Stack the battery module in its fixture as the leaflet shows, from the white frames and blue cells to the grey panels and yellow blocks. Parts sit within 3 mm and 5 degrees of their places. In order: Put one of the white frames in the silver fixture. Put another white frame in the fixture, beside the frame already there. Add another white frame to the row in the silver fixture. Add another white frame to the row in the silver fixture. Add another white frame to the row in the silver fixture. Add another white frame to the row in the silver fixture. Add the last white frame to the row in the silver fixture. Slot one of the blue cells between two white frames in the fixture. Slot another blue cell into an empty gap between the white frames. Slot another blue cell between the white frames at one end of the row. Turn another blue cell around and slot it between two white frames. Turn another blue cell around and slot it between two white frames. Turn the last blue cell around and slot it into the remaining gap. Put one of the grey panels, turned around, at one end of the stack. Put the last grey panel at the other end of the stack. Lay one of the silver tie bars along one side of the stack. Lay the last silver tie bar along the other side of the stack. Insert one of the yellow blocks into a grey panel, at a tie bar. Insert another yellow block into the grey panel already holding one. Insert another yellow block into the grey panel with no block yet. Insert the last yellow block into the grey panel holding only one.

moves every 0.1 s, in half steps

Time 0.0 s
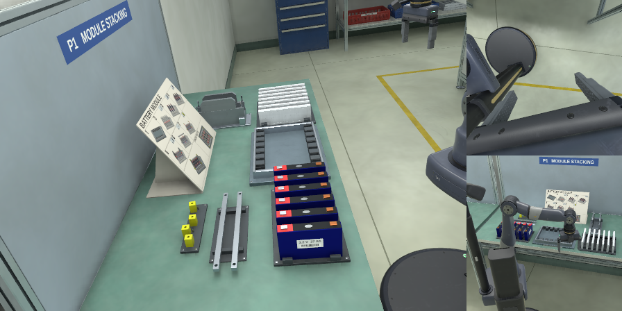C530 R647607586500600499467501594110e652533504

R499500499
B502497498
B506490491
B512481483
B518471475
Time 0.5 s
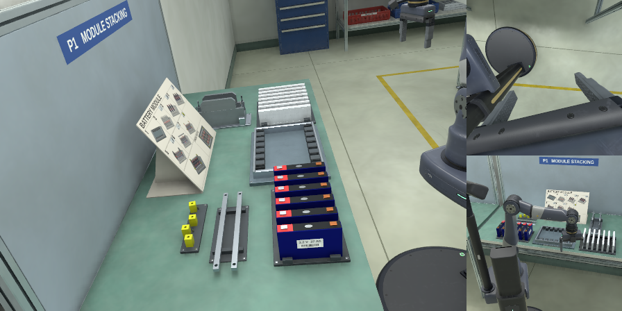C530 R645607591500600499470501595110e648533507

R496500502 B523463468
B527456461
B530450456
B532445453
B532444452
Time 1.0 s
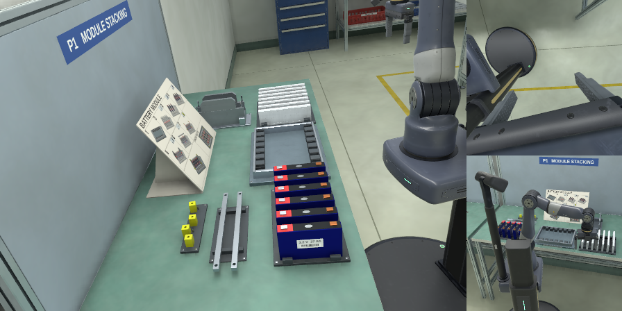C530 R638607614500600499486501599110e629533529

B533443451
B532445452
B530449455
B528453459
B524460465
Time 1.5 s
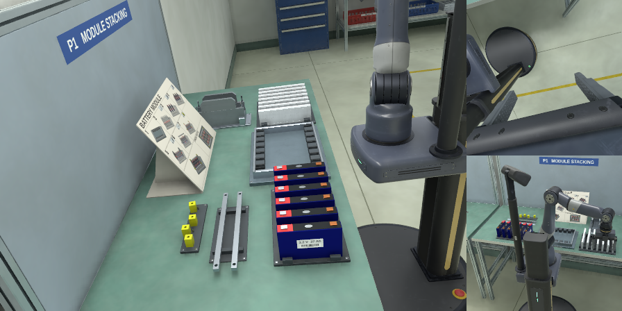C530 R635607639500600499503501600110e612533557

B520467471
B514477480
B509486488
hold
hold
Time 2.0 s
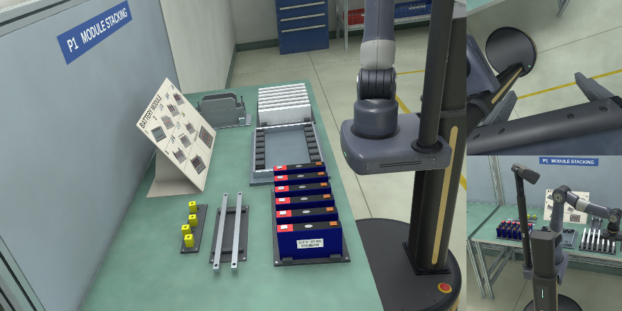C530 R635607647500600499508501600110e606533569

hold
hold
hold
hold
R475500489500500500460
R448500477500500500460
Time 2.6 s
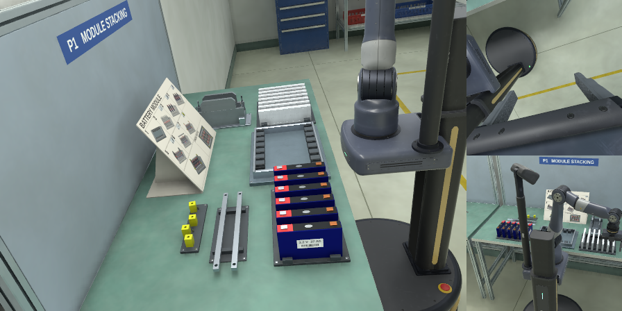C530 R634607646500600499508501600105e606532568

R423504469500500500460
R412510464500500500460
R406524461500500500460
R407536463500500500460
R409544464500500500460
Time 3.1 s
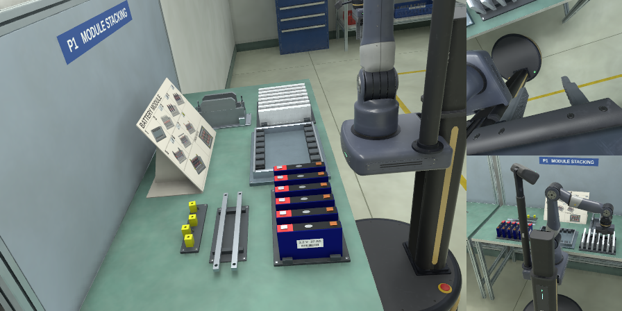C530 R610612637501600499508501600060e601531556

R409544464499500501468
R407542463
R409542464
R409544464501498501500
R409544464
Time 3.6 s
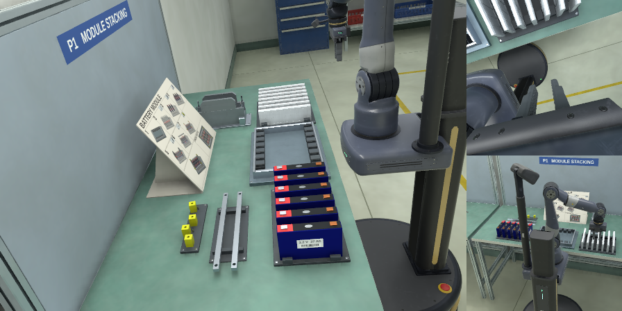C530 R586624627501600499507500600028e600531552

R409542464
R409542464
R409544464
R409544464
R409542464
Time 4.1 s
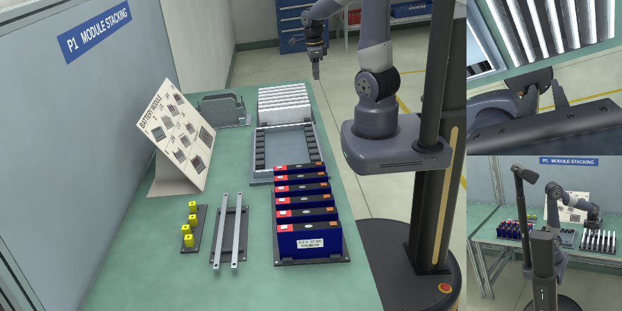C530 R561636617501600500507500600028e597531557

R407544463
R407544463
R407542466
R413540468
R423538472
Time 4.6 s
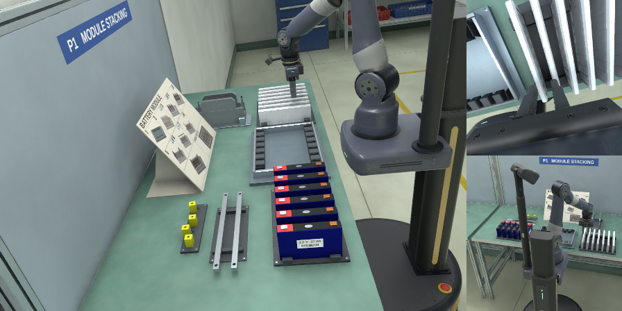C530 R537648608502600500507500600028e584533566

R445530480
R465524488
R483514495
R496504499
hold
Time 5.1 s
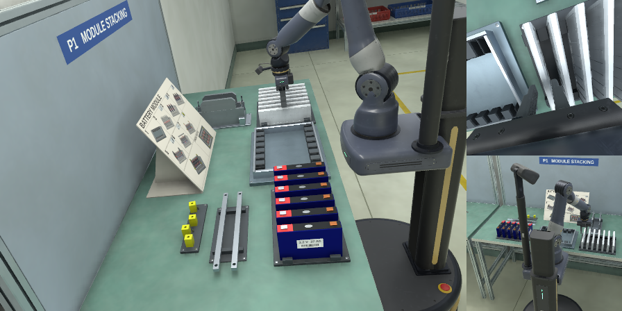C530 R528653604501600500507500600028e576536569

hold
hold
hold
R500504503
R499510507
R500522506
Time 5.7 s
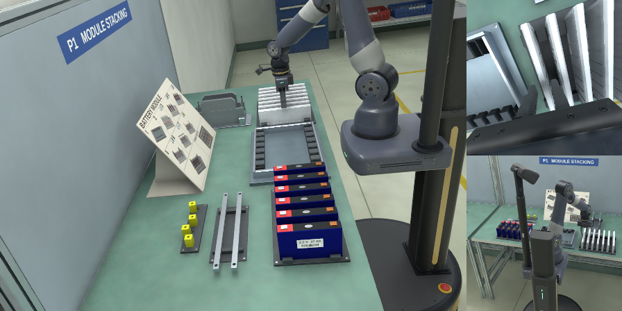C530 R528654605501600500507500600028e576536569

R501532501497500500494
R501534501
R501528501500500500500
R501516499
hold
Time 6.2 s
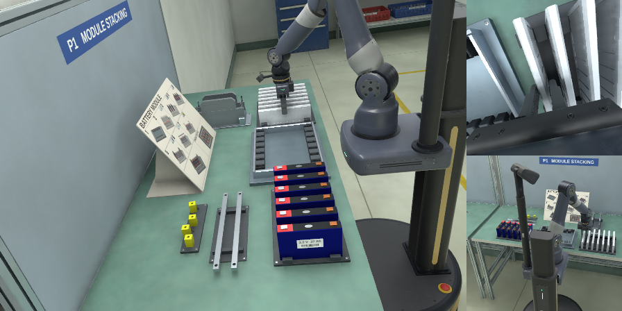C530 R528662605501600499507501600022e571538573

hold
R500500500500500500478
hold
hold
hold
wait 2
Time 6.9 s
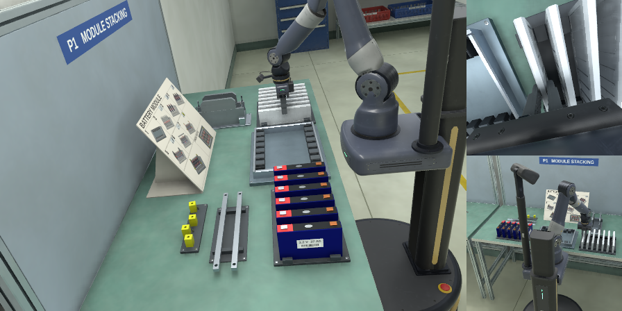C530 R528662605501600499507501600013e571538573

R500470500
R500442494
R498442460
R494456425
R492474404
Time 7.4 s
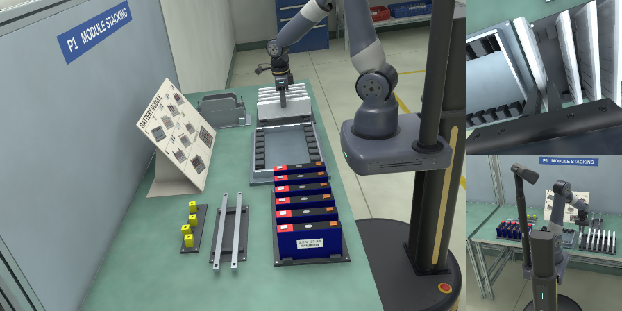C530 R527651597501600499507500600013e579534565

R491484396
R491492396
R491494396
R491496396
R490496394
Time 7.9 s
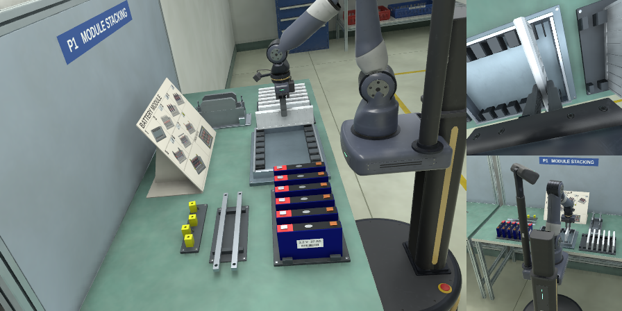C530 R524649569501600500507500600013e584532555

R491496396
R490494394
R490494397
R490496397
R491496396
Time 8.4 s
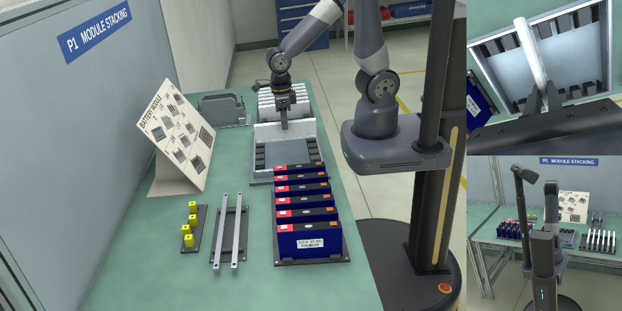C530 R521647541501600500507500600013e583532549

R490498397
R490504403
R492510415
R494516438
R495518463
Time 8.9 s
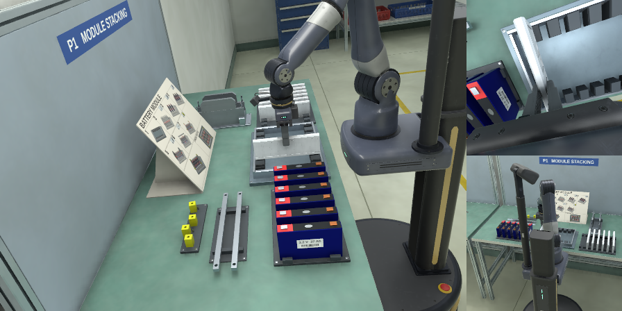C530 R519649517501600500507500600013e577534542

R498512485
hold
R501500501
hold
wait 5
R501502501
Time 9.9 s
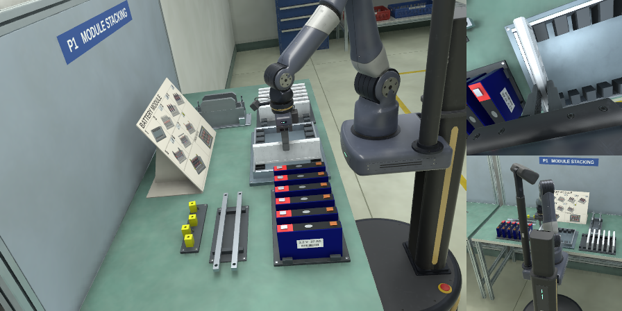C530 R519651515501600500507500600013e575535540

R501508501
R501514501
R501518501
R501522501501500501500
R501526501
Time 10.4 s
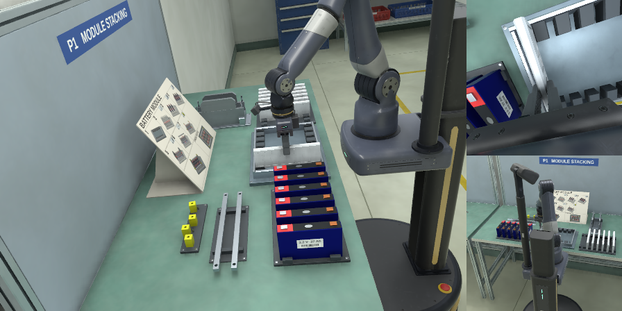C530 R519656515501600500507500600013e572536539

R501524501
R501518501
R501510501
hold
hold
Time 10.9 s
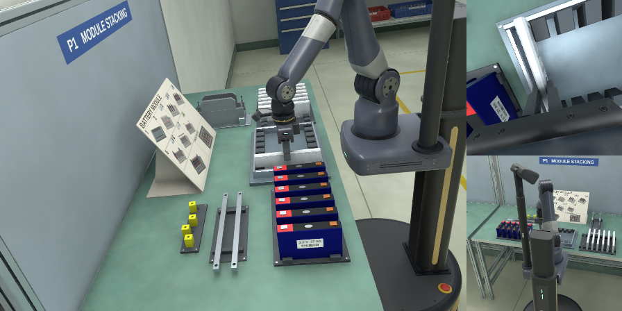C530 R519660515501600501507499600013e569537537

R500500503500500500510
R500500503500500500508
hold
R501498501
R501496501500500500505
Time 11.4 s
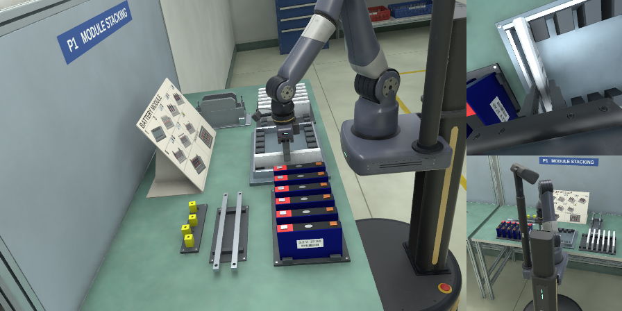C530 R519660515501600501507499600021e569538537

R500486500
R500472500
R501460501
R503454508
R504456541
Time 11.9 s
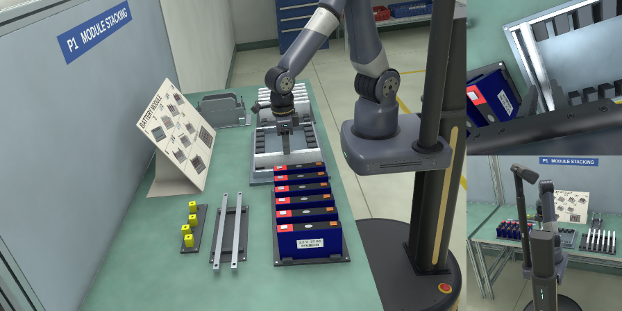C530 R519653516501600501507499600026e575535540

R507464576
R510480597
R510492603
R510500606
R510502606
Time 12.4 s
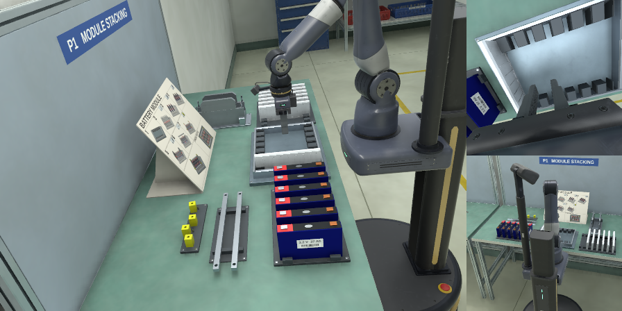C530 R521647540501600500507500600026e583532549

R510502606
R510502603
R512504604
R510502606
R509502604
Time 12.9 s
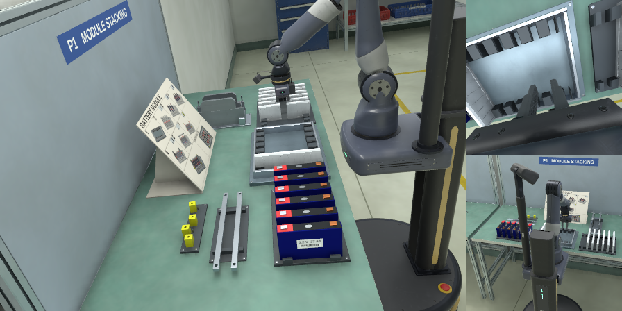C530 R524648568501600499507501600026e585532555

R507502606
R510504606
R509504604
R509504604
R510504603
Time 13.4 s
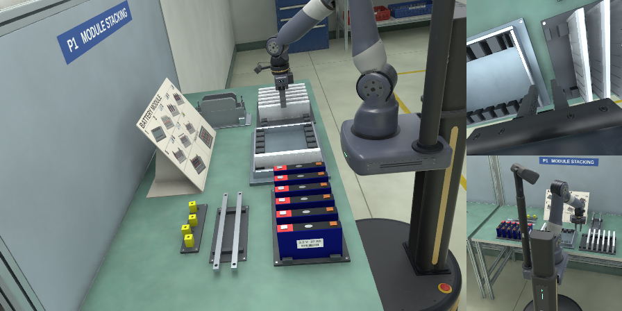C530 R527649596501600499507501600026e580534563

R510508597
R508512585
R505516561
R502520537
R502514515
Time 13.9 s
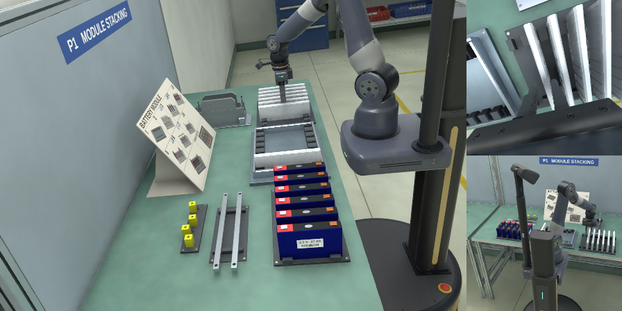C530 R529652615501600499507501600026e575537573

R502504504
hold
hold
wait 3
R500500497
hold
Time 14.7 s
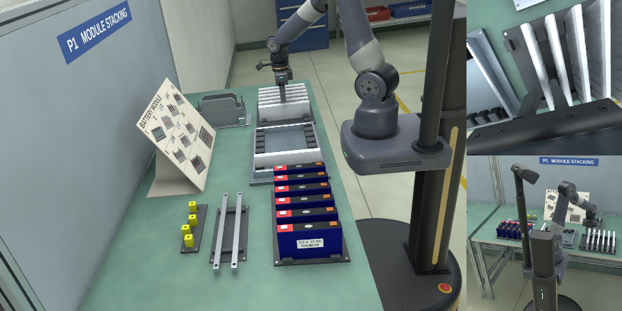C530 R529653615501600500507500600026e575537574

hold
hold
R501520501
R501540501499500501496
R500542500
R500530500
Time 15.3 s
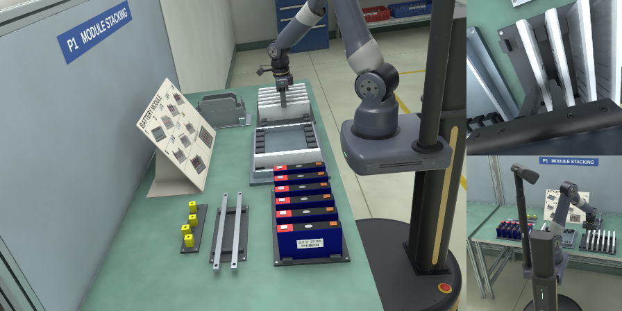C530 R529660615500600499507501600022e572539577

R500516500500500500500
hold
hold
R501498501500500500478
hold
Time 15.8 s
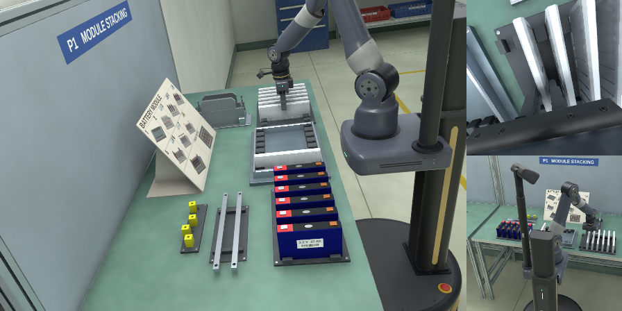C530 R529662615501600499507501600016e570540578

hold
hold
hold
hold
R501470499
R500442492
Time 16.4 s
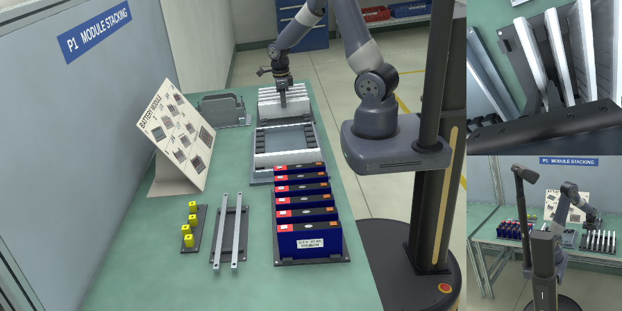C530 R529657615500600499507501600013e572539577

R498442460
R494460425
R492476404
R491488396
R491492396
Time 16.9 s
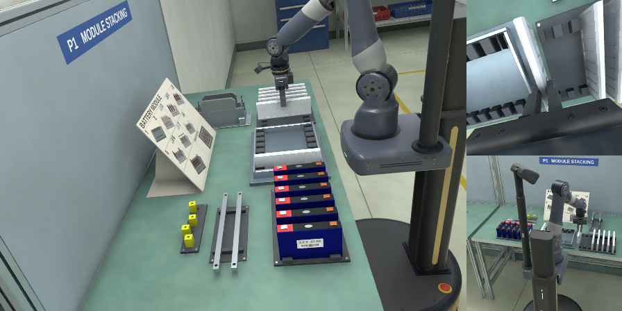C530 R527650593501600500507500600013e580534564

R491494396
R491494396
R491494396
R491494396
R491496396
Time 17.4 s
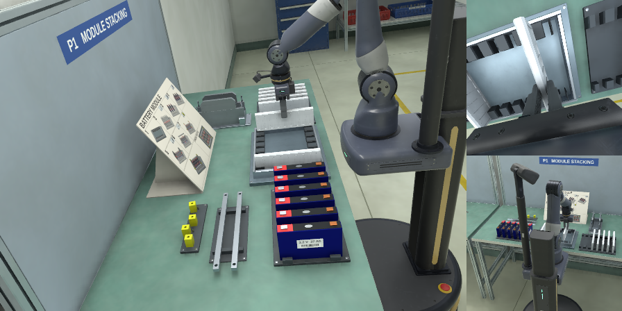C530 R524648565501600500507500600013e585532555

R490496394
R488494396
R488494396
R490496397
R493504405
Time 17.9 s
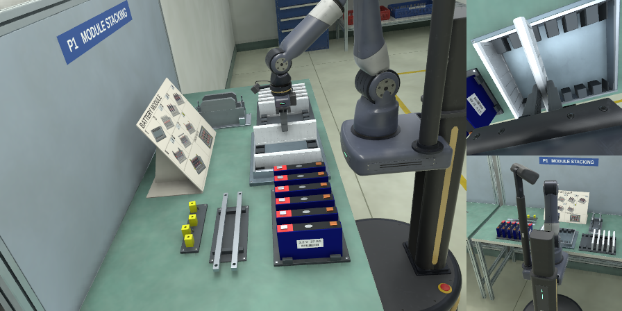C530 R521647537501600500507500600013e584532549

R494510417
R494516438
R495518463
R498512485
R501504496500500500500
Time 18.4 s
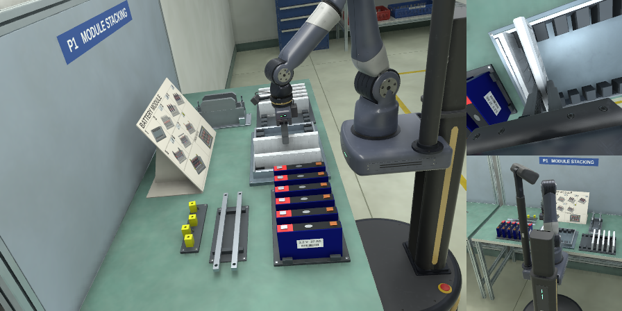C530 R520651526501600500507500600013e578534544

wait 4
R500498503
hold
R500498503
hold
hold
R500504500
R500510500
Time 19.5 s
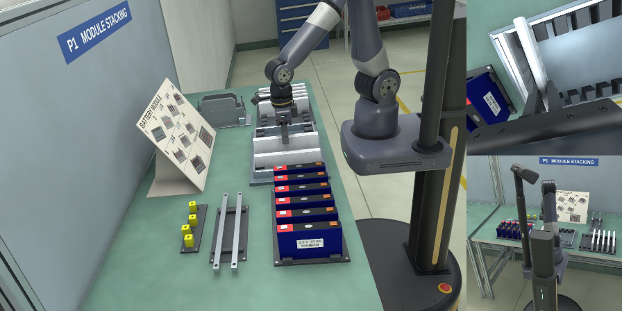C530 R520651526501600500507500600013e577534544

R500516500
R500518500
R501524501
R501526501
R501524501
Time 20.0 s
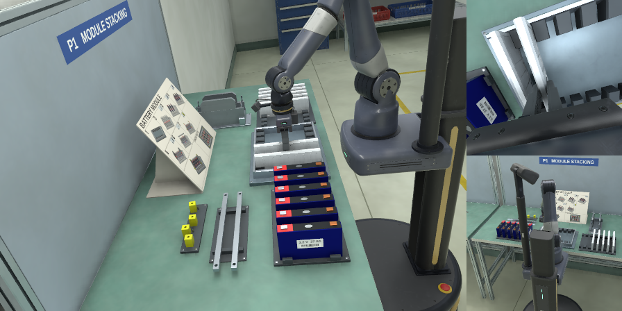C530 R520658526501600500507500600013e573536542

R501518501
R501510501
hold
hold
R501500501500500500510
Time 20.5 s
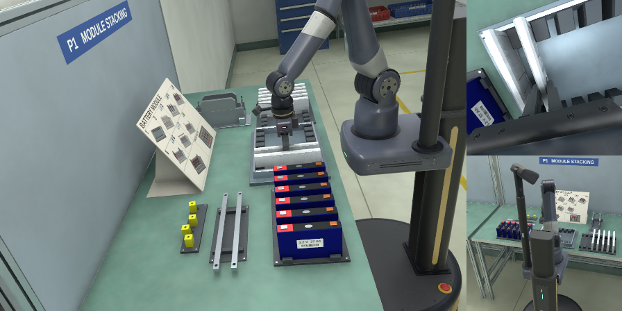C530 R520660525501600500507500600013e571536542

R501500501500500500508
hold
hold
R501492501500500500504
R501480501
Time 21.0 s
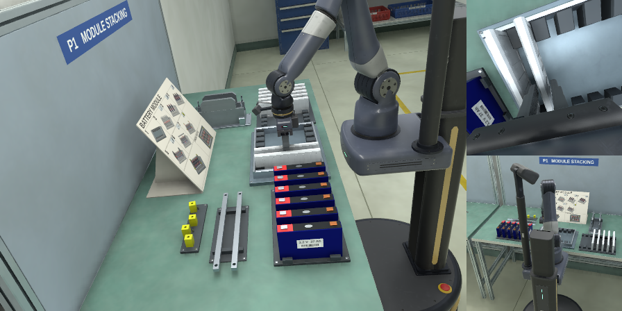C530 R520659526501600500507500600025e571536542

R500466500
R501456501
R503454524
R505460561
R508472587500500500503
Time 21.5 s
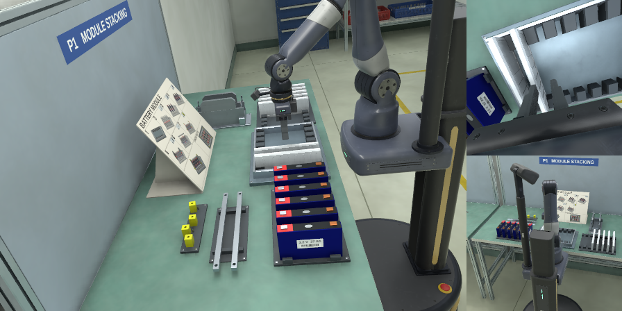C530 R520649534501600500507500600025e580533546

R510486600
R510498603
R510500606
R512502604
R510502603
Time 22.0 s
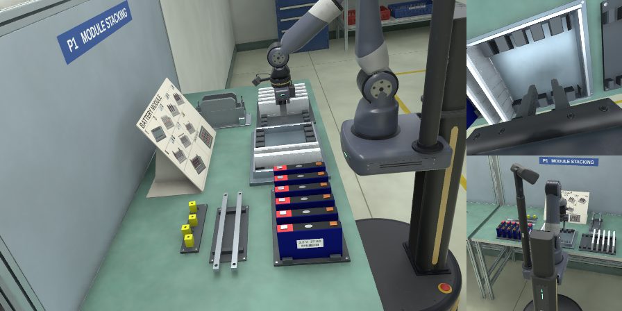C530 R523648561501600499507501600028e585532553

R509502607
R509502607
R509504604
R510504606
R510502606
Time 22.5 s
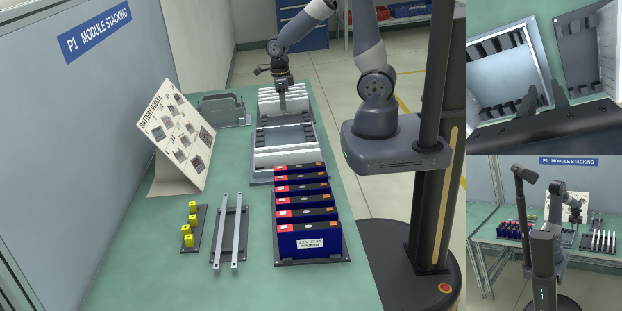C530 R526648589500600499507501600028e582533560

R512502604
R510504603
R509504604
R508506599
R508510590
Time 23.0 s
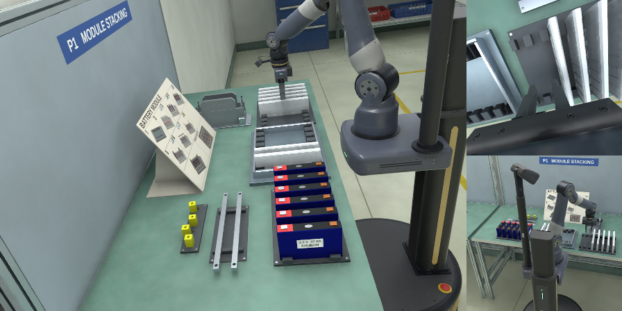C530 R529649616500600499507501600028e577536572

R507516570
R504520547
R501516525
hold
R501502501
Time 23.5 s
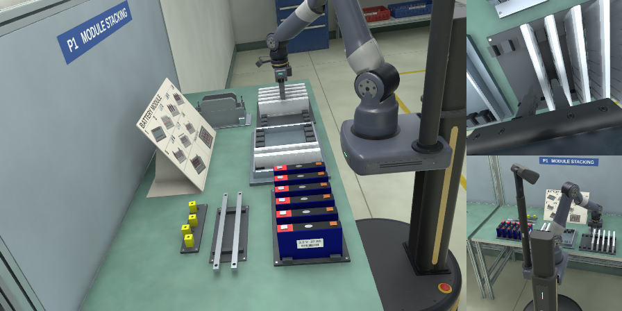C530 R530653626500600499507501600028e574539579

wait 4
R500498497
hold
hold
hold
R503522500
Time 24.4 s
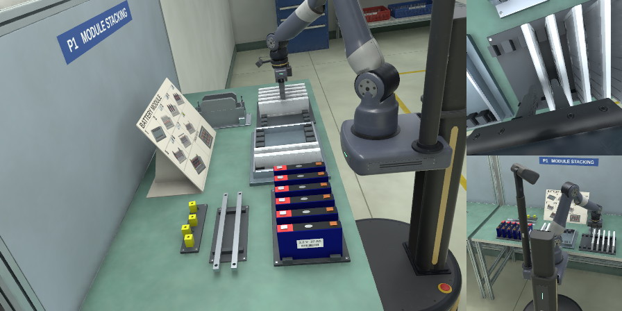C530 R530653625500600500507500600028e574539579

R503542500499500499494
R500544500
R500530500
R501516499
hold
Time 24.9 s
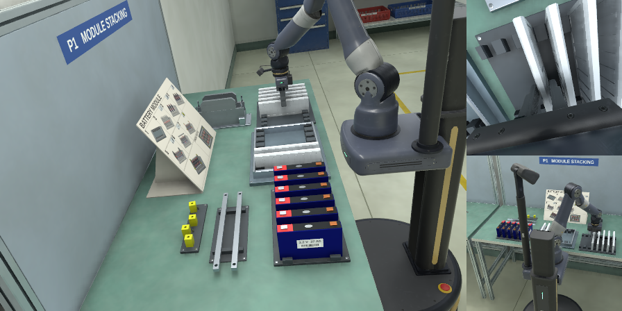C530 R530662625501600499507501600022e569542583

hold
R500498500500500500478
hold
hold
hold
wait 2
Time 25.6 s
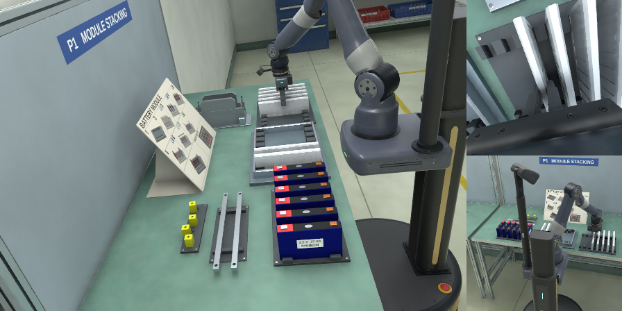C530 R530662625501600499507501600013e569542583

R501470499
R501444493
R498442460
R494458425
R490476406
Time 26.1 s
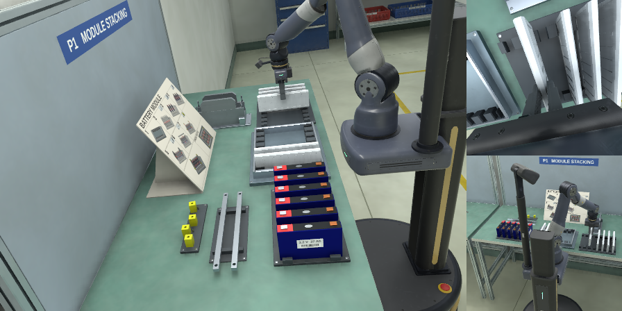C530 R529651617501600499507501600013e575537574

R490488400
R491494396
R493494394
R491494396
R490494397499500501500
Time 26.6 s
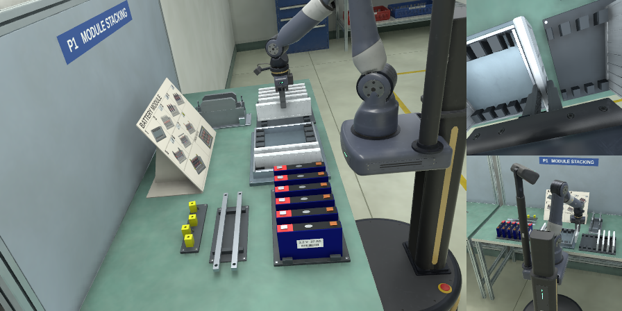C530 R526649589501600500507500600013e581533561

R490494397
R490494397
R490494394
R491494396
R491494396
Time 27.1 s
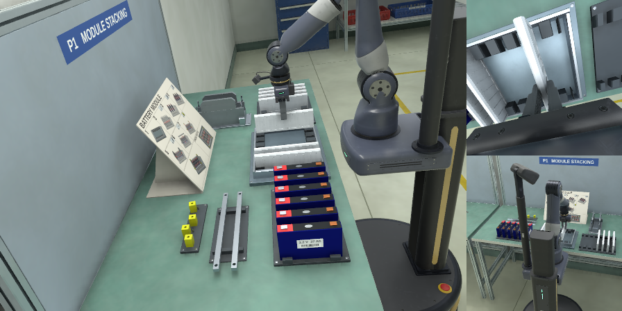C530 R523648561501600500507500600013e585532553

R490496397
R490502406
R493510418
R494516441
R495518463
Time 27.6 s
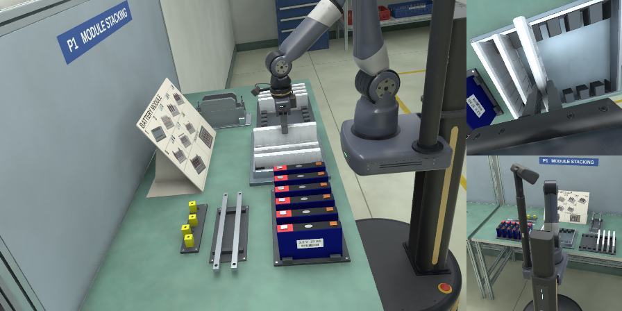C530 R521649538501600500507500600013e581533548

R498512485
hold
R500498500
hold
hold
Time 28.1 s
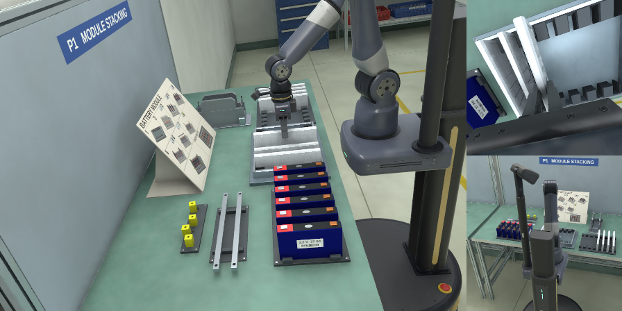C530 R520651536501600500507500600013e579533547

R501504501
R501508501501500499500
R501514501
R500518500
R501524501
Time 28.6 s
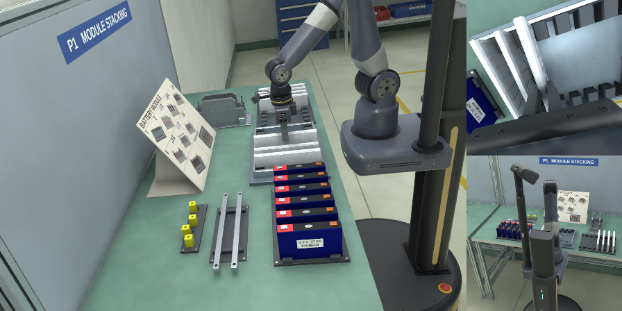C530 R520654536502600500507499600013e577534547

R501526501
R501526501
R500518500
R501510501
R501502501
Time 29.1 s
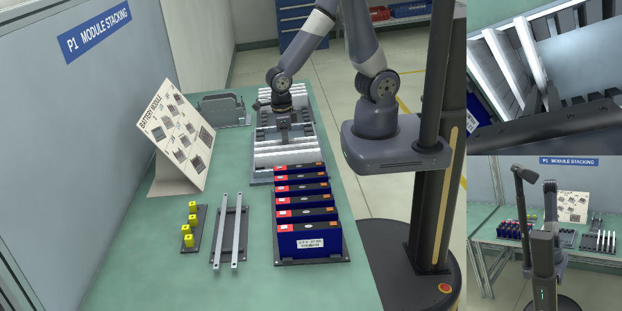C530 R520660536502600500507499600013e572536546

hold
hold
R500500500500500500510
R500500500500500500508
hold
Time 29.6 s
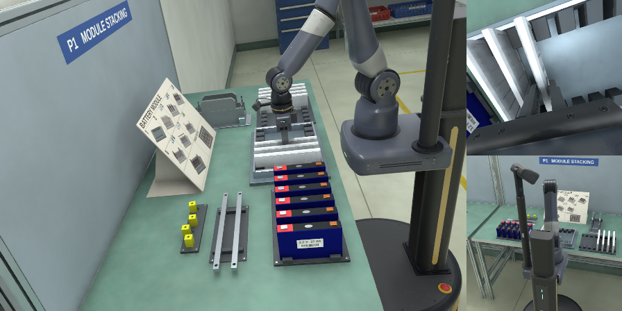C530 R520660535502600500507499600021e571536546

hold
R501492501500500500505
R501480501
R501466501
R501456501
R503454524
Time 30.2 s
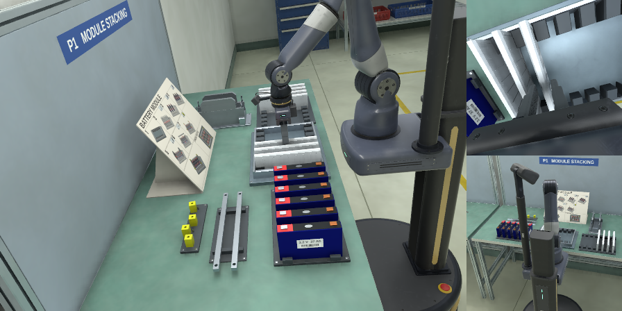C530 R521654536502600500507499600026e577534547

R505458561
R508472587
R510488597
R510498603
R510502606
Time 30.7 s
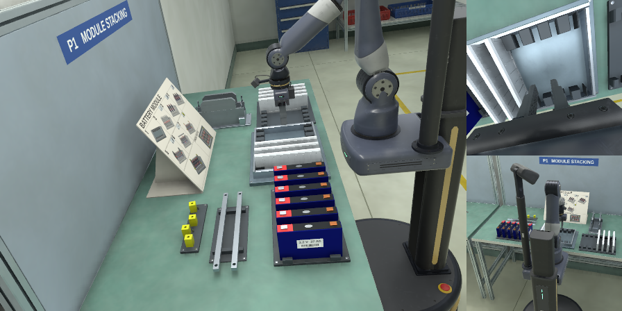C530 R523647557501600500507500600026e584532553

R512502604
R512502604
R510504606
R510504606
R510504603501500501500
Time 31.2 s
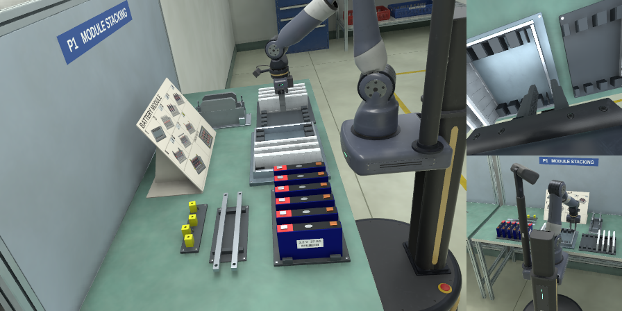C530 R525648585501600499507501600026e582533560

R510504606
R509502604
R510502606
R512504604
R510504603
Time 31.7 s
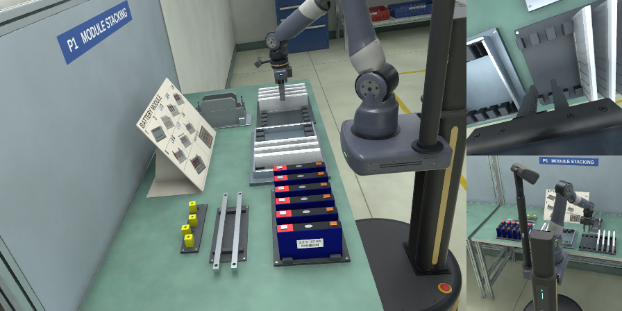C530 R528649613501600499507501600026e577536571

R508506599
R508510587
R508516572
R506520548
R501516525
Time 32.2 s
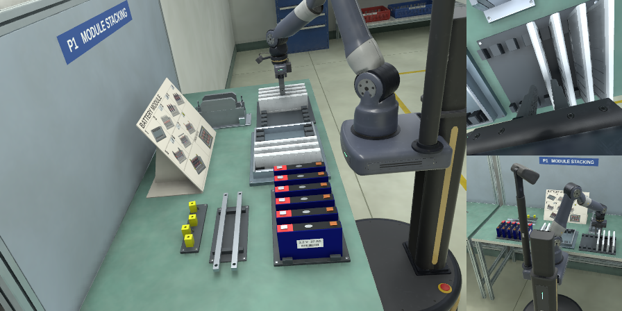C530 R530652634501600499507501600026e573541584

hold
hold
R501500499
hold
R501512499
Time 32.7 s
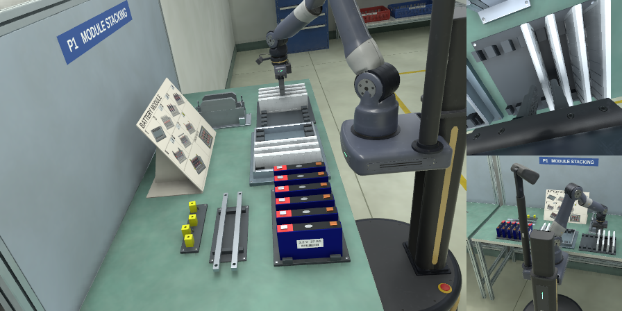C530 R530653635501600499507500600026e572542585

R501532499
R501542499500500500496
R500536500
R500522500
hold
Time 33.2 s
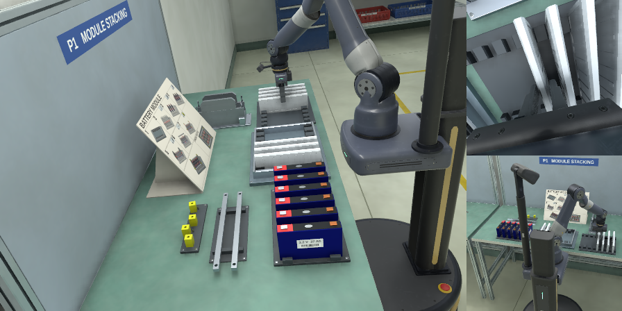C530 R530662635501600499507501600022e569545588

hold
R501500499500500500478
hold
hold
hold
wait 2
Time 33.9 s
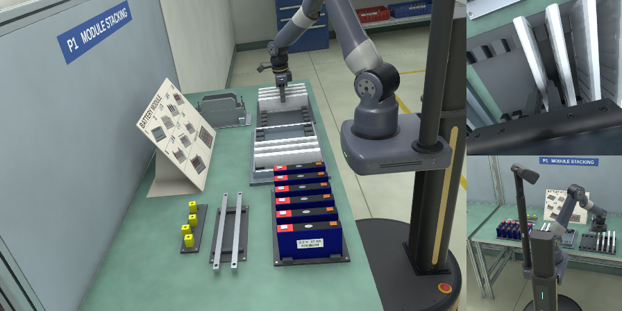C530 R530662635501600499507500600013e569545588

R501470499
R501444493
R496442462
R492456425
R492474404
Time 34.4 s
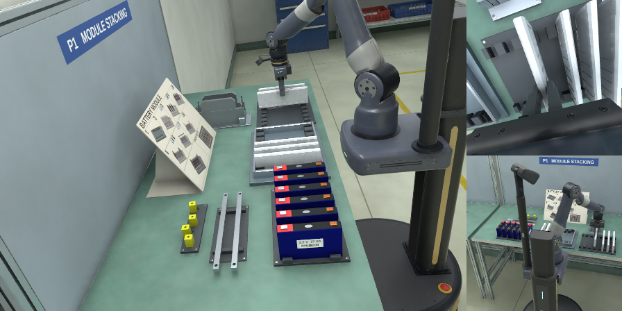C530 R529651627501600500507500600013e574539579

R491488399
R491494396
R491494396
R490492397
R491492399
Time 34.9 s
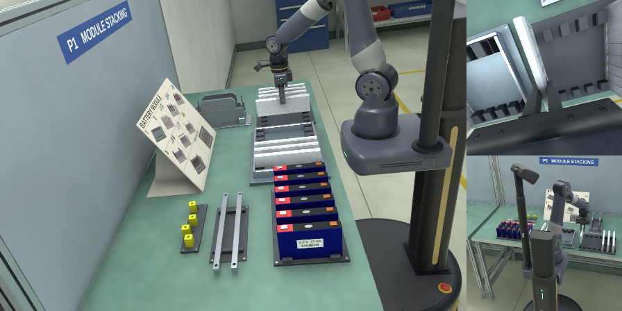C530 R527649599501600500507500600013e579534565

R491494396
R491494396
R490494397
R490494397
R490494397
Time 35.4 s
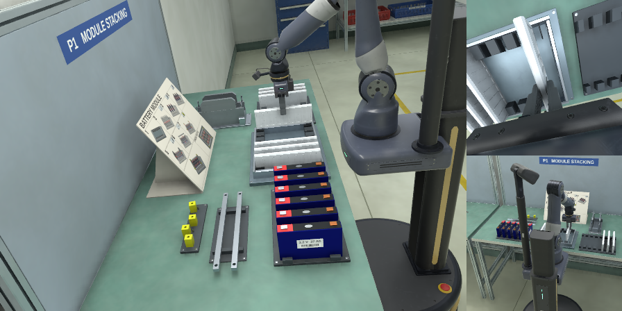C530 R524648571501600501507499600013e584532555

R491496399
R492504407
R493510418
R495516442
R497518465
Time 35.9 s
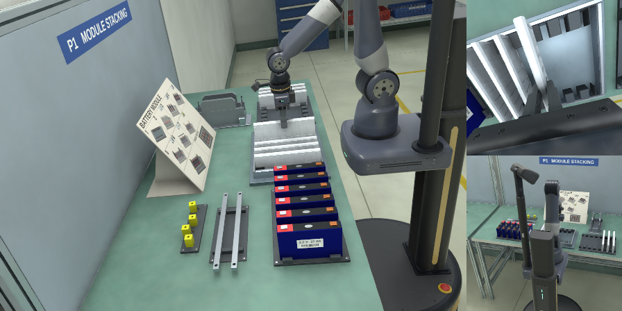C530 R522649548501600501507499600013e582533551

R498512485
hold
hold
hold
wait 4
R501504501
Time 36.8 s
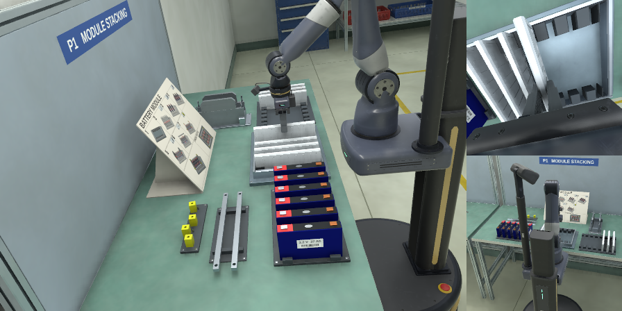C530 R521651546501600500507500600013e581533550

R501510501
R501516501
R500518500
R500522500
R501526501
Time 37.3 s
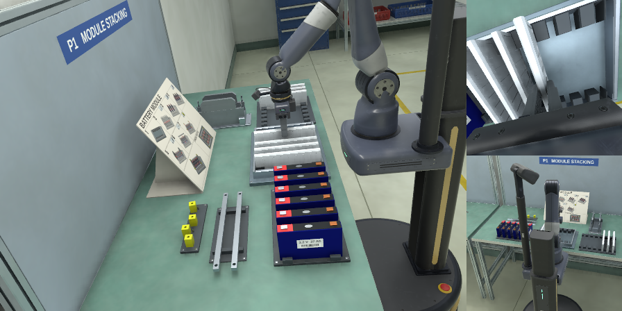C530 R521656546501600500507500600013e577534550

R501526501
R501520501
R501510501
hold
hold
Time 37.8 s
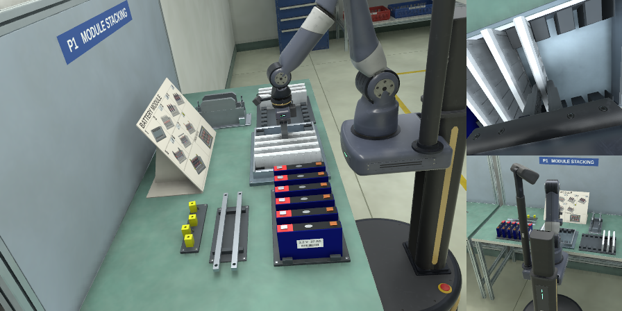C530 R521660546501600500507500600013e573535550

R501502501500500500510
R501502501500500500508
hold
hold
R500490500500500500505
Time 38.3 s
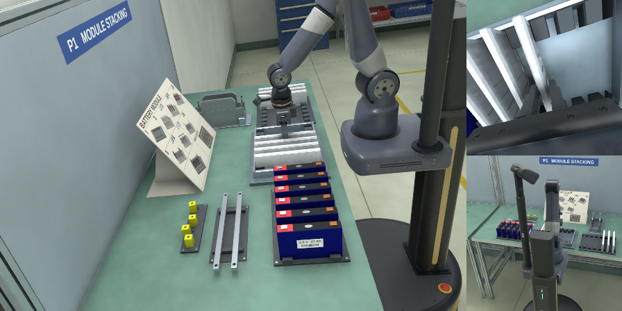C530 R521661546501600500507500600021e573535550

R500478500
R500466500
R501456501
R504454522
R506460559
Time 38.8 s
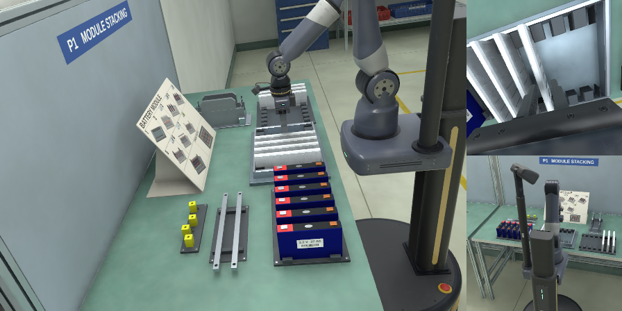C530 R522650549501600500507500600026e581533551

R508472587
R510486600
R510496603
R510502606
R510504603
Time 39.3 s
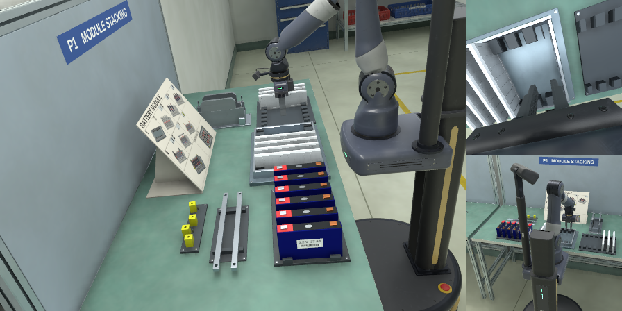C530 R524648576501600499507501600026e584532556

R510504606
R510502603
R510502603
R510502603
R510504606
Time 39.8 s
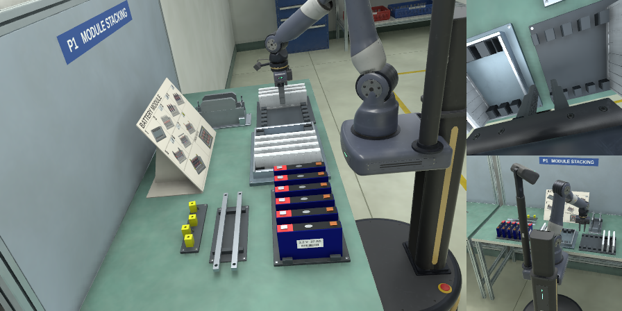C530 R527648604501600499507501600026e579534566

R510504606
R510504603
R510504603
R509502604
R510504597
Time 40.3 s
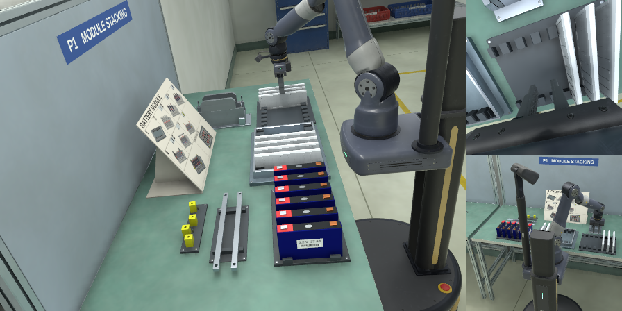C530 R530649632501600499507501600026e574539580

R509510589
R507516568
R504520547
R503516524
R502506510
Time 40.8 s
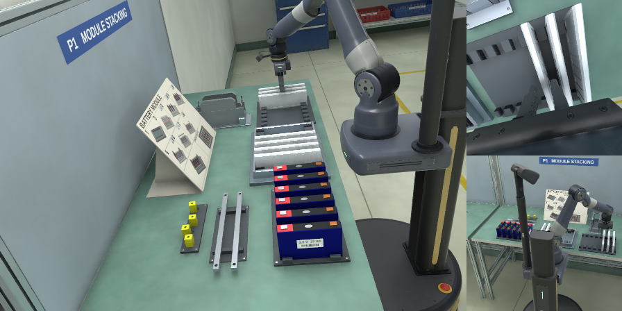C530 R531653645501600499507501600026e571545590

hold
hold
R500500497
hold
hold
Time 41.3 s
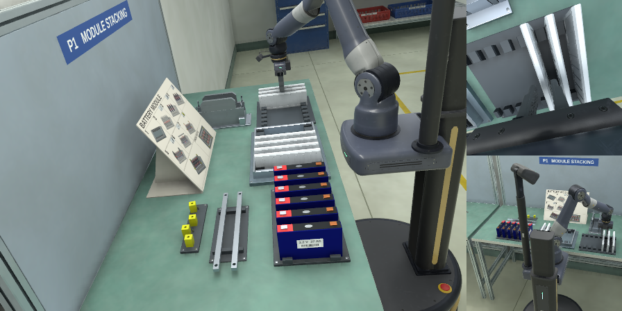C530 R531653645501600499507501600026e571545590

R501500496
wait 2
R500498500
hold
R501502499
R501520499
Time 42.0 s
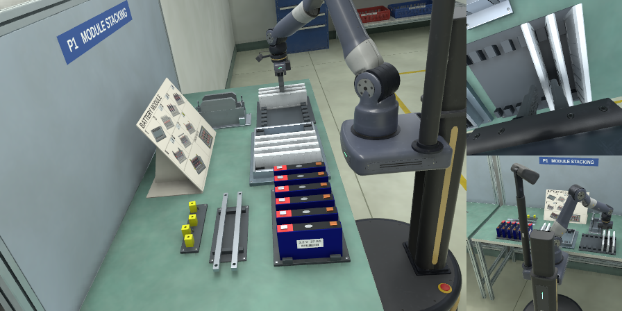C530 R531653645501600499507500600026e571545590

R500538500499500501496
R500540500
R501530501
R501516499
hold
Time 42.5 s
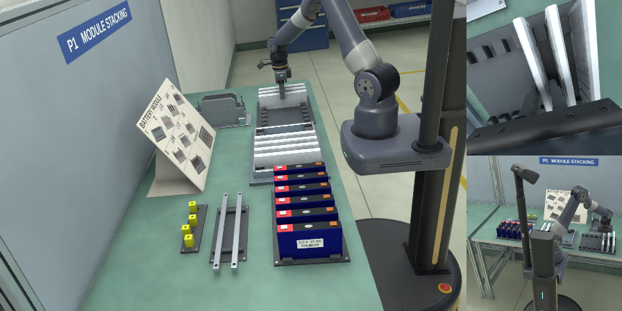C530 R531662645500600499507501600022e569548594

hold
R500498500500500500478
hold
hold
hold
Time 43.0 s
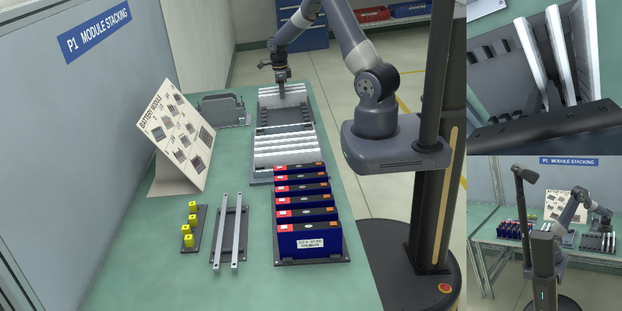C530 R531662645500600499507501600013e569548594

hold
hold
R501470499
R501444493
R498442460
R494458425
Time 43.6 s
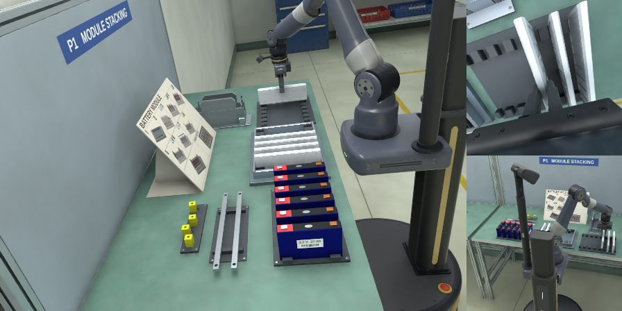C530 R531653642500600499507501600013e572544588

R492474404
R491488399500500500500
R490494397
R490494397
R490494397
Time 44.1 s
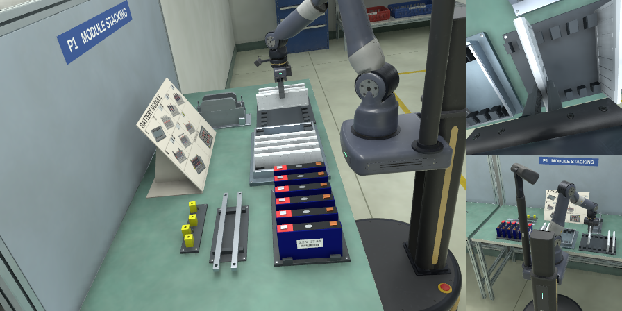C530 R528649615501600500507500600013e576536572

R493494397
R491492396
R490492397
R490494397
R491494396
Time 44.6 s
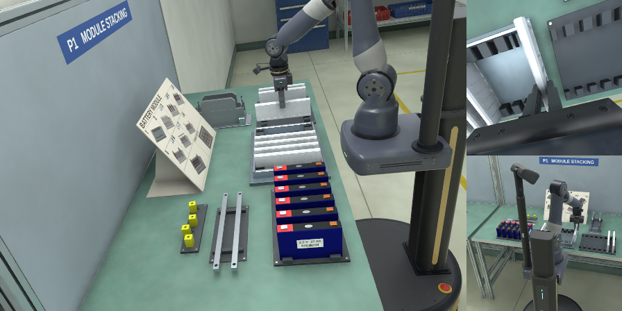C530 R525648587501600500507500600013e582533560

R491494399
R491498399
R492504407
R491510420
R494516441
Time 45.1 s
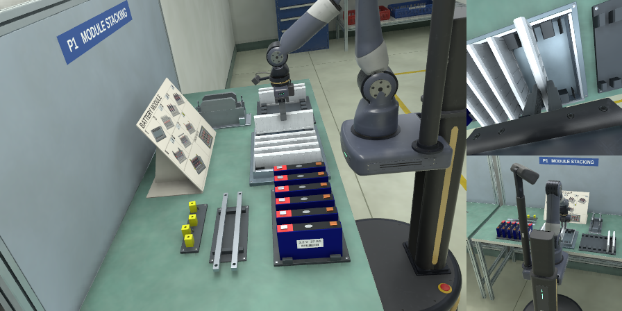C530 R523649561501600500507500600013e584532553

R495518463
R498510485
R498502496500500500500
hold
hold
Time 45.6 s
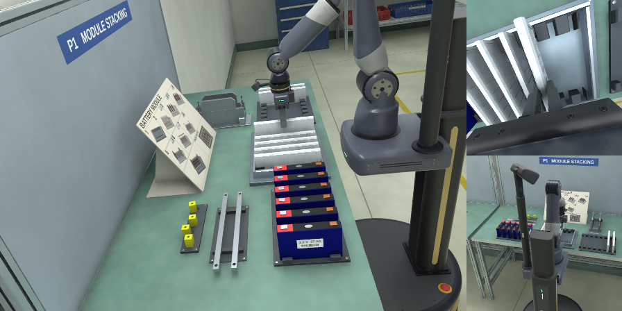C530 R522651556501600500507500600013e581533553

hold
hold
R502498504
hold
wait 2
R500504500
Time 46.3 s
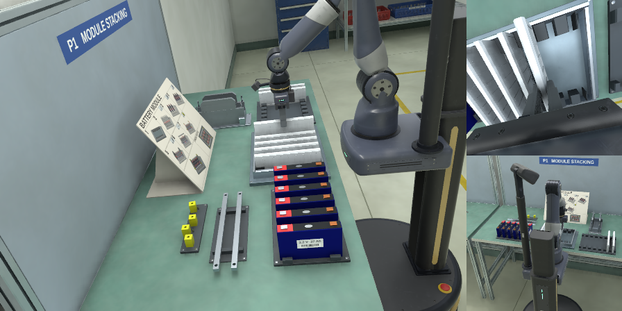C530 R522651556501600500507500600013e581533553

R500508500
R501514501
R501518501
R500524500
R501526501
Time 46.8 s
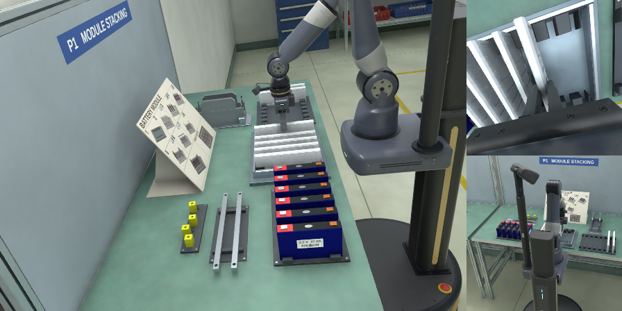C530 R522656556501600500507500600013e577534553

R501524501
R501518501
R500510500
hold
hold
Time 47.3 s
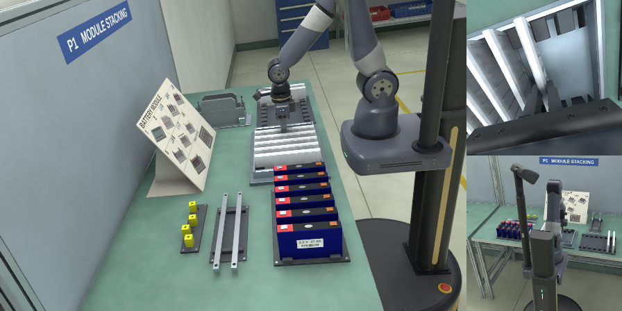C530 R522660556501600500507500600013e574535553

R501502501500500500510
R501502501500500500508
hold
hold
R501492501500500500504
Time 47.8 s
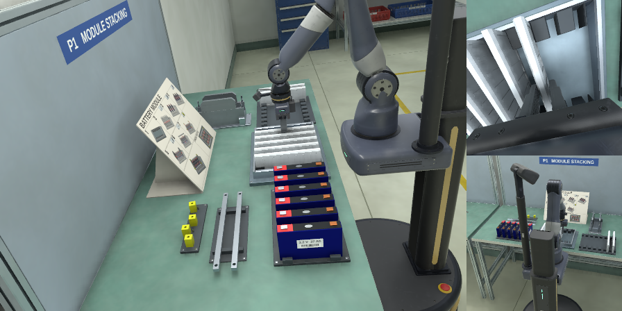C530 R522660556501600500507500600021e573535553

R501464501
R502438507499500501505
R504440538
R508458575
R508478596
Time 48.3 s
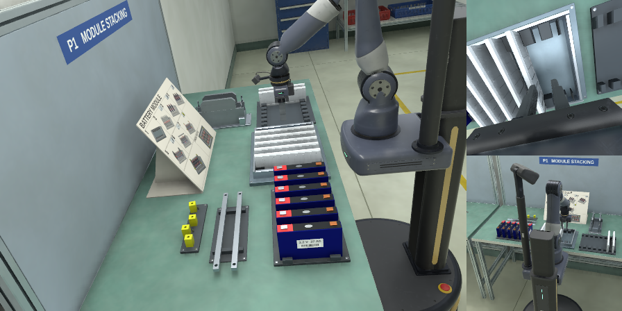C530 R523648567500600499507501600028e584532554

R509494601
R510502603501500499500
R512502604
R512502604
R510504606
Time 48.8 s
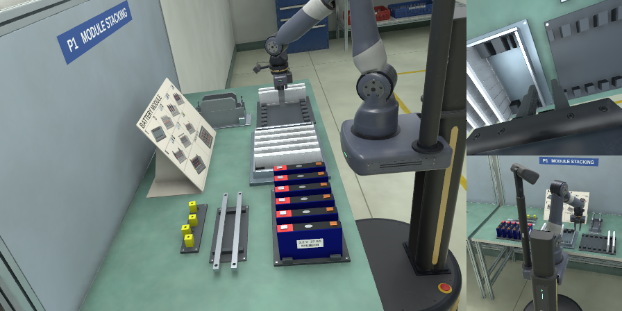C530 R526648595500600499507501600028e581533562

R509504604
R510504603
R512504604
R510502603
R509502604
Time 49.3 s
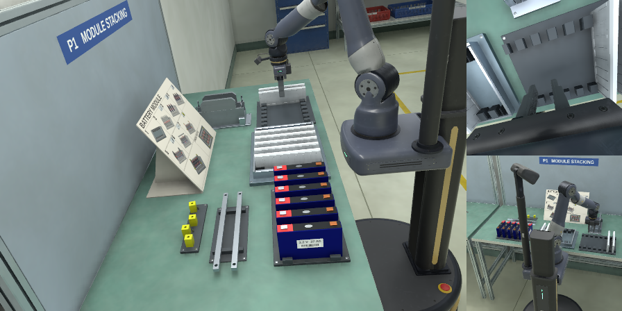C530 R529648622500600499507501600028e576537574

R510504603
R510504603
R510504600
R508506593
R509512577
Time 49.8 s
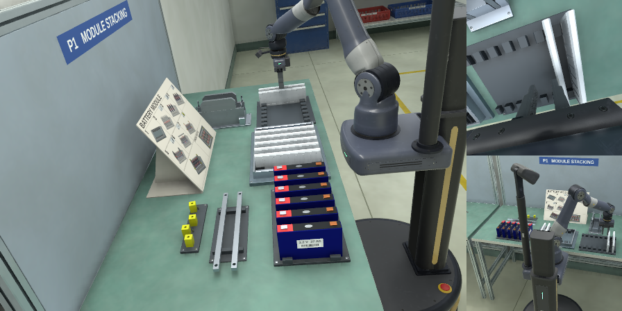C530 R531650649500600499507501600028e572544590

R506516556
R505518534
R502512515
hold
hold
hold
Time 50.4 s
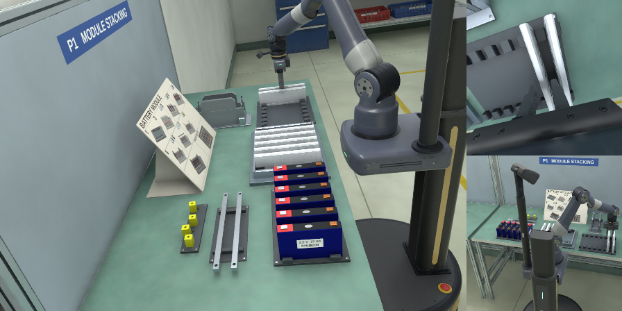C530 R532653656500600499507501600028e570548596

hold
hold
R501498496
hold
hold
hold
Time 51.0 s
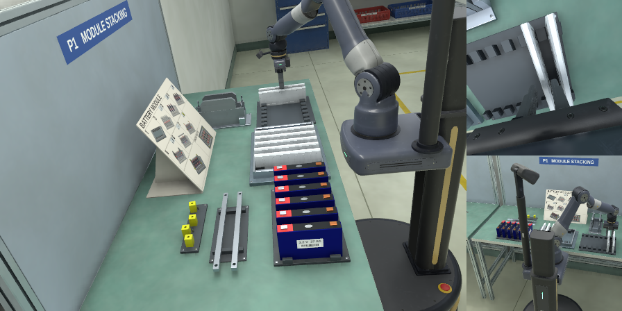C530 R532653655500600499507501600028e570548596

R499520499
R499542499501500499494
R500542500
R501530499
R501516499
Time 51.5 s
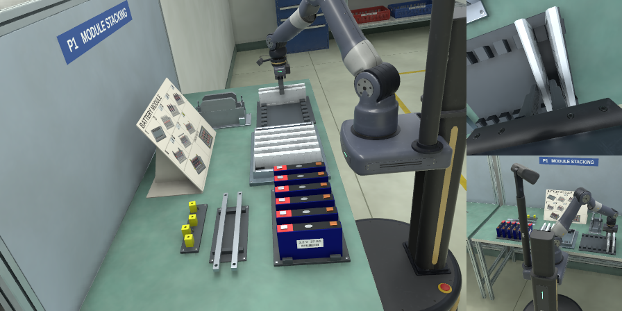C530 R532661655501600499507501600022e568551599

hold
hold
R501498499500500500478
hold
hold
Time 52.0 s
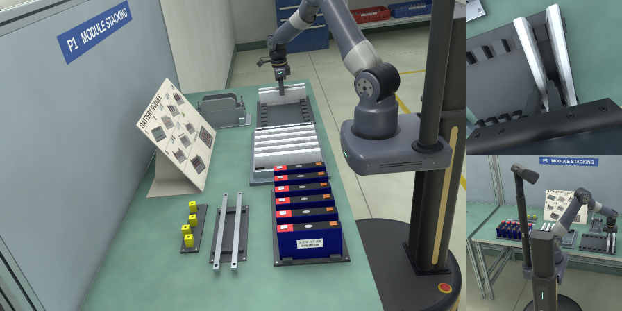C530 R532662655501600499507500600013e568551599

hold
hold
hold
R500470500
R501444493
R498442460
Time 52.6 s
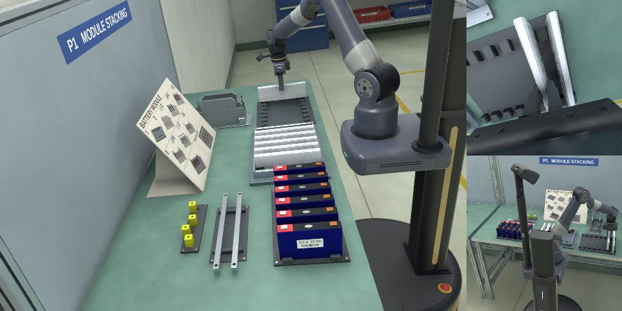C530 R532654654501600500507500600013e569549597

R494458425
R492474404
R491486399
R491492396
R491494396
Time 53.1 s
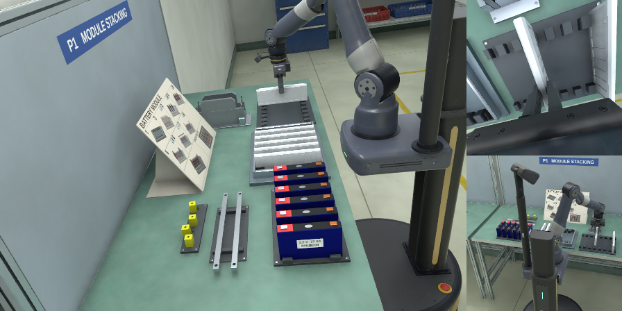C530 R529650628501600500507500600013e574540580

R491494396499500501500
R491494399
R491492399
R491492396
R491494396
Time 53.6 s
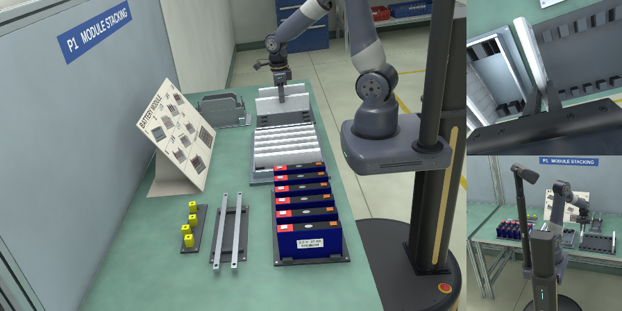C530 R527648602501600500507500600013e579534566

R490494397
R489494399
R490496400
R492502407
R494510420
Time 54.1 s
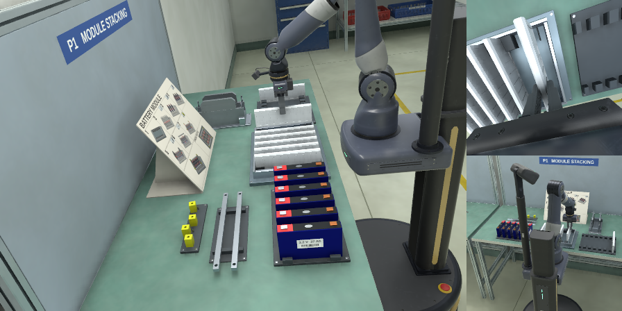C530 R524648573501600501507499600013e583533557

R494516444
R494518465
R498512485
hold
R500498500
hold
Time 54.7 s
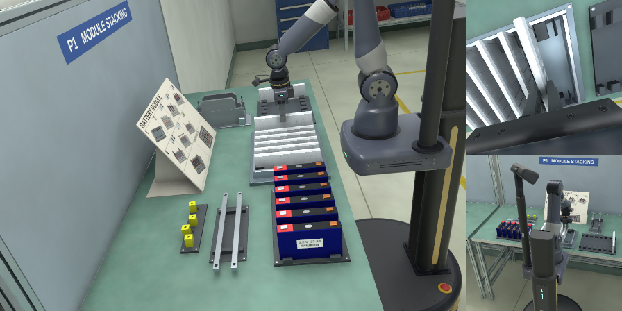C530 R523651566501600500507500600013e581533555

hold
hold
R500498503
hold
hold
R501500501
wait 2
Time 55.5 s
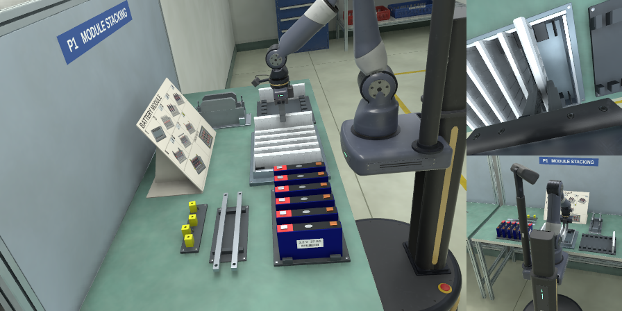C530 R523651567501600500507500600013e581533555

R501504501
R501508501499500499500
R501514499
R500518500
R501524501
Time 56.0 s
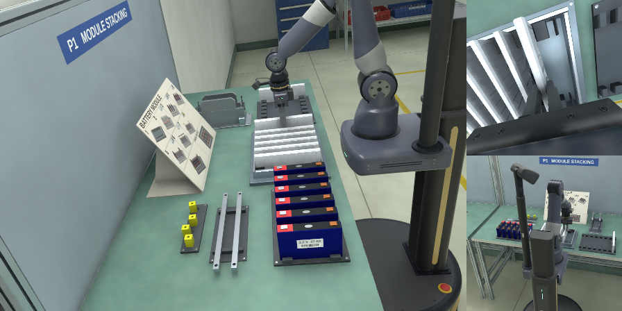C530 R523655567502600499507501600013e578534556

R501526501
R500524500
R501520501
R501510501
hold
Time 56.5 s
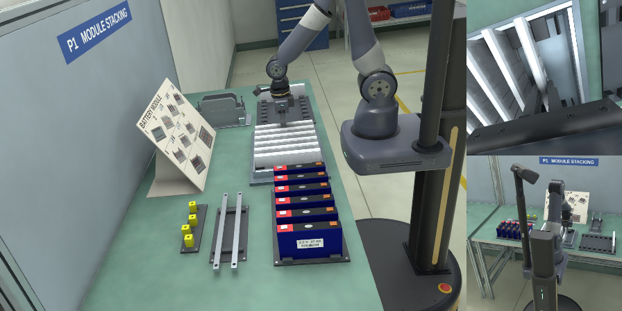C530 R523660567502600499507501600013e573535557

hold
R500502500500500500510
R500502500500500500508
hold
hold
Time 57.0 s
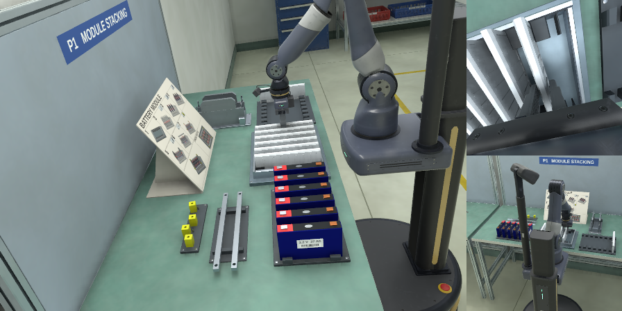C530 R523661567502600499507501600021e573535557

R501492501500500500505
R501480501
R501466501
R503456500
R504454520
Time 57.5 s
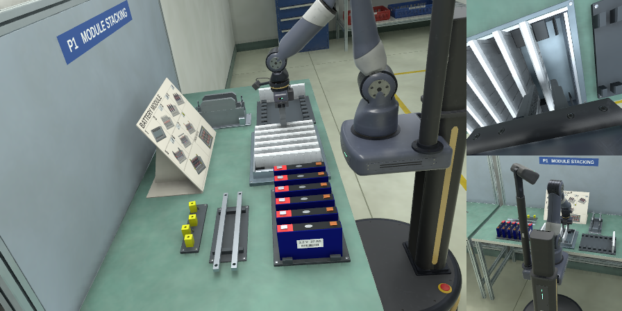C530 R523653567502600499507501600026e579534556

R505458558
R508472587
R510488597
R511498601
R509502601
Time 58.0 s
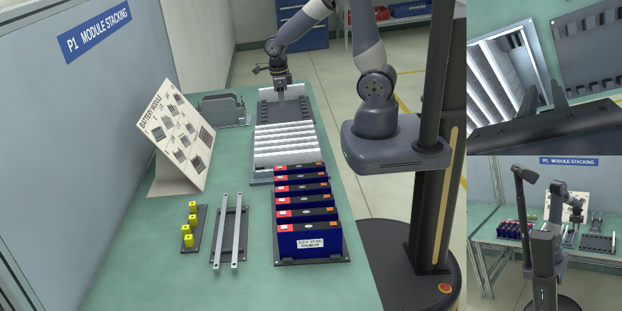C530 R525648591501600498507502600026e581533561

R509502601
R510502603
R510502603
R509504604
R510504603
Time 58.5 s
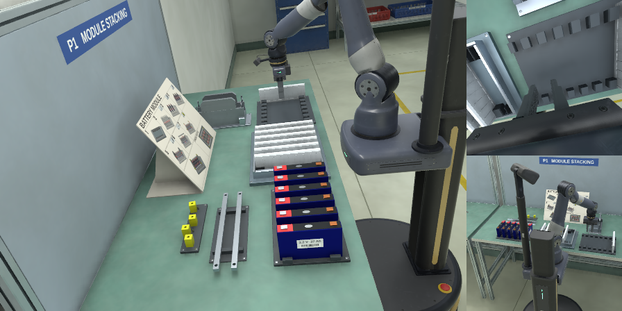C530 R528648619501600498507502600026e576537573

R510502600
R510502600501500501500
R510502600
R509502601
R510502600503500500500
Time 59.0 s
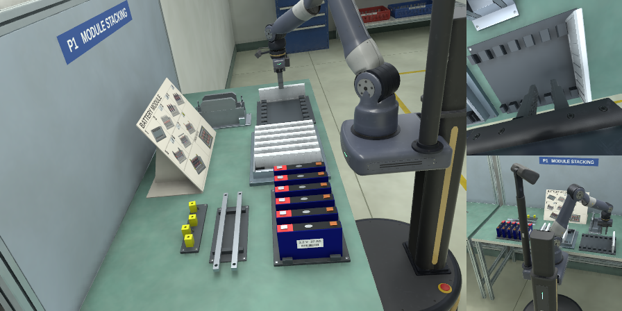C530 R531649646501600498507502600026e572543588

R511506596
R509510586
R507514568
R504518544
R503514524
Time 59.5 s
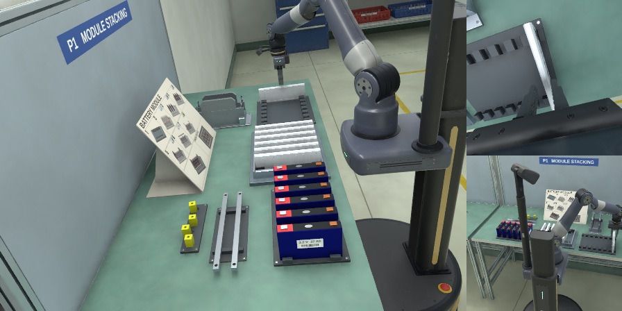C530 R533653665501600499507501600026e570552601

R500506508
hold
hold
hold
hold
R501498496
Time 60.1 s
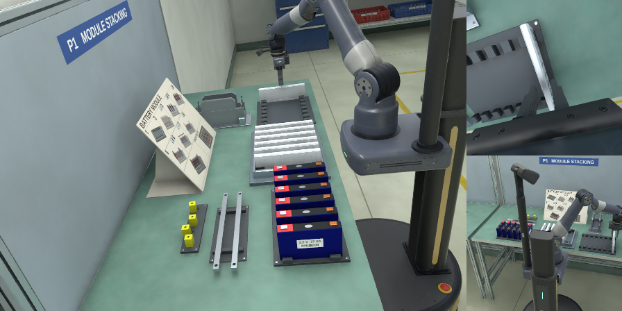C530 R533653665501600499507501600026e569553602

hold
hold
hold
R501520499
R501540499500500500496
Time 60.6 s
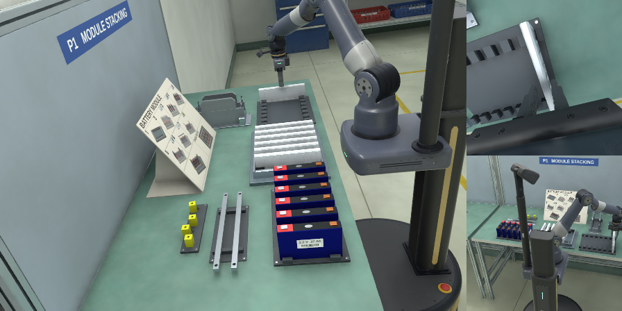C530 R533656665501600499507501600026e569553603

R500542500
R500532500
R501516499
hold
hold
R501498499500500500478
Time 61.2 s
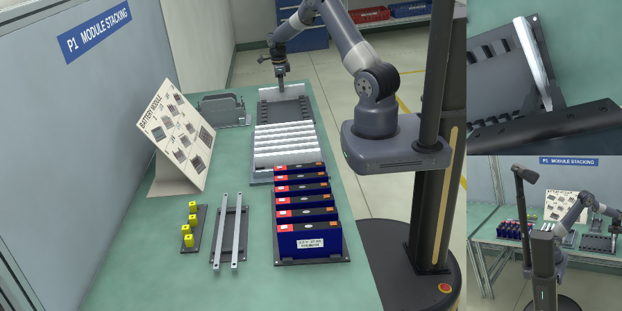C530 R533662665501600499507501600022e568556605

hold
hold
hold
hold
hold
R500470497
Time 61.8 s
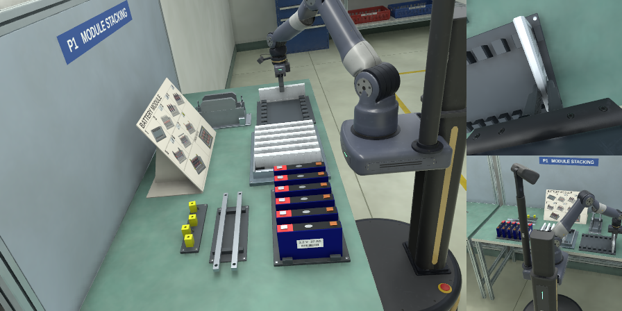C530 R533661665501600499507501600013e568556605

R500444492
R498440460
R494456425
R490474406
R490486397
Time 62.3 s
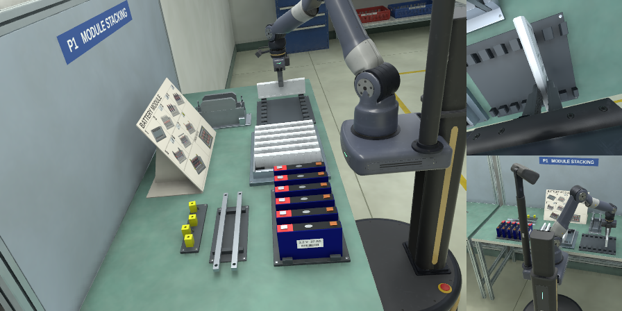C530 R531650649501600500507500600013e571546593

R491494399
R493494397
R491492399
R491492396
R491494399
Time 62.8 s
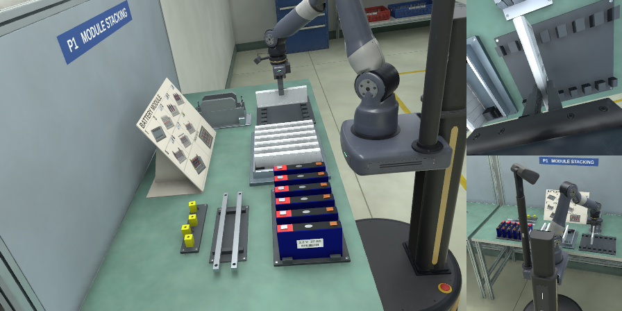C530 R528649621501600500507500600013e575538576

R491494399
R491494399
R490494397
R490494397
R491496399
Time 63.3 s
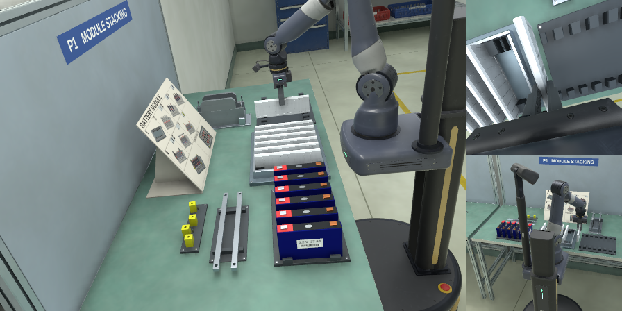C530 R525648593501600500507500600013e580534563

R492502410
R491508423
R494516444
R497518465
R499512483
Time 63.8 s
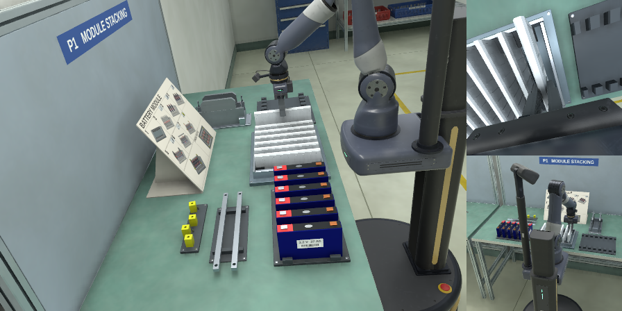C530 R524651577501600500507500600013e581533558

hold
hold
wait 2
R500498503
hold
R500500503
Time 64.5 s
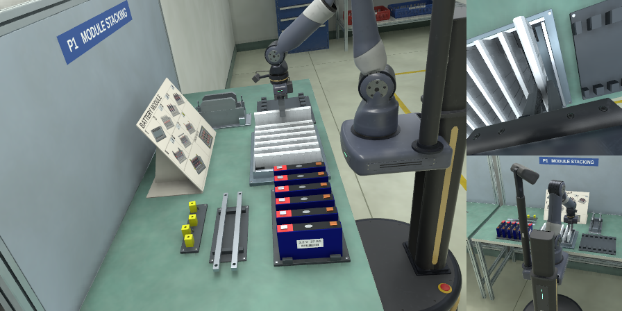C530 R524651577501600500507500600013e580533558

hold
hold
R500498500
R500500500
R501502499501500501500
R501508499
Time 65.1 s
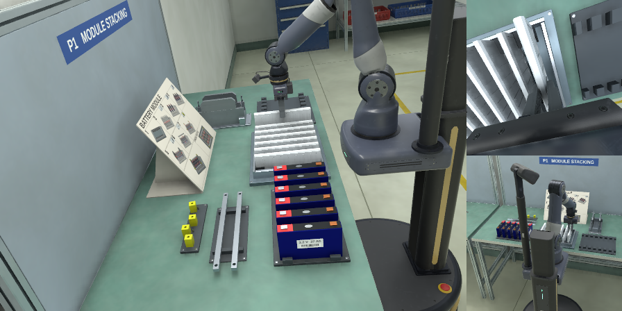C530 R524652577501600500507500600013e580533558

R501514499
R503522500
R501528501
R500526500
R500522500
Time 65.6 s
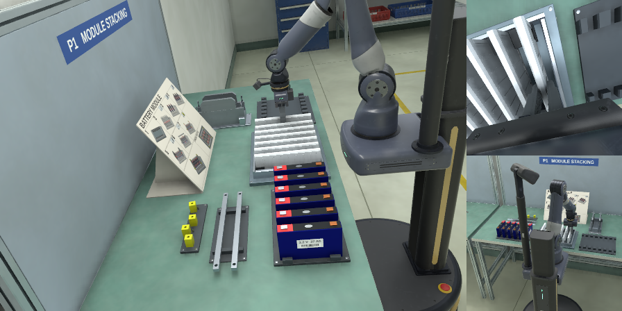C530 R524659577501600500507500600013e575535560

R501514501
hold
hold
hold
R500500500500500500510
R500500500500500500508
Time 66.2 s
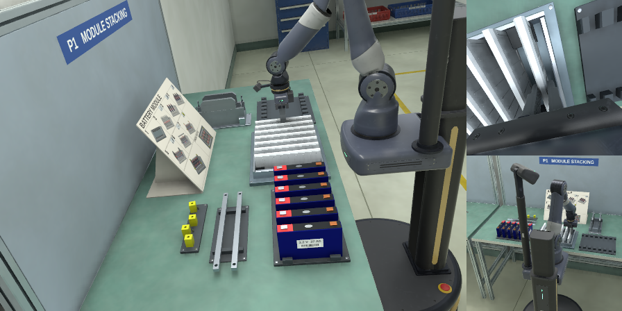C530 R524660577501600500507500600019e573535560

hold
hold
R501482499500500500505
R501450499
R502436480500500500514
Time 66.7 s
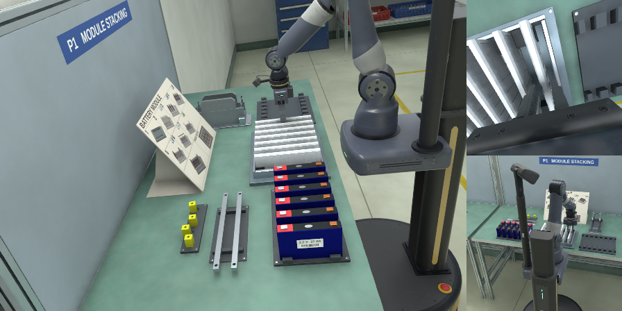C530 R524653576501600500507500600030e577534559

R501448442
R502468411
R503484401
R503492398
R503494395
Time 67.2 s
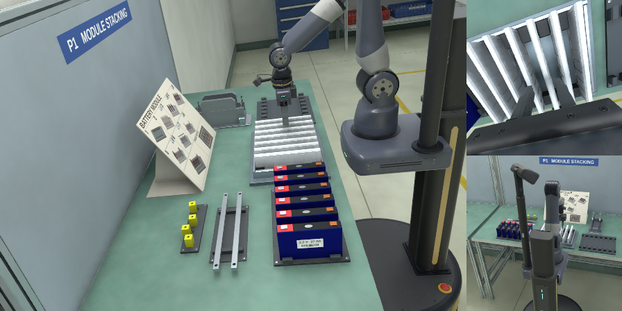C530 R524647551501600501507499600040e587532552

R503494395
R501494397497500500500
R501494397
R503494395
R502494392
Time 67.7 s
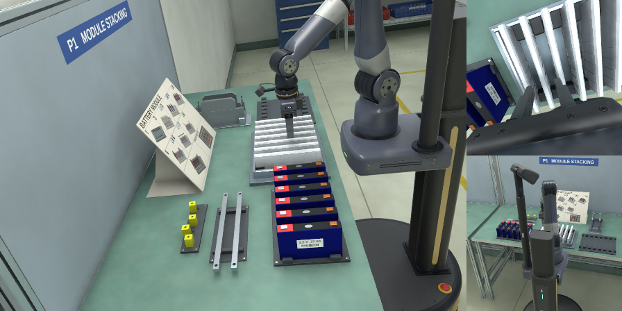C530 R524645523501600501507499600040e585532546

R503494395
R501496397
R501496397
R501500399
R502508408
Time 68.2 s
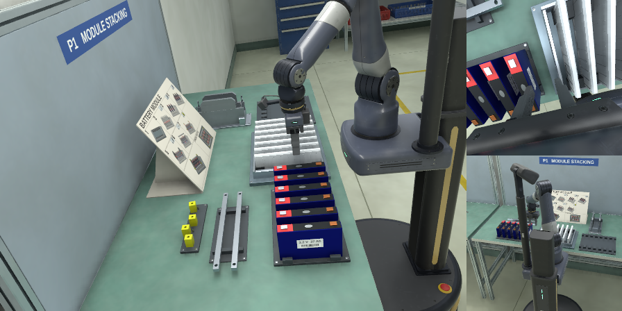C530 R524644495500600501507499600040e579535536

R502514429
R500520452
R500518473
hold
hold
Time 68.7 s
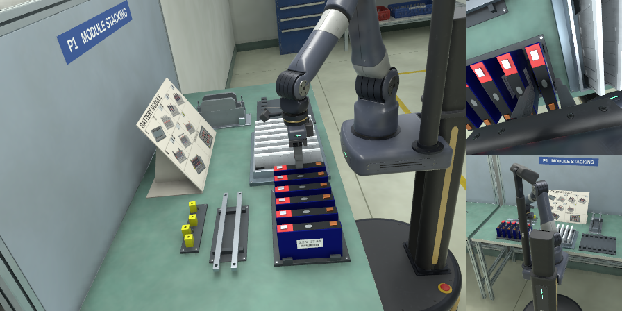C530 R524648486501600501507499600040e575537529

hold
hold
R500516503
R500534503499500499494
R500536503
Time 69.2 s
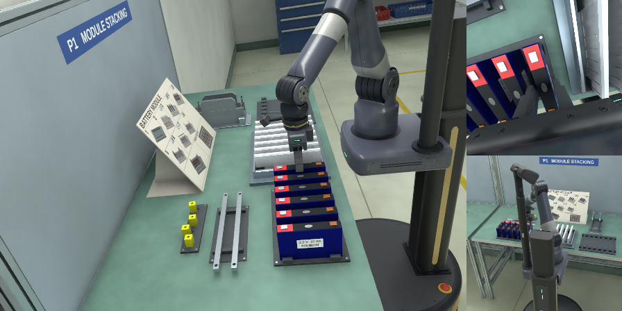C530 R524652486501600500507500600034e573538528

R500524503
R501512501
hold
hold
R500498503499500501466
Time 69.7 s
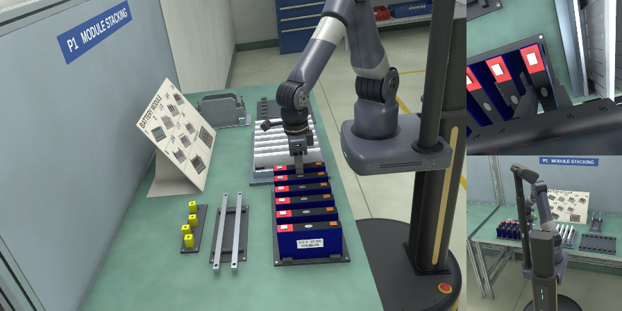C530 R524655486501600500507500600033e571539526

hold
hold
hold
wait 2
R501474501
R502448507
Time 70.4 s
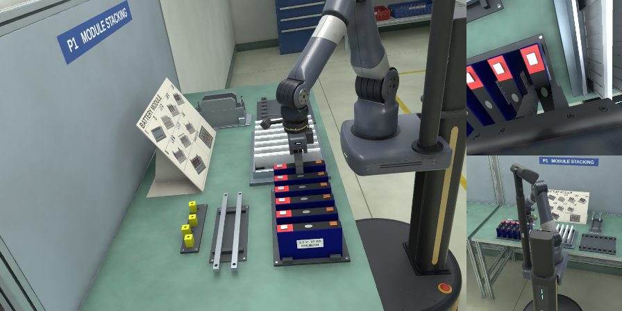C530 R524652486501600500507500600026e572539527

R499430534
R498424565
R498426584
R498432589
R497448594
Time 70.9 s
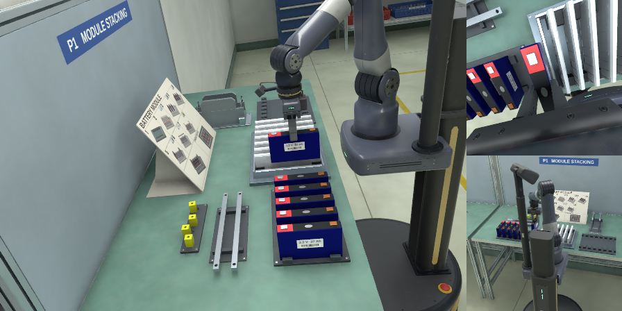C530 R524634505501600499507501600026e584533541

R497466596
R499478603
R499486606
R496488609503500500500
R496488606
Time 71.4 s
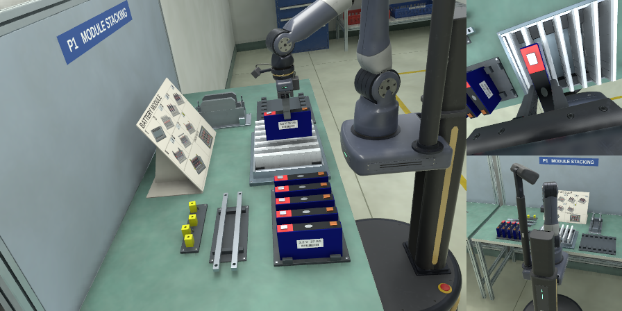C530 R523631533501600500507500600026e594531550

R496490606
R496492606
R497498599
R498506587
R499512564
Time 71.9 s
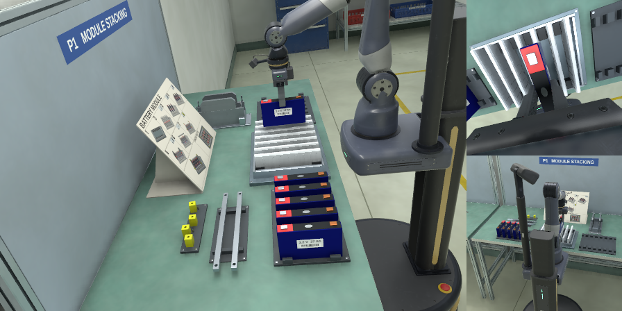C530 R523632558501600500507500600026e596531552

R499516540
R500510518
hold
hold
R499498501
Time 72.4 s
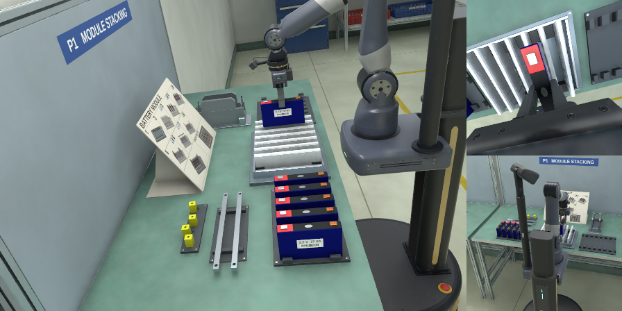C530 R522634561501600500507500600026e593531552

R499506501
R499518501
R501526501
R501534501
R501540501
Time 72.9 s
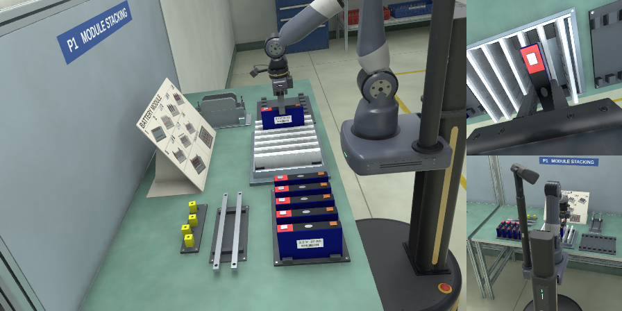C530 R522642562501600500507500600026e589532553

R501536501
R503526500
R500524500
R500526500
R501524501
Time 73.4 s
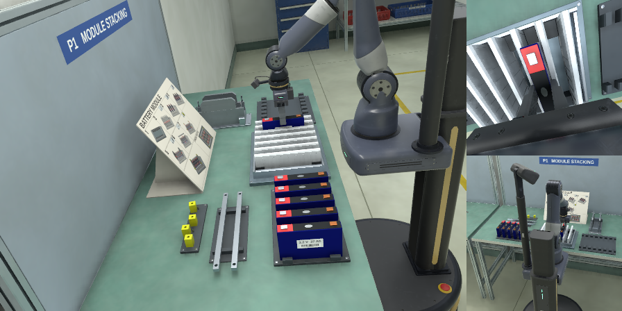C530 R522652562501600500507500600026e581533554

R501514501
R501506501
hold
hold
R501500501499500501510
R501500501500500500505
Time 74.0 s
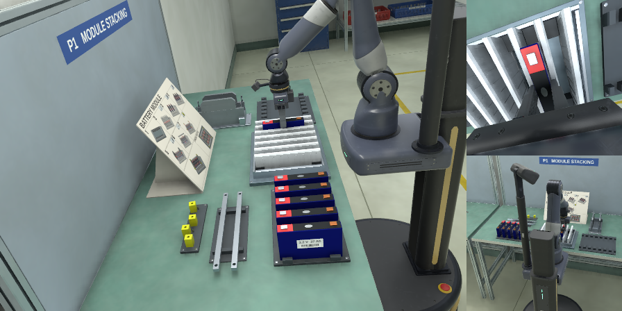C530 R522653562501600499507501600026e579533554

hold
hold
R501484499
R501456499
R502444480499500501509
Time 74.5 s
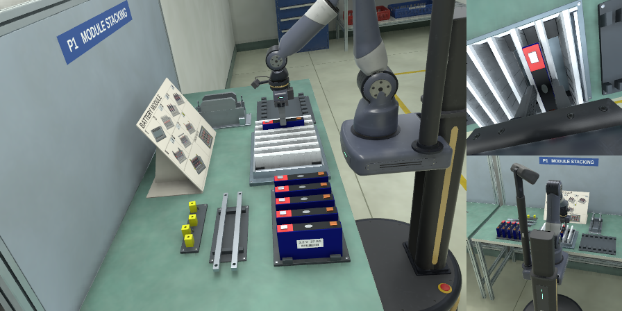C530 R522649561501600500507500600031e583533554

R504454445
R504472415
R502486402
R503496398
R503502398
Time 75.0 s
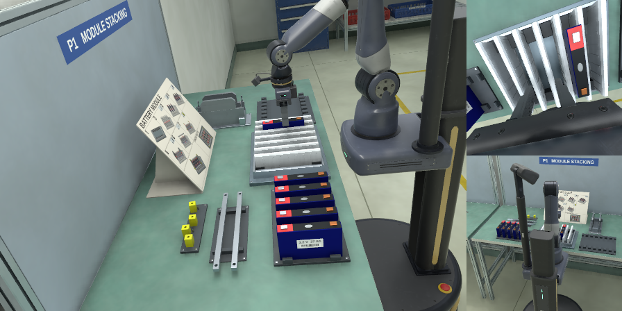C530 R522642540500600500507500600040e588532550

R503504398
R503504398
R504504396
R503502398
R503502398
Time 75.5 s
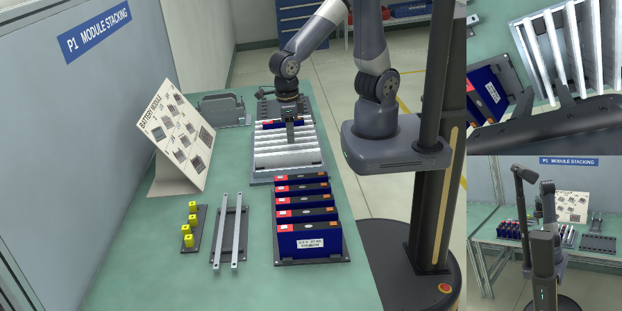C530 R523643512500600500507499600040e583533543

R501504397
R501504397
R503504398
R503506404
R502510411
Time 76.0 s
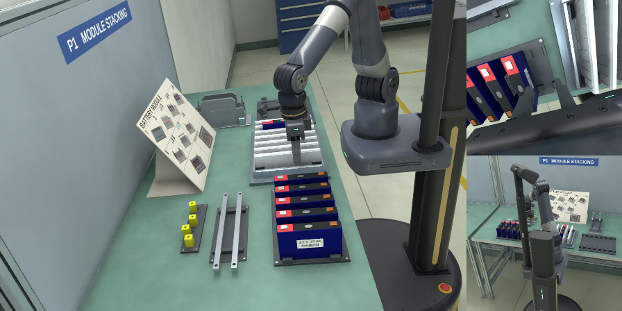C530 R523644484500600501507499600040e576537530

R502514432
R502518456
R502516477
R501508493500500500500
hold
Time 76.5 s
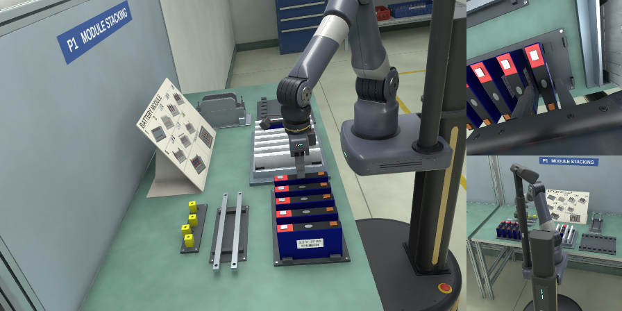C530 R523648473500600501507499600040e572540522

hold
hold
R500518500
R500534500499500499494
R500534503
R500524503
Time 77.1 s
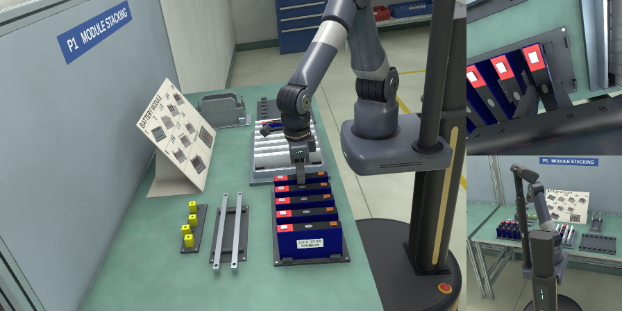C530 R523653473501600500507500600034e570542520

R500512503
hold
hold
R501498501500500500466
hold
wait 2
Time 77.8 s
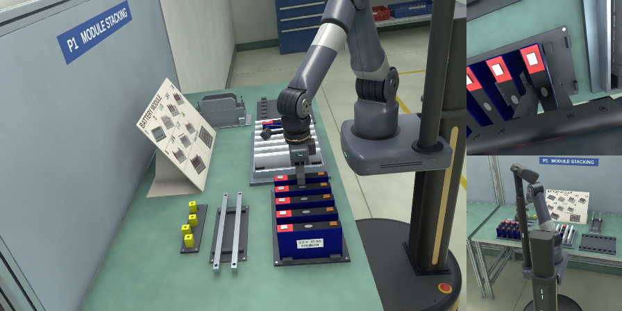C530 R523655473501600500507500600034e569543519

hold
hold
hold
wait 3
R501474501
R500448508
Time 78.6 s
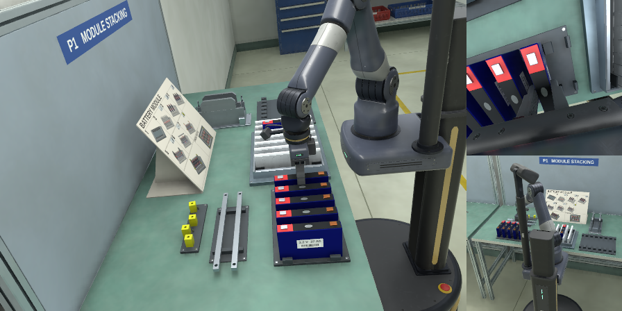C530 R523654473501600501507499600026e569542520

R498434538
R497436575
R497442596
R496448601
R496450601
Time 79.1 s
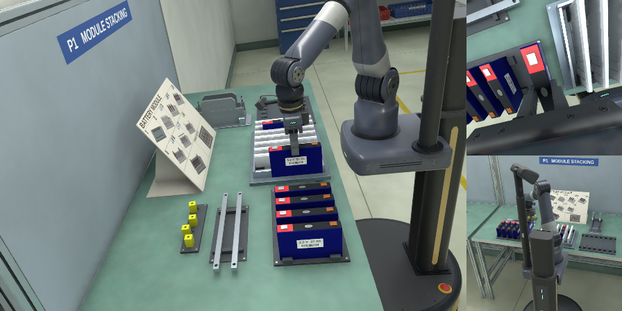C530 R522639492501600500507500600026e579535535

R497452602
R498460608
R496472609
R496480609501500501500
R496484609
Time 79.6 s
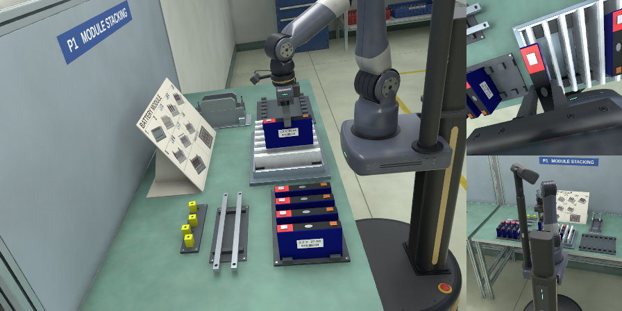C530 R521631520501600500507500600026e590532547

R496494604
R495504590
R498512565
R500514543
R501510520
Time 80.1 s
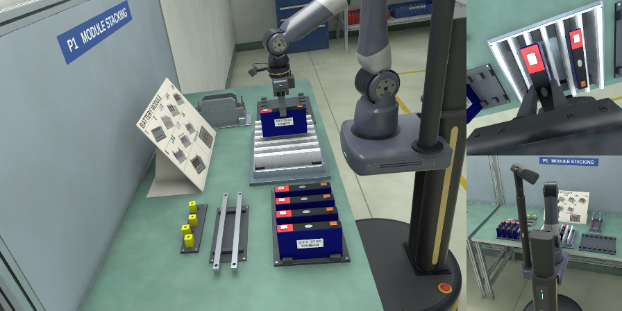C530 R521633540501600500507500600026e592531550

R499500507
hold
hold
R501502501
R503510500
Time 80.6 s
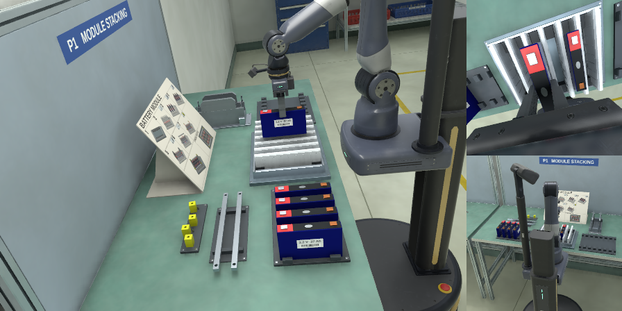C530 R521634541501600500507500600026e592531550

R503518500499500499500
R501526501
R500534503
R501540501
R501534501
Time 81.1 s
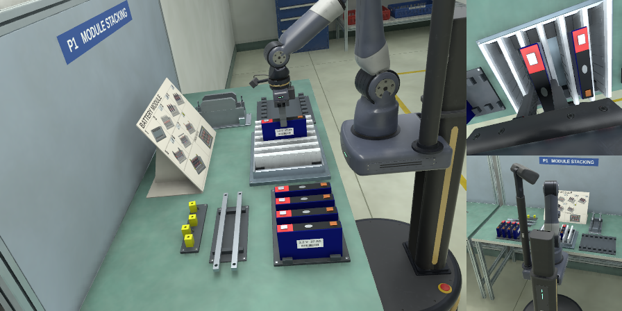C530 R521644541501600499507500600026e586532550

R501526501
R501524501
R501528501
R500522500
R501514501
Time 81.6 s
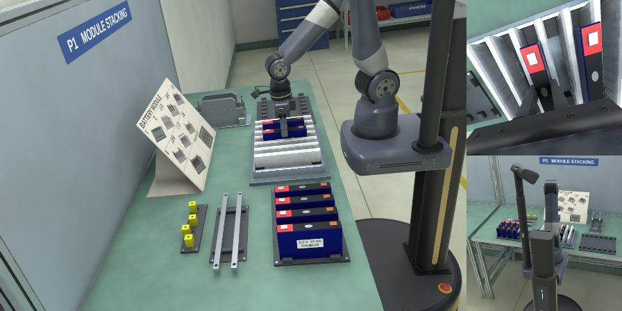C530 R521652541501600499507500600026e579533549

R501504501
R501498501
hold
hold
R501502501500500500510
R501502501500500500505
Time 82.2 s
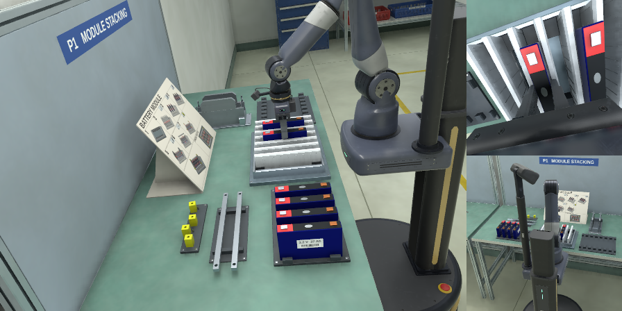C530 R521653541501600500507500600031e578534549

hold
hold
hold
hold
R501484501
R501456501
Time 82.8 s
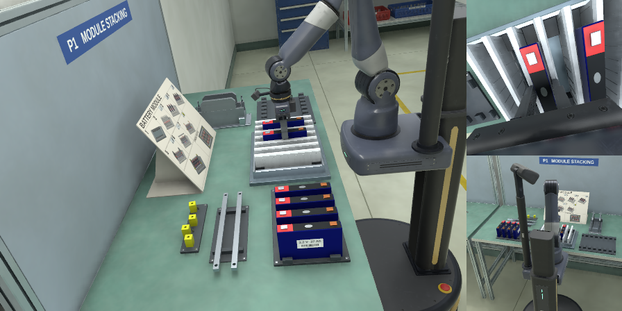C530 R521653541501600500507500600031e579533549

R503444479500500500509
R502450440
R502470411
R501488399
R504498396
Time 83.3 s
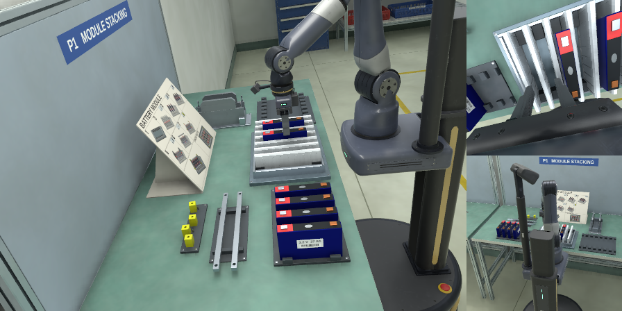C530 R521642524501600500507500600040e584532546

R504502394
R504504394
R504504394
R503502395
R503502395
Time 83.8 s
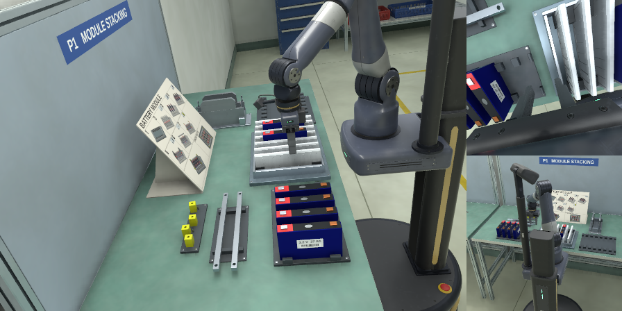C530 R521643495501600501507499600040e577535535

R504504394
R504504394
R503506398
R502510411
R502514429499500501500
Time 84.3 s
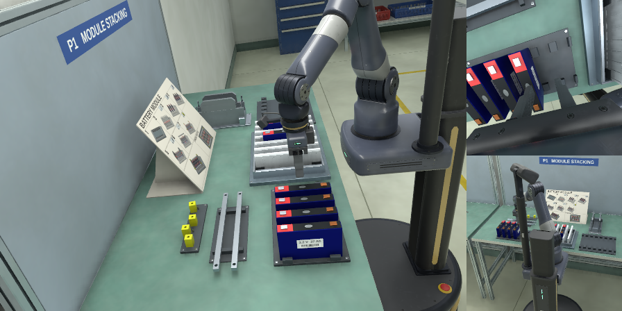C530 R522645467501600501507499600040e571542519

R502518453
R501516474
hold
hold
hold
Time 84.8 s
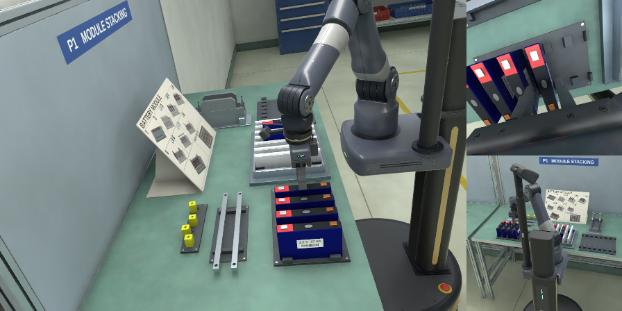C530 R522648460501600501507499600040e569545515

hold
R501516501
R501534501500500500494
R501536501
R501524501
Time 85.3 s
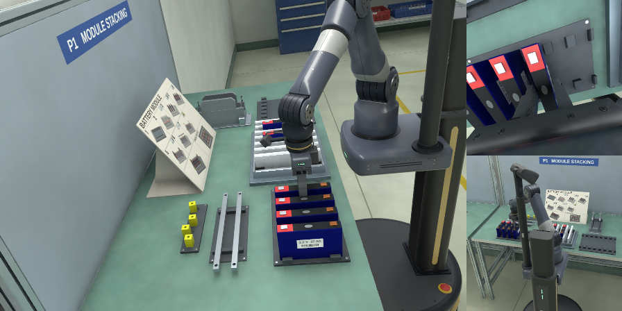C530 R522654460501600501507499600034e567546513

R503512503
hold
hold
R499498501500500500466
hold
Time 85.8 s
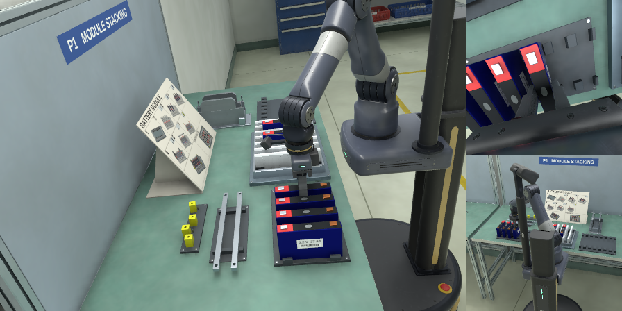C530 R522655460501600501507499600026e567547512

hold
R501498501
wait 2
R501472501
R500448508
R498440536
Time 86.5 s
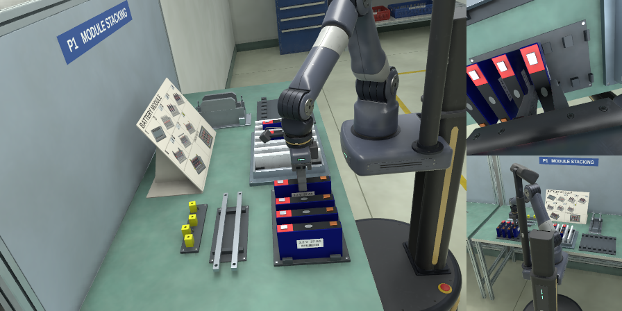C530 R522649461501600501507499600026e568545514

R497444570
R497448588
R497456591
R495460592
R495460595
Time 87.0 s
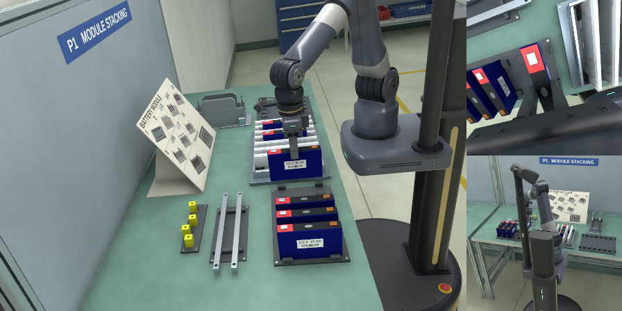C530 R521638485501600500507500600026e576537530

R495460595
R495460592
R495466595
R495474595
R495488587
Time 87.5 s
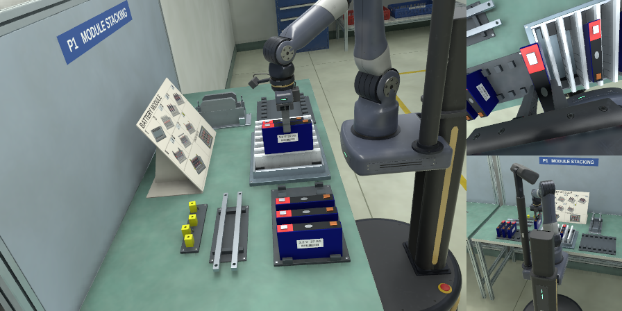C530 R520630510501600500507500600026e585532543

R497502575
R498512557
R498514536
R499508516
hold
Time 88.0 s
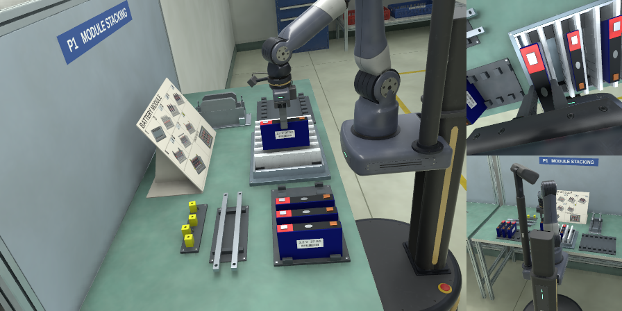C530 R519634520501600500507500600026e587532546

hold
R501500501
R500508503
R501518501
R501524501
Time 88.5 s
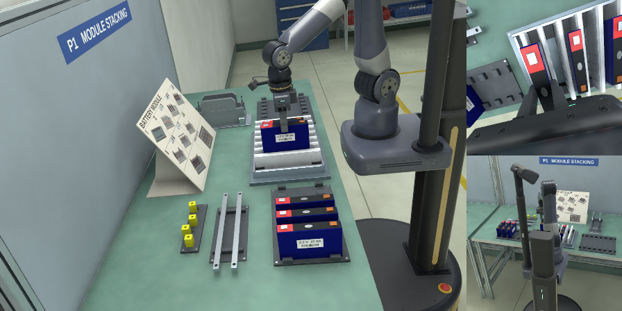C530 R519638520501600500507500600026e585532546

R501534501
R501540501
R501534501
R501526501
R500524503
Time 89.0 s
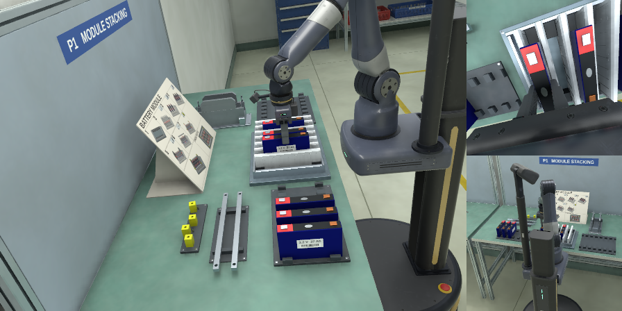C530 R519648520501600500507499600026e579534543

R501528501
R501522501
R501514501
R501504501
hold
hold
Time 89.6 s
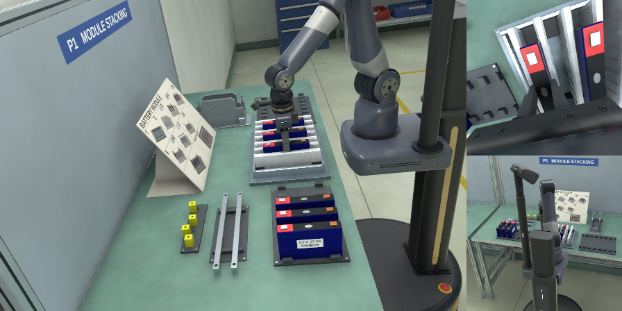C530 R519653520501600500507499600026e575535542

R501500501499500499510
R501500501499500499505
hold
hold
R500484503
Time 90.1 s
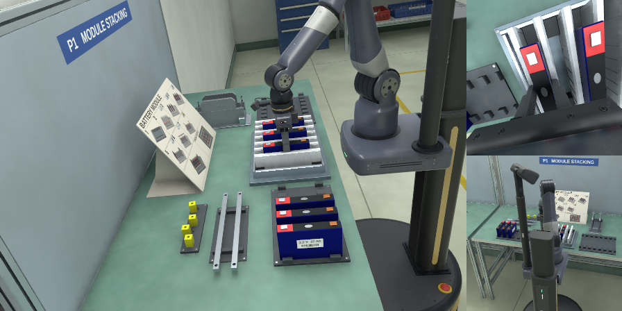C530 R519653520502600500507500600031e575535542

R501456501
R503444479500500500509
R504452439
R503470406
R505488392
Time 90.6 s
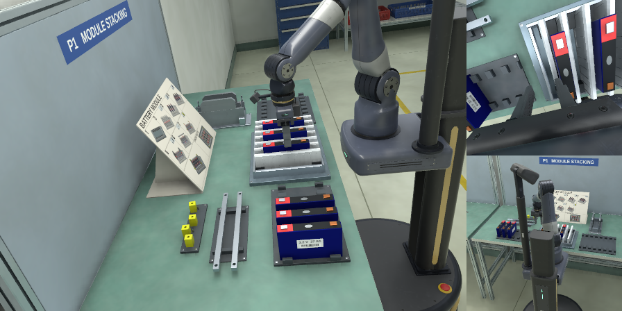C530 R520642506501600500507499600040e579534540

R505498389
R504502391499500501500
R505504389
R505504389
R505504392
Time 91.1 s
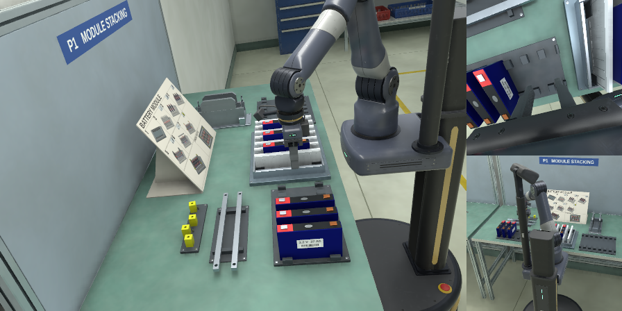C530 R520643475501600501507499600040e573539526

R505504389
R504506394
R504510402
R504514423
R503518446
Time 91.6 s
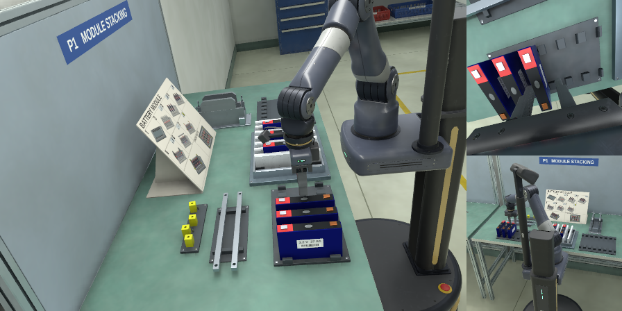C530 R521646449501600501507499600040e568548510

R501516472
hold
R501500501
hold
hold
R501516501
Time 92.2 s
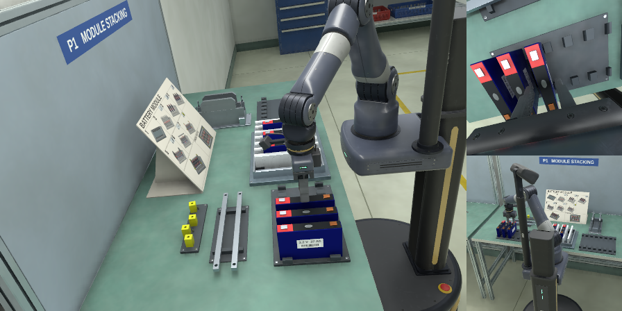C530 R521648447500600500507500600040e567550507

R501534501500500500494
R500534500
R500524503
R500512503
hold
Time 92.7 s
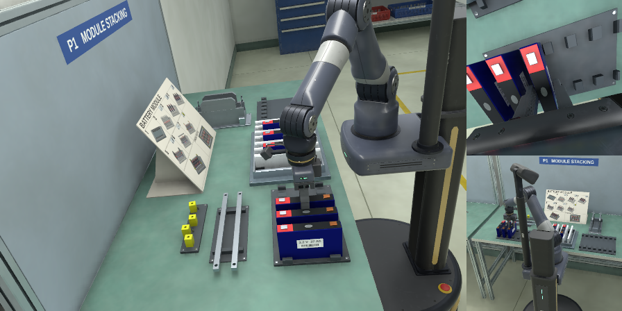C530 R521655447501600501507499600034e565552504

R501498501
R501498501500500500466
hold
hold
hold
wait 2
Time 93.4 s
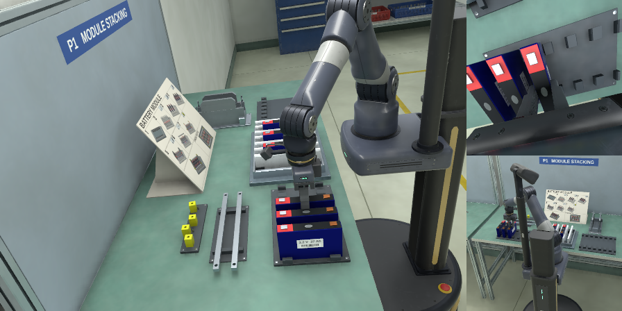C530 R521655447501600500507499600026e565552504

R501474501
R502448507500494500500
R499436534499470501500
R498440568499444501500
R499450582500430500500
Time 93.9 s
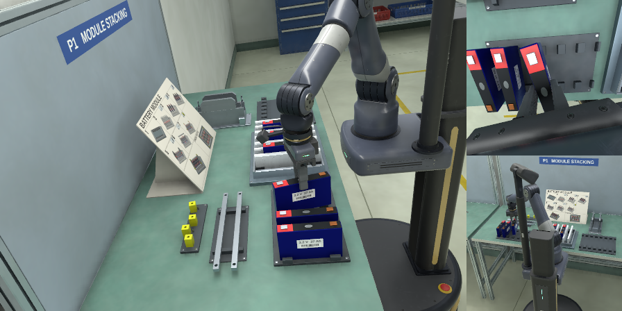C530 R521643456500600500478500598026e569546512

R499456579500426500500
R499464574500424500500
R498464571500424500500
R500466569500424500500
R500466567500424500500
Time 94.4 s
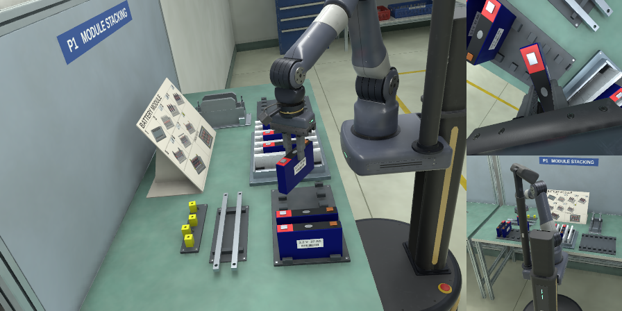C530 R521635476501600500419501558026e575538526

R499468564501424501500
R501468562501424501500
R499468564500424500500
R499468564500426500500
R499474564500424500500
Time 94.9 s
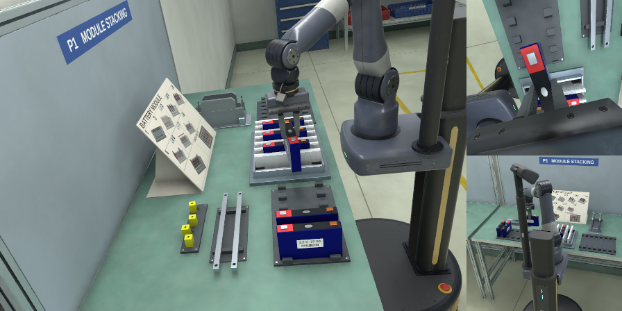C530 R520628493501600500400501490026e581534537

R499480564499424501500
R499486564500424500500
R501488565501424501500
R500492567500426500500
R500494569500424500500
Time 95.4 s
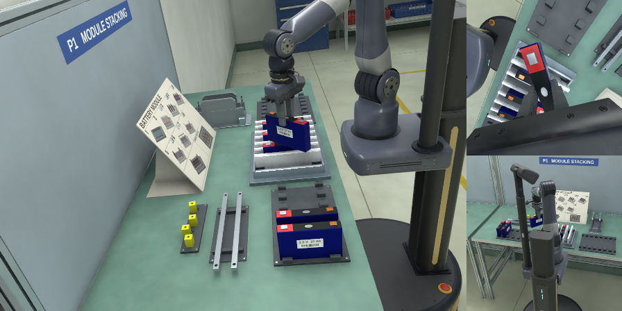C530 R520626510501600500432501427026e588532545

R499494574499424501500
R500498575499424501500
R500510572501432501500
R498524565501442501500
R500530545500462500500
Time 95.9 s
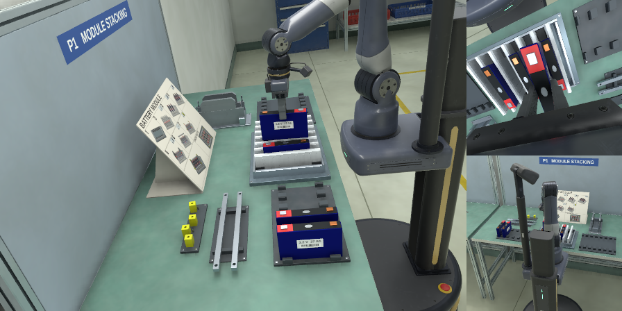C530 R520630529501600500487500401026e591531549

R501528525500480500500
R502514510500490500500
hold
R501494501
hold
R501496501
R501502501501502501500
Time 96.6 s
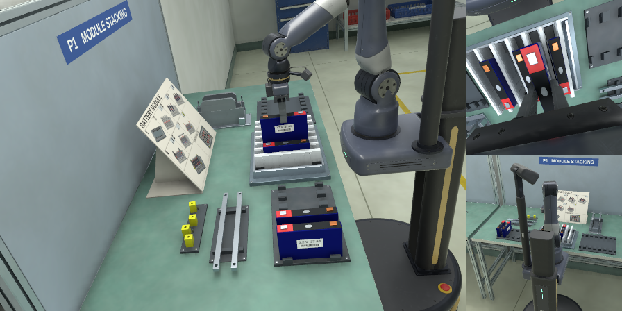C530 R520634531501600500493500400026e590531549

R501508501503502500500
R501516501
R501526501
R501534501
R501540501
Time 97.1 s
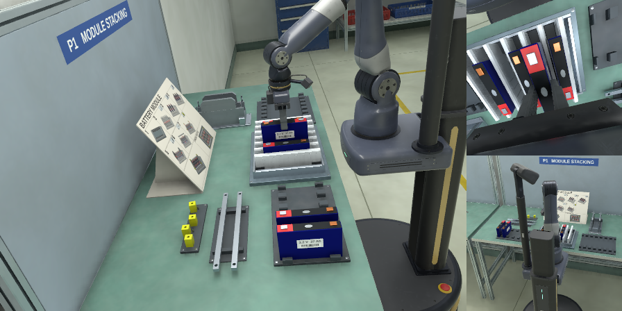C530 R520641531501600501493501400026e586532548

R501534501
R501526501
R501524501
R501528501
R500522503
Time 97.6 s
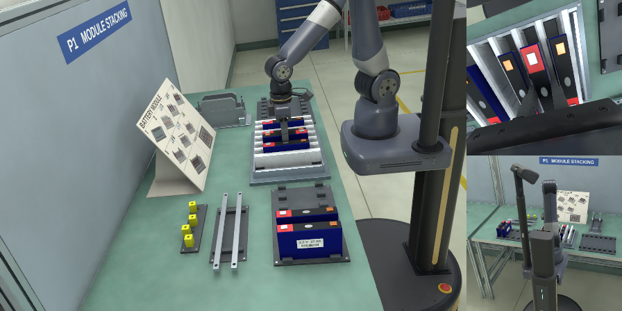C530 R520651531501600501493501400026e579534546

R501514501
R501504501
hold
hold
R501502501500500500510
R501502501500500500505
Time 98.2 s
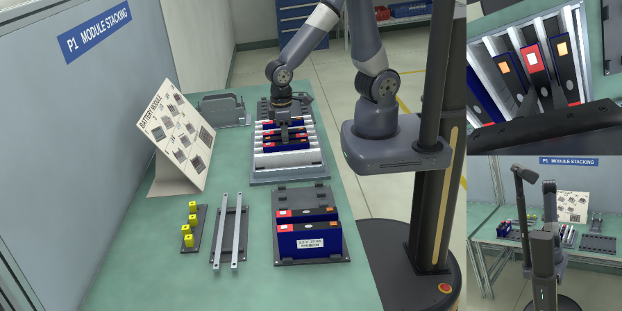C530 R520653531501600501493501400026e577534545

hold
hold
R501484501
R501456501
R502444480500500500509
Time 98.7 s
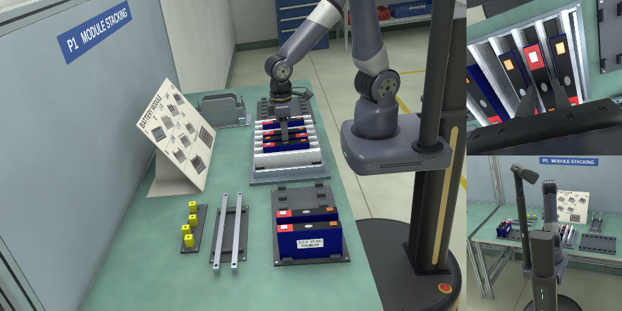C530 R520648530501600501493501400031e580533546

R502452440
R502470408
R501486394
R502498389
R501502391
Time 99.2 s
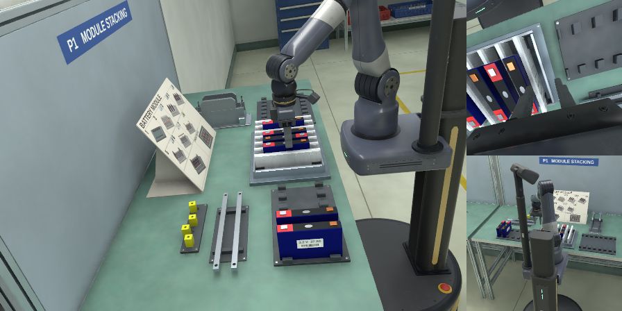C530 R520642504501600502493502400040e580534540

R501502391
R501502391
R502502392
R502504389
R501502391
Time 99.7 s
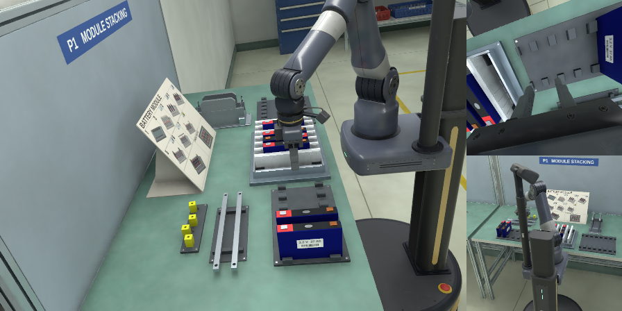C530 R520643474501600502493502400040e572539525

R501502391497498500500
R501502394
R502502392
R503504395
R502508405
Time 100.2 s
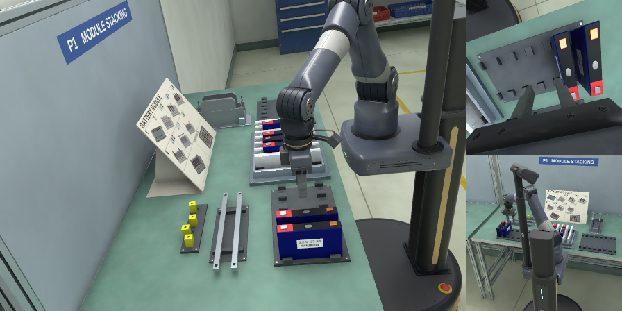C530 R520644444500600501493501400040e567550507

R501514423
R501518448
R501516472
hold
hold
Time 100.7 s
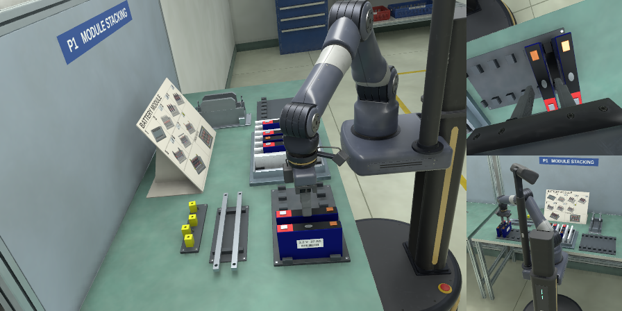C530 R520648434500600501493501400040e564557498

hold
hold
R501516501
R501534501500502500494
R501534501
R501524501
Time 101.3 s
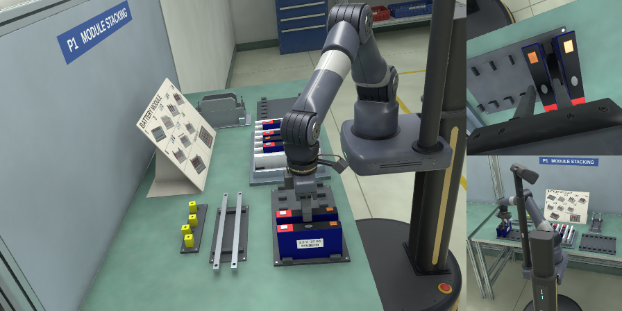C530 R520653434501600501493501400034e564559497

R501512501
hold
R500498503
R500498503499500501466
hold
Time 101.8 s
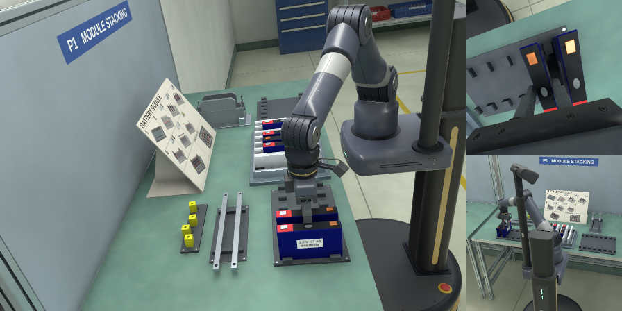C530 R520655434500600501493501400029e563559497

R501498501500500500500
hold
hold
hold
R501472501
R500448508500504500500
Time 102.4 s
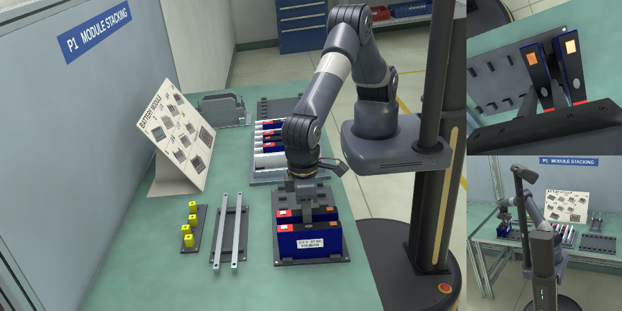C530 R520654434500600501493501400026e564559497

R499436537497522500500
R500442572499542499500
R501450595500556500500
R501458598501564501500
R501462598500570500500
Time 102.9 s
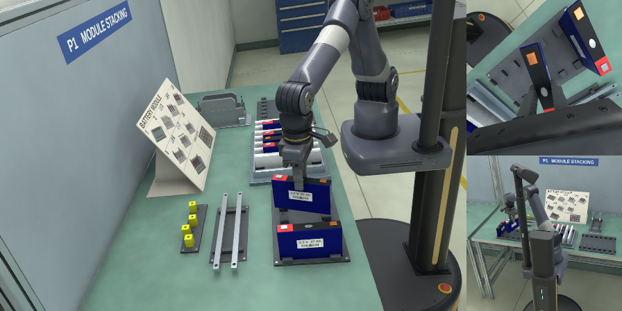C530 R520641452500600500454500411026e569546512

R501462598500572500500
R501464595500574500500
R502464591501572499500
R502466588501572499500
R501466586500574500500
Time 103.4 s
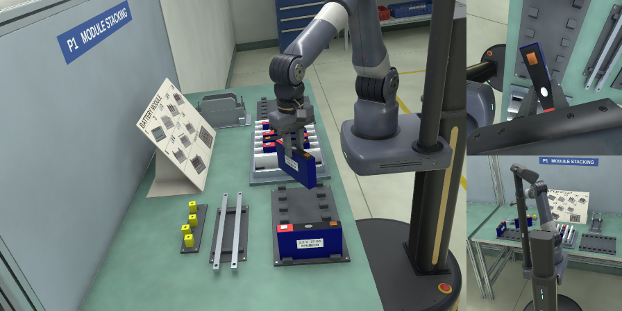C530 R520633477501600500408501461026e576537529

R501466586500574500500
R501466586500574500500
R502472585500572500500
R502478585500572500500
R501486586500574500500
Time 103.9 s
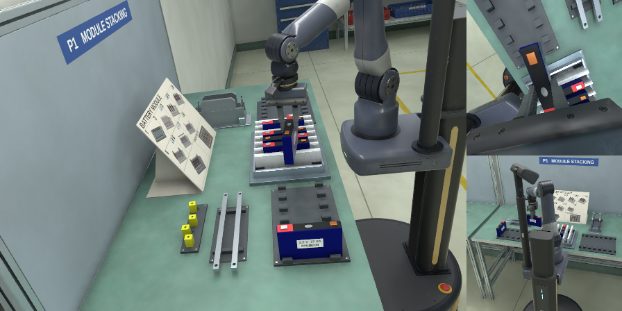C530 R521626501501600500405501530026e586533542

R501492586501574499500
R501494589501572499500
R499494591501572501500
R501494592501572501500
R501494598500574500500
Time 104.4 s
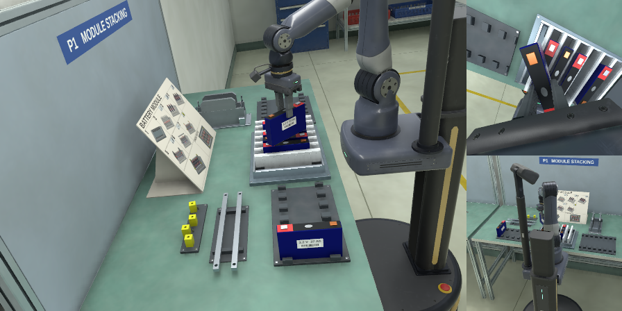C530 R521626524501600500446500584026e593531549

R501496600500572500500
R500498602500568500500
R499510588501558499500
R500524569503542500500
R498530544501524501500
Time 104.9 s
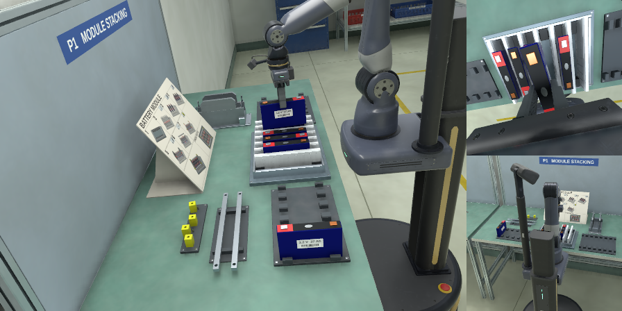C530 R522629548501600500501500600026e596531551

R500528524500512500500
R500514508
hold
R500494500
hold
R500496500
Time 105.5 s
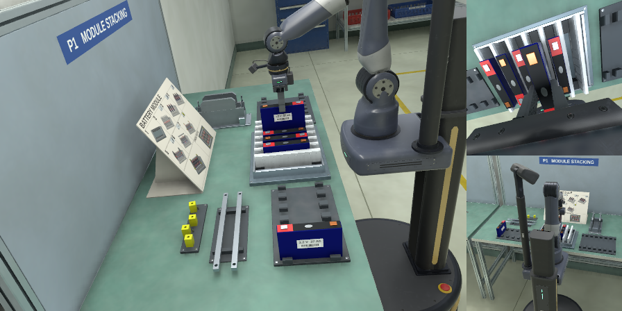C530 R522634551501600500507500600026e593531552

R500502500
R500510500
R501518501
R501526501
R501534501500502500500
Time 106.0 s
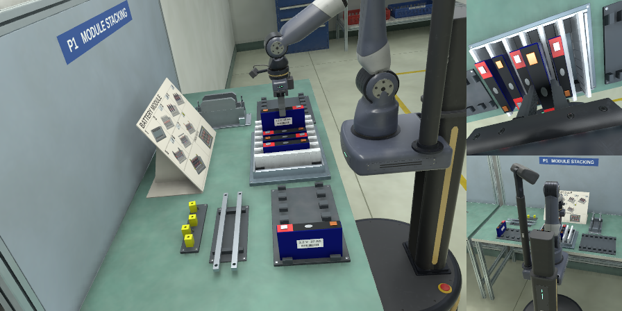C530 R521639551501600500507500600026e590531552

R501540501
R501534501
R503526500
R500526500
R501528501
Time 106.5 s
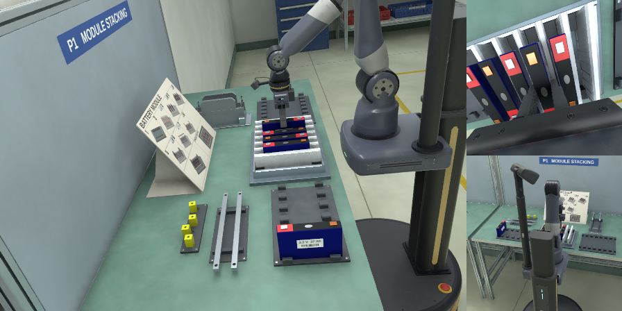C530 R521649551501600500507500600026e583533551

R501522501
R501514501
hold
R501498501
hold
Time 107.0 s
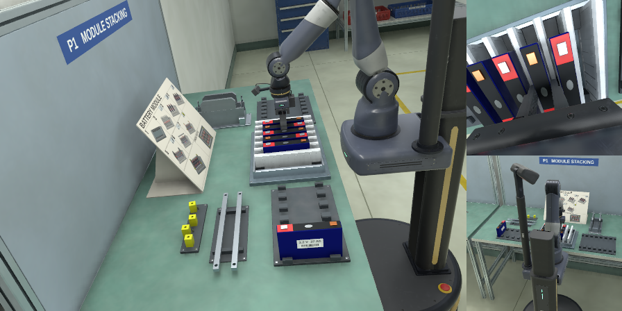C530 R522653551501600500508500600026e579533551

hold
R500502500500500500510
R500502500500500500505
hold
hold
R503484500
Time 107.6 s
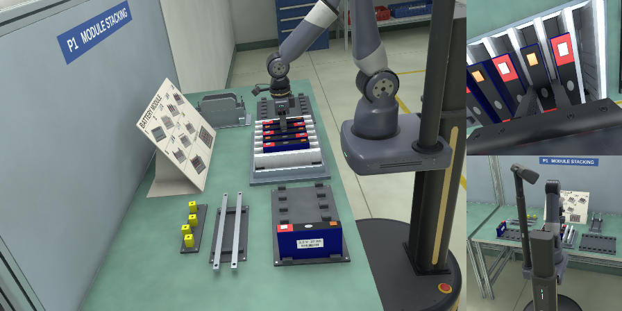C530 R521654551501600500508500600031e579533551

R503456500
R502442480500488500509
R500452443500468500500
R501472415499452499500
R500486401499442499500
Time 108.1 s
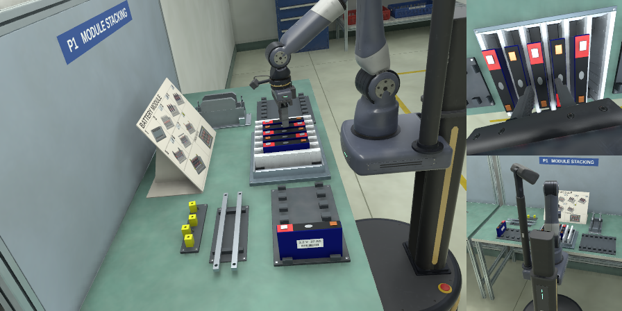C530 R521643540501600500486500599040e587532550

R500496398500436500500
R500502398500432500500
R500502398499428499500
R500502398499424499500
R500502401497424500500
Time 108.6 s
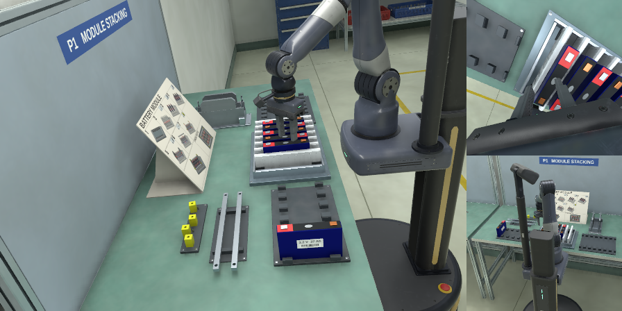C530 R521642513501600501429500571040e581533542

R499502402497424500500
R499502405499426499500
R499502405499426499500
R499502408497426500500
R499500408499424501500
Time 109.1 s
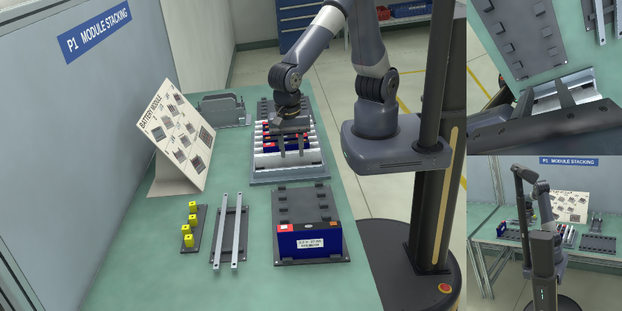C530 R520643486501600501400501507040e574537530

R501500409499426501500
R500502406499426499500
R499502405499426499500
R500500406499426501500
R502500405499426501500
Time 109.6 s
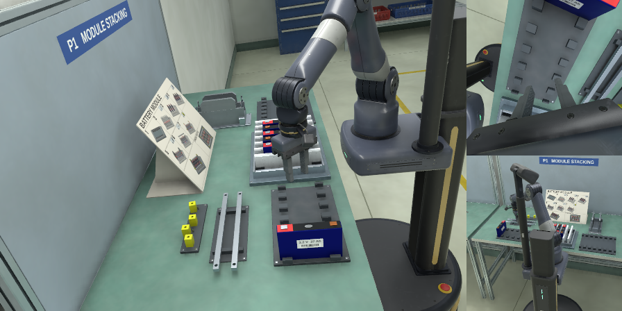C530 R520643460501600501420501440040e569544515

R499500402499428499500
R499500400499430499500
R500500398497432500500
R500504404497440500500
R501510412499448501500
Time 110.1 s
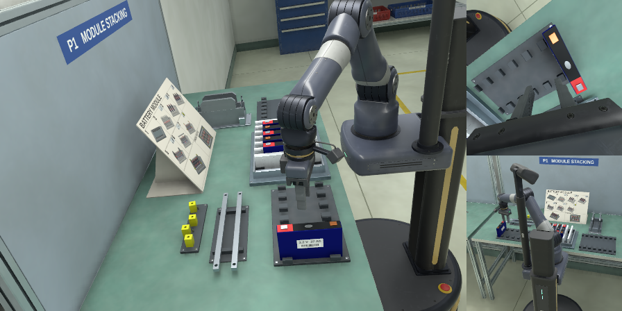C530 R519644433501600501472501404040e564558498

R500514431499460501500
R500516455497474500500
R499514477499488499500
hold
hold
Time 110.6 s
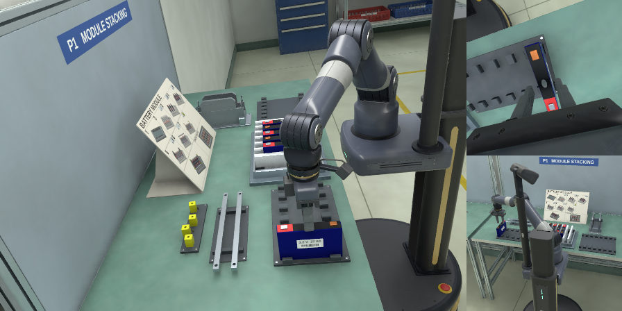C530 R519648421501600501493501400040e562567490

R503498503499500501500
R501498501
hold
R500508503
R501526501
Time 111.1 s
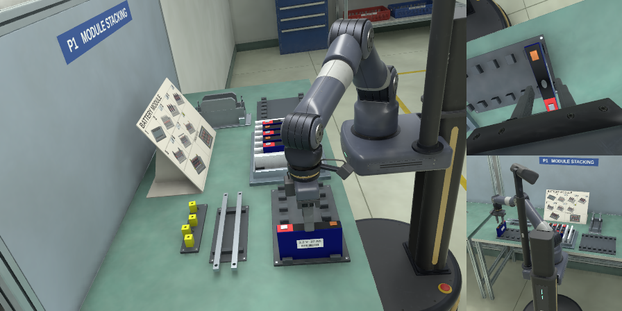C530 R519649421500600501493501400040e562567490

R501534501500500500494
R501530501
R501518501
hold
hold
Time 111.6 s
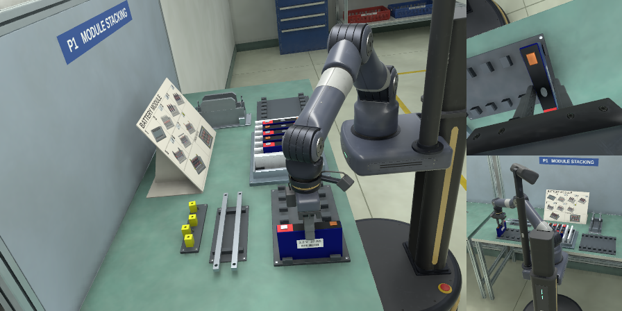C530 R519655421500600501493501400034e562569488

R500498503500500500466
hold
hold
hold
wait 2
R500474500
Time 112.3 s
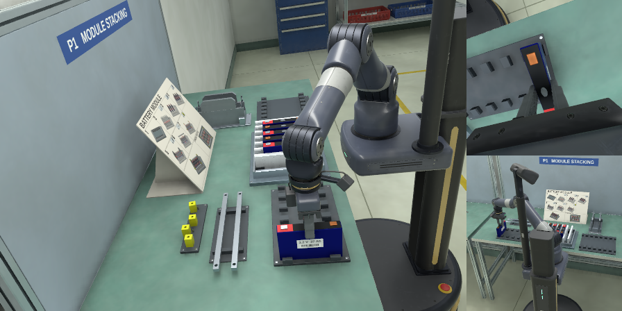C530 R519655421501600501493501400026e562569489

R500450508499504501500
R501438541499518501500
R503446581500536500500
R503450602500548500500
R503456607500552500500
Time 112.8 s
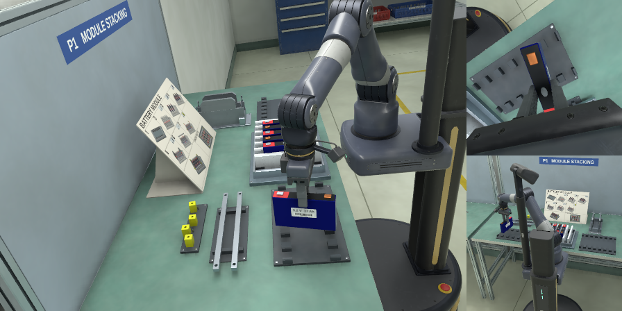C530 R519642438500600500465500406026e565555500

R502462609500558500500
R503466607501560499500
R503466607501564499500
R503466607500566500500
R503466607500566500500
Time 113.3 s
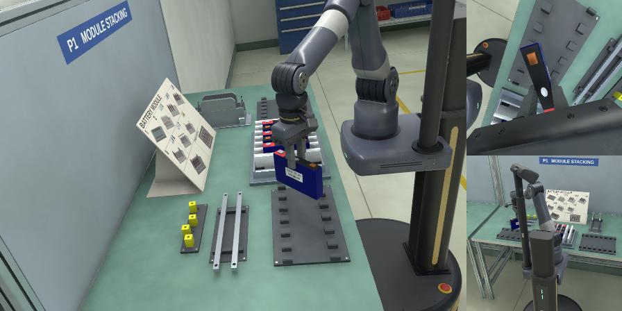C530 R520635467500600500419500442026e572541521

R503464610500570500500
R502464609501572499500
R502466606501570499500
R503470607500572500500
R503472610501574501500
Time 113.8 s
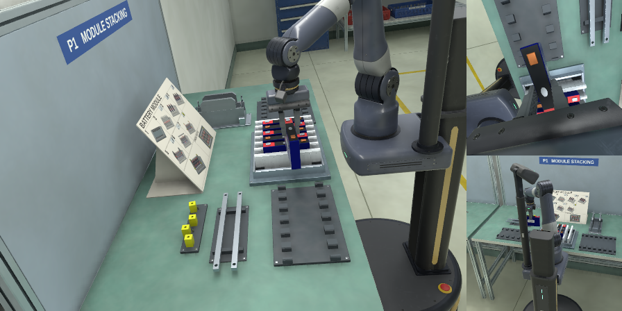C530 R521628494501600500400501500026e583533539

R502480609503574500500
R501490610501574499500
R501494613500574500500
R502494612500572500500
R502494612500570500500
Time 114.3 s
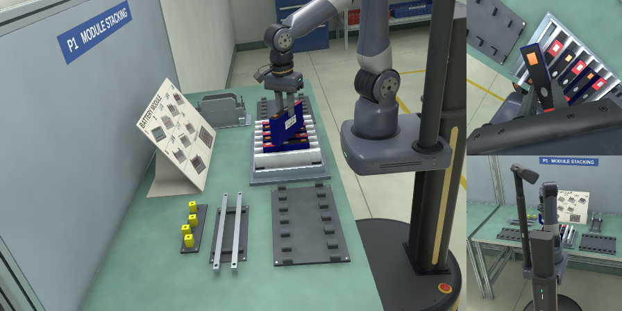C530 R522626526501600499428501570026e594531549

R501494610501568501500
R501494610503566500500
R502494612501564499500
R501494613500562500500
R502498609500556500500
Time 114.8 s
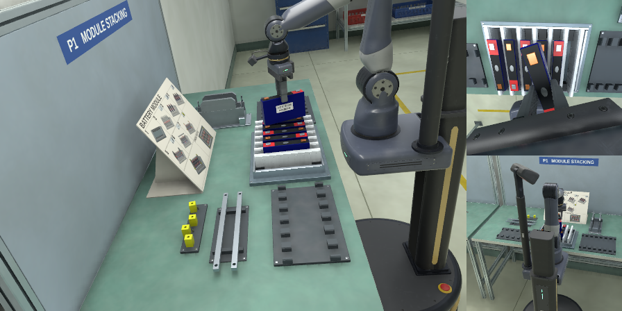C530 R523626556501600499481501598026e599531552

R501510600501548499500
R499522585501540499500
R499530555503526500500
R499530528501512501500
R499516510
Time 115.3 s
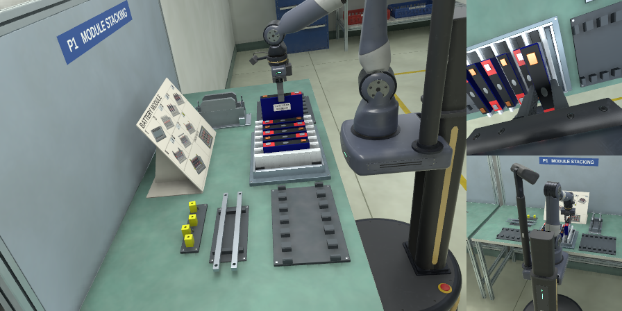C530 R523634572500600500507500600026e593531553

R500502503
hold
hold
R499500501499500499500
R499508501
R501518501
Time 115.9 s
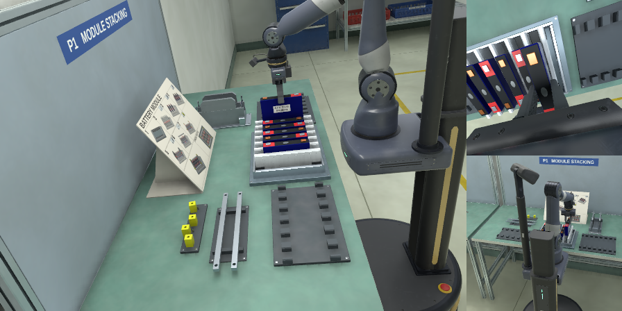C530 R523635572501600499507501600026e591531554

R501526501
R501534501
R500538500
R503534500
R503526500
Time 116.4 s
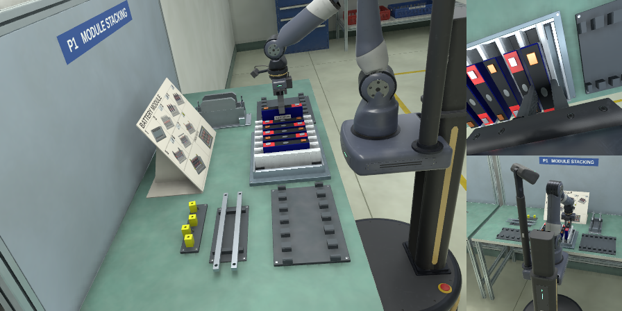C530 R523646572501600499507501600026e585532556

R501526501
R500528500
R500522500
R503514500
R501504501
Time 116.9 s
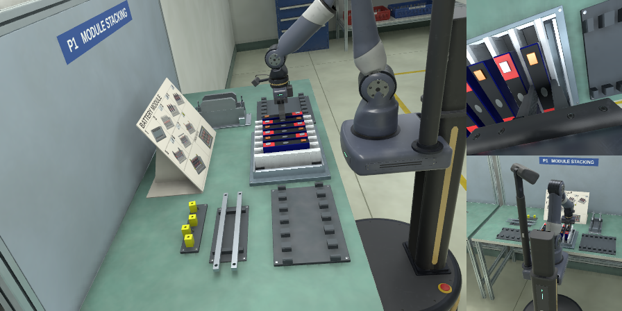C530 R523653572501600499507501600026e579533557

R501498501
hold
hold
R501502501500500500510
R501502501500500500505
hold
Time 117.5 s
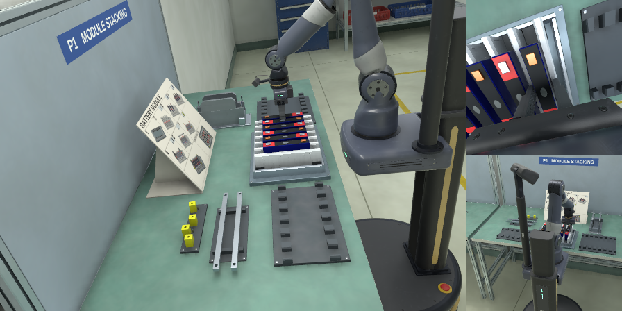C530 R523654572501600499507501600031e579534557

hold
R501484499
R501456499
R490444515500516500495
R466452542501542499500
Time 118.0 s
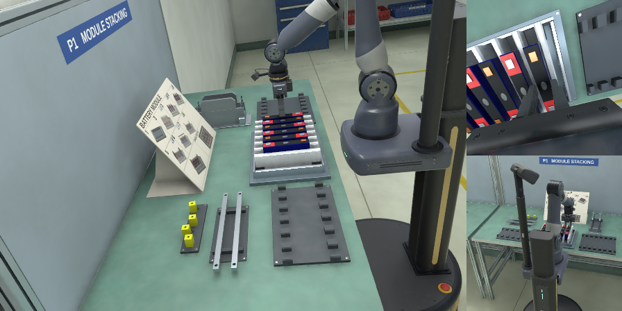C530 R523648572501600499508501600027e584532556

R448468558501562499500
R444484560500572500500
R445492558500576500500
R449494557500574500500
R452494554501574501500
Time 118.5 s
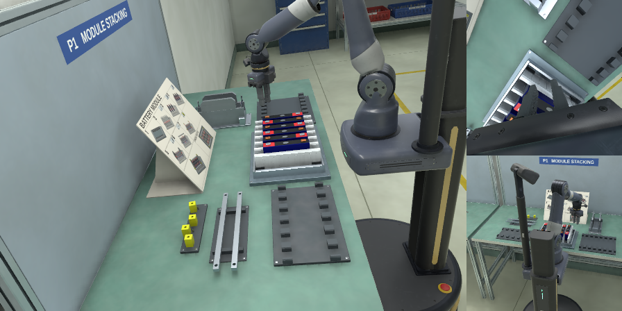C530 R508641589501600499570500572026e572536563

R455494551501576501500
R456494549500576500500
R456494549500574500500
R456494549501574501500
R457494548501576501500
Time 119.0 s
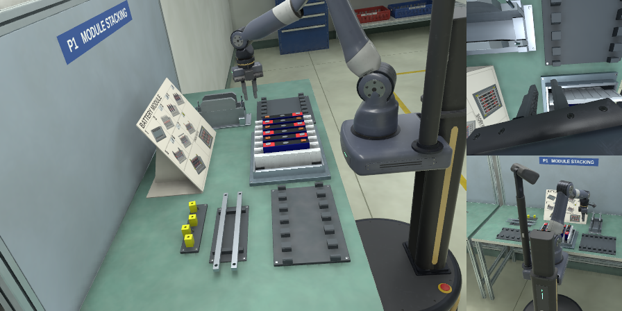C530 R495640602501600499600499509026e562541570

R459494546501574501500
R459494546500574500500
R457494548500574500500
R458494551501576501500
R455492551501576501500
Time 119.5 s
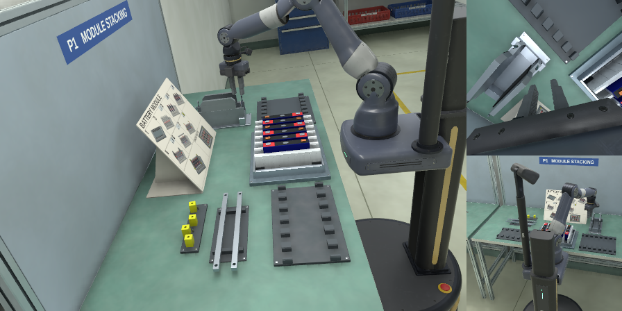C530 R484638616501600499581499442026e552549578

R455492551500576500500
R453494552500574500500
R451496555501574501500
R451500555501572501500
R449508557501568501500
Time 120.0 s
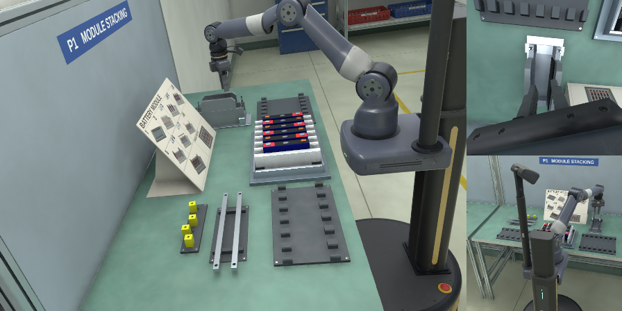C530 R470637631501600499524499403026e541563587

R456514549500556500500
R471518533500536500500
R485514516501520501500
R495506506
hold
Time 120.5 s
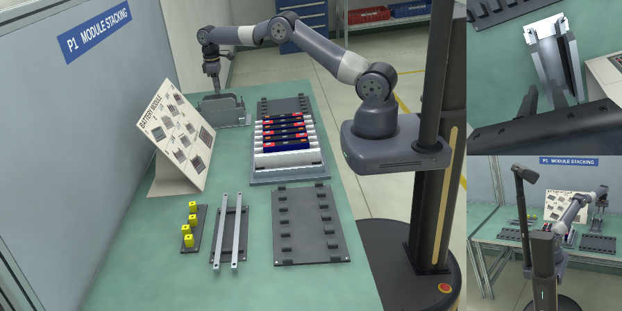C530 R463641639501600500493500400026e533576593

hold
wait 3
R504496498
hold
hold
hold
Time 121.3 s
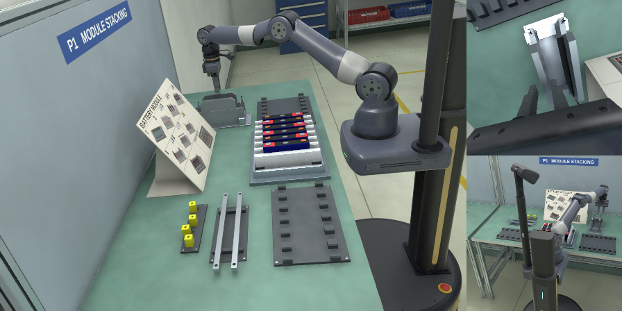C530 R463641639501600500493500400026e534575593

R501520499
R501540499500500500494
R501542499
R501528499
R504514498
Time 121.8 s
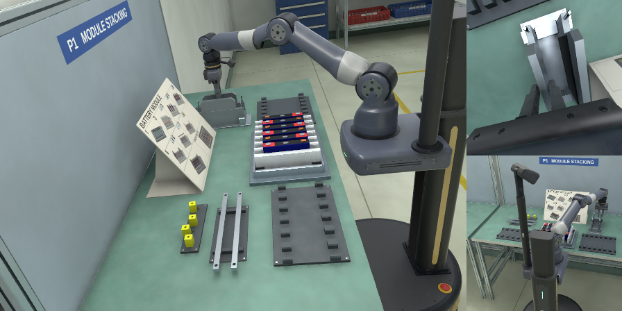C530 R463649638501600500493500400020e533577593

hold
hold
R501498499500500500480
hold
hold
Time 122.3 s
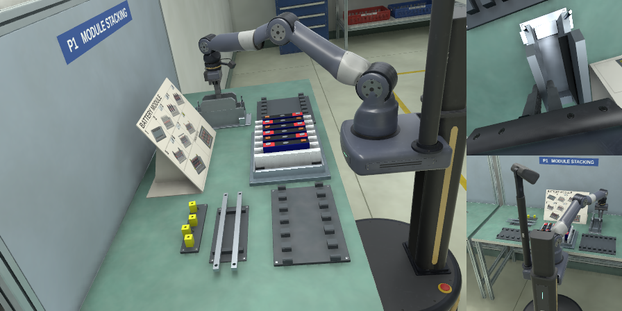C530 R463650638501600500493500400012e533577593

hold
hold
hold
R503482500
R501464501
R500440500
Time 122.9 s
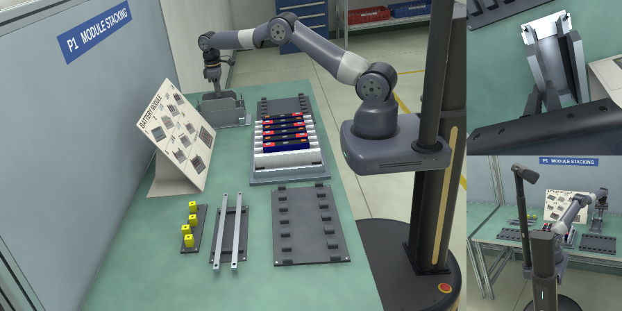C530 R463646639501600499493500400011e533577593

R506422500501498501500
R526408501501482501500
R548404503500464500500
R559402499500454500500
R562408491500448500500
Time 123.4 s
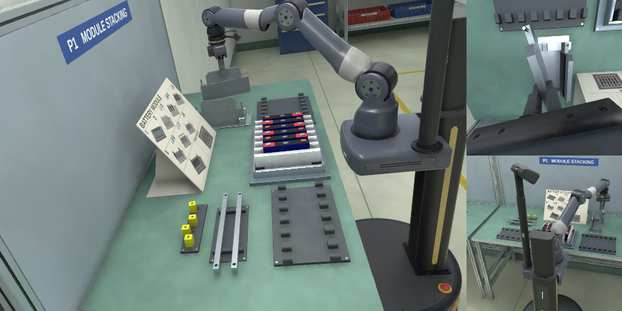C530 R473622639501600500521500402011e541565591

R567436479500438500500
R571466472500428500500
R569486465500424500500
R564492458500420500500
R558496453499420499500
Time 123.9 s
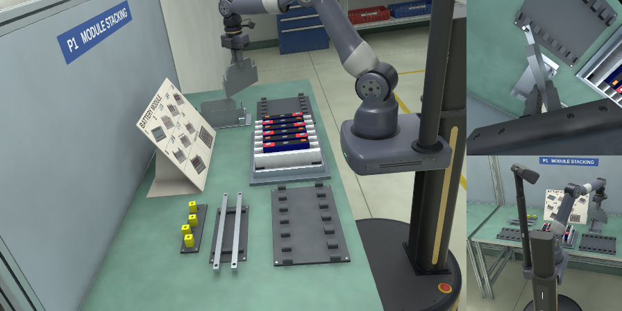C530 R490616630500600500580500440011e557548582

R554500452499422499500
R550504450500422500500
R548504449500422500500
R548504446499420499500
R546506445499420499500
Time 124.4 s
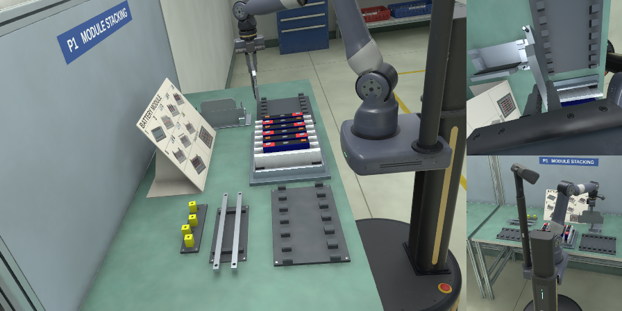C530 R503619616501600500599499511011e570538572

R542506444500422500500
R541506442500420500500
R541506442500422500500
R542508438499422499500
R543508434499422499500
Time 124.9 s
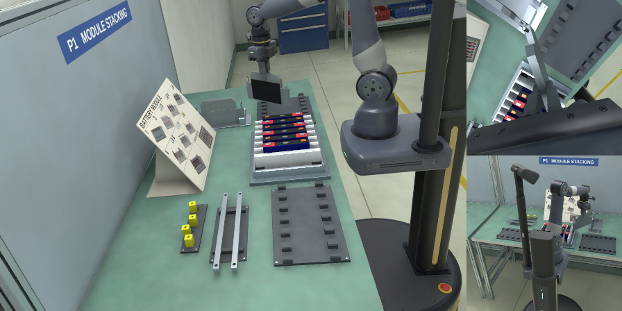C530 R514623599501600500565500576011e581533562

R541508432500422500500
R541510430500424500500
R537512431499432499500
R530514446499452499500
R519514466500470500500
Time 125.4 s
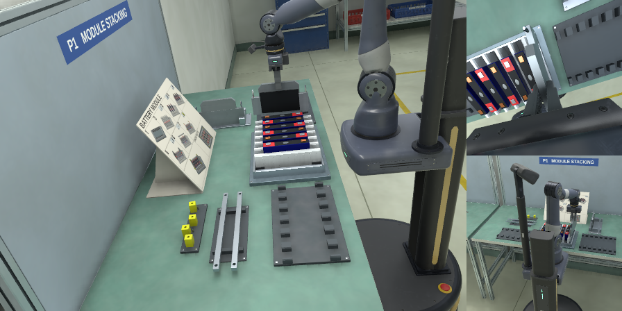C530 R523627582501600500511500599011e593531555

R510508485500486500500
hold
hold
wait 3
R499496501
hold
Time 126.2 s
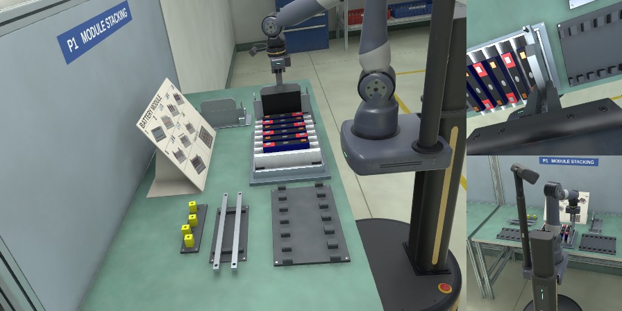C530 R524628581501600500507500600011e594531554

hold
hold
R503502500
R503510500
R503520500
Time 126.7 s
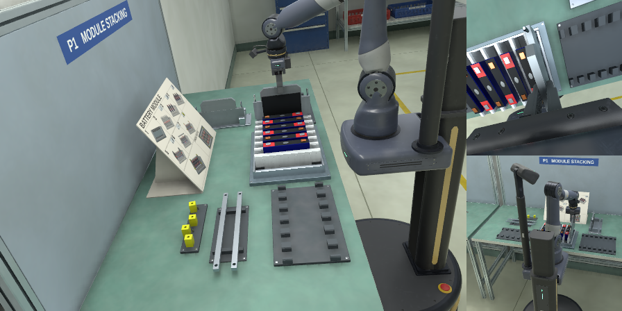C530 R524631581501600500507500600011e593531554

R500526500
R500536500
R501540499500498500500
R503534500
R501526501
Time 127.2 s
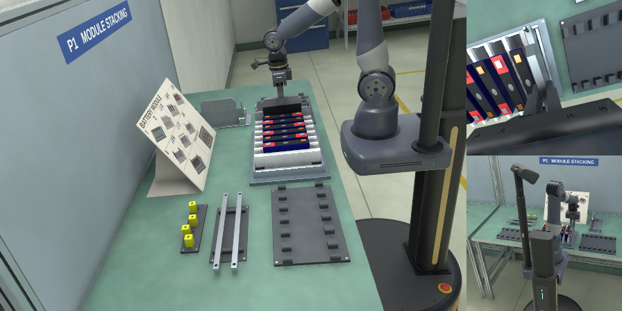C530 R524641581501600500506500600011e588532556

R501526501
R500528500
R501524501
R501516501
hold
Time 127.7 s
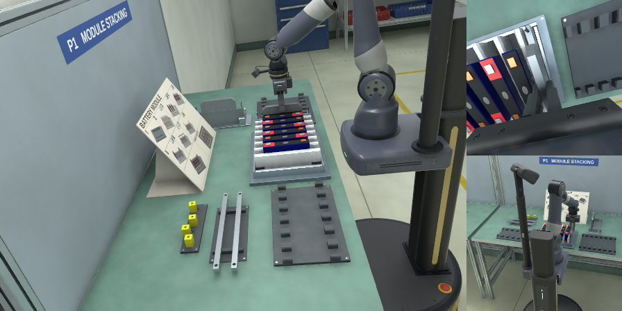C530 R524648581501600500507500600012e582533558

R501498499500500500500
hold
hold
R501500501500500500510
R501500501500500500507
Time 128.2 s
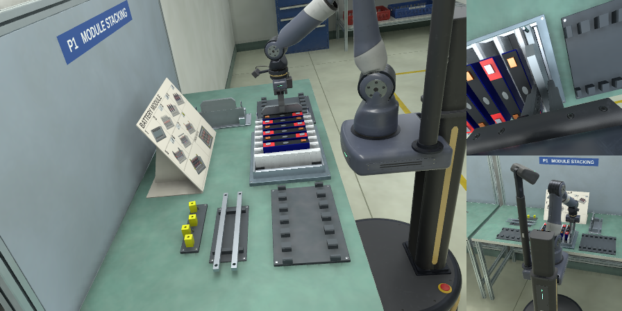C530 R524648581500600500507500600020e582533558

hold
hold
R500494500500500500505
R501466499
R497438503500500500505
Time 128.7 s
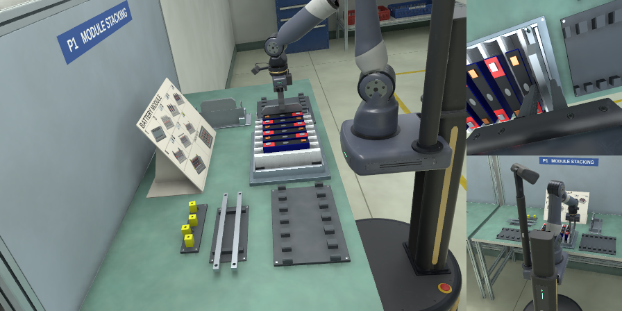C530 R524643581500600500507500600026e584532558

R470440522
R440460540
R422482551499500499500
R420494554
R420500554
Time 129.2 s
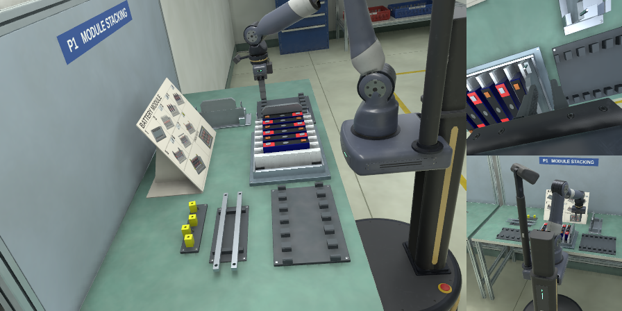C530 R506636593501600499507501600026e575535562

R418502556
R418504556
R420504554
R417504554
R420502554
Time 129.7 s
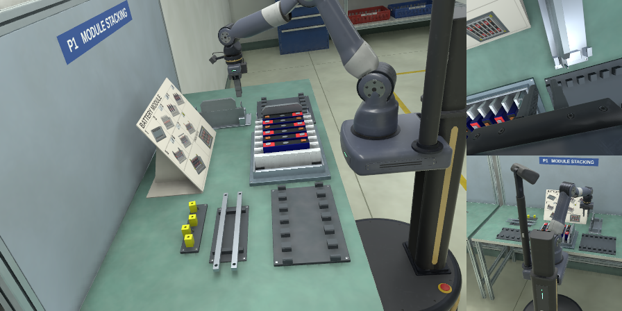C530 R483637608501600499507501600026e555545573

R420502554
R421504553
R428508548
R440512540
R456516528
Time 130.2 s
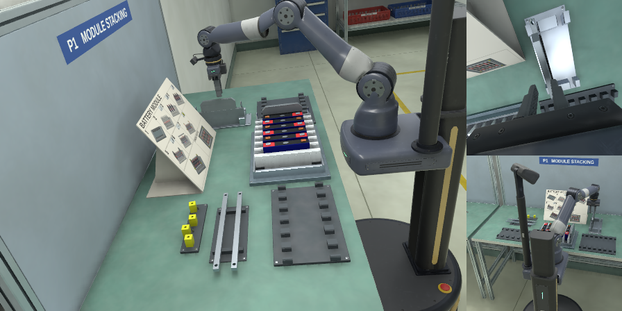C530 R464639621501600499507501600026e538562582

R473516519
R489510509
hold
hold
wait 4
R503496497
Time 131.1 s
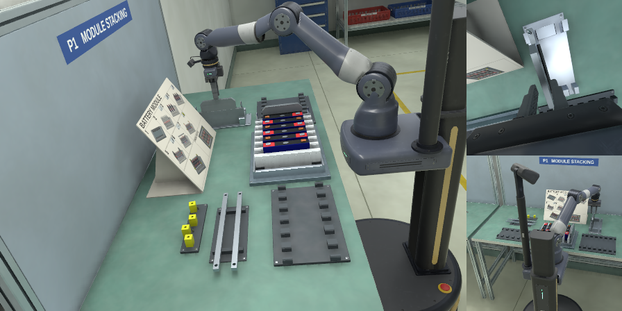C530 R462641623501600499507500600026e535567584

hold
hold
hold
R503518503
R503538503499502499494
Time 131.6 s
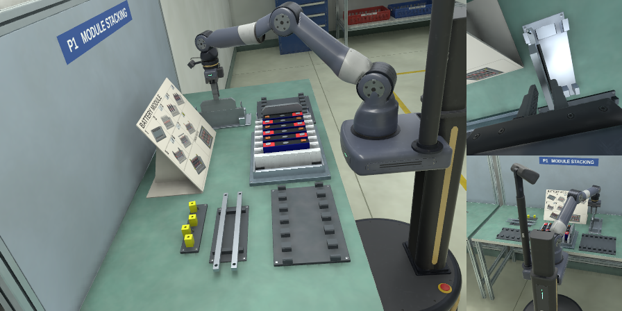C530 R462644623501600499507501600025e535567584

R503540500
R503530500500500500500
R503514500
hold
hold
R501498499500500500480
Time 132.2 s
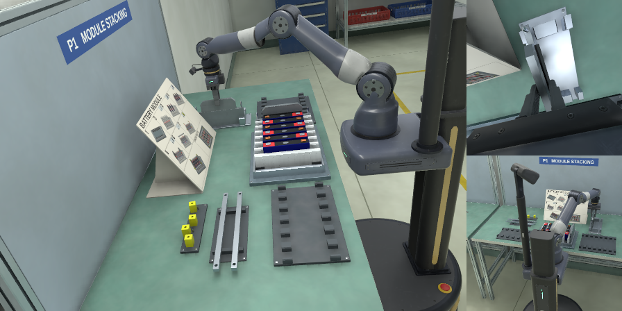C530 R462649623501600499507501600020e534569585

hold
hold
R503498500
hold
hold
R503482500
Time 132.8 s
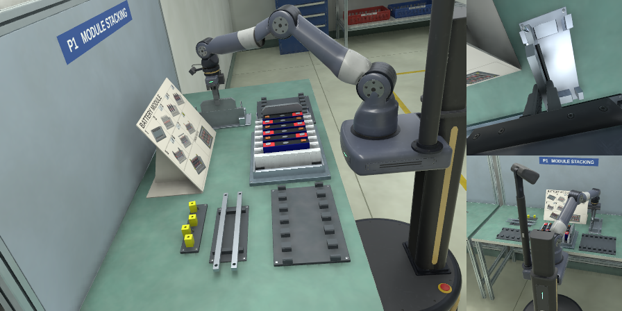C530 R462649623502600499507501600011e534570585

R503464500
R500440500
R505426497
R533428478
R559436458
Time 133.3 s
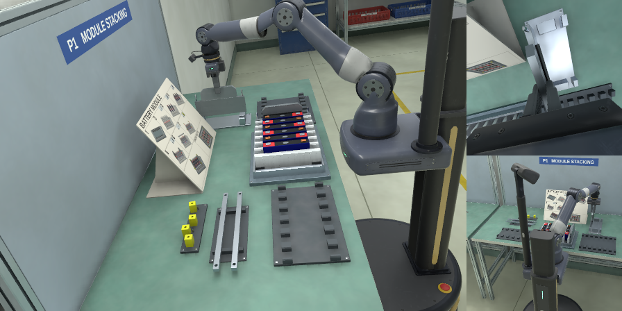C530 R466635620501600499507501600011e538563583

R568442442
R564446434
R561448429
R558446426
R554446422
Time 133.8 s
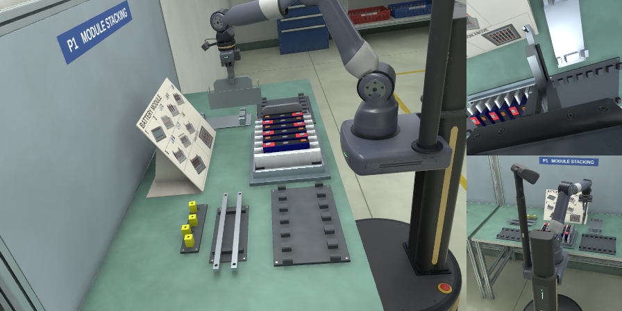C530 R483621601501600499507501600011e556544570

R549450421
R548462417
R547474411
R547486408
R546494407
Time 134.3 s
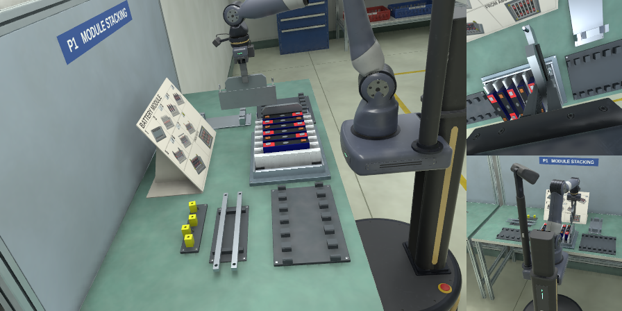C530 R495615577501600499507500600011e572535559

R544500405
R543504404
R540506404
R537506404500498500500
R538504403
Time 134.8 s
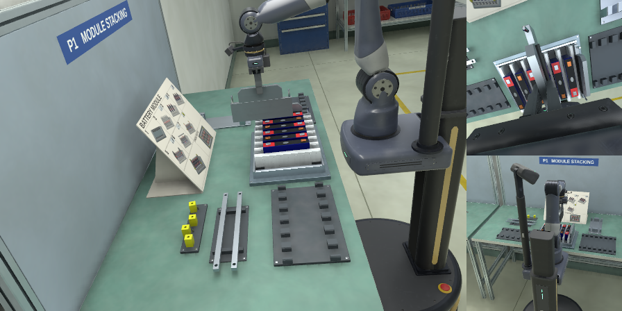C530 R505617551501600500507500600011e584532552

R537504402
R536504403
R533504403
R533504403
R531508405
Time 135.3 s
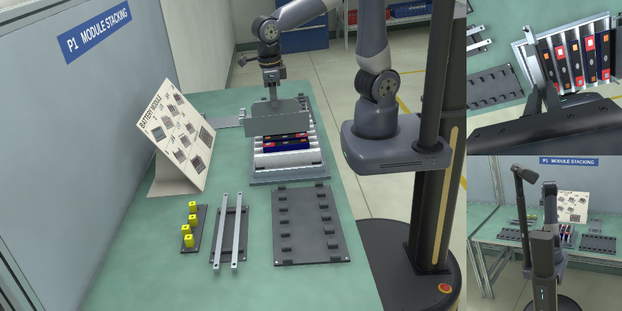C530 R515620525501600500507499600011e590531549

R526518416
R522528431
R513530458
R507528477
R502516491
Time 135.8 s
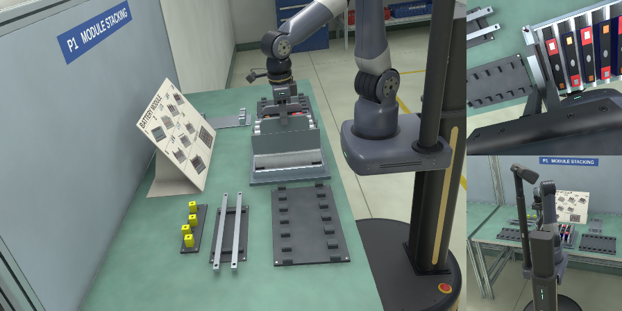C530 R519628511501600500507500600011e587532545

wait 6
R500496503
hold
hold
hold
R502500504500502500500
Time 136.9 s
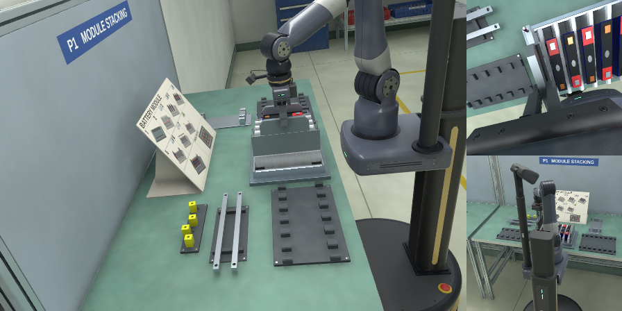C530 R518629511501600500507500600011e586532544

R503506503
R501516501
R500526500
R501536501
R503540503
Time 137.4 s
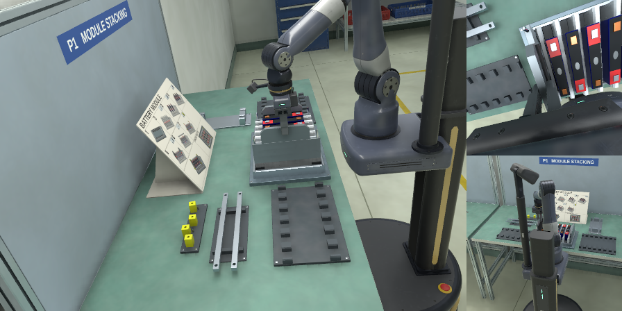C530 R519637511501600500508500600011e583533543

R501534501
R501526501
R501526501
R503528503
R500524503
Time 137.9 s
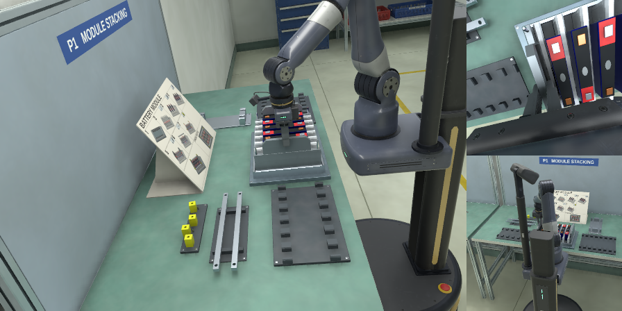C530 R519646511501600500507500600011e578534540

R500514503
R501504501
hold
hold
R501500501500500500510
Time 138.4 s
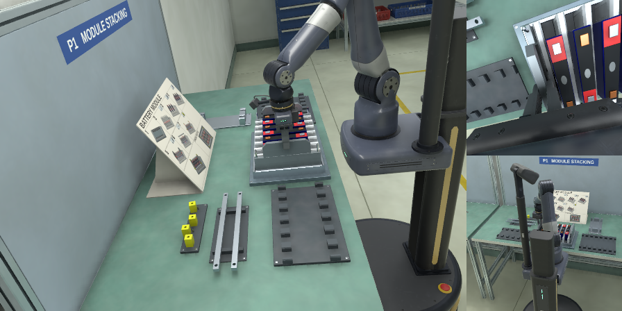C530 R519648511501600500507500600011e576535539

R501500501500500500507
hold
hold
R500496503500500500505
R500480503
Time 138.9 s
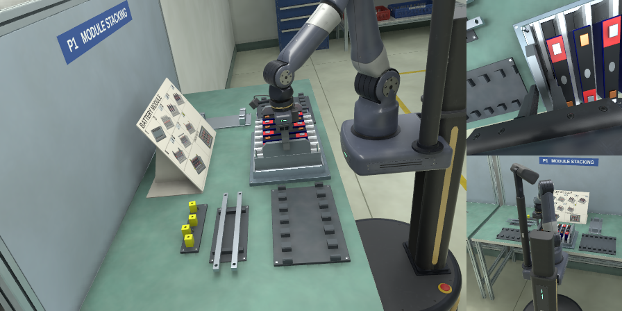C530 R518647511502600500507499600023e576535539

R503460503
R503452503
R501456501
R500474500
hold
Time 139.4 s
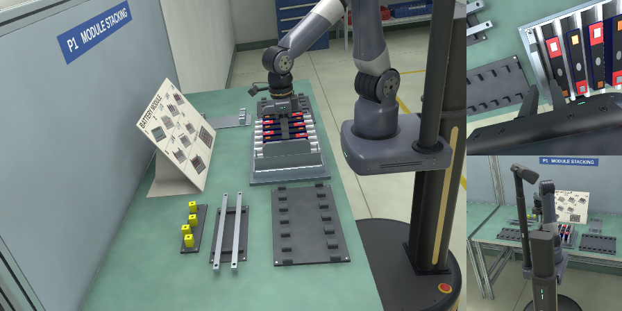C530 R519638511501600500507500600023e582533542

hold
hold
hold
B500507500
B500519501
B500533501
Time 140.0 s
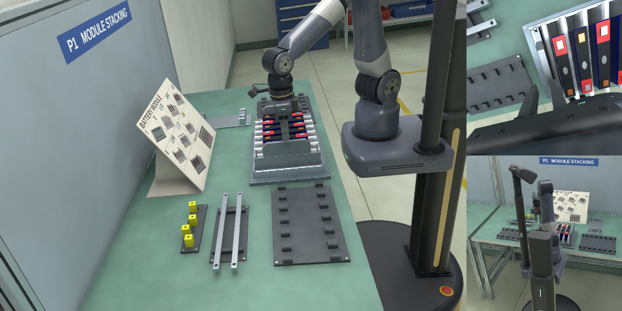C530 R518638506501600500507500600023e581533539

B500544502
B500553502
B500558502
B501562502
B501562502
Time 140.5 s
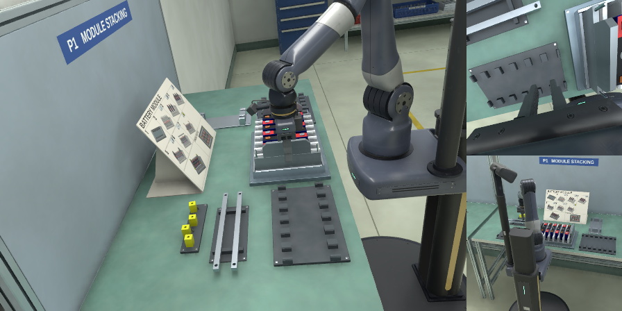C530 R516638474501600500507500600023e579533510

B500558502
B500551502
B500541502
R500498506 B500530502
B500517501
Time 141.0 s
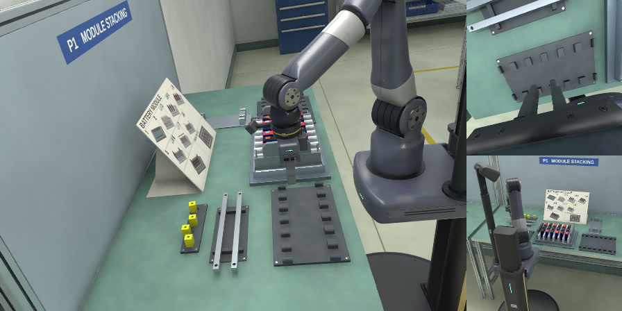C530 R515638451501600501506499600023e578533484

hold
hold
hold
hold
R477500501500522500504
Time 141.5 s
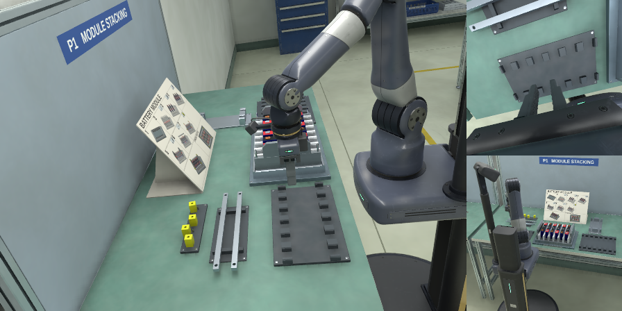C530 R515638450501600500508499600023e578533483

R455500503500546500500
R444500503500560500500
R441502503500568500500
R442516502499572501500
R445532502500574503500
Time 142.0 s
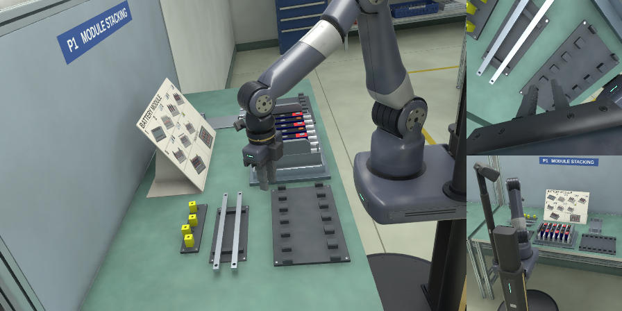C530 R499640451501600500564499577027e566537479

R446548503501572501500
R445558502500572500500
R444564503500572500500
R444564503500572503500
R446560503500564503500
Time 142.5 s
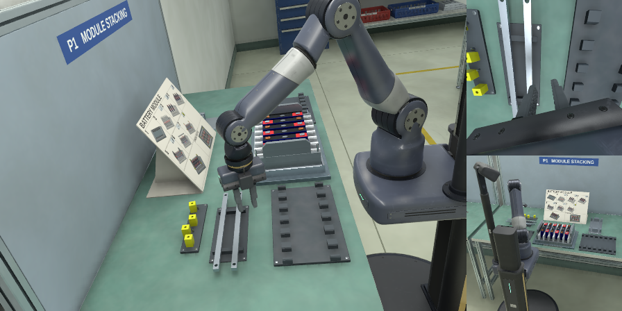C530 R484657451501600500598499520027e549546474

R452556503500556503500
R463544502500540500500
R477530501500524500500
R490514502499512501500
R499504501
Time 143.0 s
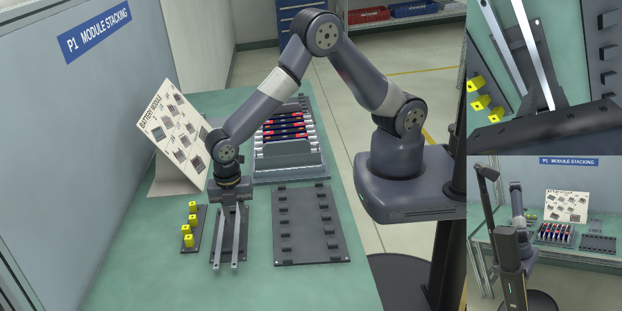C530 R476666452501600500600499492027e538554472

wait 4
R501496501
hold
hold
hold
R503510503
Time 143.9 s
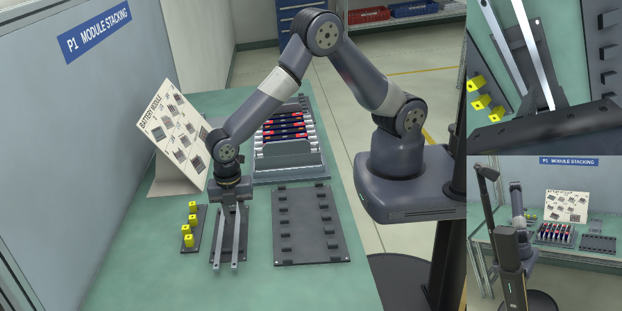C530 R476666451501600500600499493027e539554472

R503522503501500501494
R502524504
R503516503
R501508501
hold
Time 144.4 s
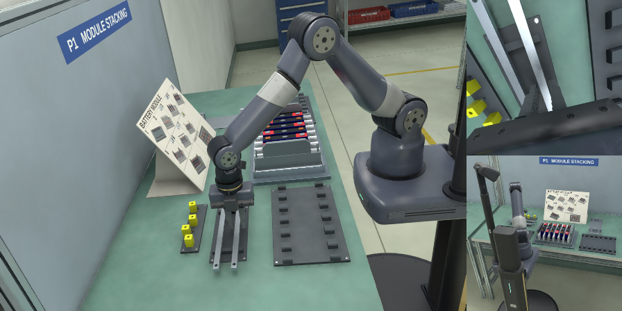C530 R476671452500600501600500493021e537556471

hold
R503498503500500500478
hold
R501498501
hold
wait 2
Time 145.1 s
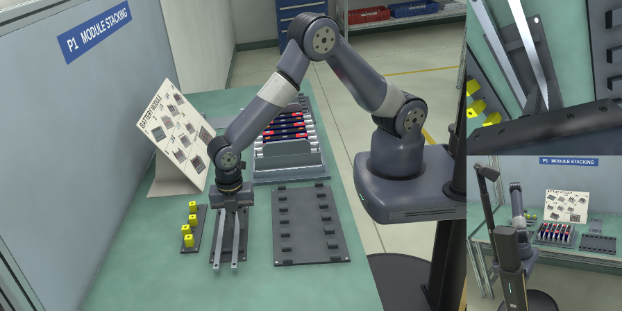C530 R476671452500600501600500493013e536556471

hold
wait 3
R501488501
R503472505
R517450523
R532434542
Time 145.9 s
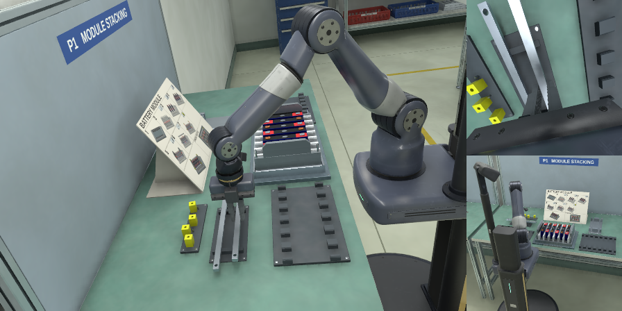C530 R478664455500600501600500493013e540553473

R543422554
R544418558
R545418561
R545422561
R551434567
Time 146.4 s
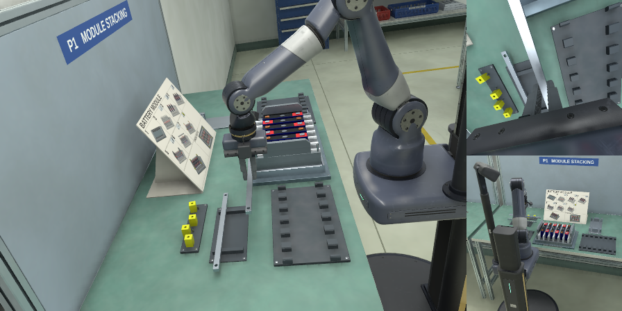C530 R490642471500600500600500493013e559539484

R554454572
R558474579
R563490586
R567498590
R567498590
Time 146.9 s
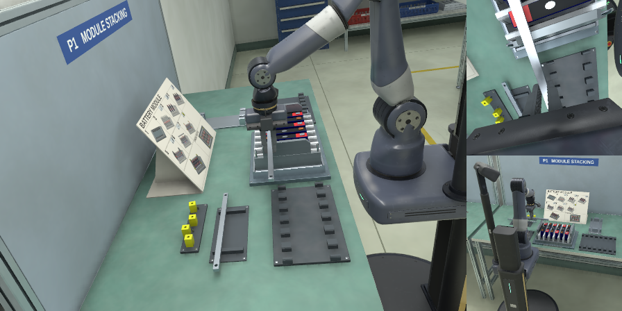C530 R507638493500600500600500493013e576533492

R564498587
R565500590
R565500590
R565498590501500499500
R566498588
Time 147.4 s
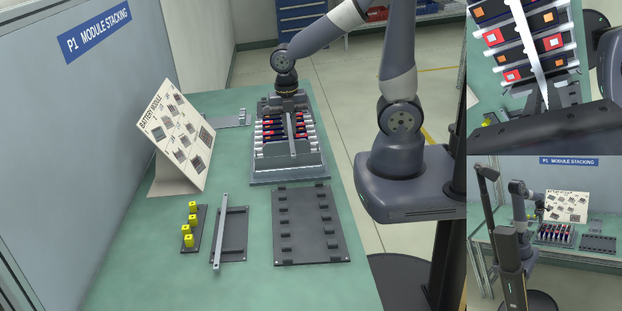C530 R525638516500600499600500493013e590531494

R566500588
R565500590
R563500588
R558510582
R549522568
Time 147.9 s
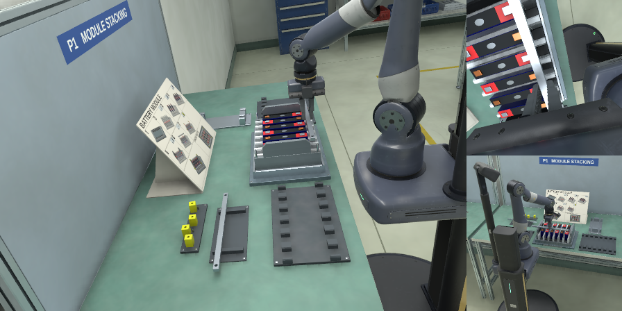C530 R542639538500600499600500493013e594531494

R534528549
R520528531
R508516515
hold
hold
hold
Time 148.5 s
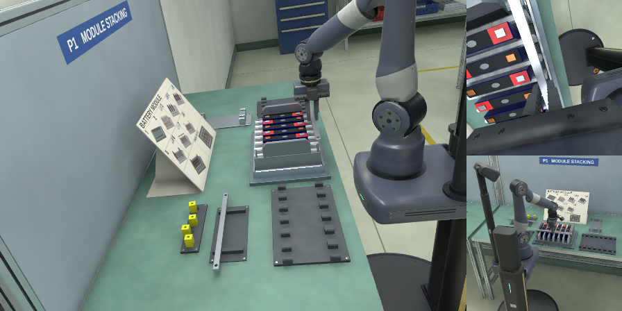C530 R546644544500600500600500493013e591531497

hold
R499500499
R497502500
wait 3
R500506500
R500512500
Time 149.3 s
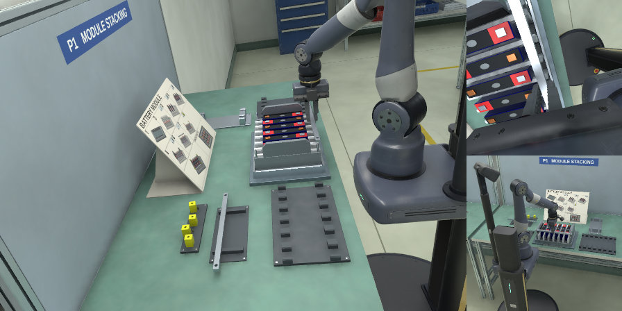C530 R545644544500600500600500493013e590531498

R500516500
R501518499
R500524500
R500530500
R500526500
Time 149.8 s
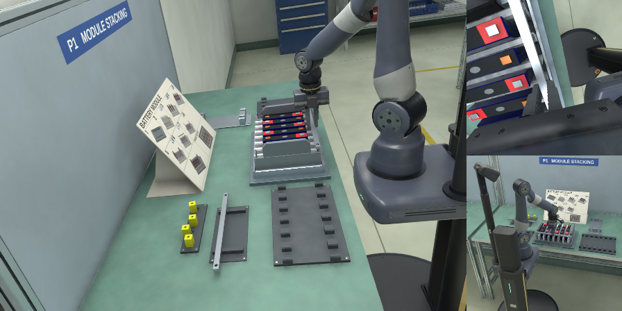C530 R546651544501600500600499493013e587532502

R500518500
R500510500
hold
hold
R501500501500500500510
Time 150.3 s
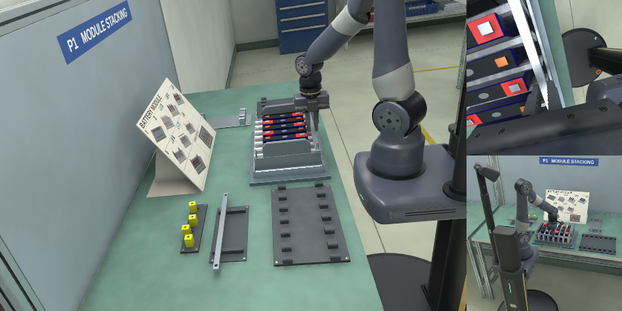C530 R545654543500600500600500493013e585532503

R501500501500500500506
hold
hold
R500494500
R500466500
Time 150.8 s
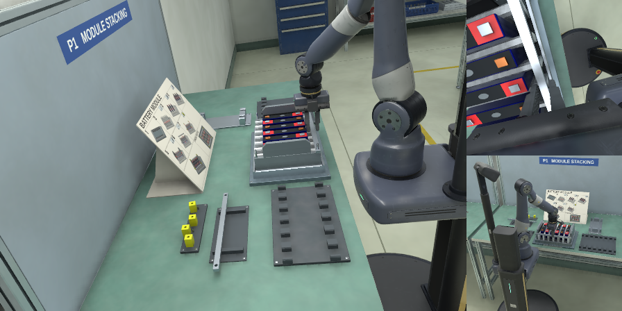C530 R546653544501600500600499493019e585532503

R495438493500500500509
R475440467
R450458442
R436476427
R432486423
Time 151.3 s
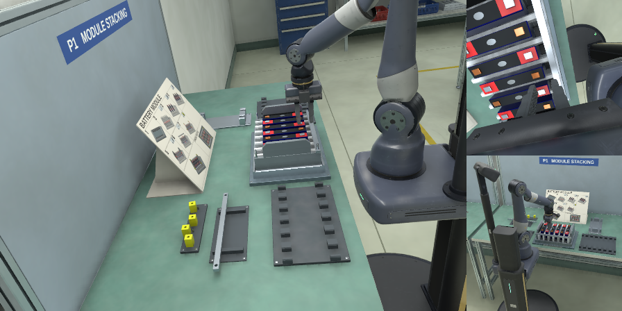C530 R536641533501600501600499493028e592531495

R432490420
R432490420
R430494419
R430498419
R430504419
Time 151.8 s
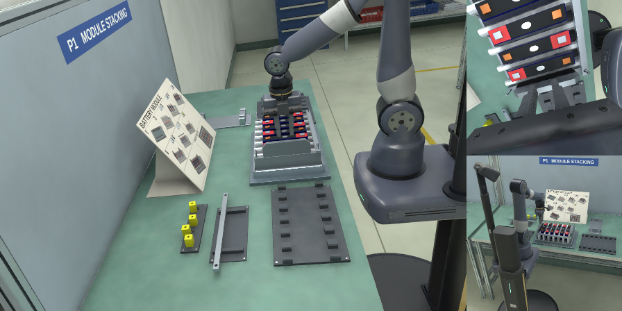C530 R518639512501600501600499493028e584532495

R432512423
R433524424
R433534424
R435538426
R435538426
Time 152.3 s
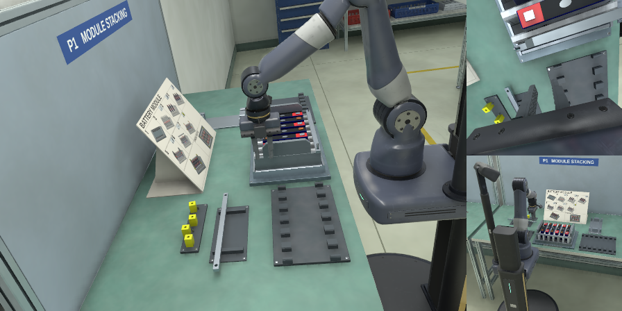C530 R499645491501600501600499493028e566536491

R436538424
R435538426
R436538427
R435540426
R436540424
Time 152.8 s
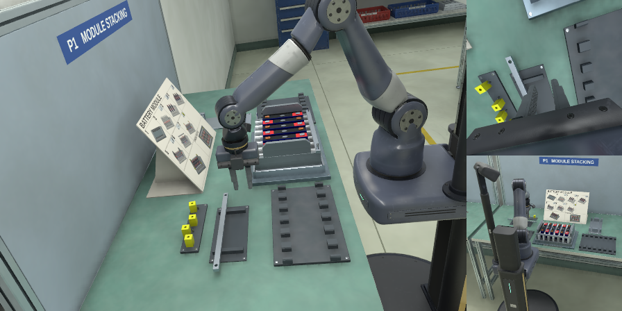C530 R481655471501600501600499493028e547546483

R438538426
R442534432
R447530442
R462528458
R477522474
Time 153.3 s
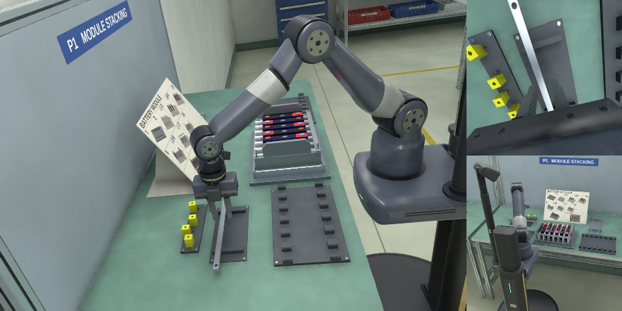C530 R466665454501600501600499493028e533559473

R491512489
hold
hold
R501496501499500501500
R501500501
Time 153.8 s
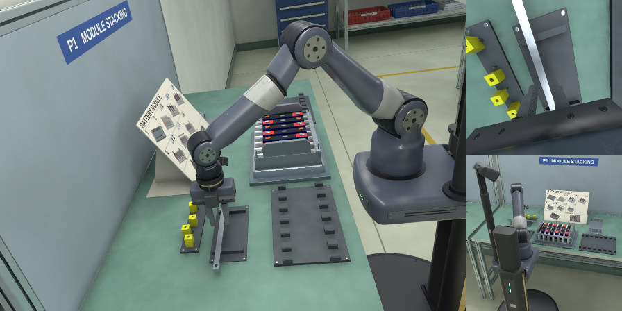C530 R465666452501600501600499493028e532560472

R503510503
R504520504499500501494
R504520504
R503514503
R501506501
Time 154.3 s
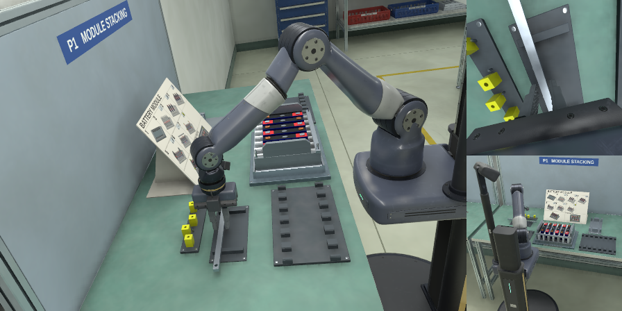C530 R465670453500600500600500493022e531561472

hold
R501498501500500500478
hold
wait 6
R503498503
hold
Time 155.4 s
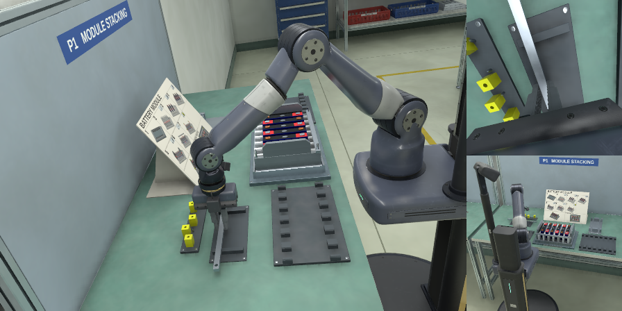C530 R465671453500600500600500493013e531562472

R503498503
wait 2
R501486501
R505474507
R513464533
R522458565
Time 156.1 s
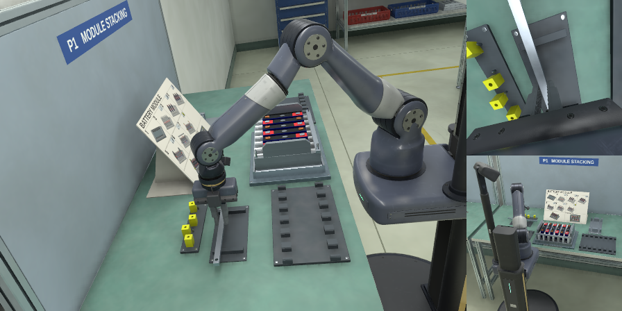C530 R466666456500600500600500493013e533558474

R530458586
R535462596
R534464597
R534464597
R534464597
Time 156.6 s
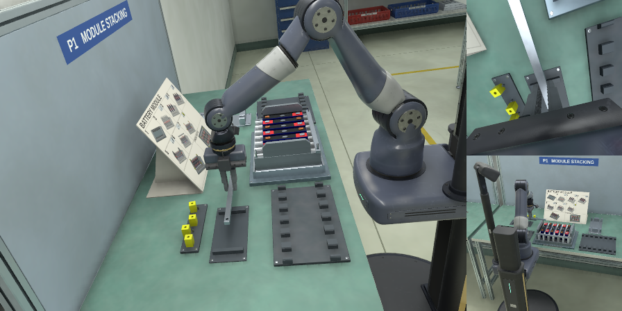C530 R475656480500600499600500493013e543548487

R533462599
R532464596
R534464597501500499500
R534464597
R534464597
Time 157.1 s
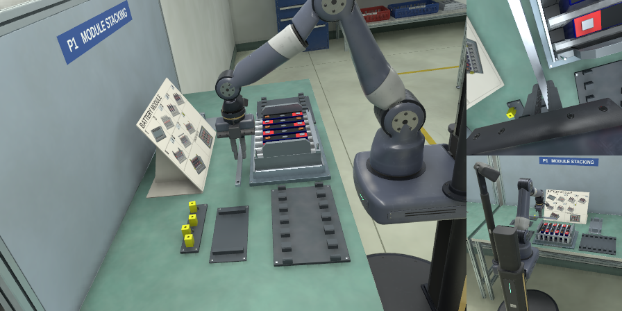C530 R484647506500600499600500493013e554541497

R533470599
R534476600
R536480601
R534486600
R531498595
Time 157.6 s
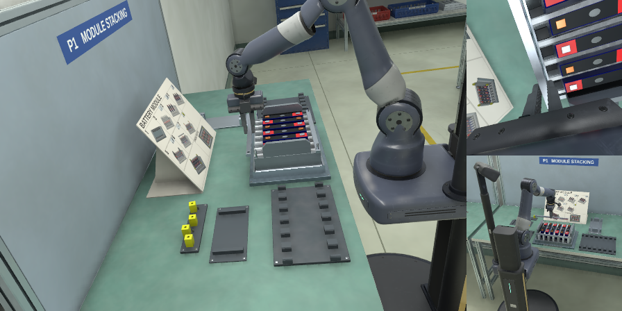C530 R493641534500600499600500493013e561539506

R529508582
R520516561
R513518536
R507512517
hold
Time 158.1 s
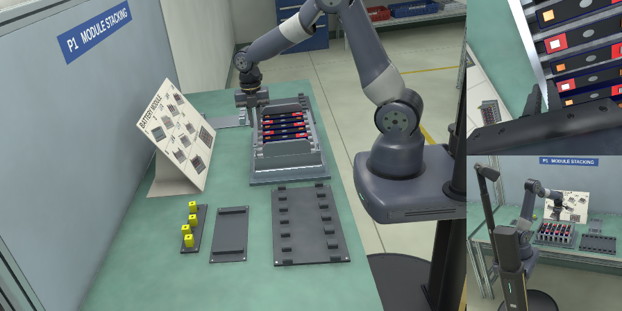C530 R498644548500600499600500493013e560541512

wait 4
R500498497
hold
hold
hold
R500504500
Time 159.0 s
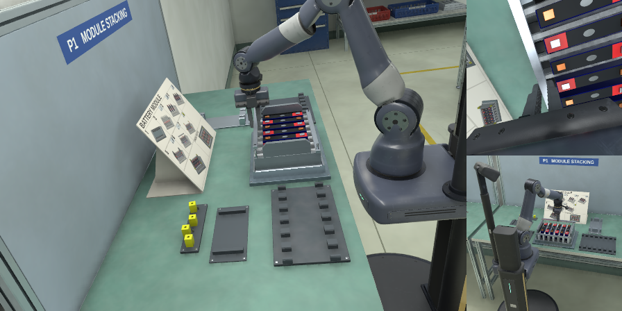C530 R498644547500600500600500493013e560541512

R500508500
R501514501
R501518501
R500524500
R501528499
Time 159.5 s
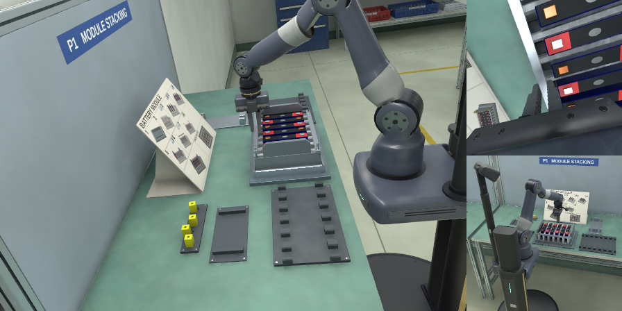C530 R498649548500600500600500493013e558542513

R501526499
R503518500
R503510500
hold
R500498500
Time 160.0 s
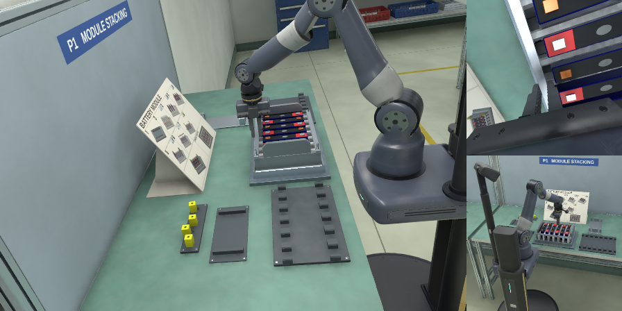C530 R498654547500600499600500493013e556543514

hold
R500500500500500500510
R503500500500500500506
hold
hold
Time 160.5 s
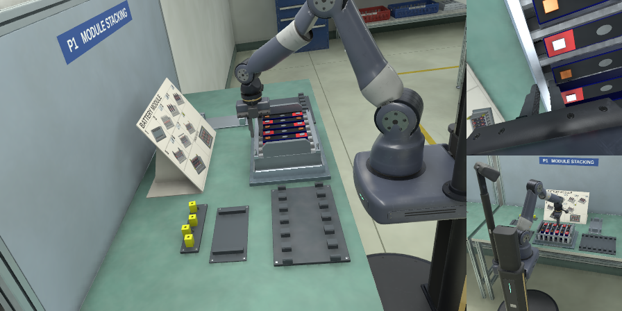C530 R498654547500600499600500493019e556543514

R500494500
R500466500
R497440495500500500513
R482440466
R464460435
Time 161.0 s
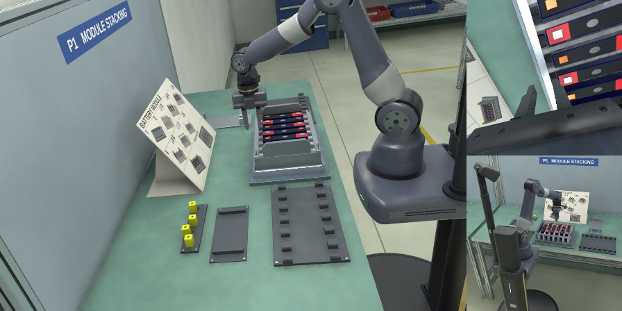C530 R495643543500600500600500493032e559541511

R453484418
R450502412
R450514412
R450518412
R450520412
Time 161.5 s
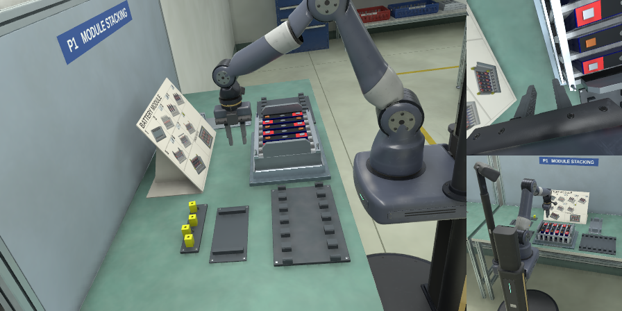C530 R481645519501600500600499493032e552543503

R450520415499498501500
R451520414
R451520414
R451520414
R448520414
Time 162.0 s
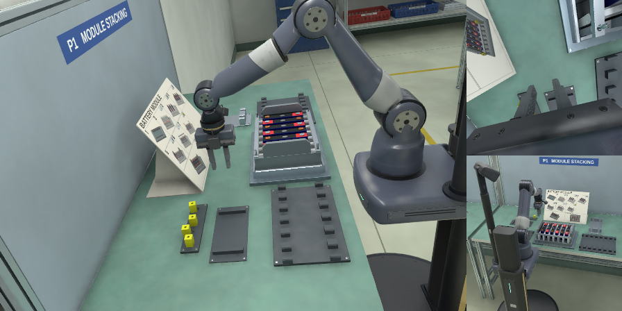C530 R466651495501600500600499494032e541549494

R450520415
R450520412
R451520414
R451520414
R451520416
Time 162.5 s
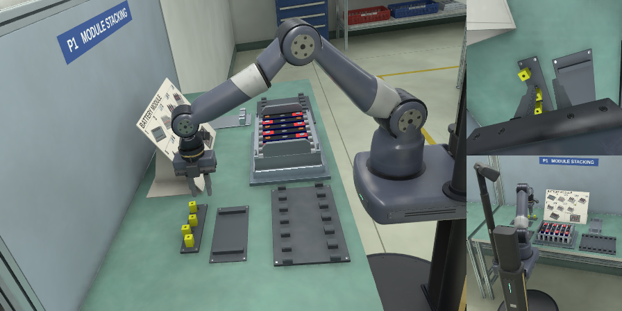C530 R452657472501600500600499494032e529561483

R451518416
R456518423
R462518431
R473518452
R483518471
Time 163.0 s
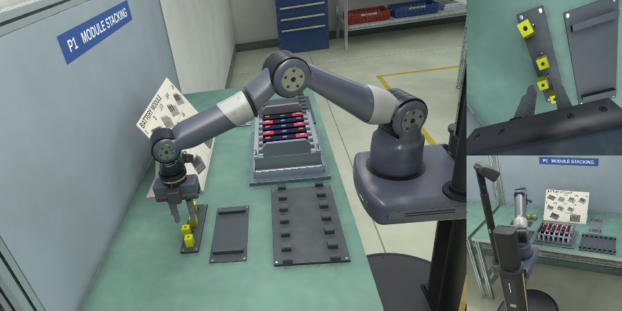C530 R441663454501600500600499494032e520576473

R492510488
R500502497
R501498501500498500500
hold
hold
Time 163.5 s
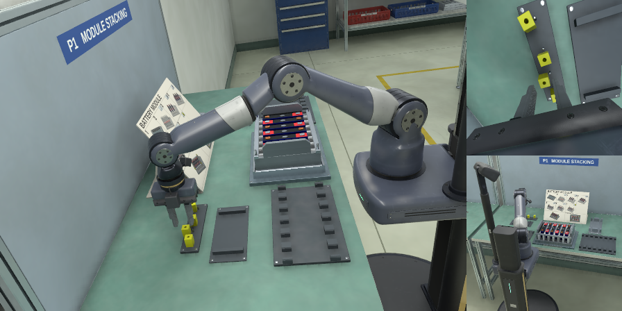C530 R440664453501600500600499494032e518579472

hold
hold
R503498503
R504496504
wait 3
R500516503
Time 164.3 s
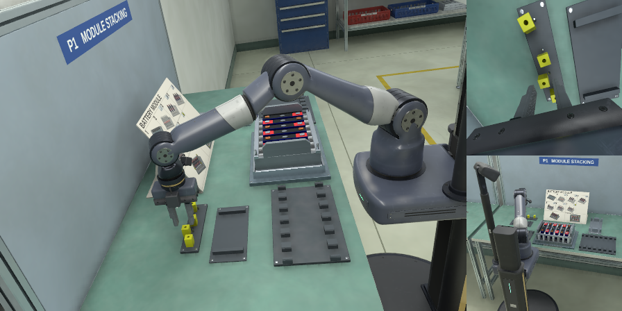C530 R441664453501600500600499494032e519578472

R500530503499502501496
R501530501
R501520501
R501512501
hold
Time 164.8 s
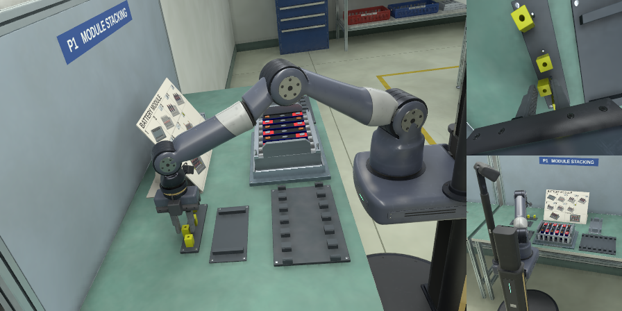C530 R440670453500600500600500493028e517581472

hold
R501498501500500500472
hold
hold
hold
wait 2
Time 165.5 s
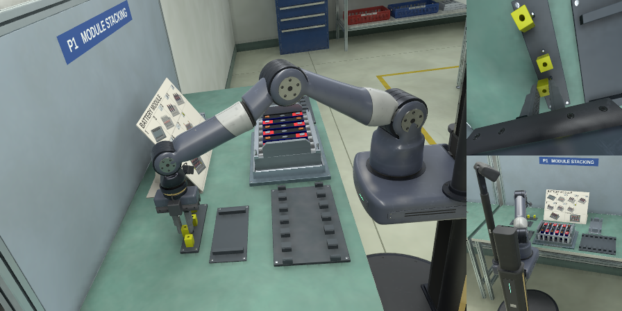C530 R440670453500600500600500493019e517581472

R501474501
R507452507500496500500
R529442531500482500500
R553446558500466500500
R566450573500454500500
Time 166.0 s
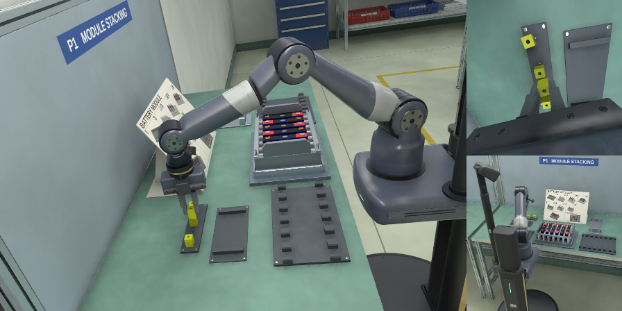C530 R448658461500600500599500512019e523569476

R571456577500446500500
R571460580501440499500
R573458581501436499500
R571458580501436499500
R572460578501434499500
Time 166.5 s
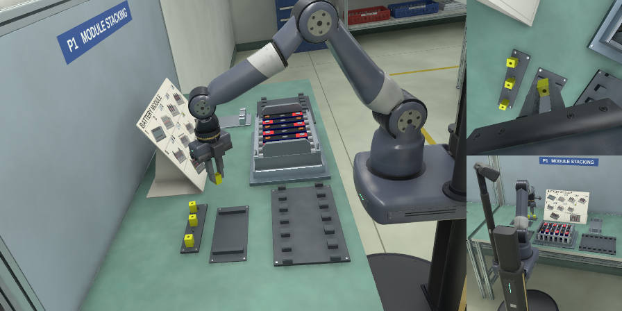C530 R467647482500600500577500564019e540550487

R574460579501434499500
R573460581501434499500
R571462580501436499500
R571466580501440499500
R567484576501446499500
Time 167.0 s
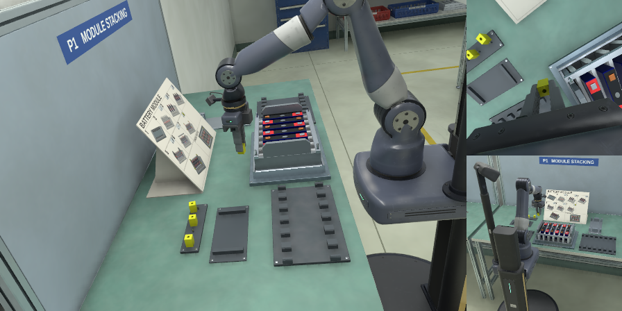C530 R486638503500600500528500596019e559539495

R560502567500454500500
R545516551500468500500
R529518531501482499500
R514514515
R504504504
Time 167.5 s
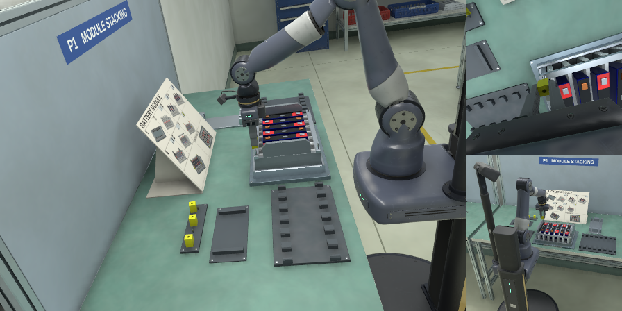C530 R495642512501600500507500600019e564537498

R501500501500500500500
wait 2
R500504500
R499510501500498500500
R500514500
R500518500
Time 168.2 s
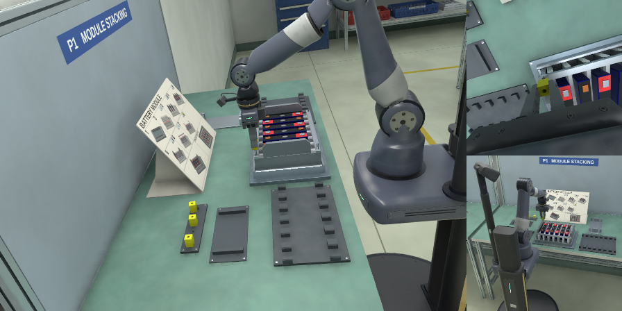C530 R495643513501600500506500600019e563537499

R501522501
R501522501
R500522500
R501522499
R501518501
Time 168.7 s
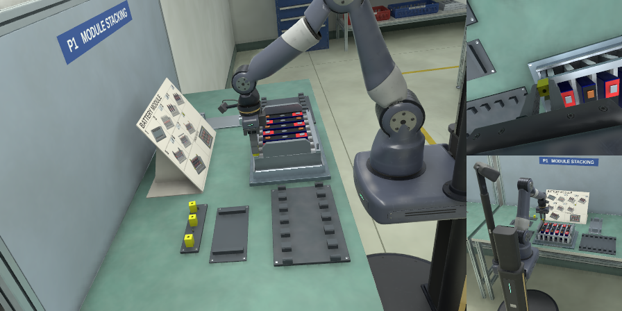C530 R495648513501600500506500600019e560538499

R501518501
R501508501
R500496500
R501494501
hold
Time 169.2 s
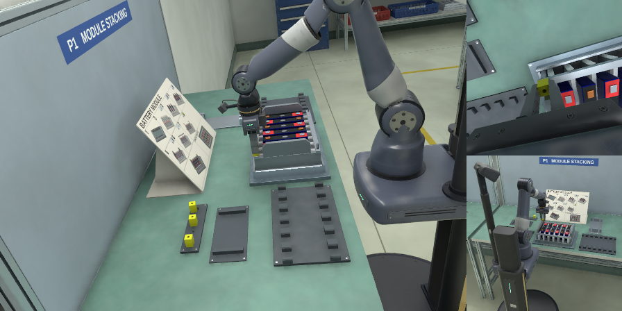C530 R495648513501600500506500600019e561538499

hold
R500496500
R500498500500500500510
R500498500500500500508
hold
R503500500
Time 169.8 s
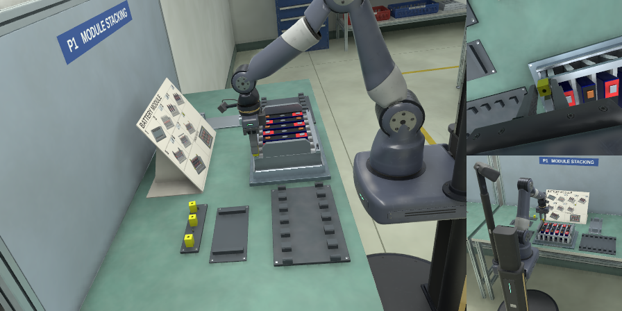C530 R495648513501600500506500600027e561538499

R503496500500500500505
R501476501
R497454497
R476452476
R452464452
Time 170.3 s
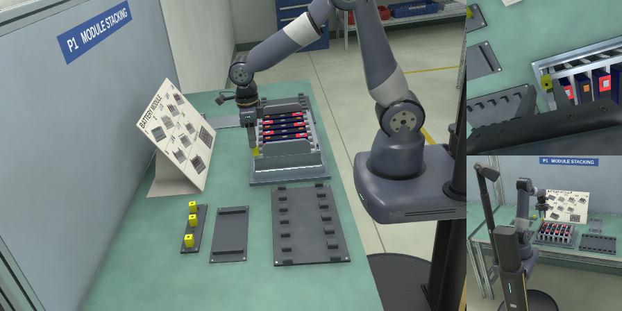C530 R493640510501600500506500600032e563537498

R438488437500498500500
R435510434
R435526434500498500500
R436536437
R436540437499498501500
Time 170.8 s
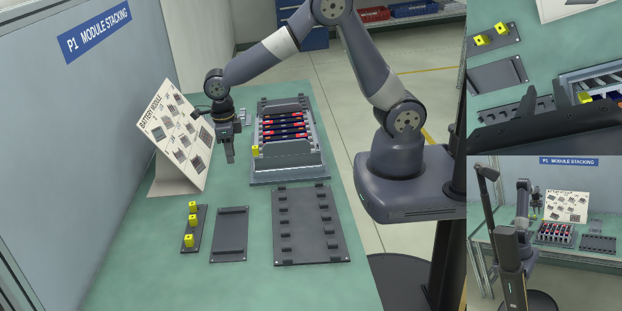C530 R475644493501600501505499600032e548544492

R438540437499496501500
R437538436
R436538437499498501500
R436540437
R440538438499498501500
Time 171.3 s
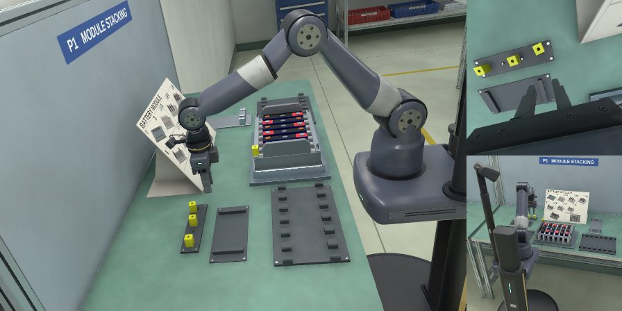C530 R457655476501600500503500600032e531558484

R446534444
R452530452
R464526465
R479520479499498501500
R491510492
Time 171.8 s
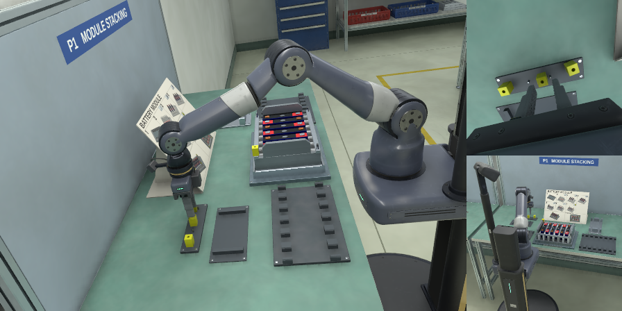C530 R445663464501600500502500600032e522571478

R499502499
R501498501500500500500
hold
R501498501
R501500501
R501514501
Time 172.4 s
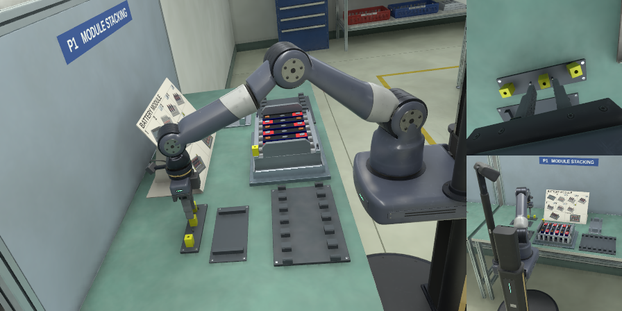C530 R444664464501600500501500600032e521572477

R503528503501502501496
R503530503
R503520500
R501510501
hold
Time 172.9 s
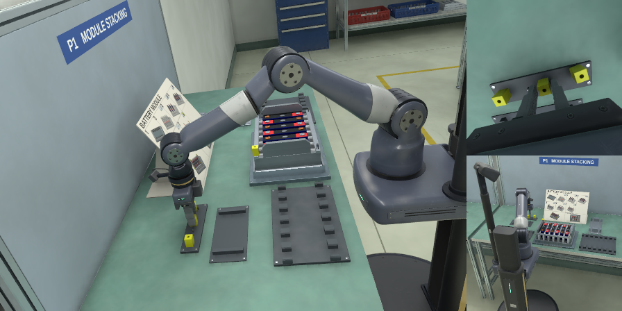C530 R445670464501600501502499600028e520575477

hold
R501498501500500500472
hold
hold
hold
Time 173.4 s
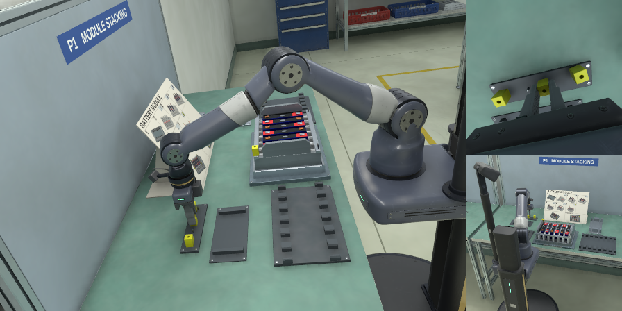C530 R445670464501600501502499600019e520575477

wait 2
R501476501
R507452504
R538446518
R570456533
R586462542
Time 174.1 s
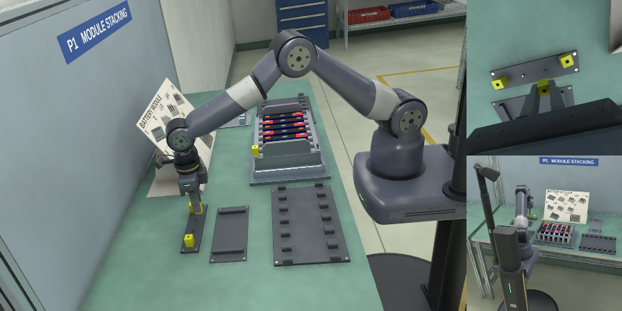C530 R452660467500600501502499600019e527564479

R592466544
R592468544499502499500
R592468544
R592470544
R592470544501502499500
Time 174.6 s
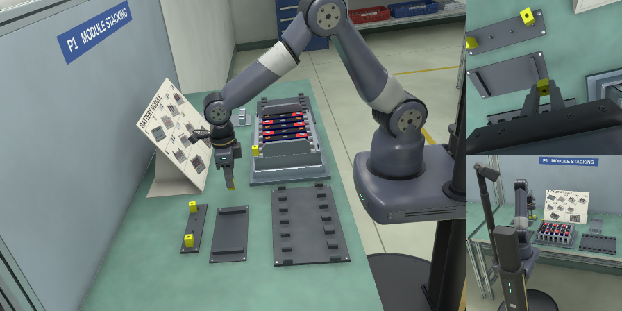C530 R477652479500600500503500600019e547546486

R593468543
R592468544
R592470544499502499500
R592470544
R592468544501502499500
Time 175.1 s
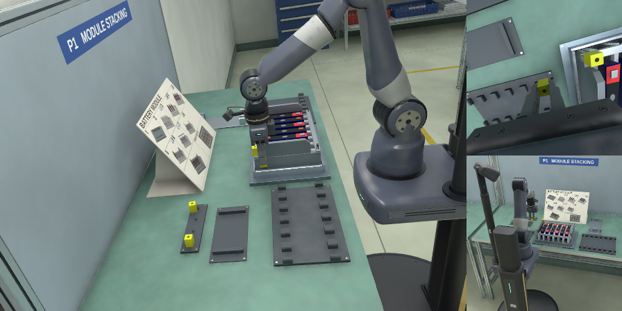C530 R502644490500600499505501600019e570535492

R592468544
R592470544501502499500
R592472544
R592476544
R592482544
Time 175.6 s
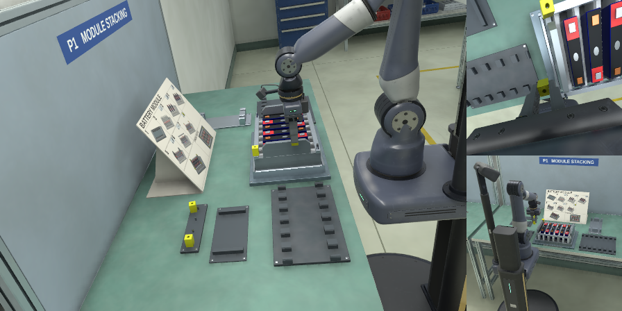C530 R527636501500600500506500600019e597531492

R584498541501502499500
R573516536
R545528524
R519530512
R506518505
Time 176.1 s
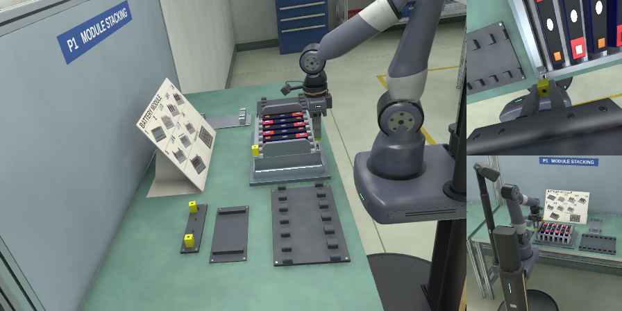C530 R543641509501600500507500600019e607532489

hold
hold
R499500501
hold
R497506500
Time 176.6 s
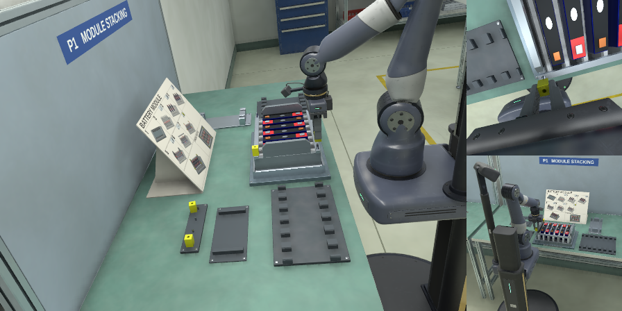C530 R543641509501600500507500600019e607532489

R497512500499502499500
R497516500
R499518501
R500522500
R500524500
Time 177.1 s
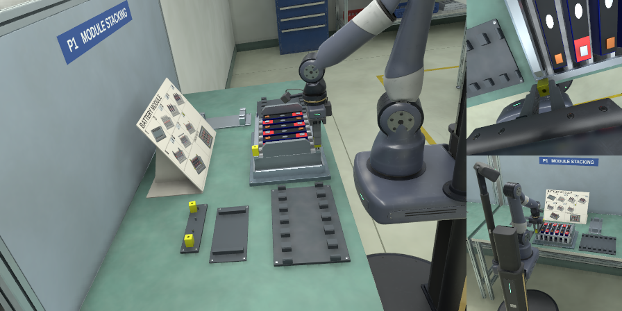C530 R543647509502600499508500600019e602531490

R499522501
R499522501
R500520500
hold
R499510501
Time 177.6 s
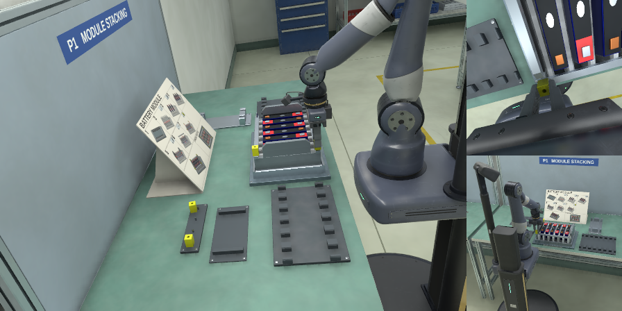C530 R543648509501600500508500600019e600531491

R499498501
R499496501
R500496500
R500496500
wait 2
R500500500
R500502500499500501510
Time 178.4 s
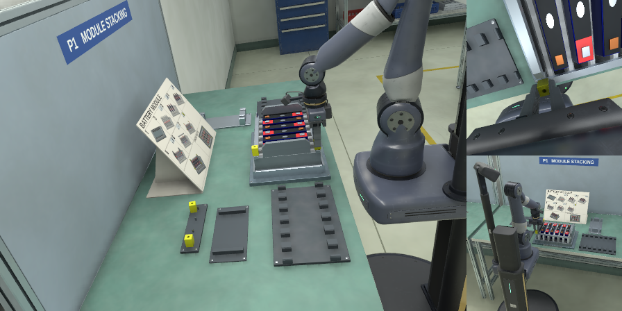C530 R543648509501600500508500600019e600531491

R499500501500500500508
R499500501
hold
R503496500500500500505
R500476500
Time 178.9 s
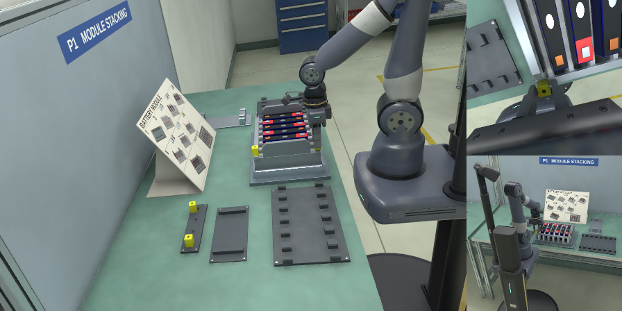C530 R543648509501600500508500600028e600531491

R496456496
R466452478
R434462457
R415484443
R410504439
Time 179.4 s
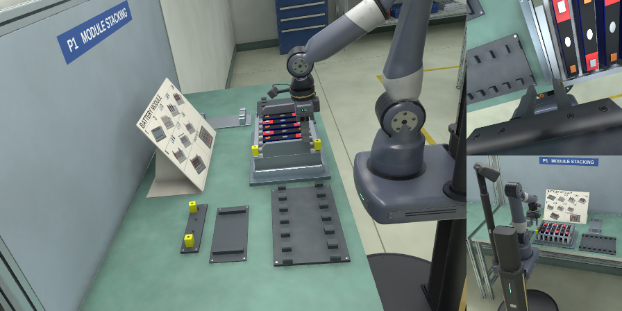C530 R531638501501600500508500600032e598531492

R410518439497498500500
R409524440
R410524441499500501500
R412526440
R410526439
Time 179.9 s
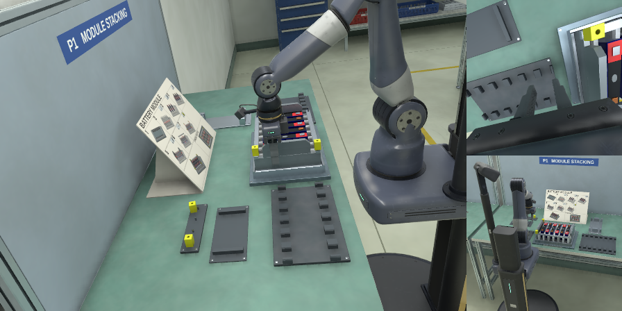C530 R506644484502600500507500600032e572534490

R410526439
R410526439
R410526441
R410526441
R412526440
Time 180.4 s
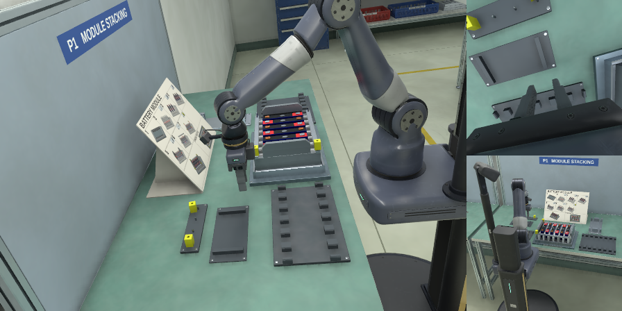C530 R481651468502600500507500600032e549545482

R412526440
R410526441
R412524443
R413524441
R418524445
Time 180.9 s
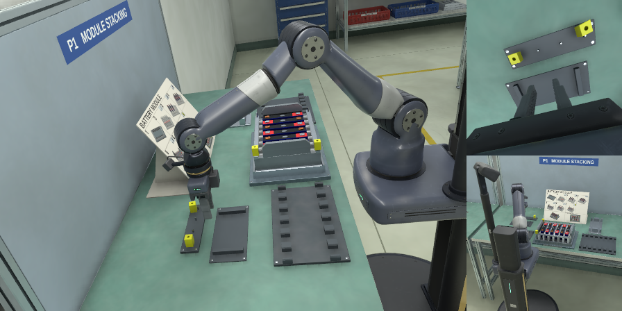C530 R457658452502600500507500600032e530563472

R428522452
R446522465
R468520479
R487512491
hold
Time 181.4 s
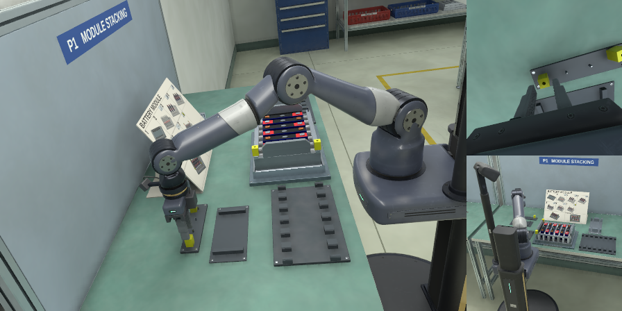C530 R444664443501600500507500600032e520578467

hold
hold
R500514503501498501500
R500528503501498501496
R501530501
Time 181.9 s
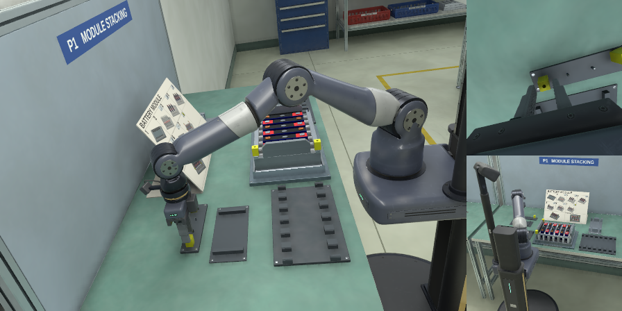C530 R443667443501600501506499600028e519580467

R501520501
R503510503
hold
hold
R501498501500500500472
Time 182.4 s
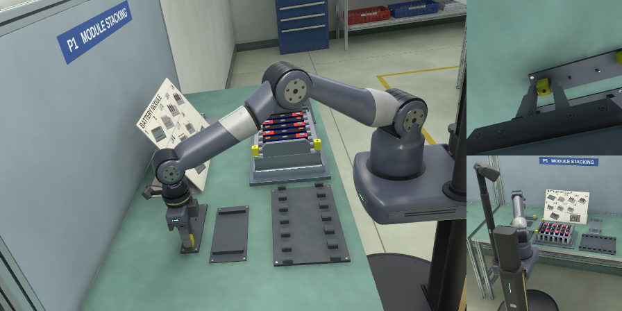C530 R444670443501600501506499600028e519581467

hold
hold
hold
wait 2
R501474501
R503452508
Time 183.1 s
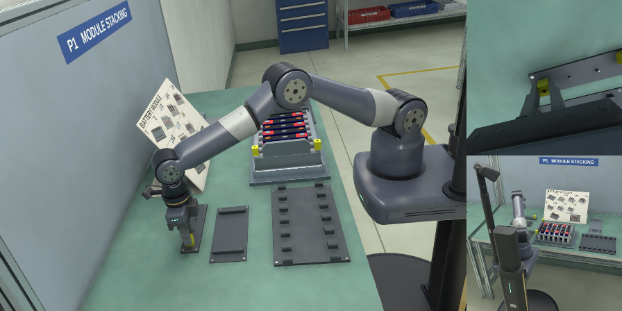C530 R443668443501600501506499600019e519580467

R516448539
R531460573
R538470593
R541476598
R541478598
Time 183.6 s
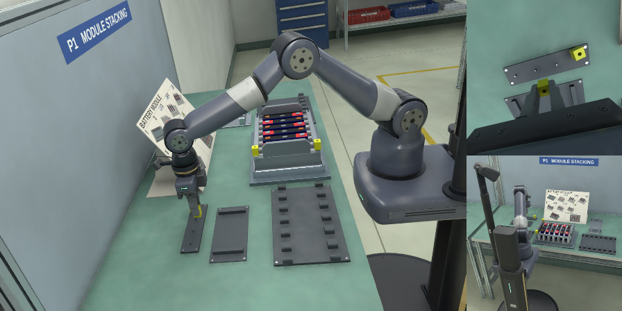C530 R451658461500600500506500600019e527565477

R541478601
R542480600
R541480601
R541480598
R541478598500502500500
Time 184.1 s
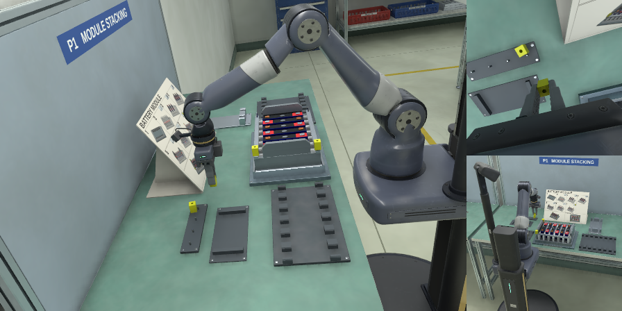C530 R462653488500600500506500600019e536553490

R541478598
R541480601
R540480600
R541480601
R542480600
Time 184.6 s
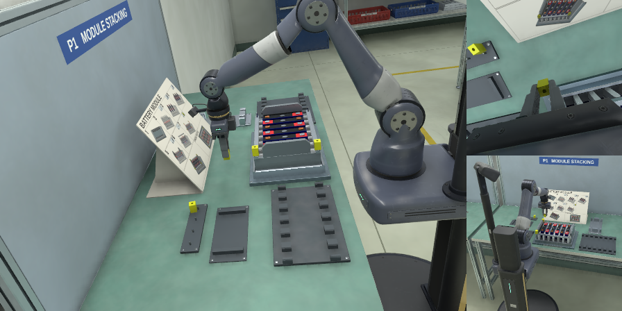C530 R473648515500600500507500600019e545547501

R541480598
R541480598
R540480600
R540480597
R540480600
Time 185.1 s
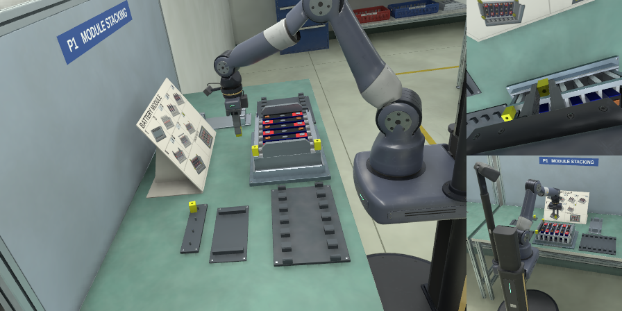C530 R484643542500600499507501600019e552544512

R540480597
R541480598
R540482597
R541486598
R536498591
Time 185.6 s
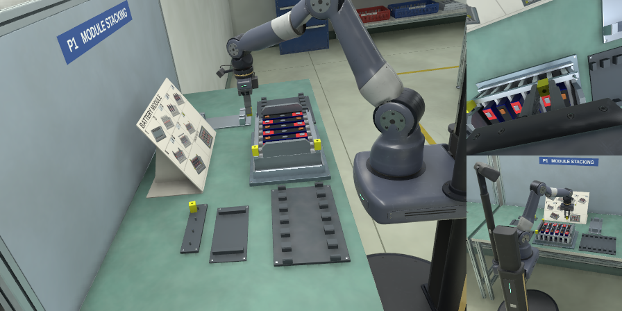C530 R495638569500600499507501600019e556546522

R533508580
R523516558
R515518535
R508512515
hold
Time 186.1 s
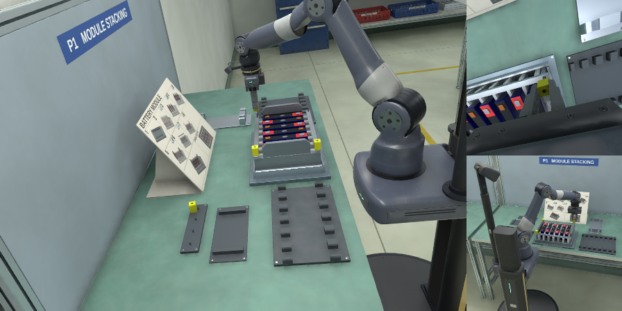C530 R500642583500600499507501600019e556549529

R501498499
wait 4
R500500497
hold
hold
R501498499
hold
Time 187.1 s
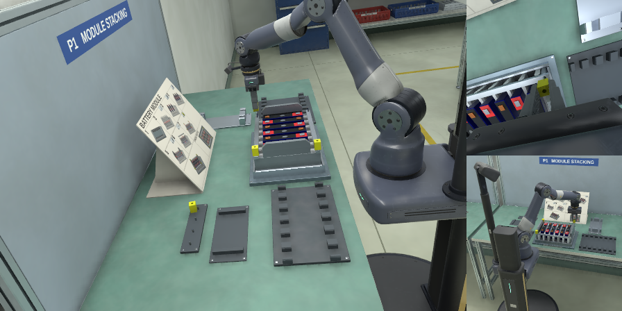C530 R500642582500600500507500600019e556549529

R501500499499500499500
R503506500
R501512501
R500516500
R501520499
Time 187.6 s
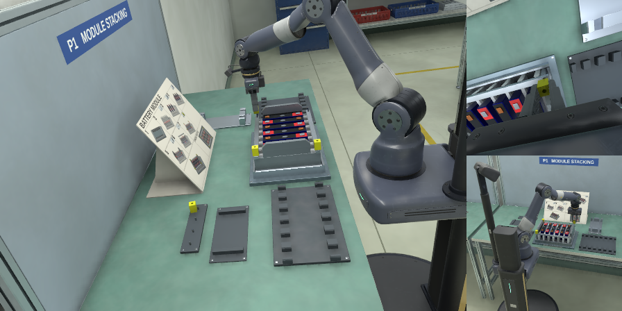C530 R500645583501600499507501600019e555550530

R501524499
R501524499
R501522499
R500518500
R500522500
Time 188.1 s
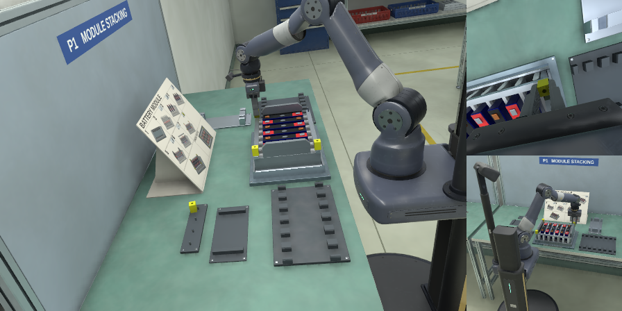C530 R500648583501600499507500600019e554551531

R501514499
R501502499
R501494499
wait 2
R501496499
R501498499499500499510
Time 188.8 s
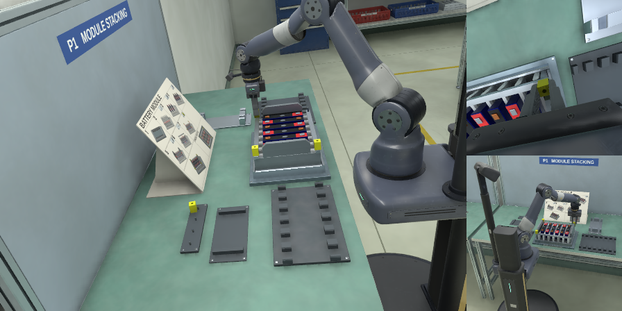C530 R500648583501600499507501600019e554551531

R501498499499500499508
hold
hold
R501496499500500500505
R501476499
R498454493
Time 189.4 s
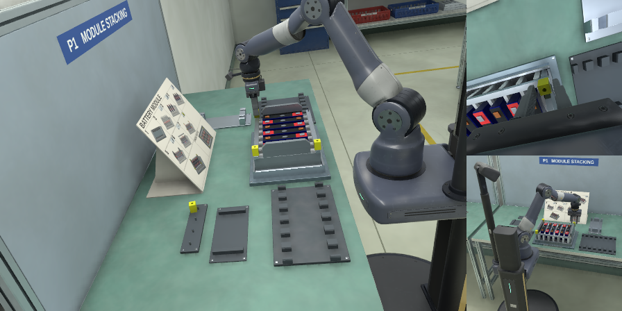C530 R500646583501600499507501600032e555550531

R482450463500498500500
R463462430
R454486411500496500500
R451506405500496500500
R451516405500496500500
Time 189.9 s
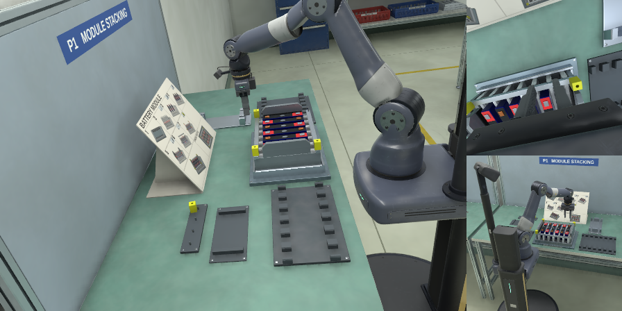C530 R490640565502600499504501600032e553547521

R451522405500496500500
R451524405500496500500
R451524405499494501500
R449524404499494501500
R451524405499494501500
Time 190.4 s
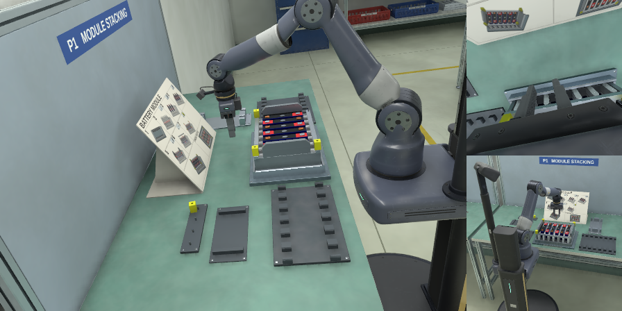C530 R476646539502600500500500600032e545549511

R451522405
R451522405499496501500
R451522408500494500500
R452524406500494500500
R451524405499494501500
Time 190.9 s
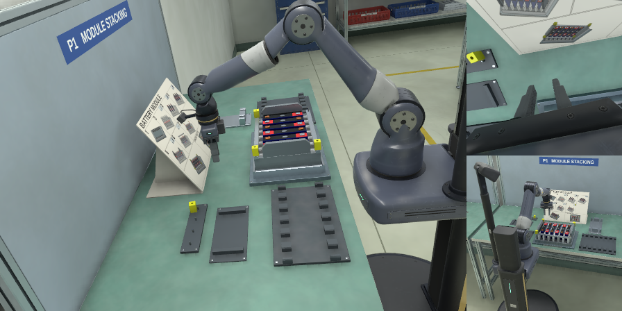C530 R462653513502600500495500600032e535555501

R449522407
R451522408499496501500
R452524406500494503500
R455522412
R460520422500496500500
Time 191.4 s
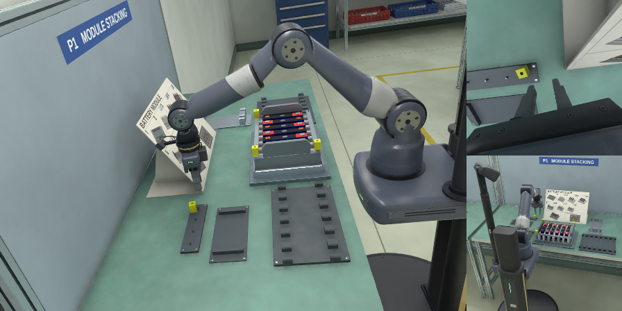C530 R448660488501600500491500600032e524566489

R471520445
R482520466
R492510485
R500502497499500501500
hold
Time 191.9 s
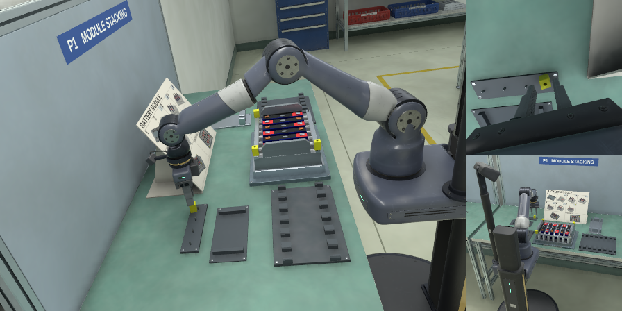C530 R443664479501600500490500599032e520572485

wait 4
R503498503
hold
hold
hold
R501514501
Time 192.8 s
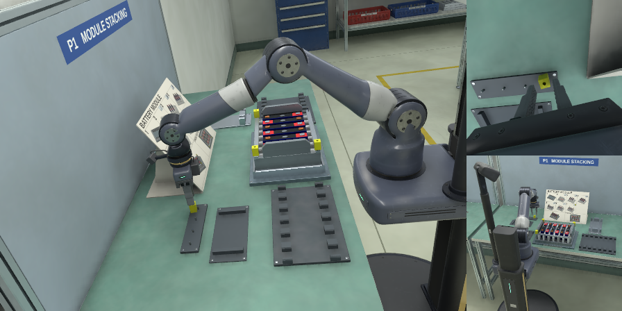C530 R443663479501600500490500599032e520571485

R503530503500500500496
R503530503
R503522503
R503510500
R503502500
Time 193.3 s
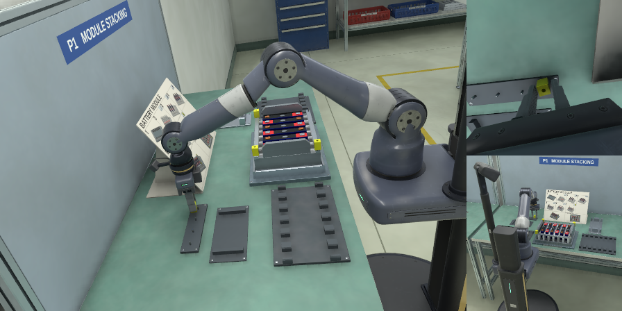C530 R443670479501600500490500599028e519574485

hold
R501498501500500500472
hold
hold
hold
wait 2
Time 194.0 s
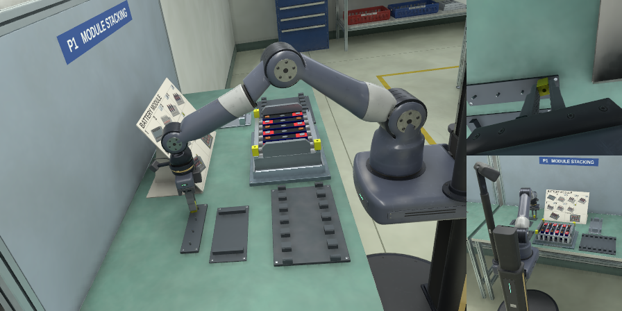C530 R443670479501600500490500599019e519574485

R501476501
R506452505
R529446528
R555454552500502500500
R569458567
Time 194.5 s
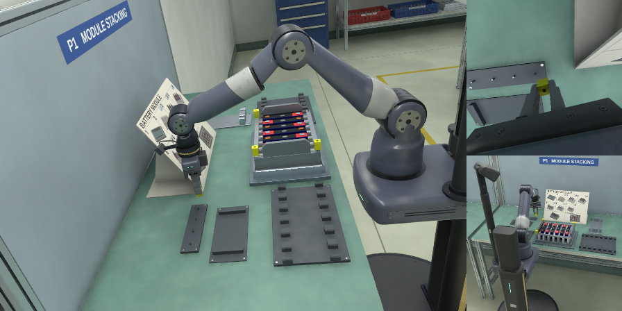C530 R451659487501600500490500600019e525565488

R572462570500504500500
R573464571
R573464571501504499500
R573462571
R573462571500504500500
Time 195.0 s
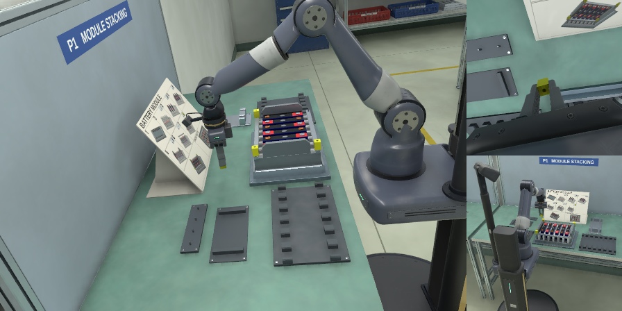C530 R469650504501600500493500600019e541549497

R575464572
R575466569500504497500
R572468570500504497500
R575472572500504500500
R576480574500504500500
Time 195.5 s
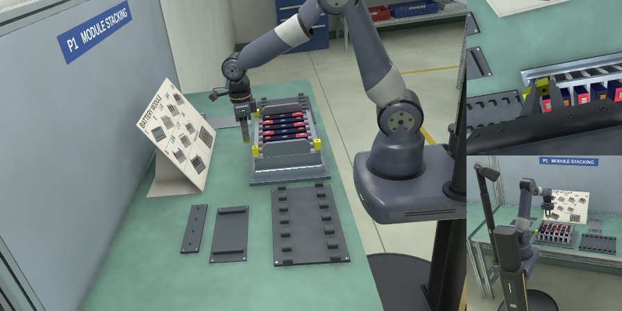C530 R491641525500600499497501600019e559539503

R575488572501504499500
R576490574501504499500
R576490574501504499500
R576492574501504499500
R576492574501504499500
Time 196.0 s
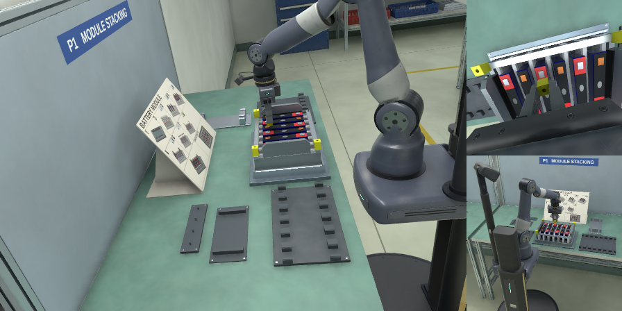C530 R512638544501600499501501600019e571535506

R577490576501504499500
R577492576501504499500
R575492575500504500500
R576492574500504500500
R576490574501504499500
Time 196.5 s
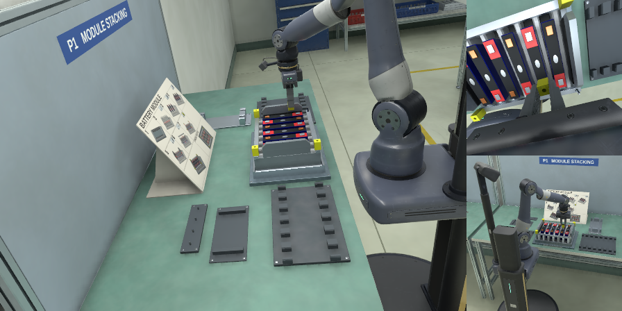C530 R533636564500600498505502600019e580534510

R575492572
R566504567501502499500
R556516558
R539526540501502499500
R520530520
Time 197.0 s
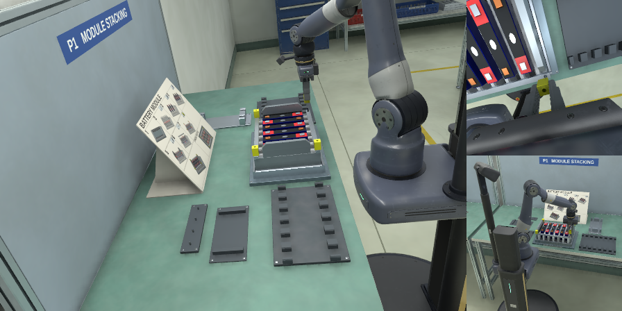C530 R548640579501600499507501600019e582535516

R506520505
R501506501
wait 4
R499500499
hold
hold
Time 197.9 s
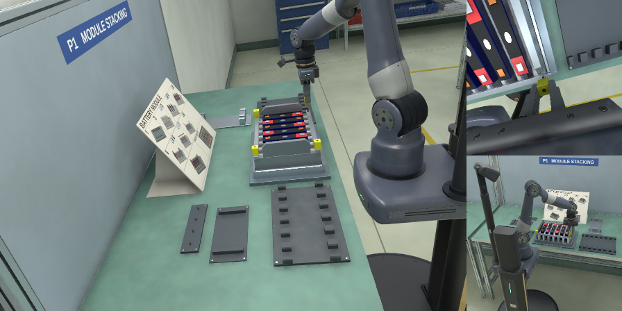C530 R548642579501600499507501600019e581536518

hold
R501504499
R503510497
R501516499
R501518499
R501522499
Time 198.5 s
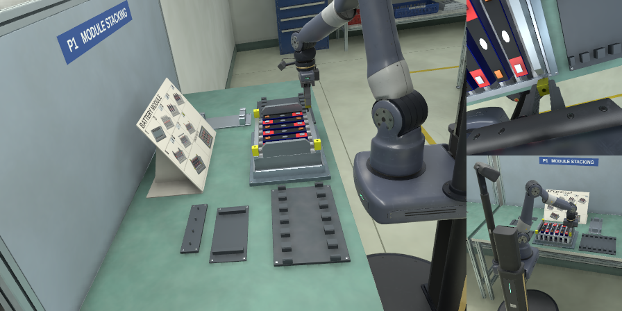C530 R548645579501600499507501600019e581536519

R500524500
R500522500
R500520500
R501520499
R500520500
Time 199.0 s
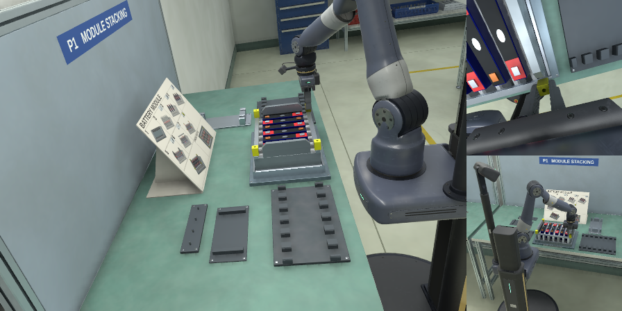C530 R548648579501600499507501600019e580537521

R501510499500500500500
R500498497
R501496499
R500494500
hold
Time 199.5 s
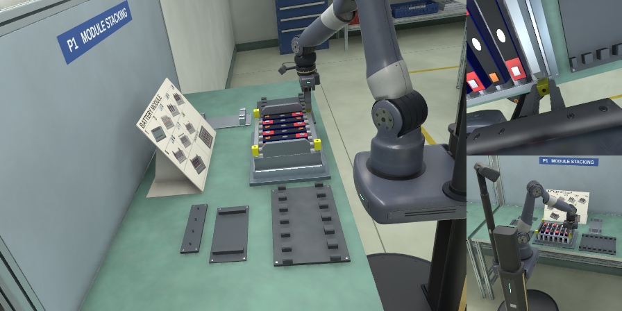C530 R548648579501600499507501600019e580537521

hold
R500498500
R501500499500500503510
R501500499500500503508
R500500500500500500500
hold
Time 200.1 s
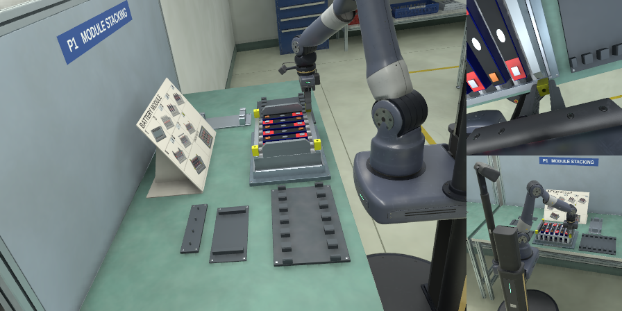C530 R548648579501600499507501600019e580537521

hold
hold
hold
hold
R500496497500500500505
R500486497
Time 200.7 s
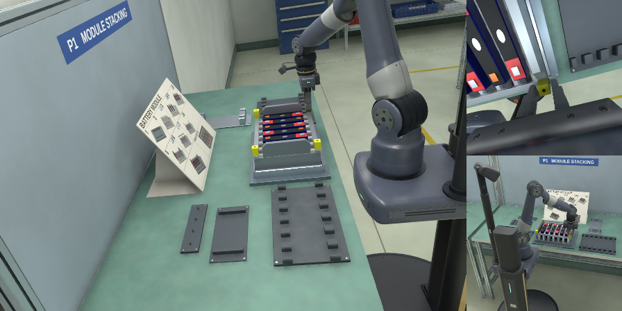C530 R548648579500600499507501600027e580537521

R501472499500500500521
R500450500
R500430500500500500537
R500414500
R500408500500500500540
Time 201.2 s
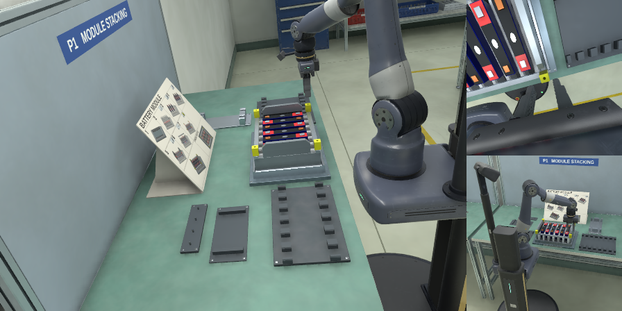C530 R548633579500600499507501600038e584534514

R501416499500500500540
R501426499500500500532
R500450500
R500470500
R500486500
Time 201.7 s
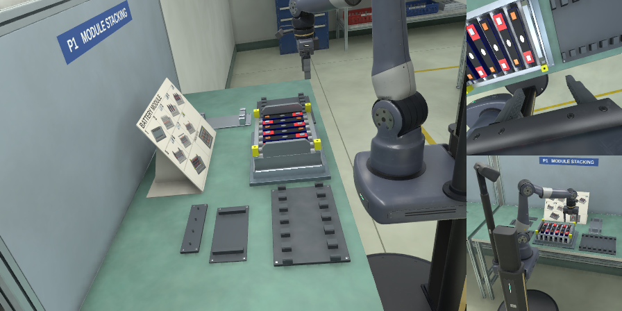C530 R548616579500600500507500600079e587533508

hold
hold
hold
hold
hold
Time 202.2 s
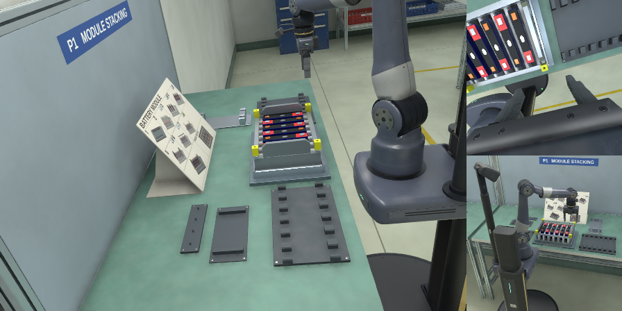C530 R548615579500600500507500600079e587533508

hold
hold
hold
hold
hold
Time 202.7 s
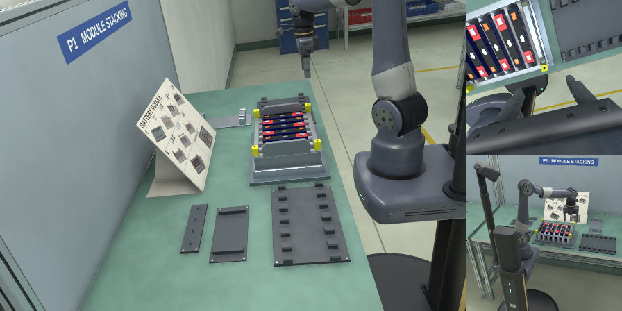C530 R548615579500600499507500600079e587533508

done
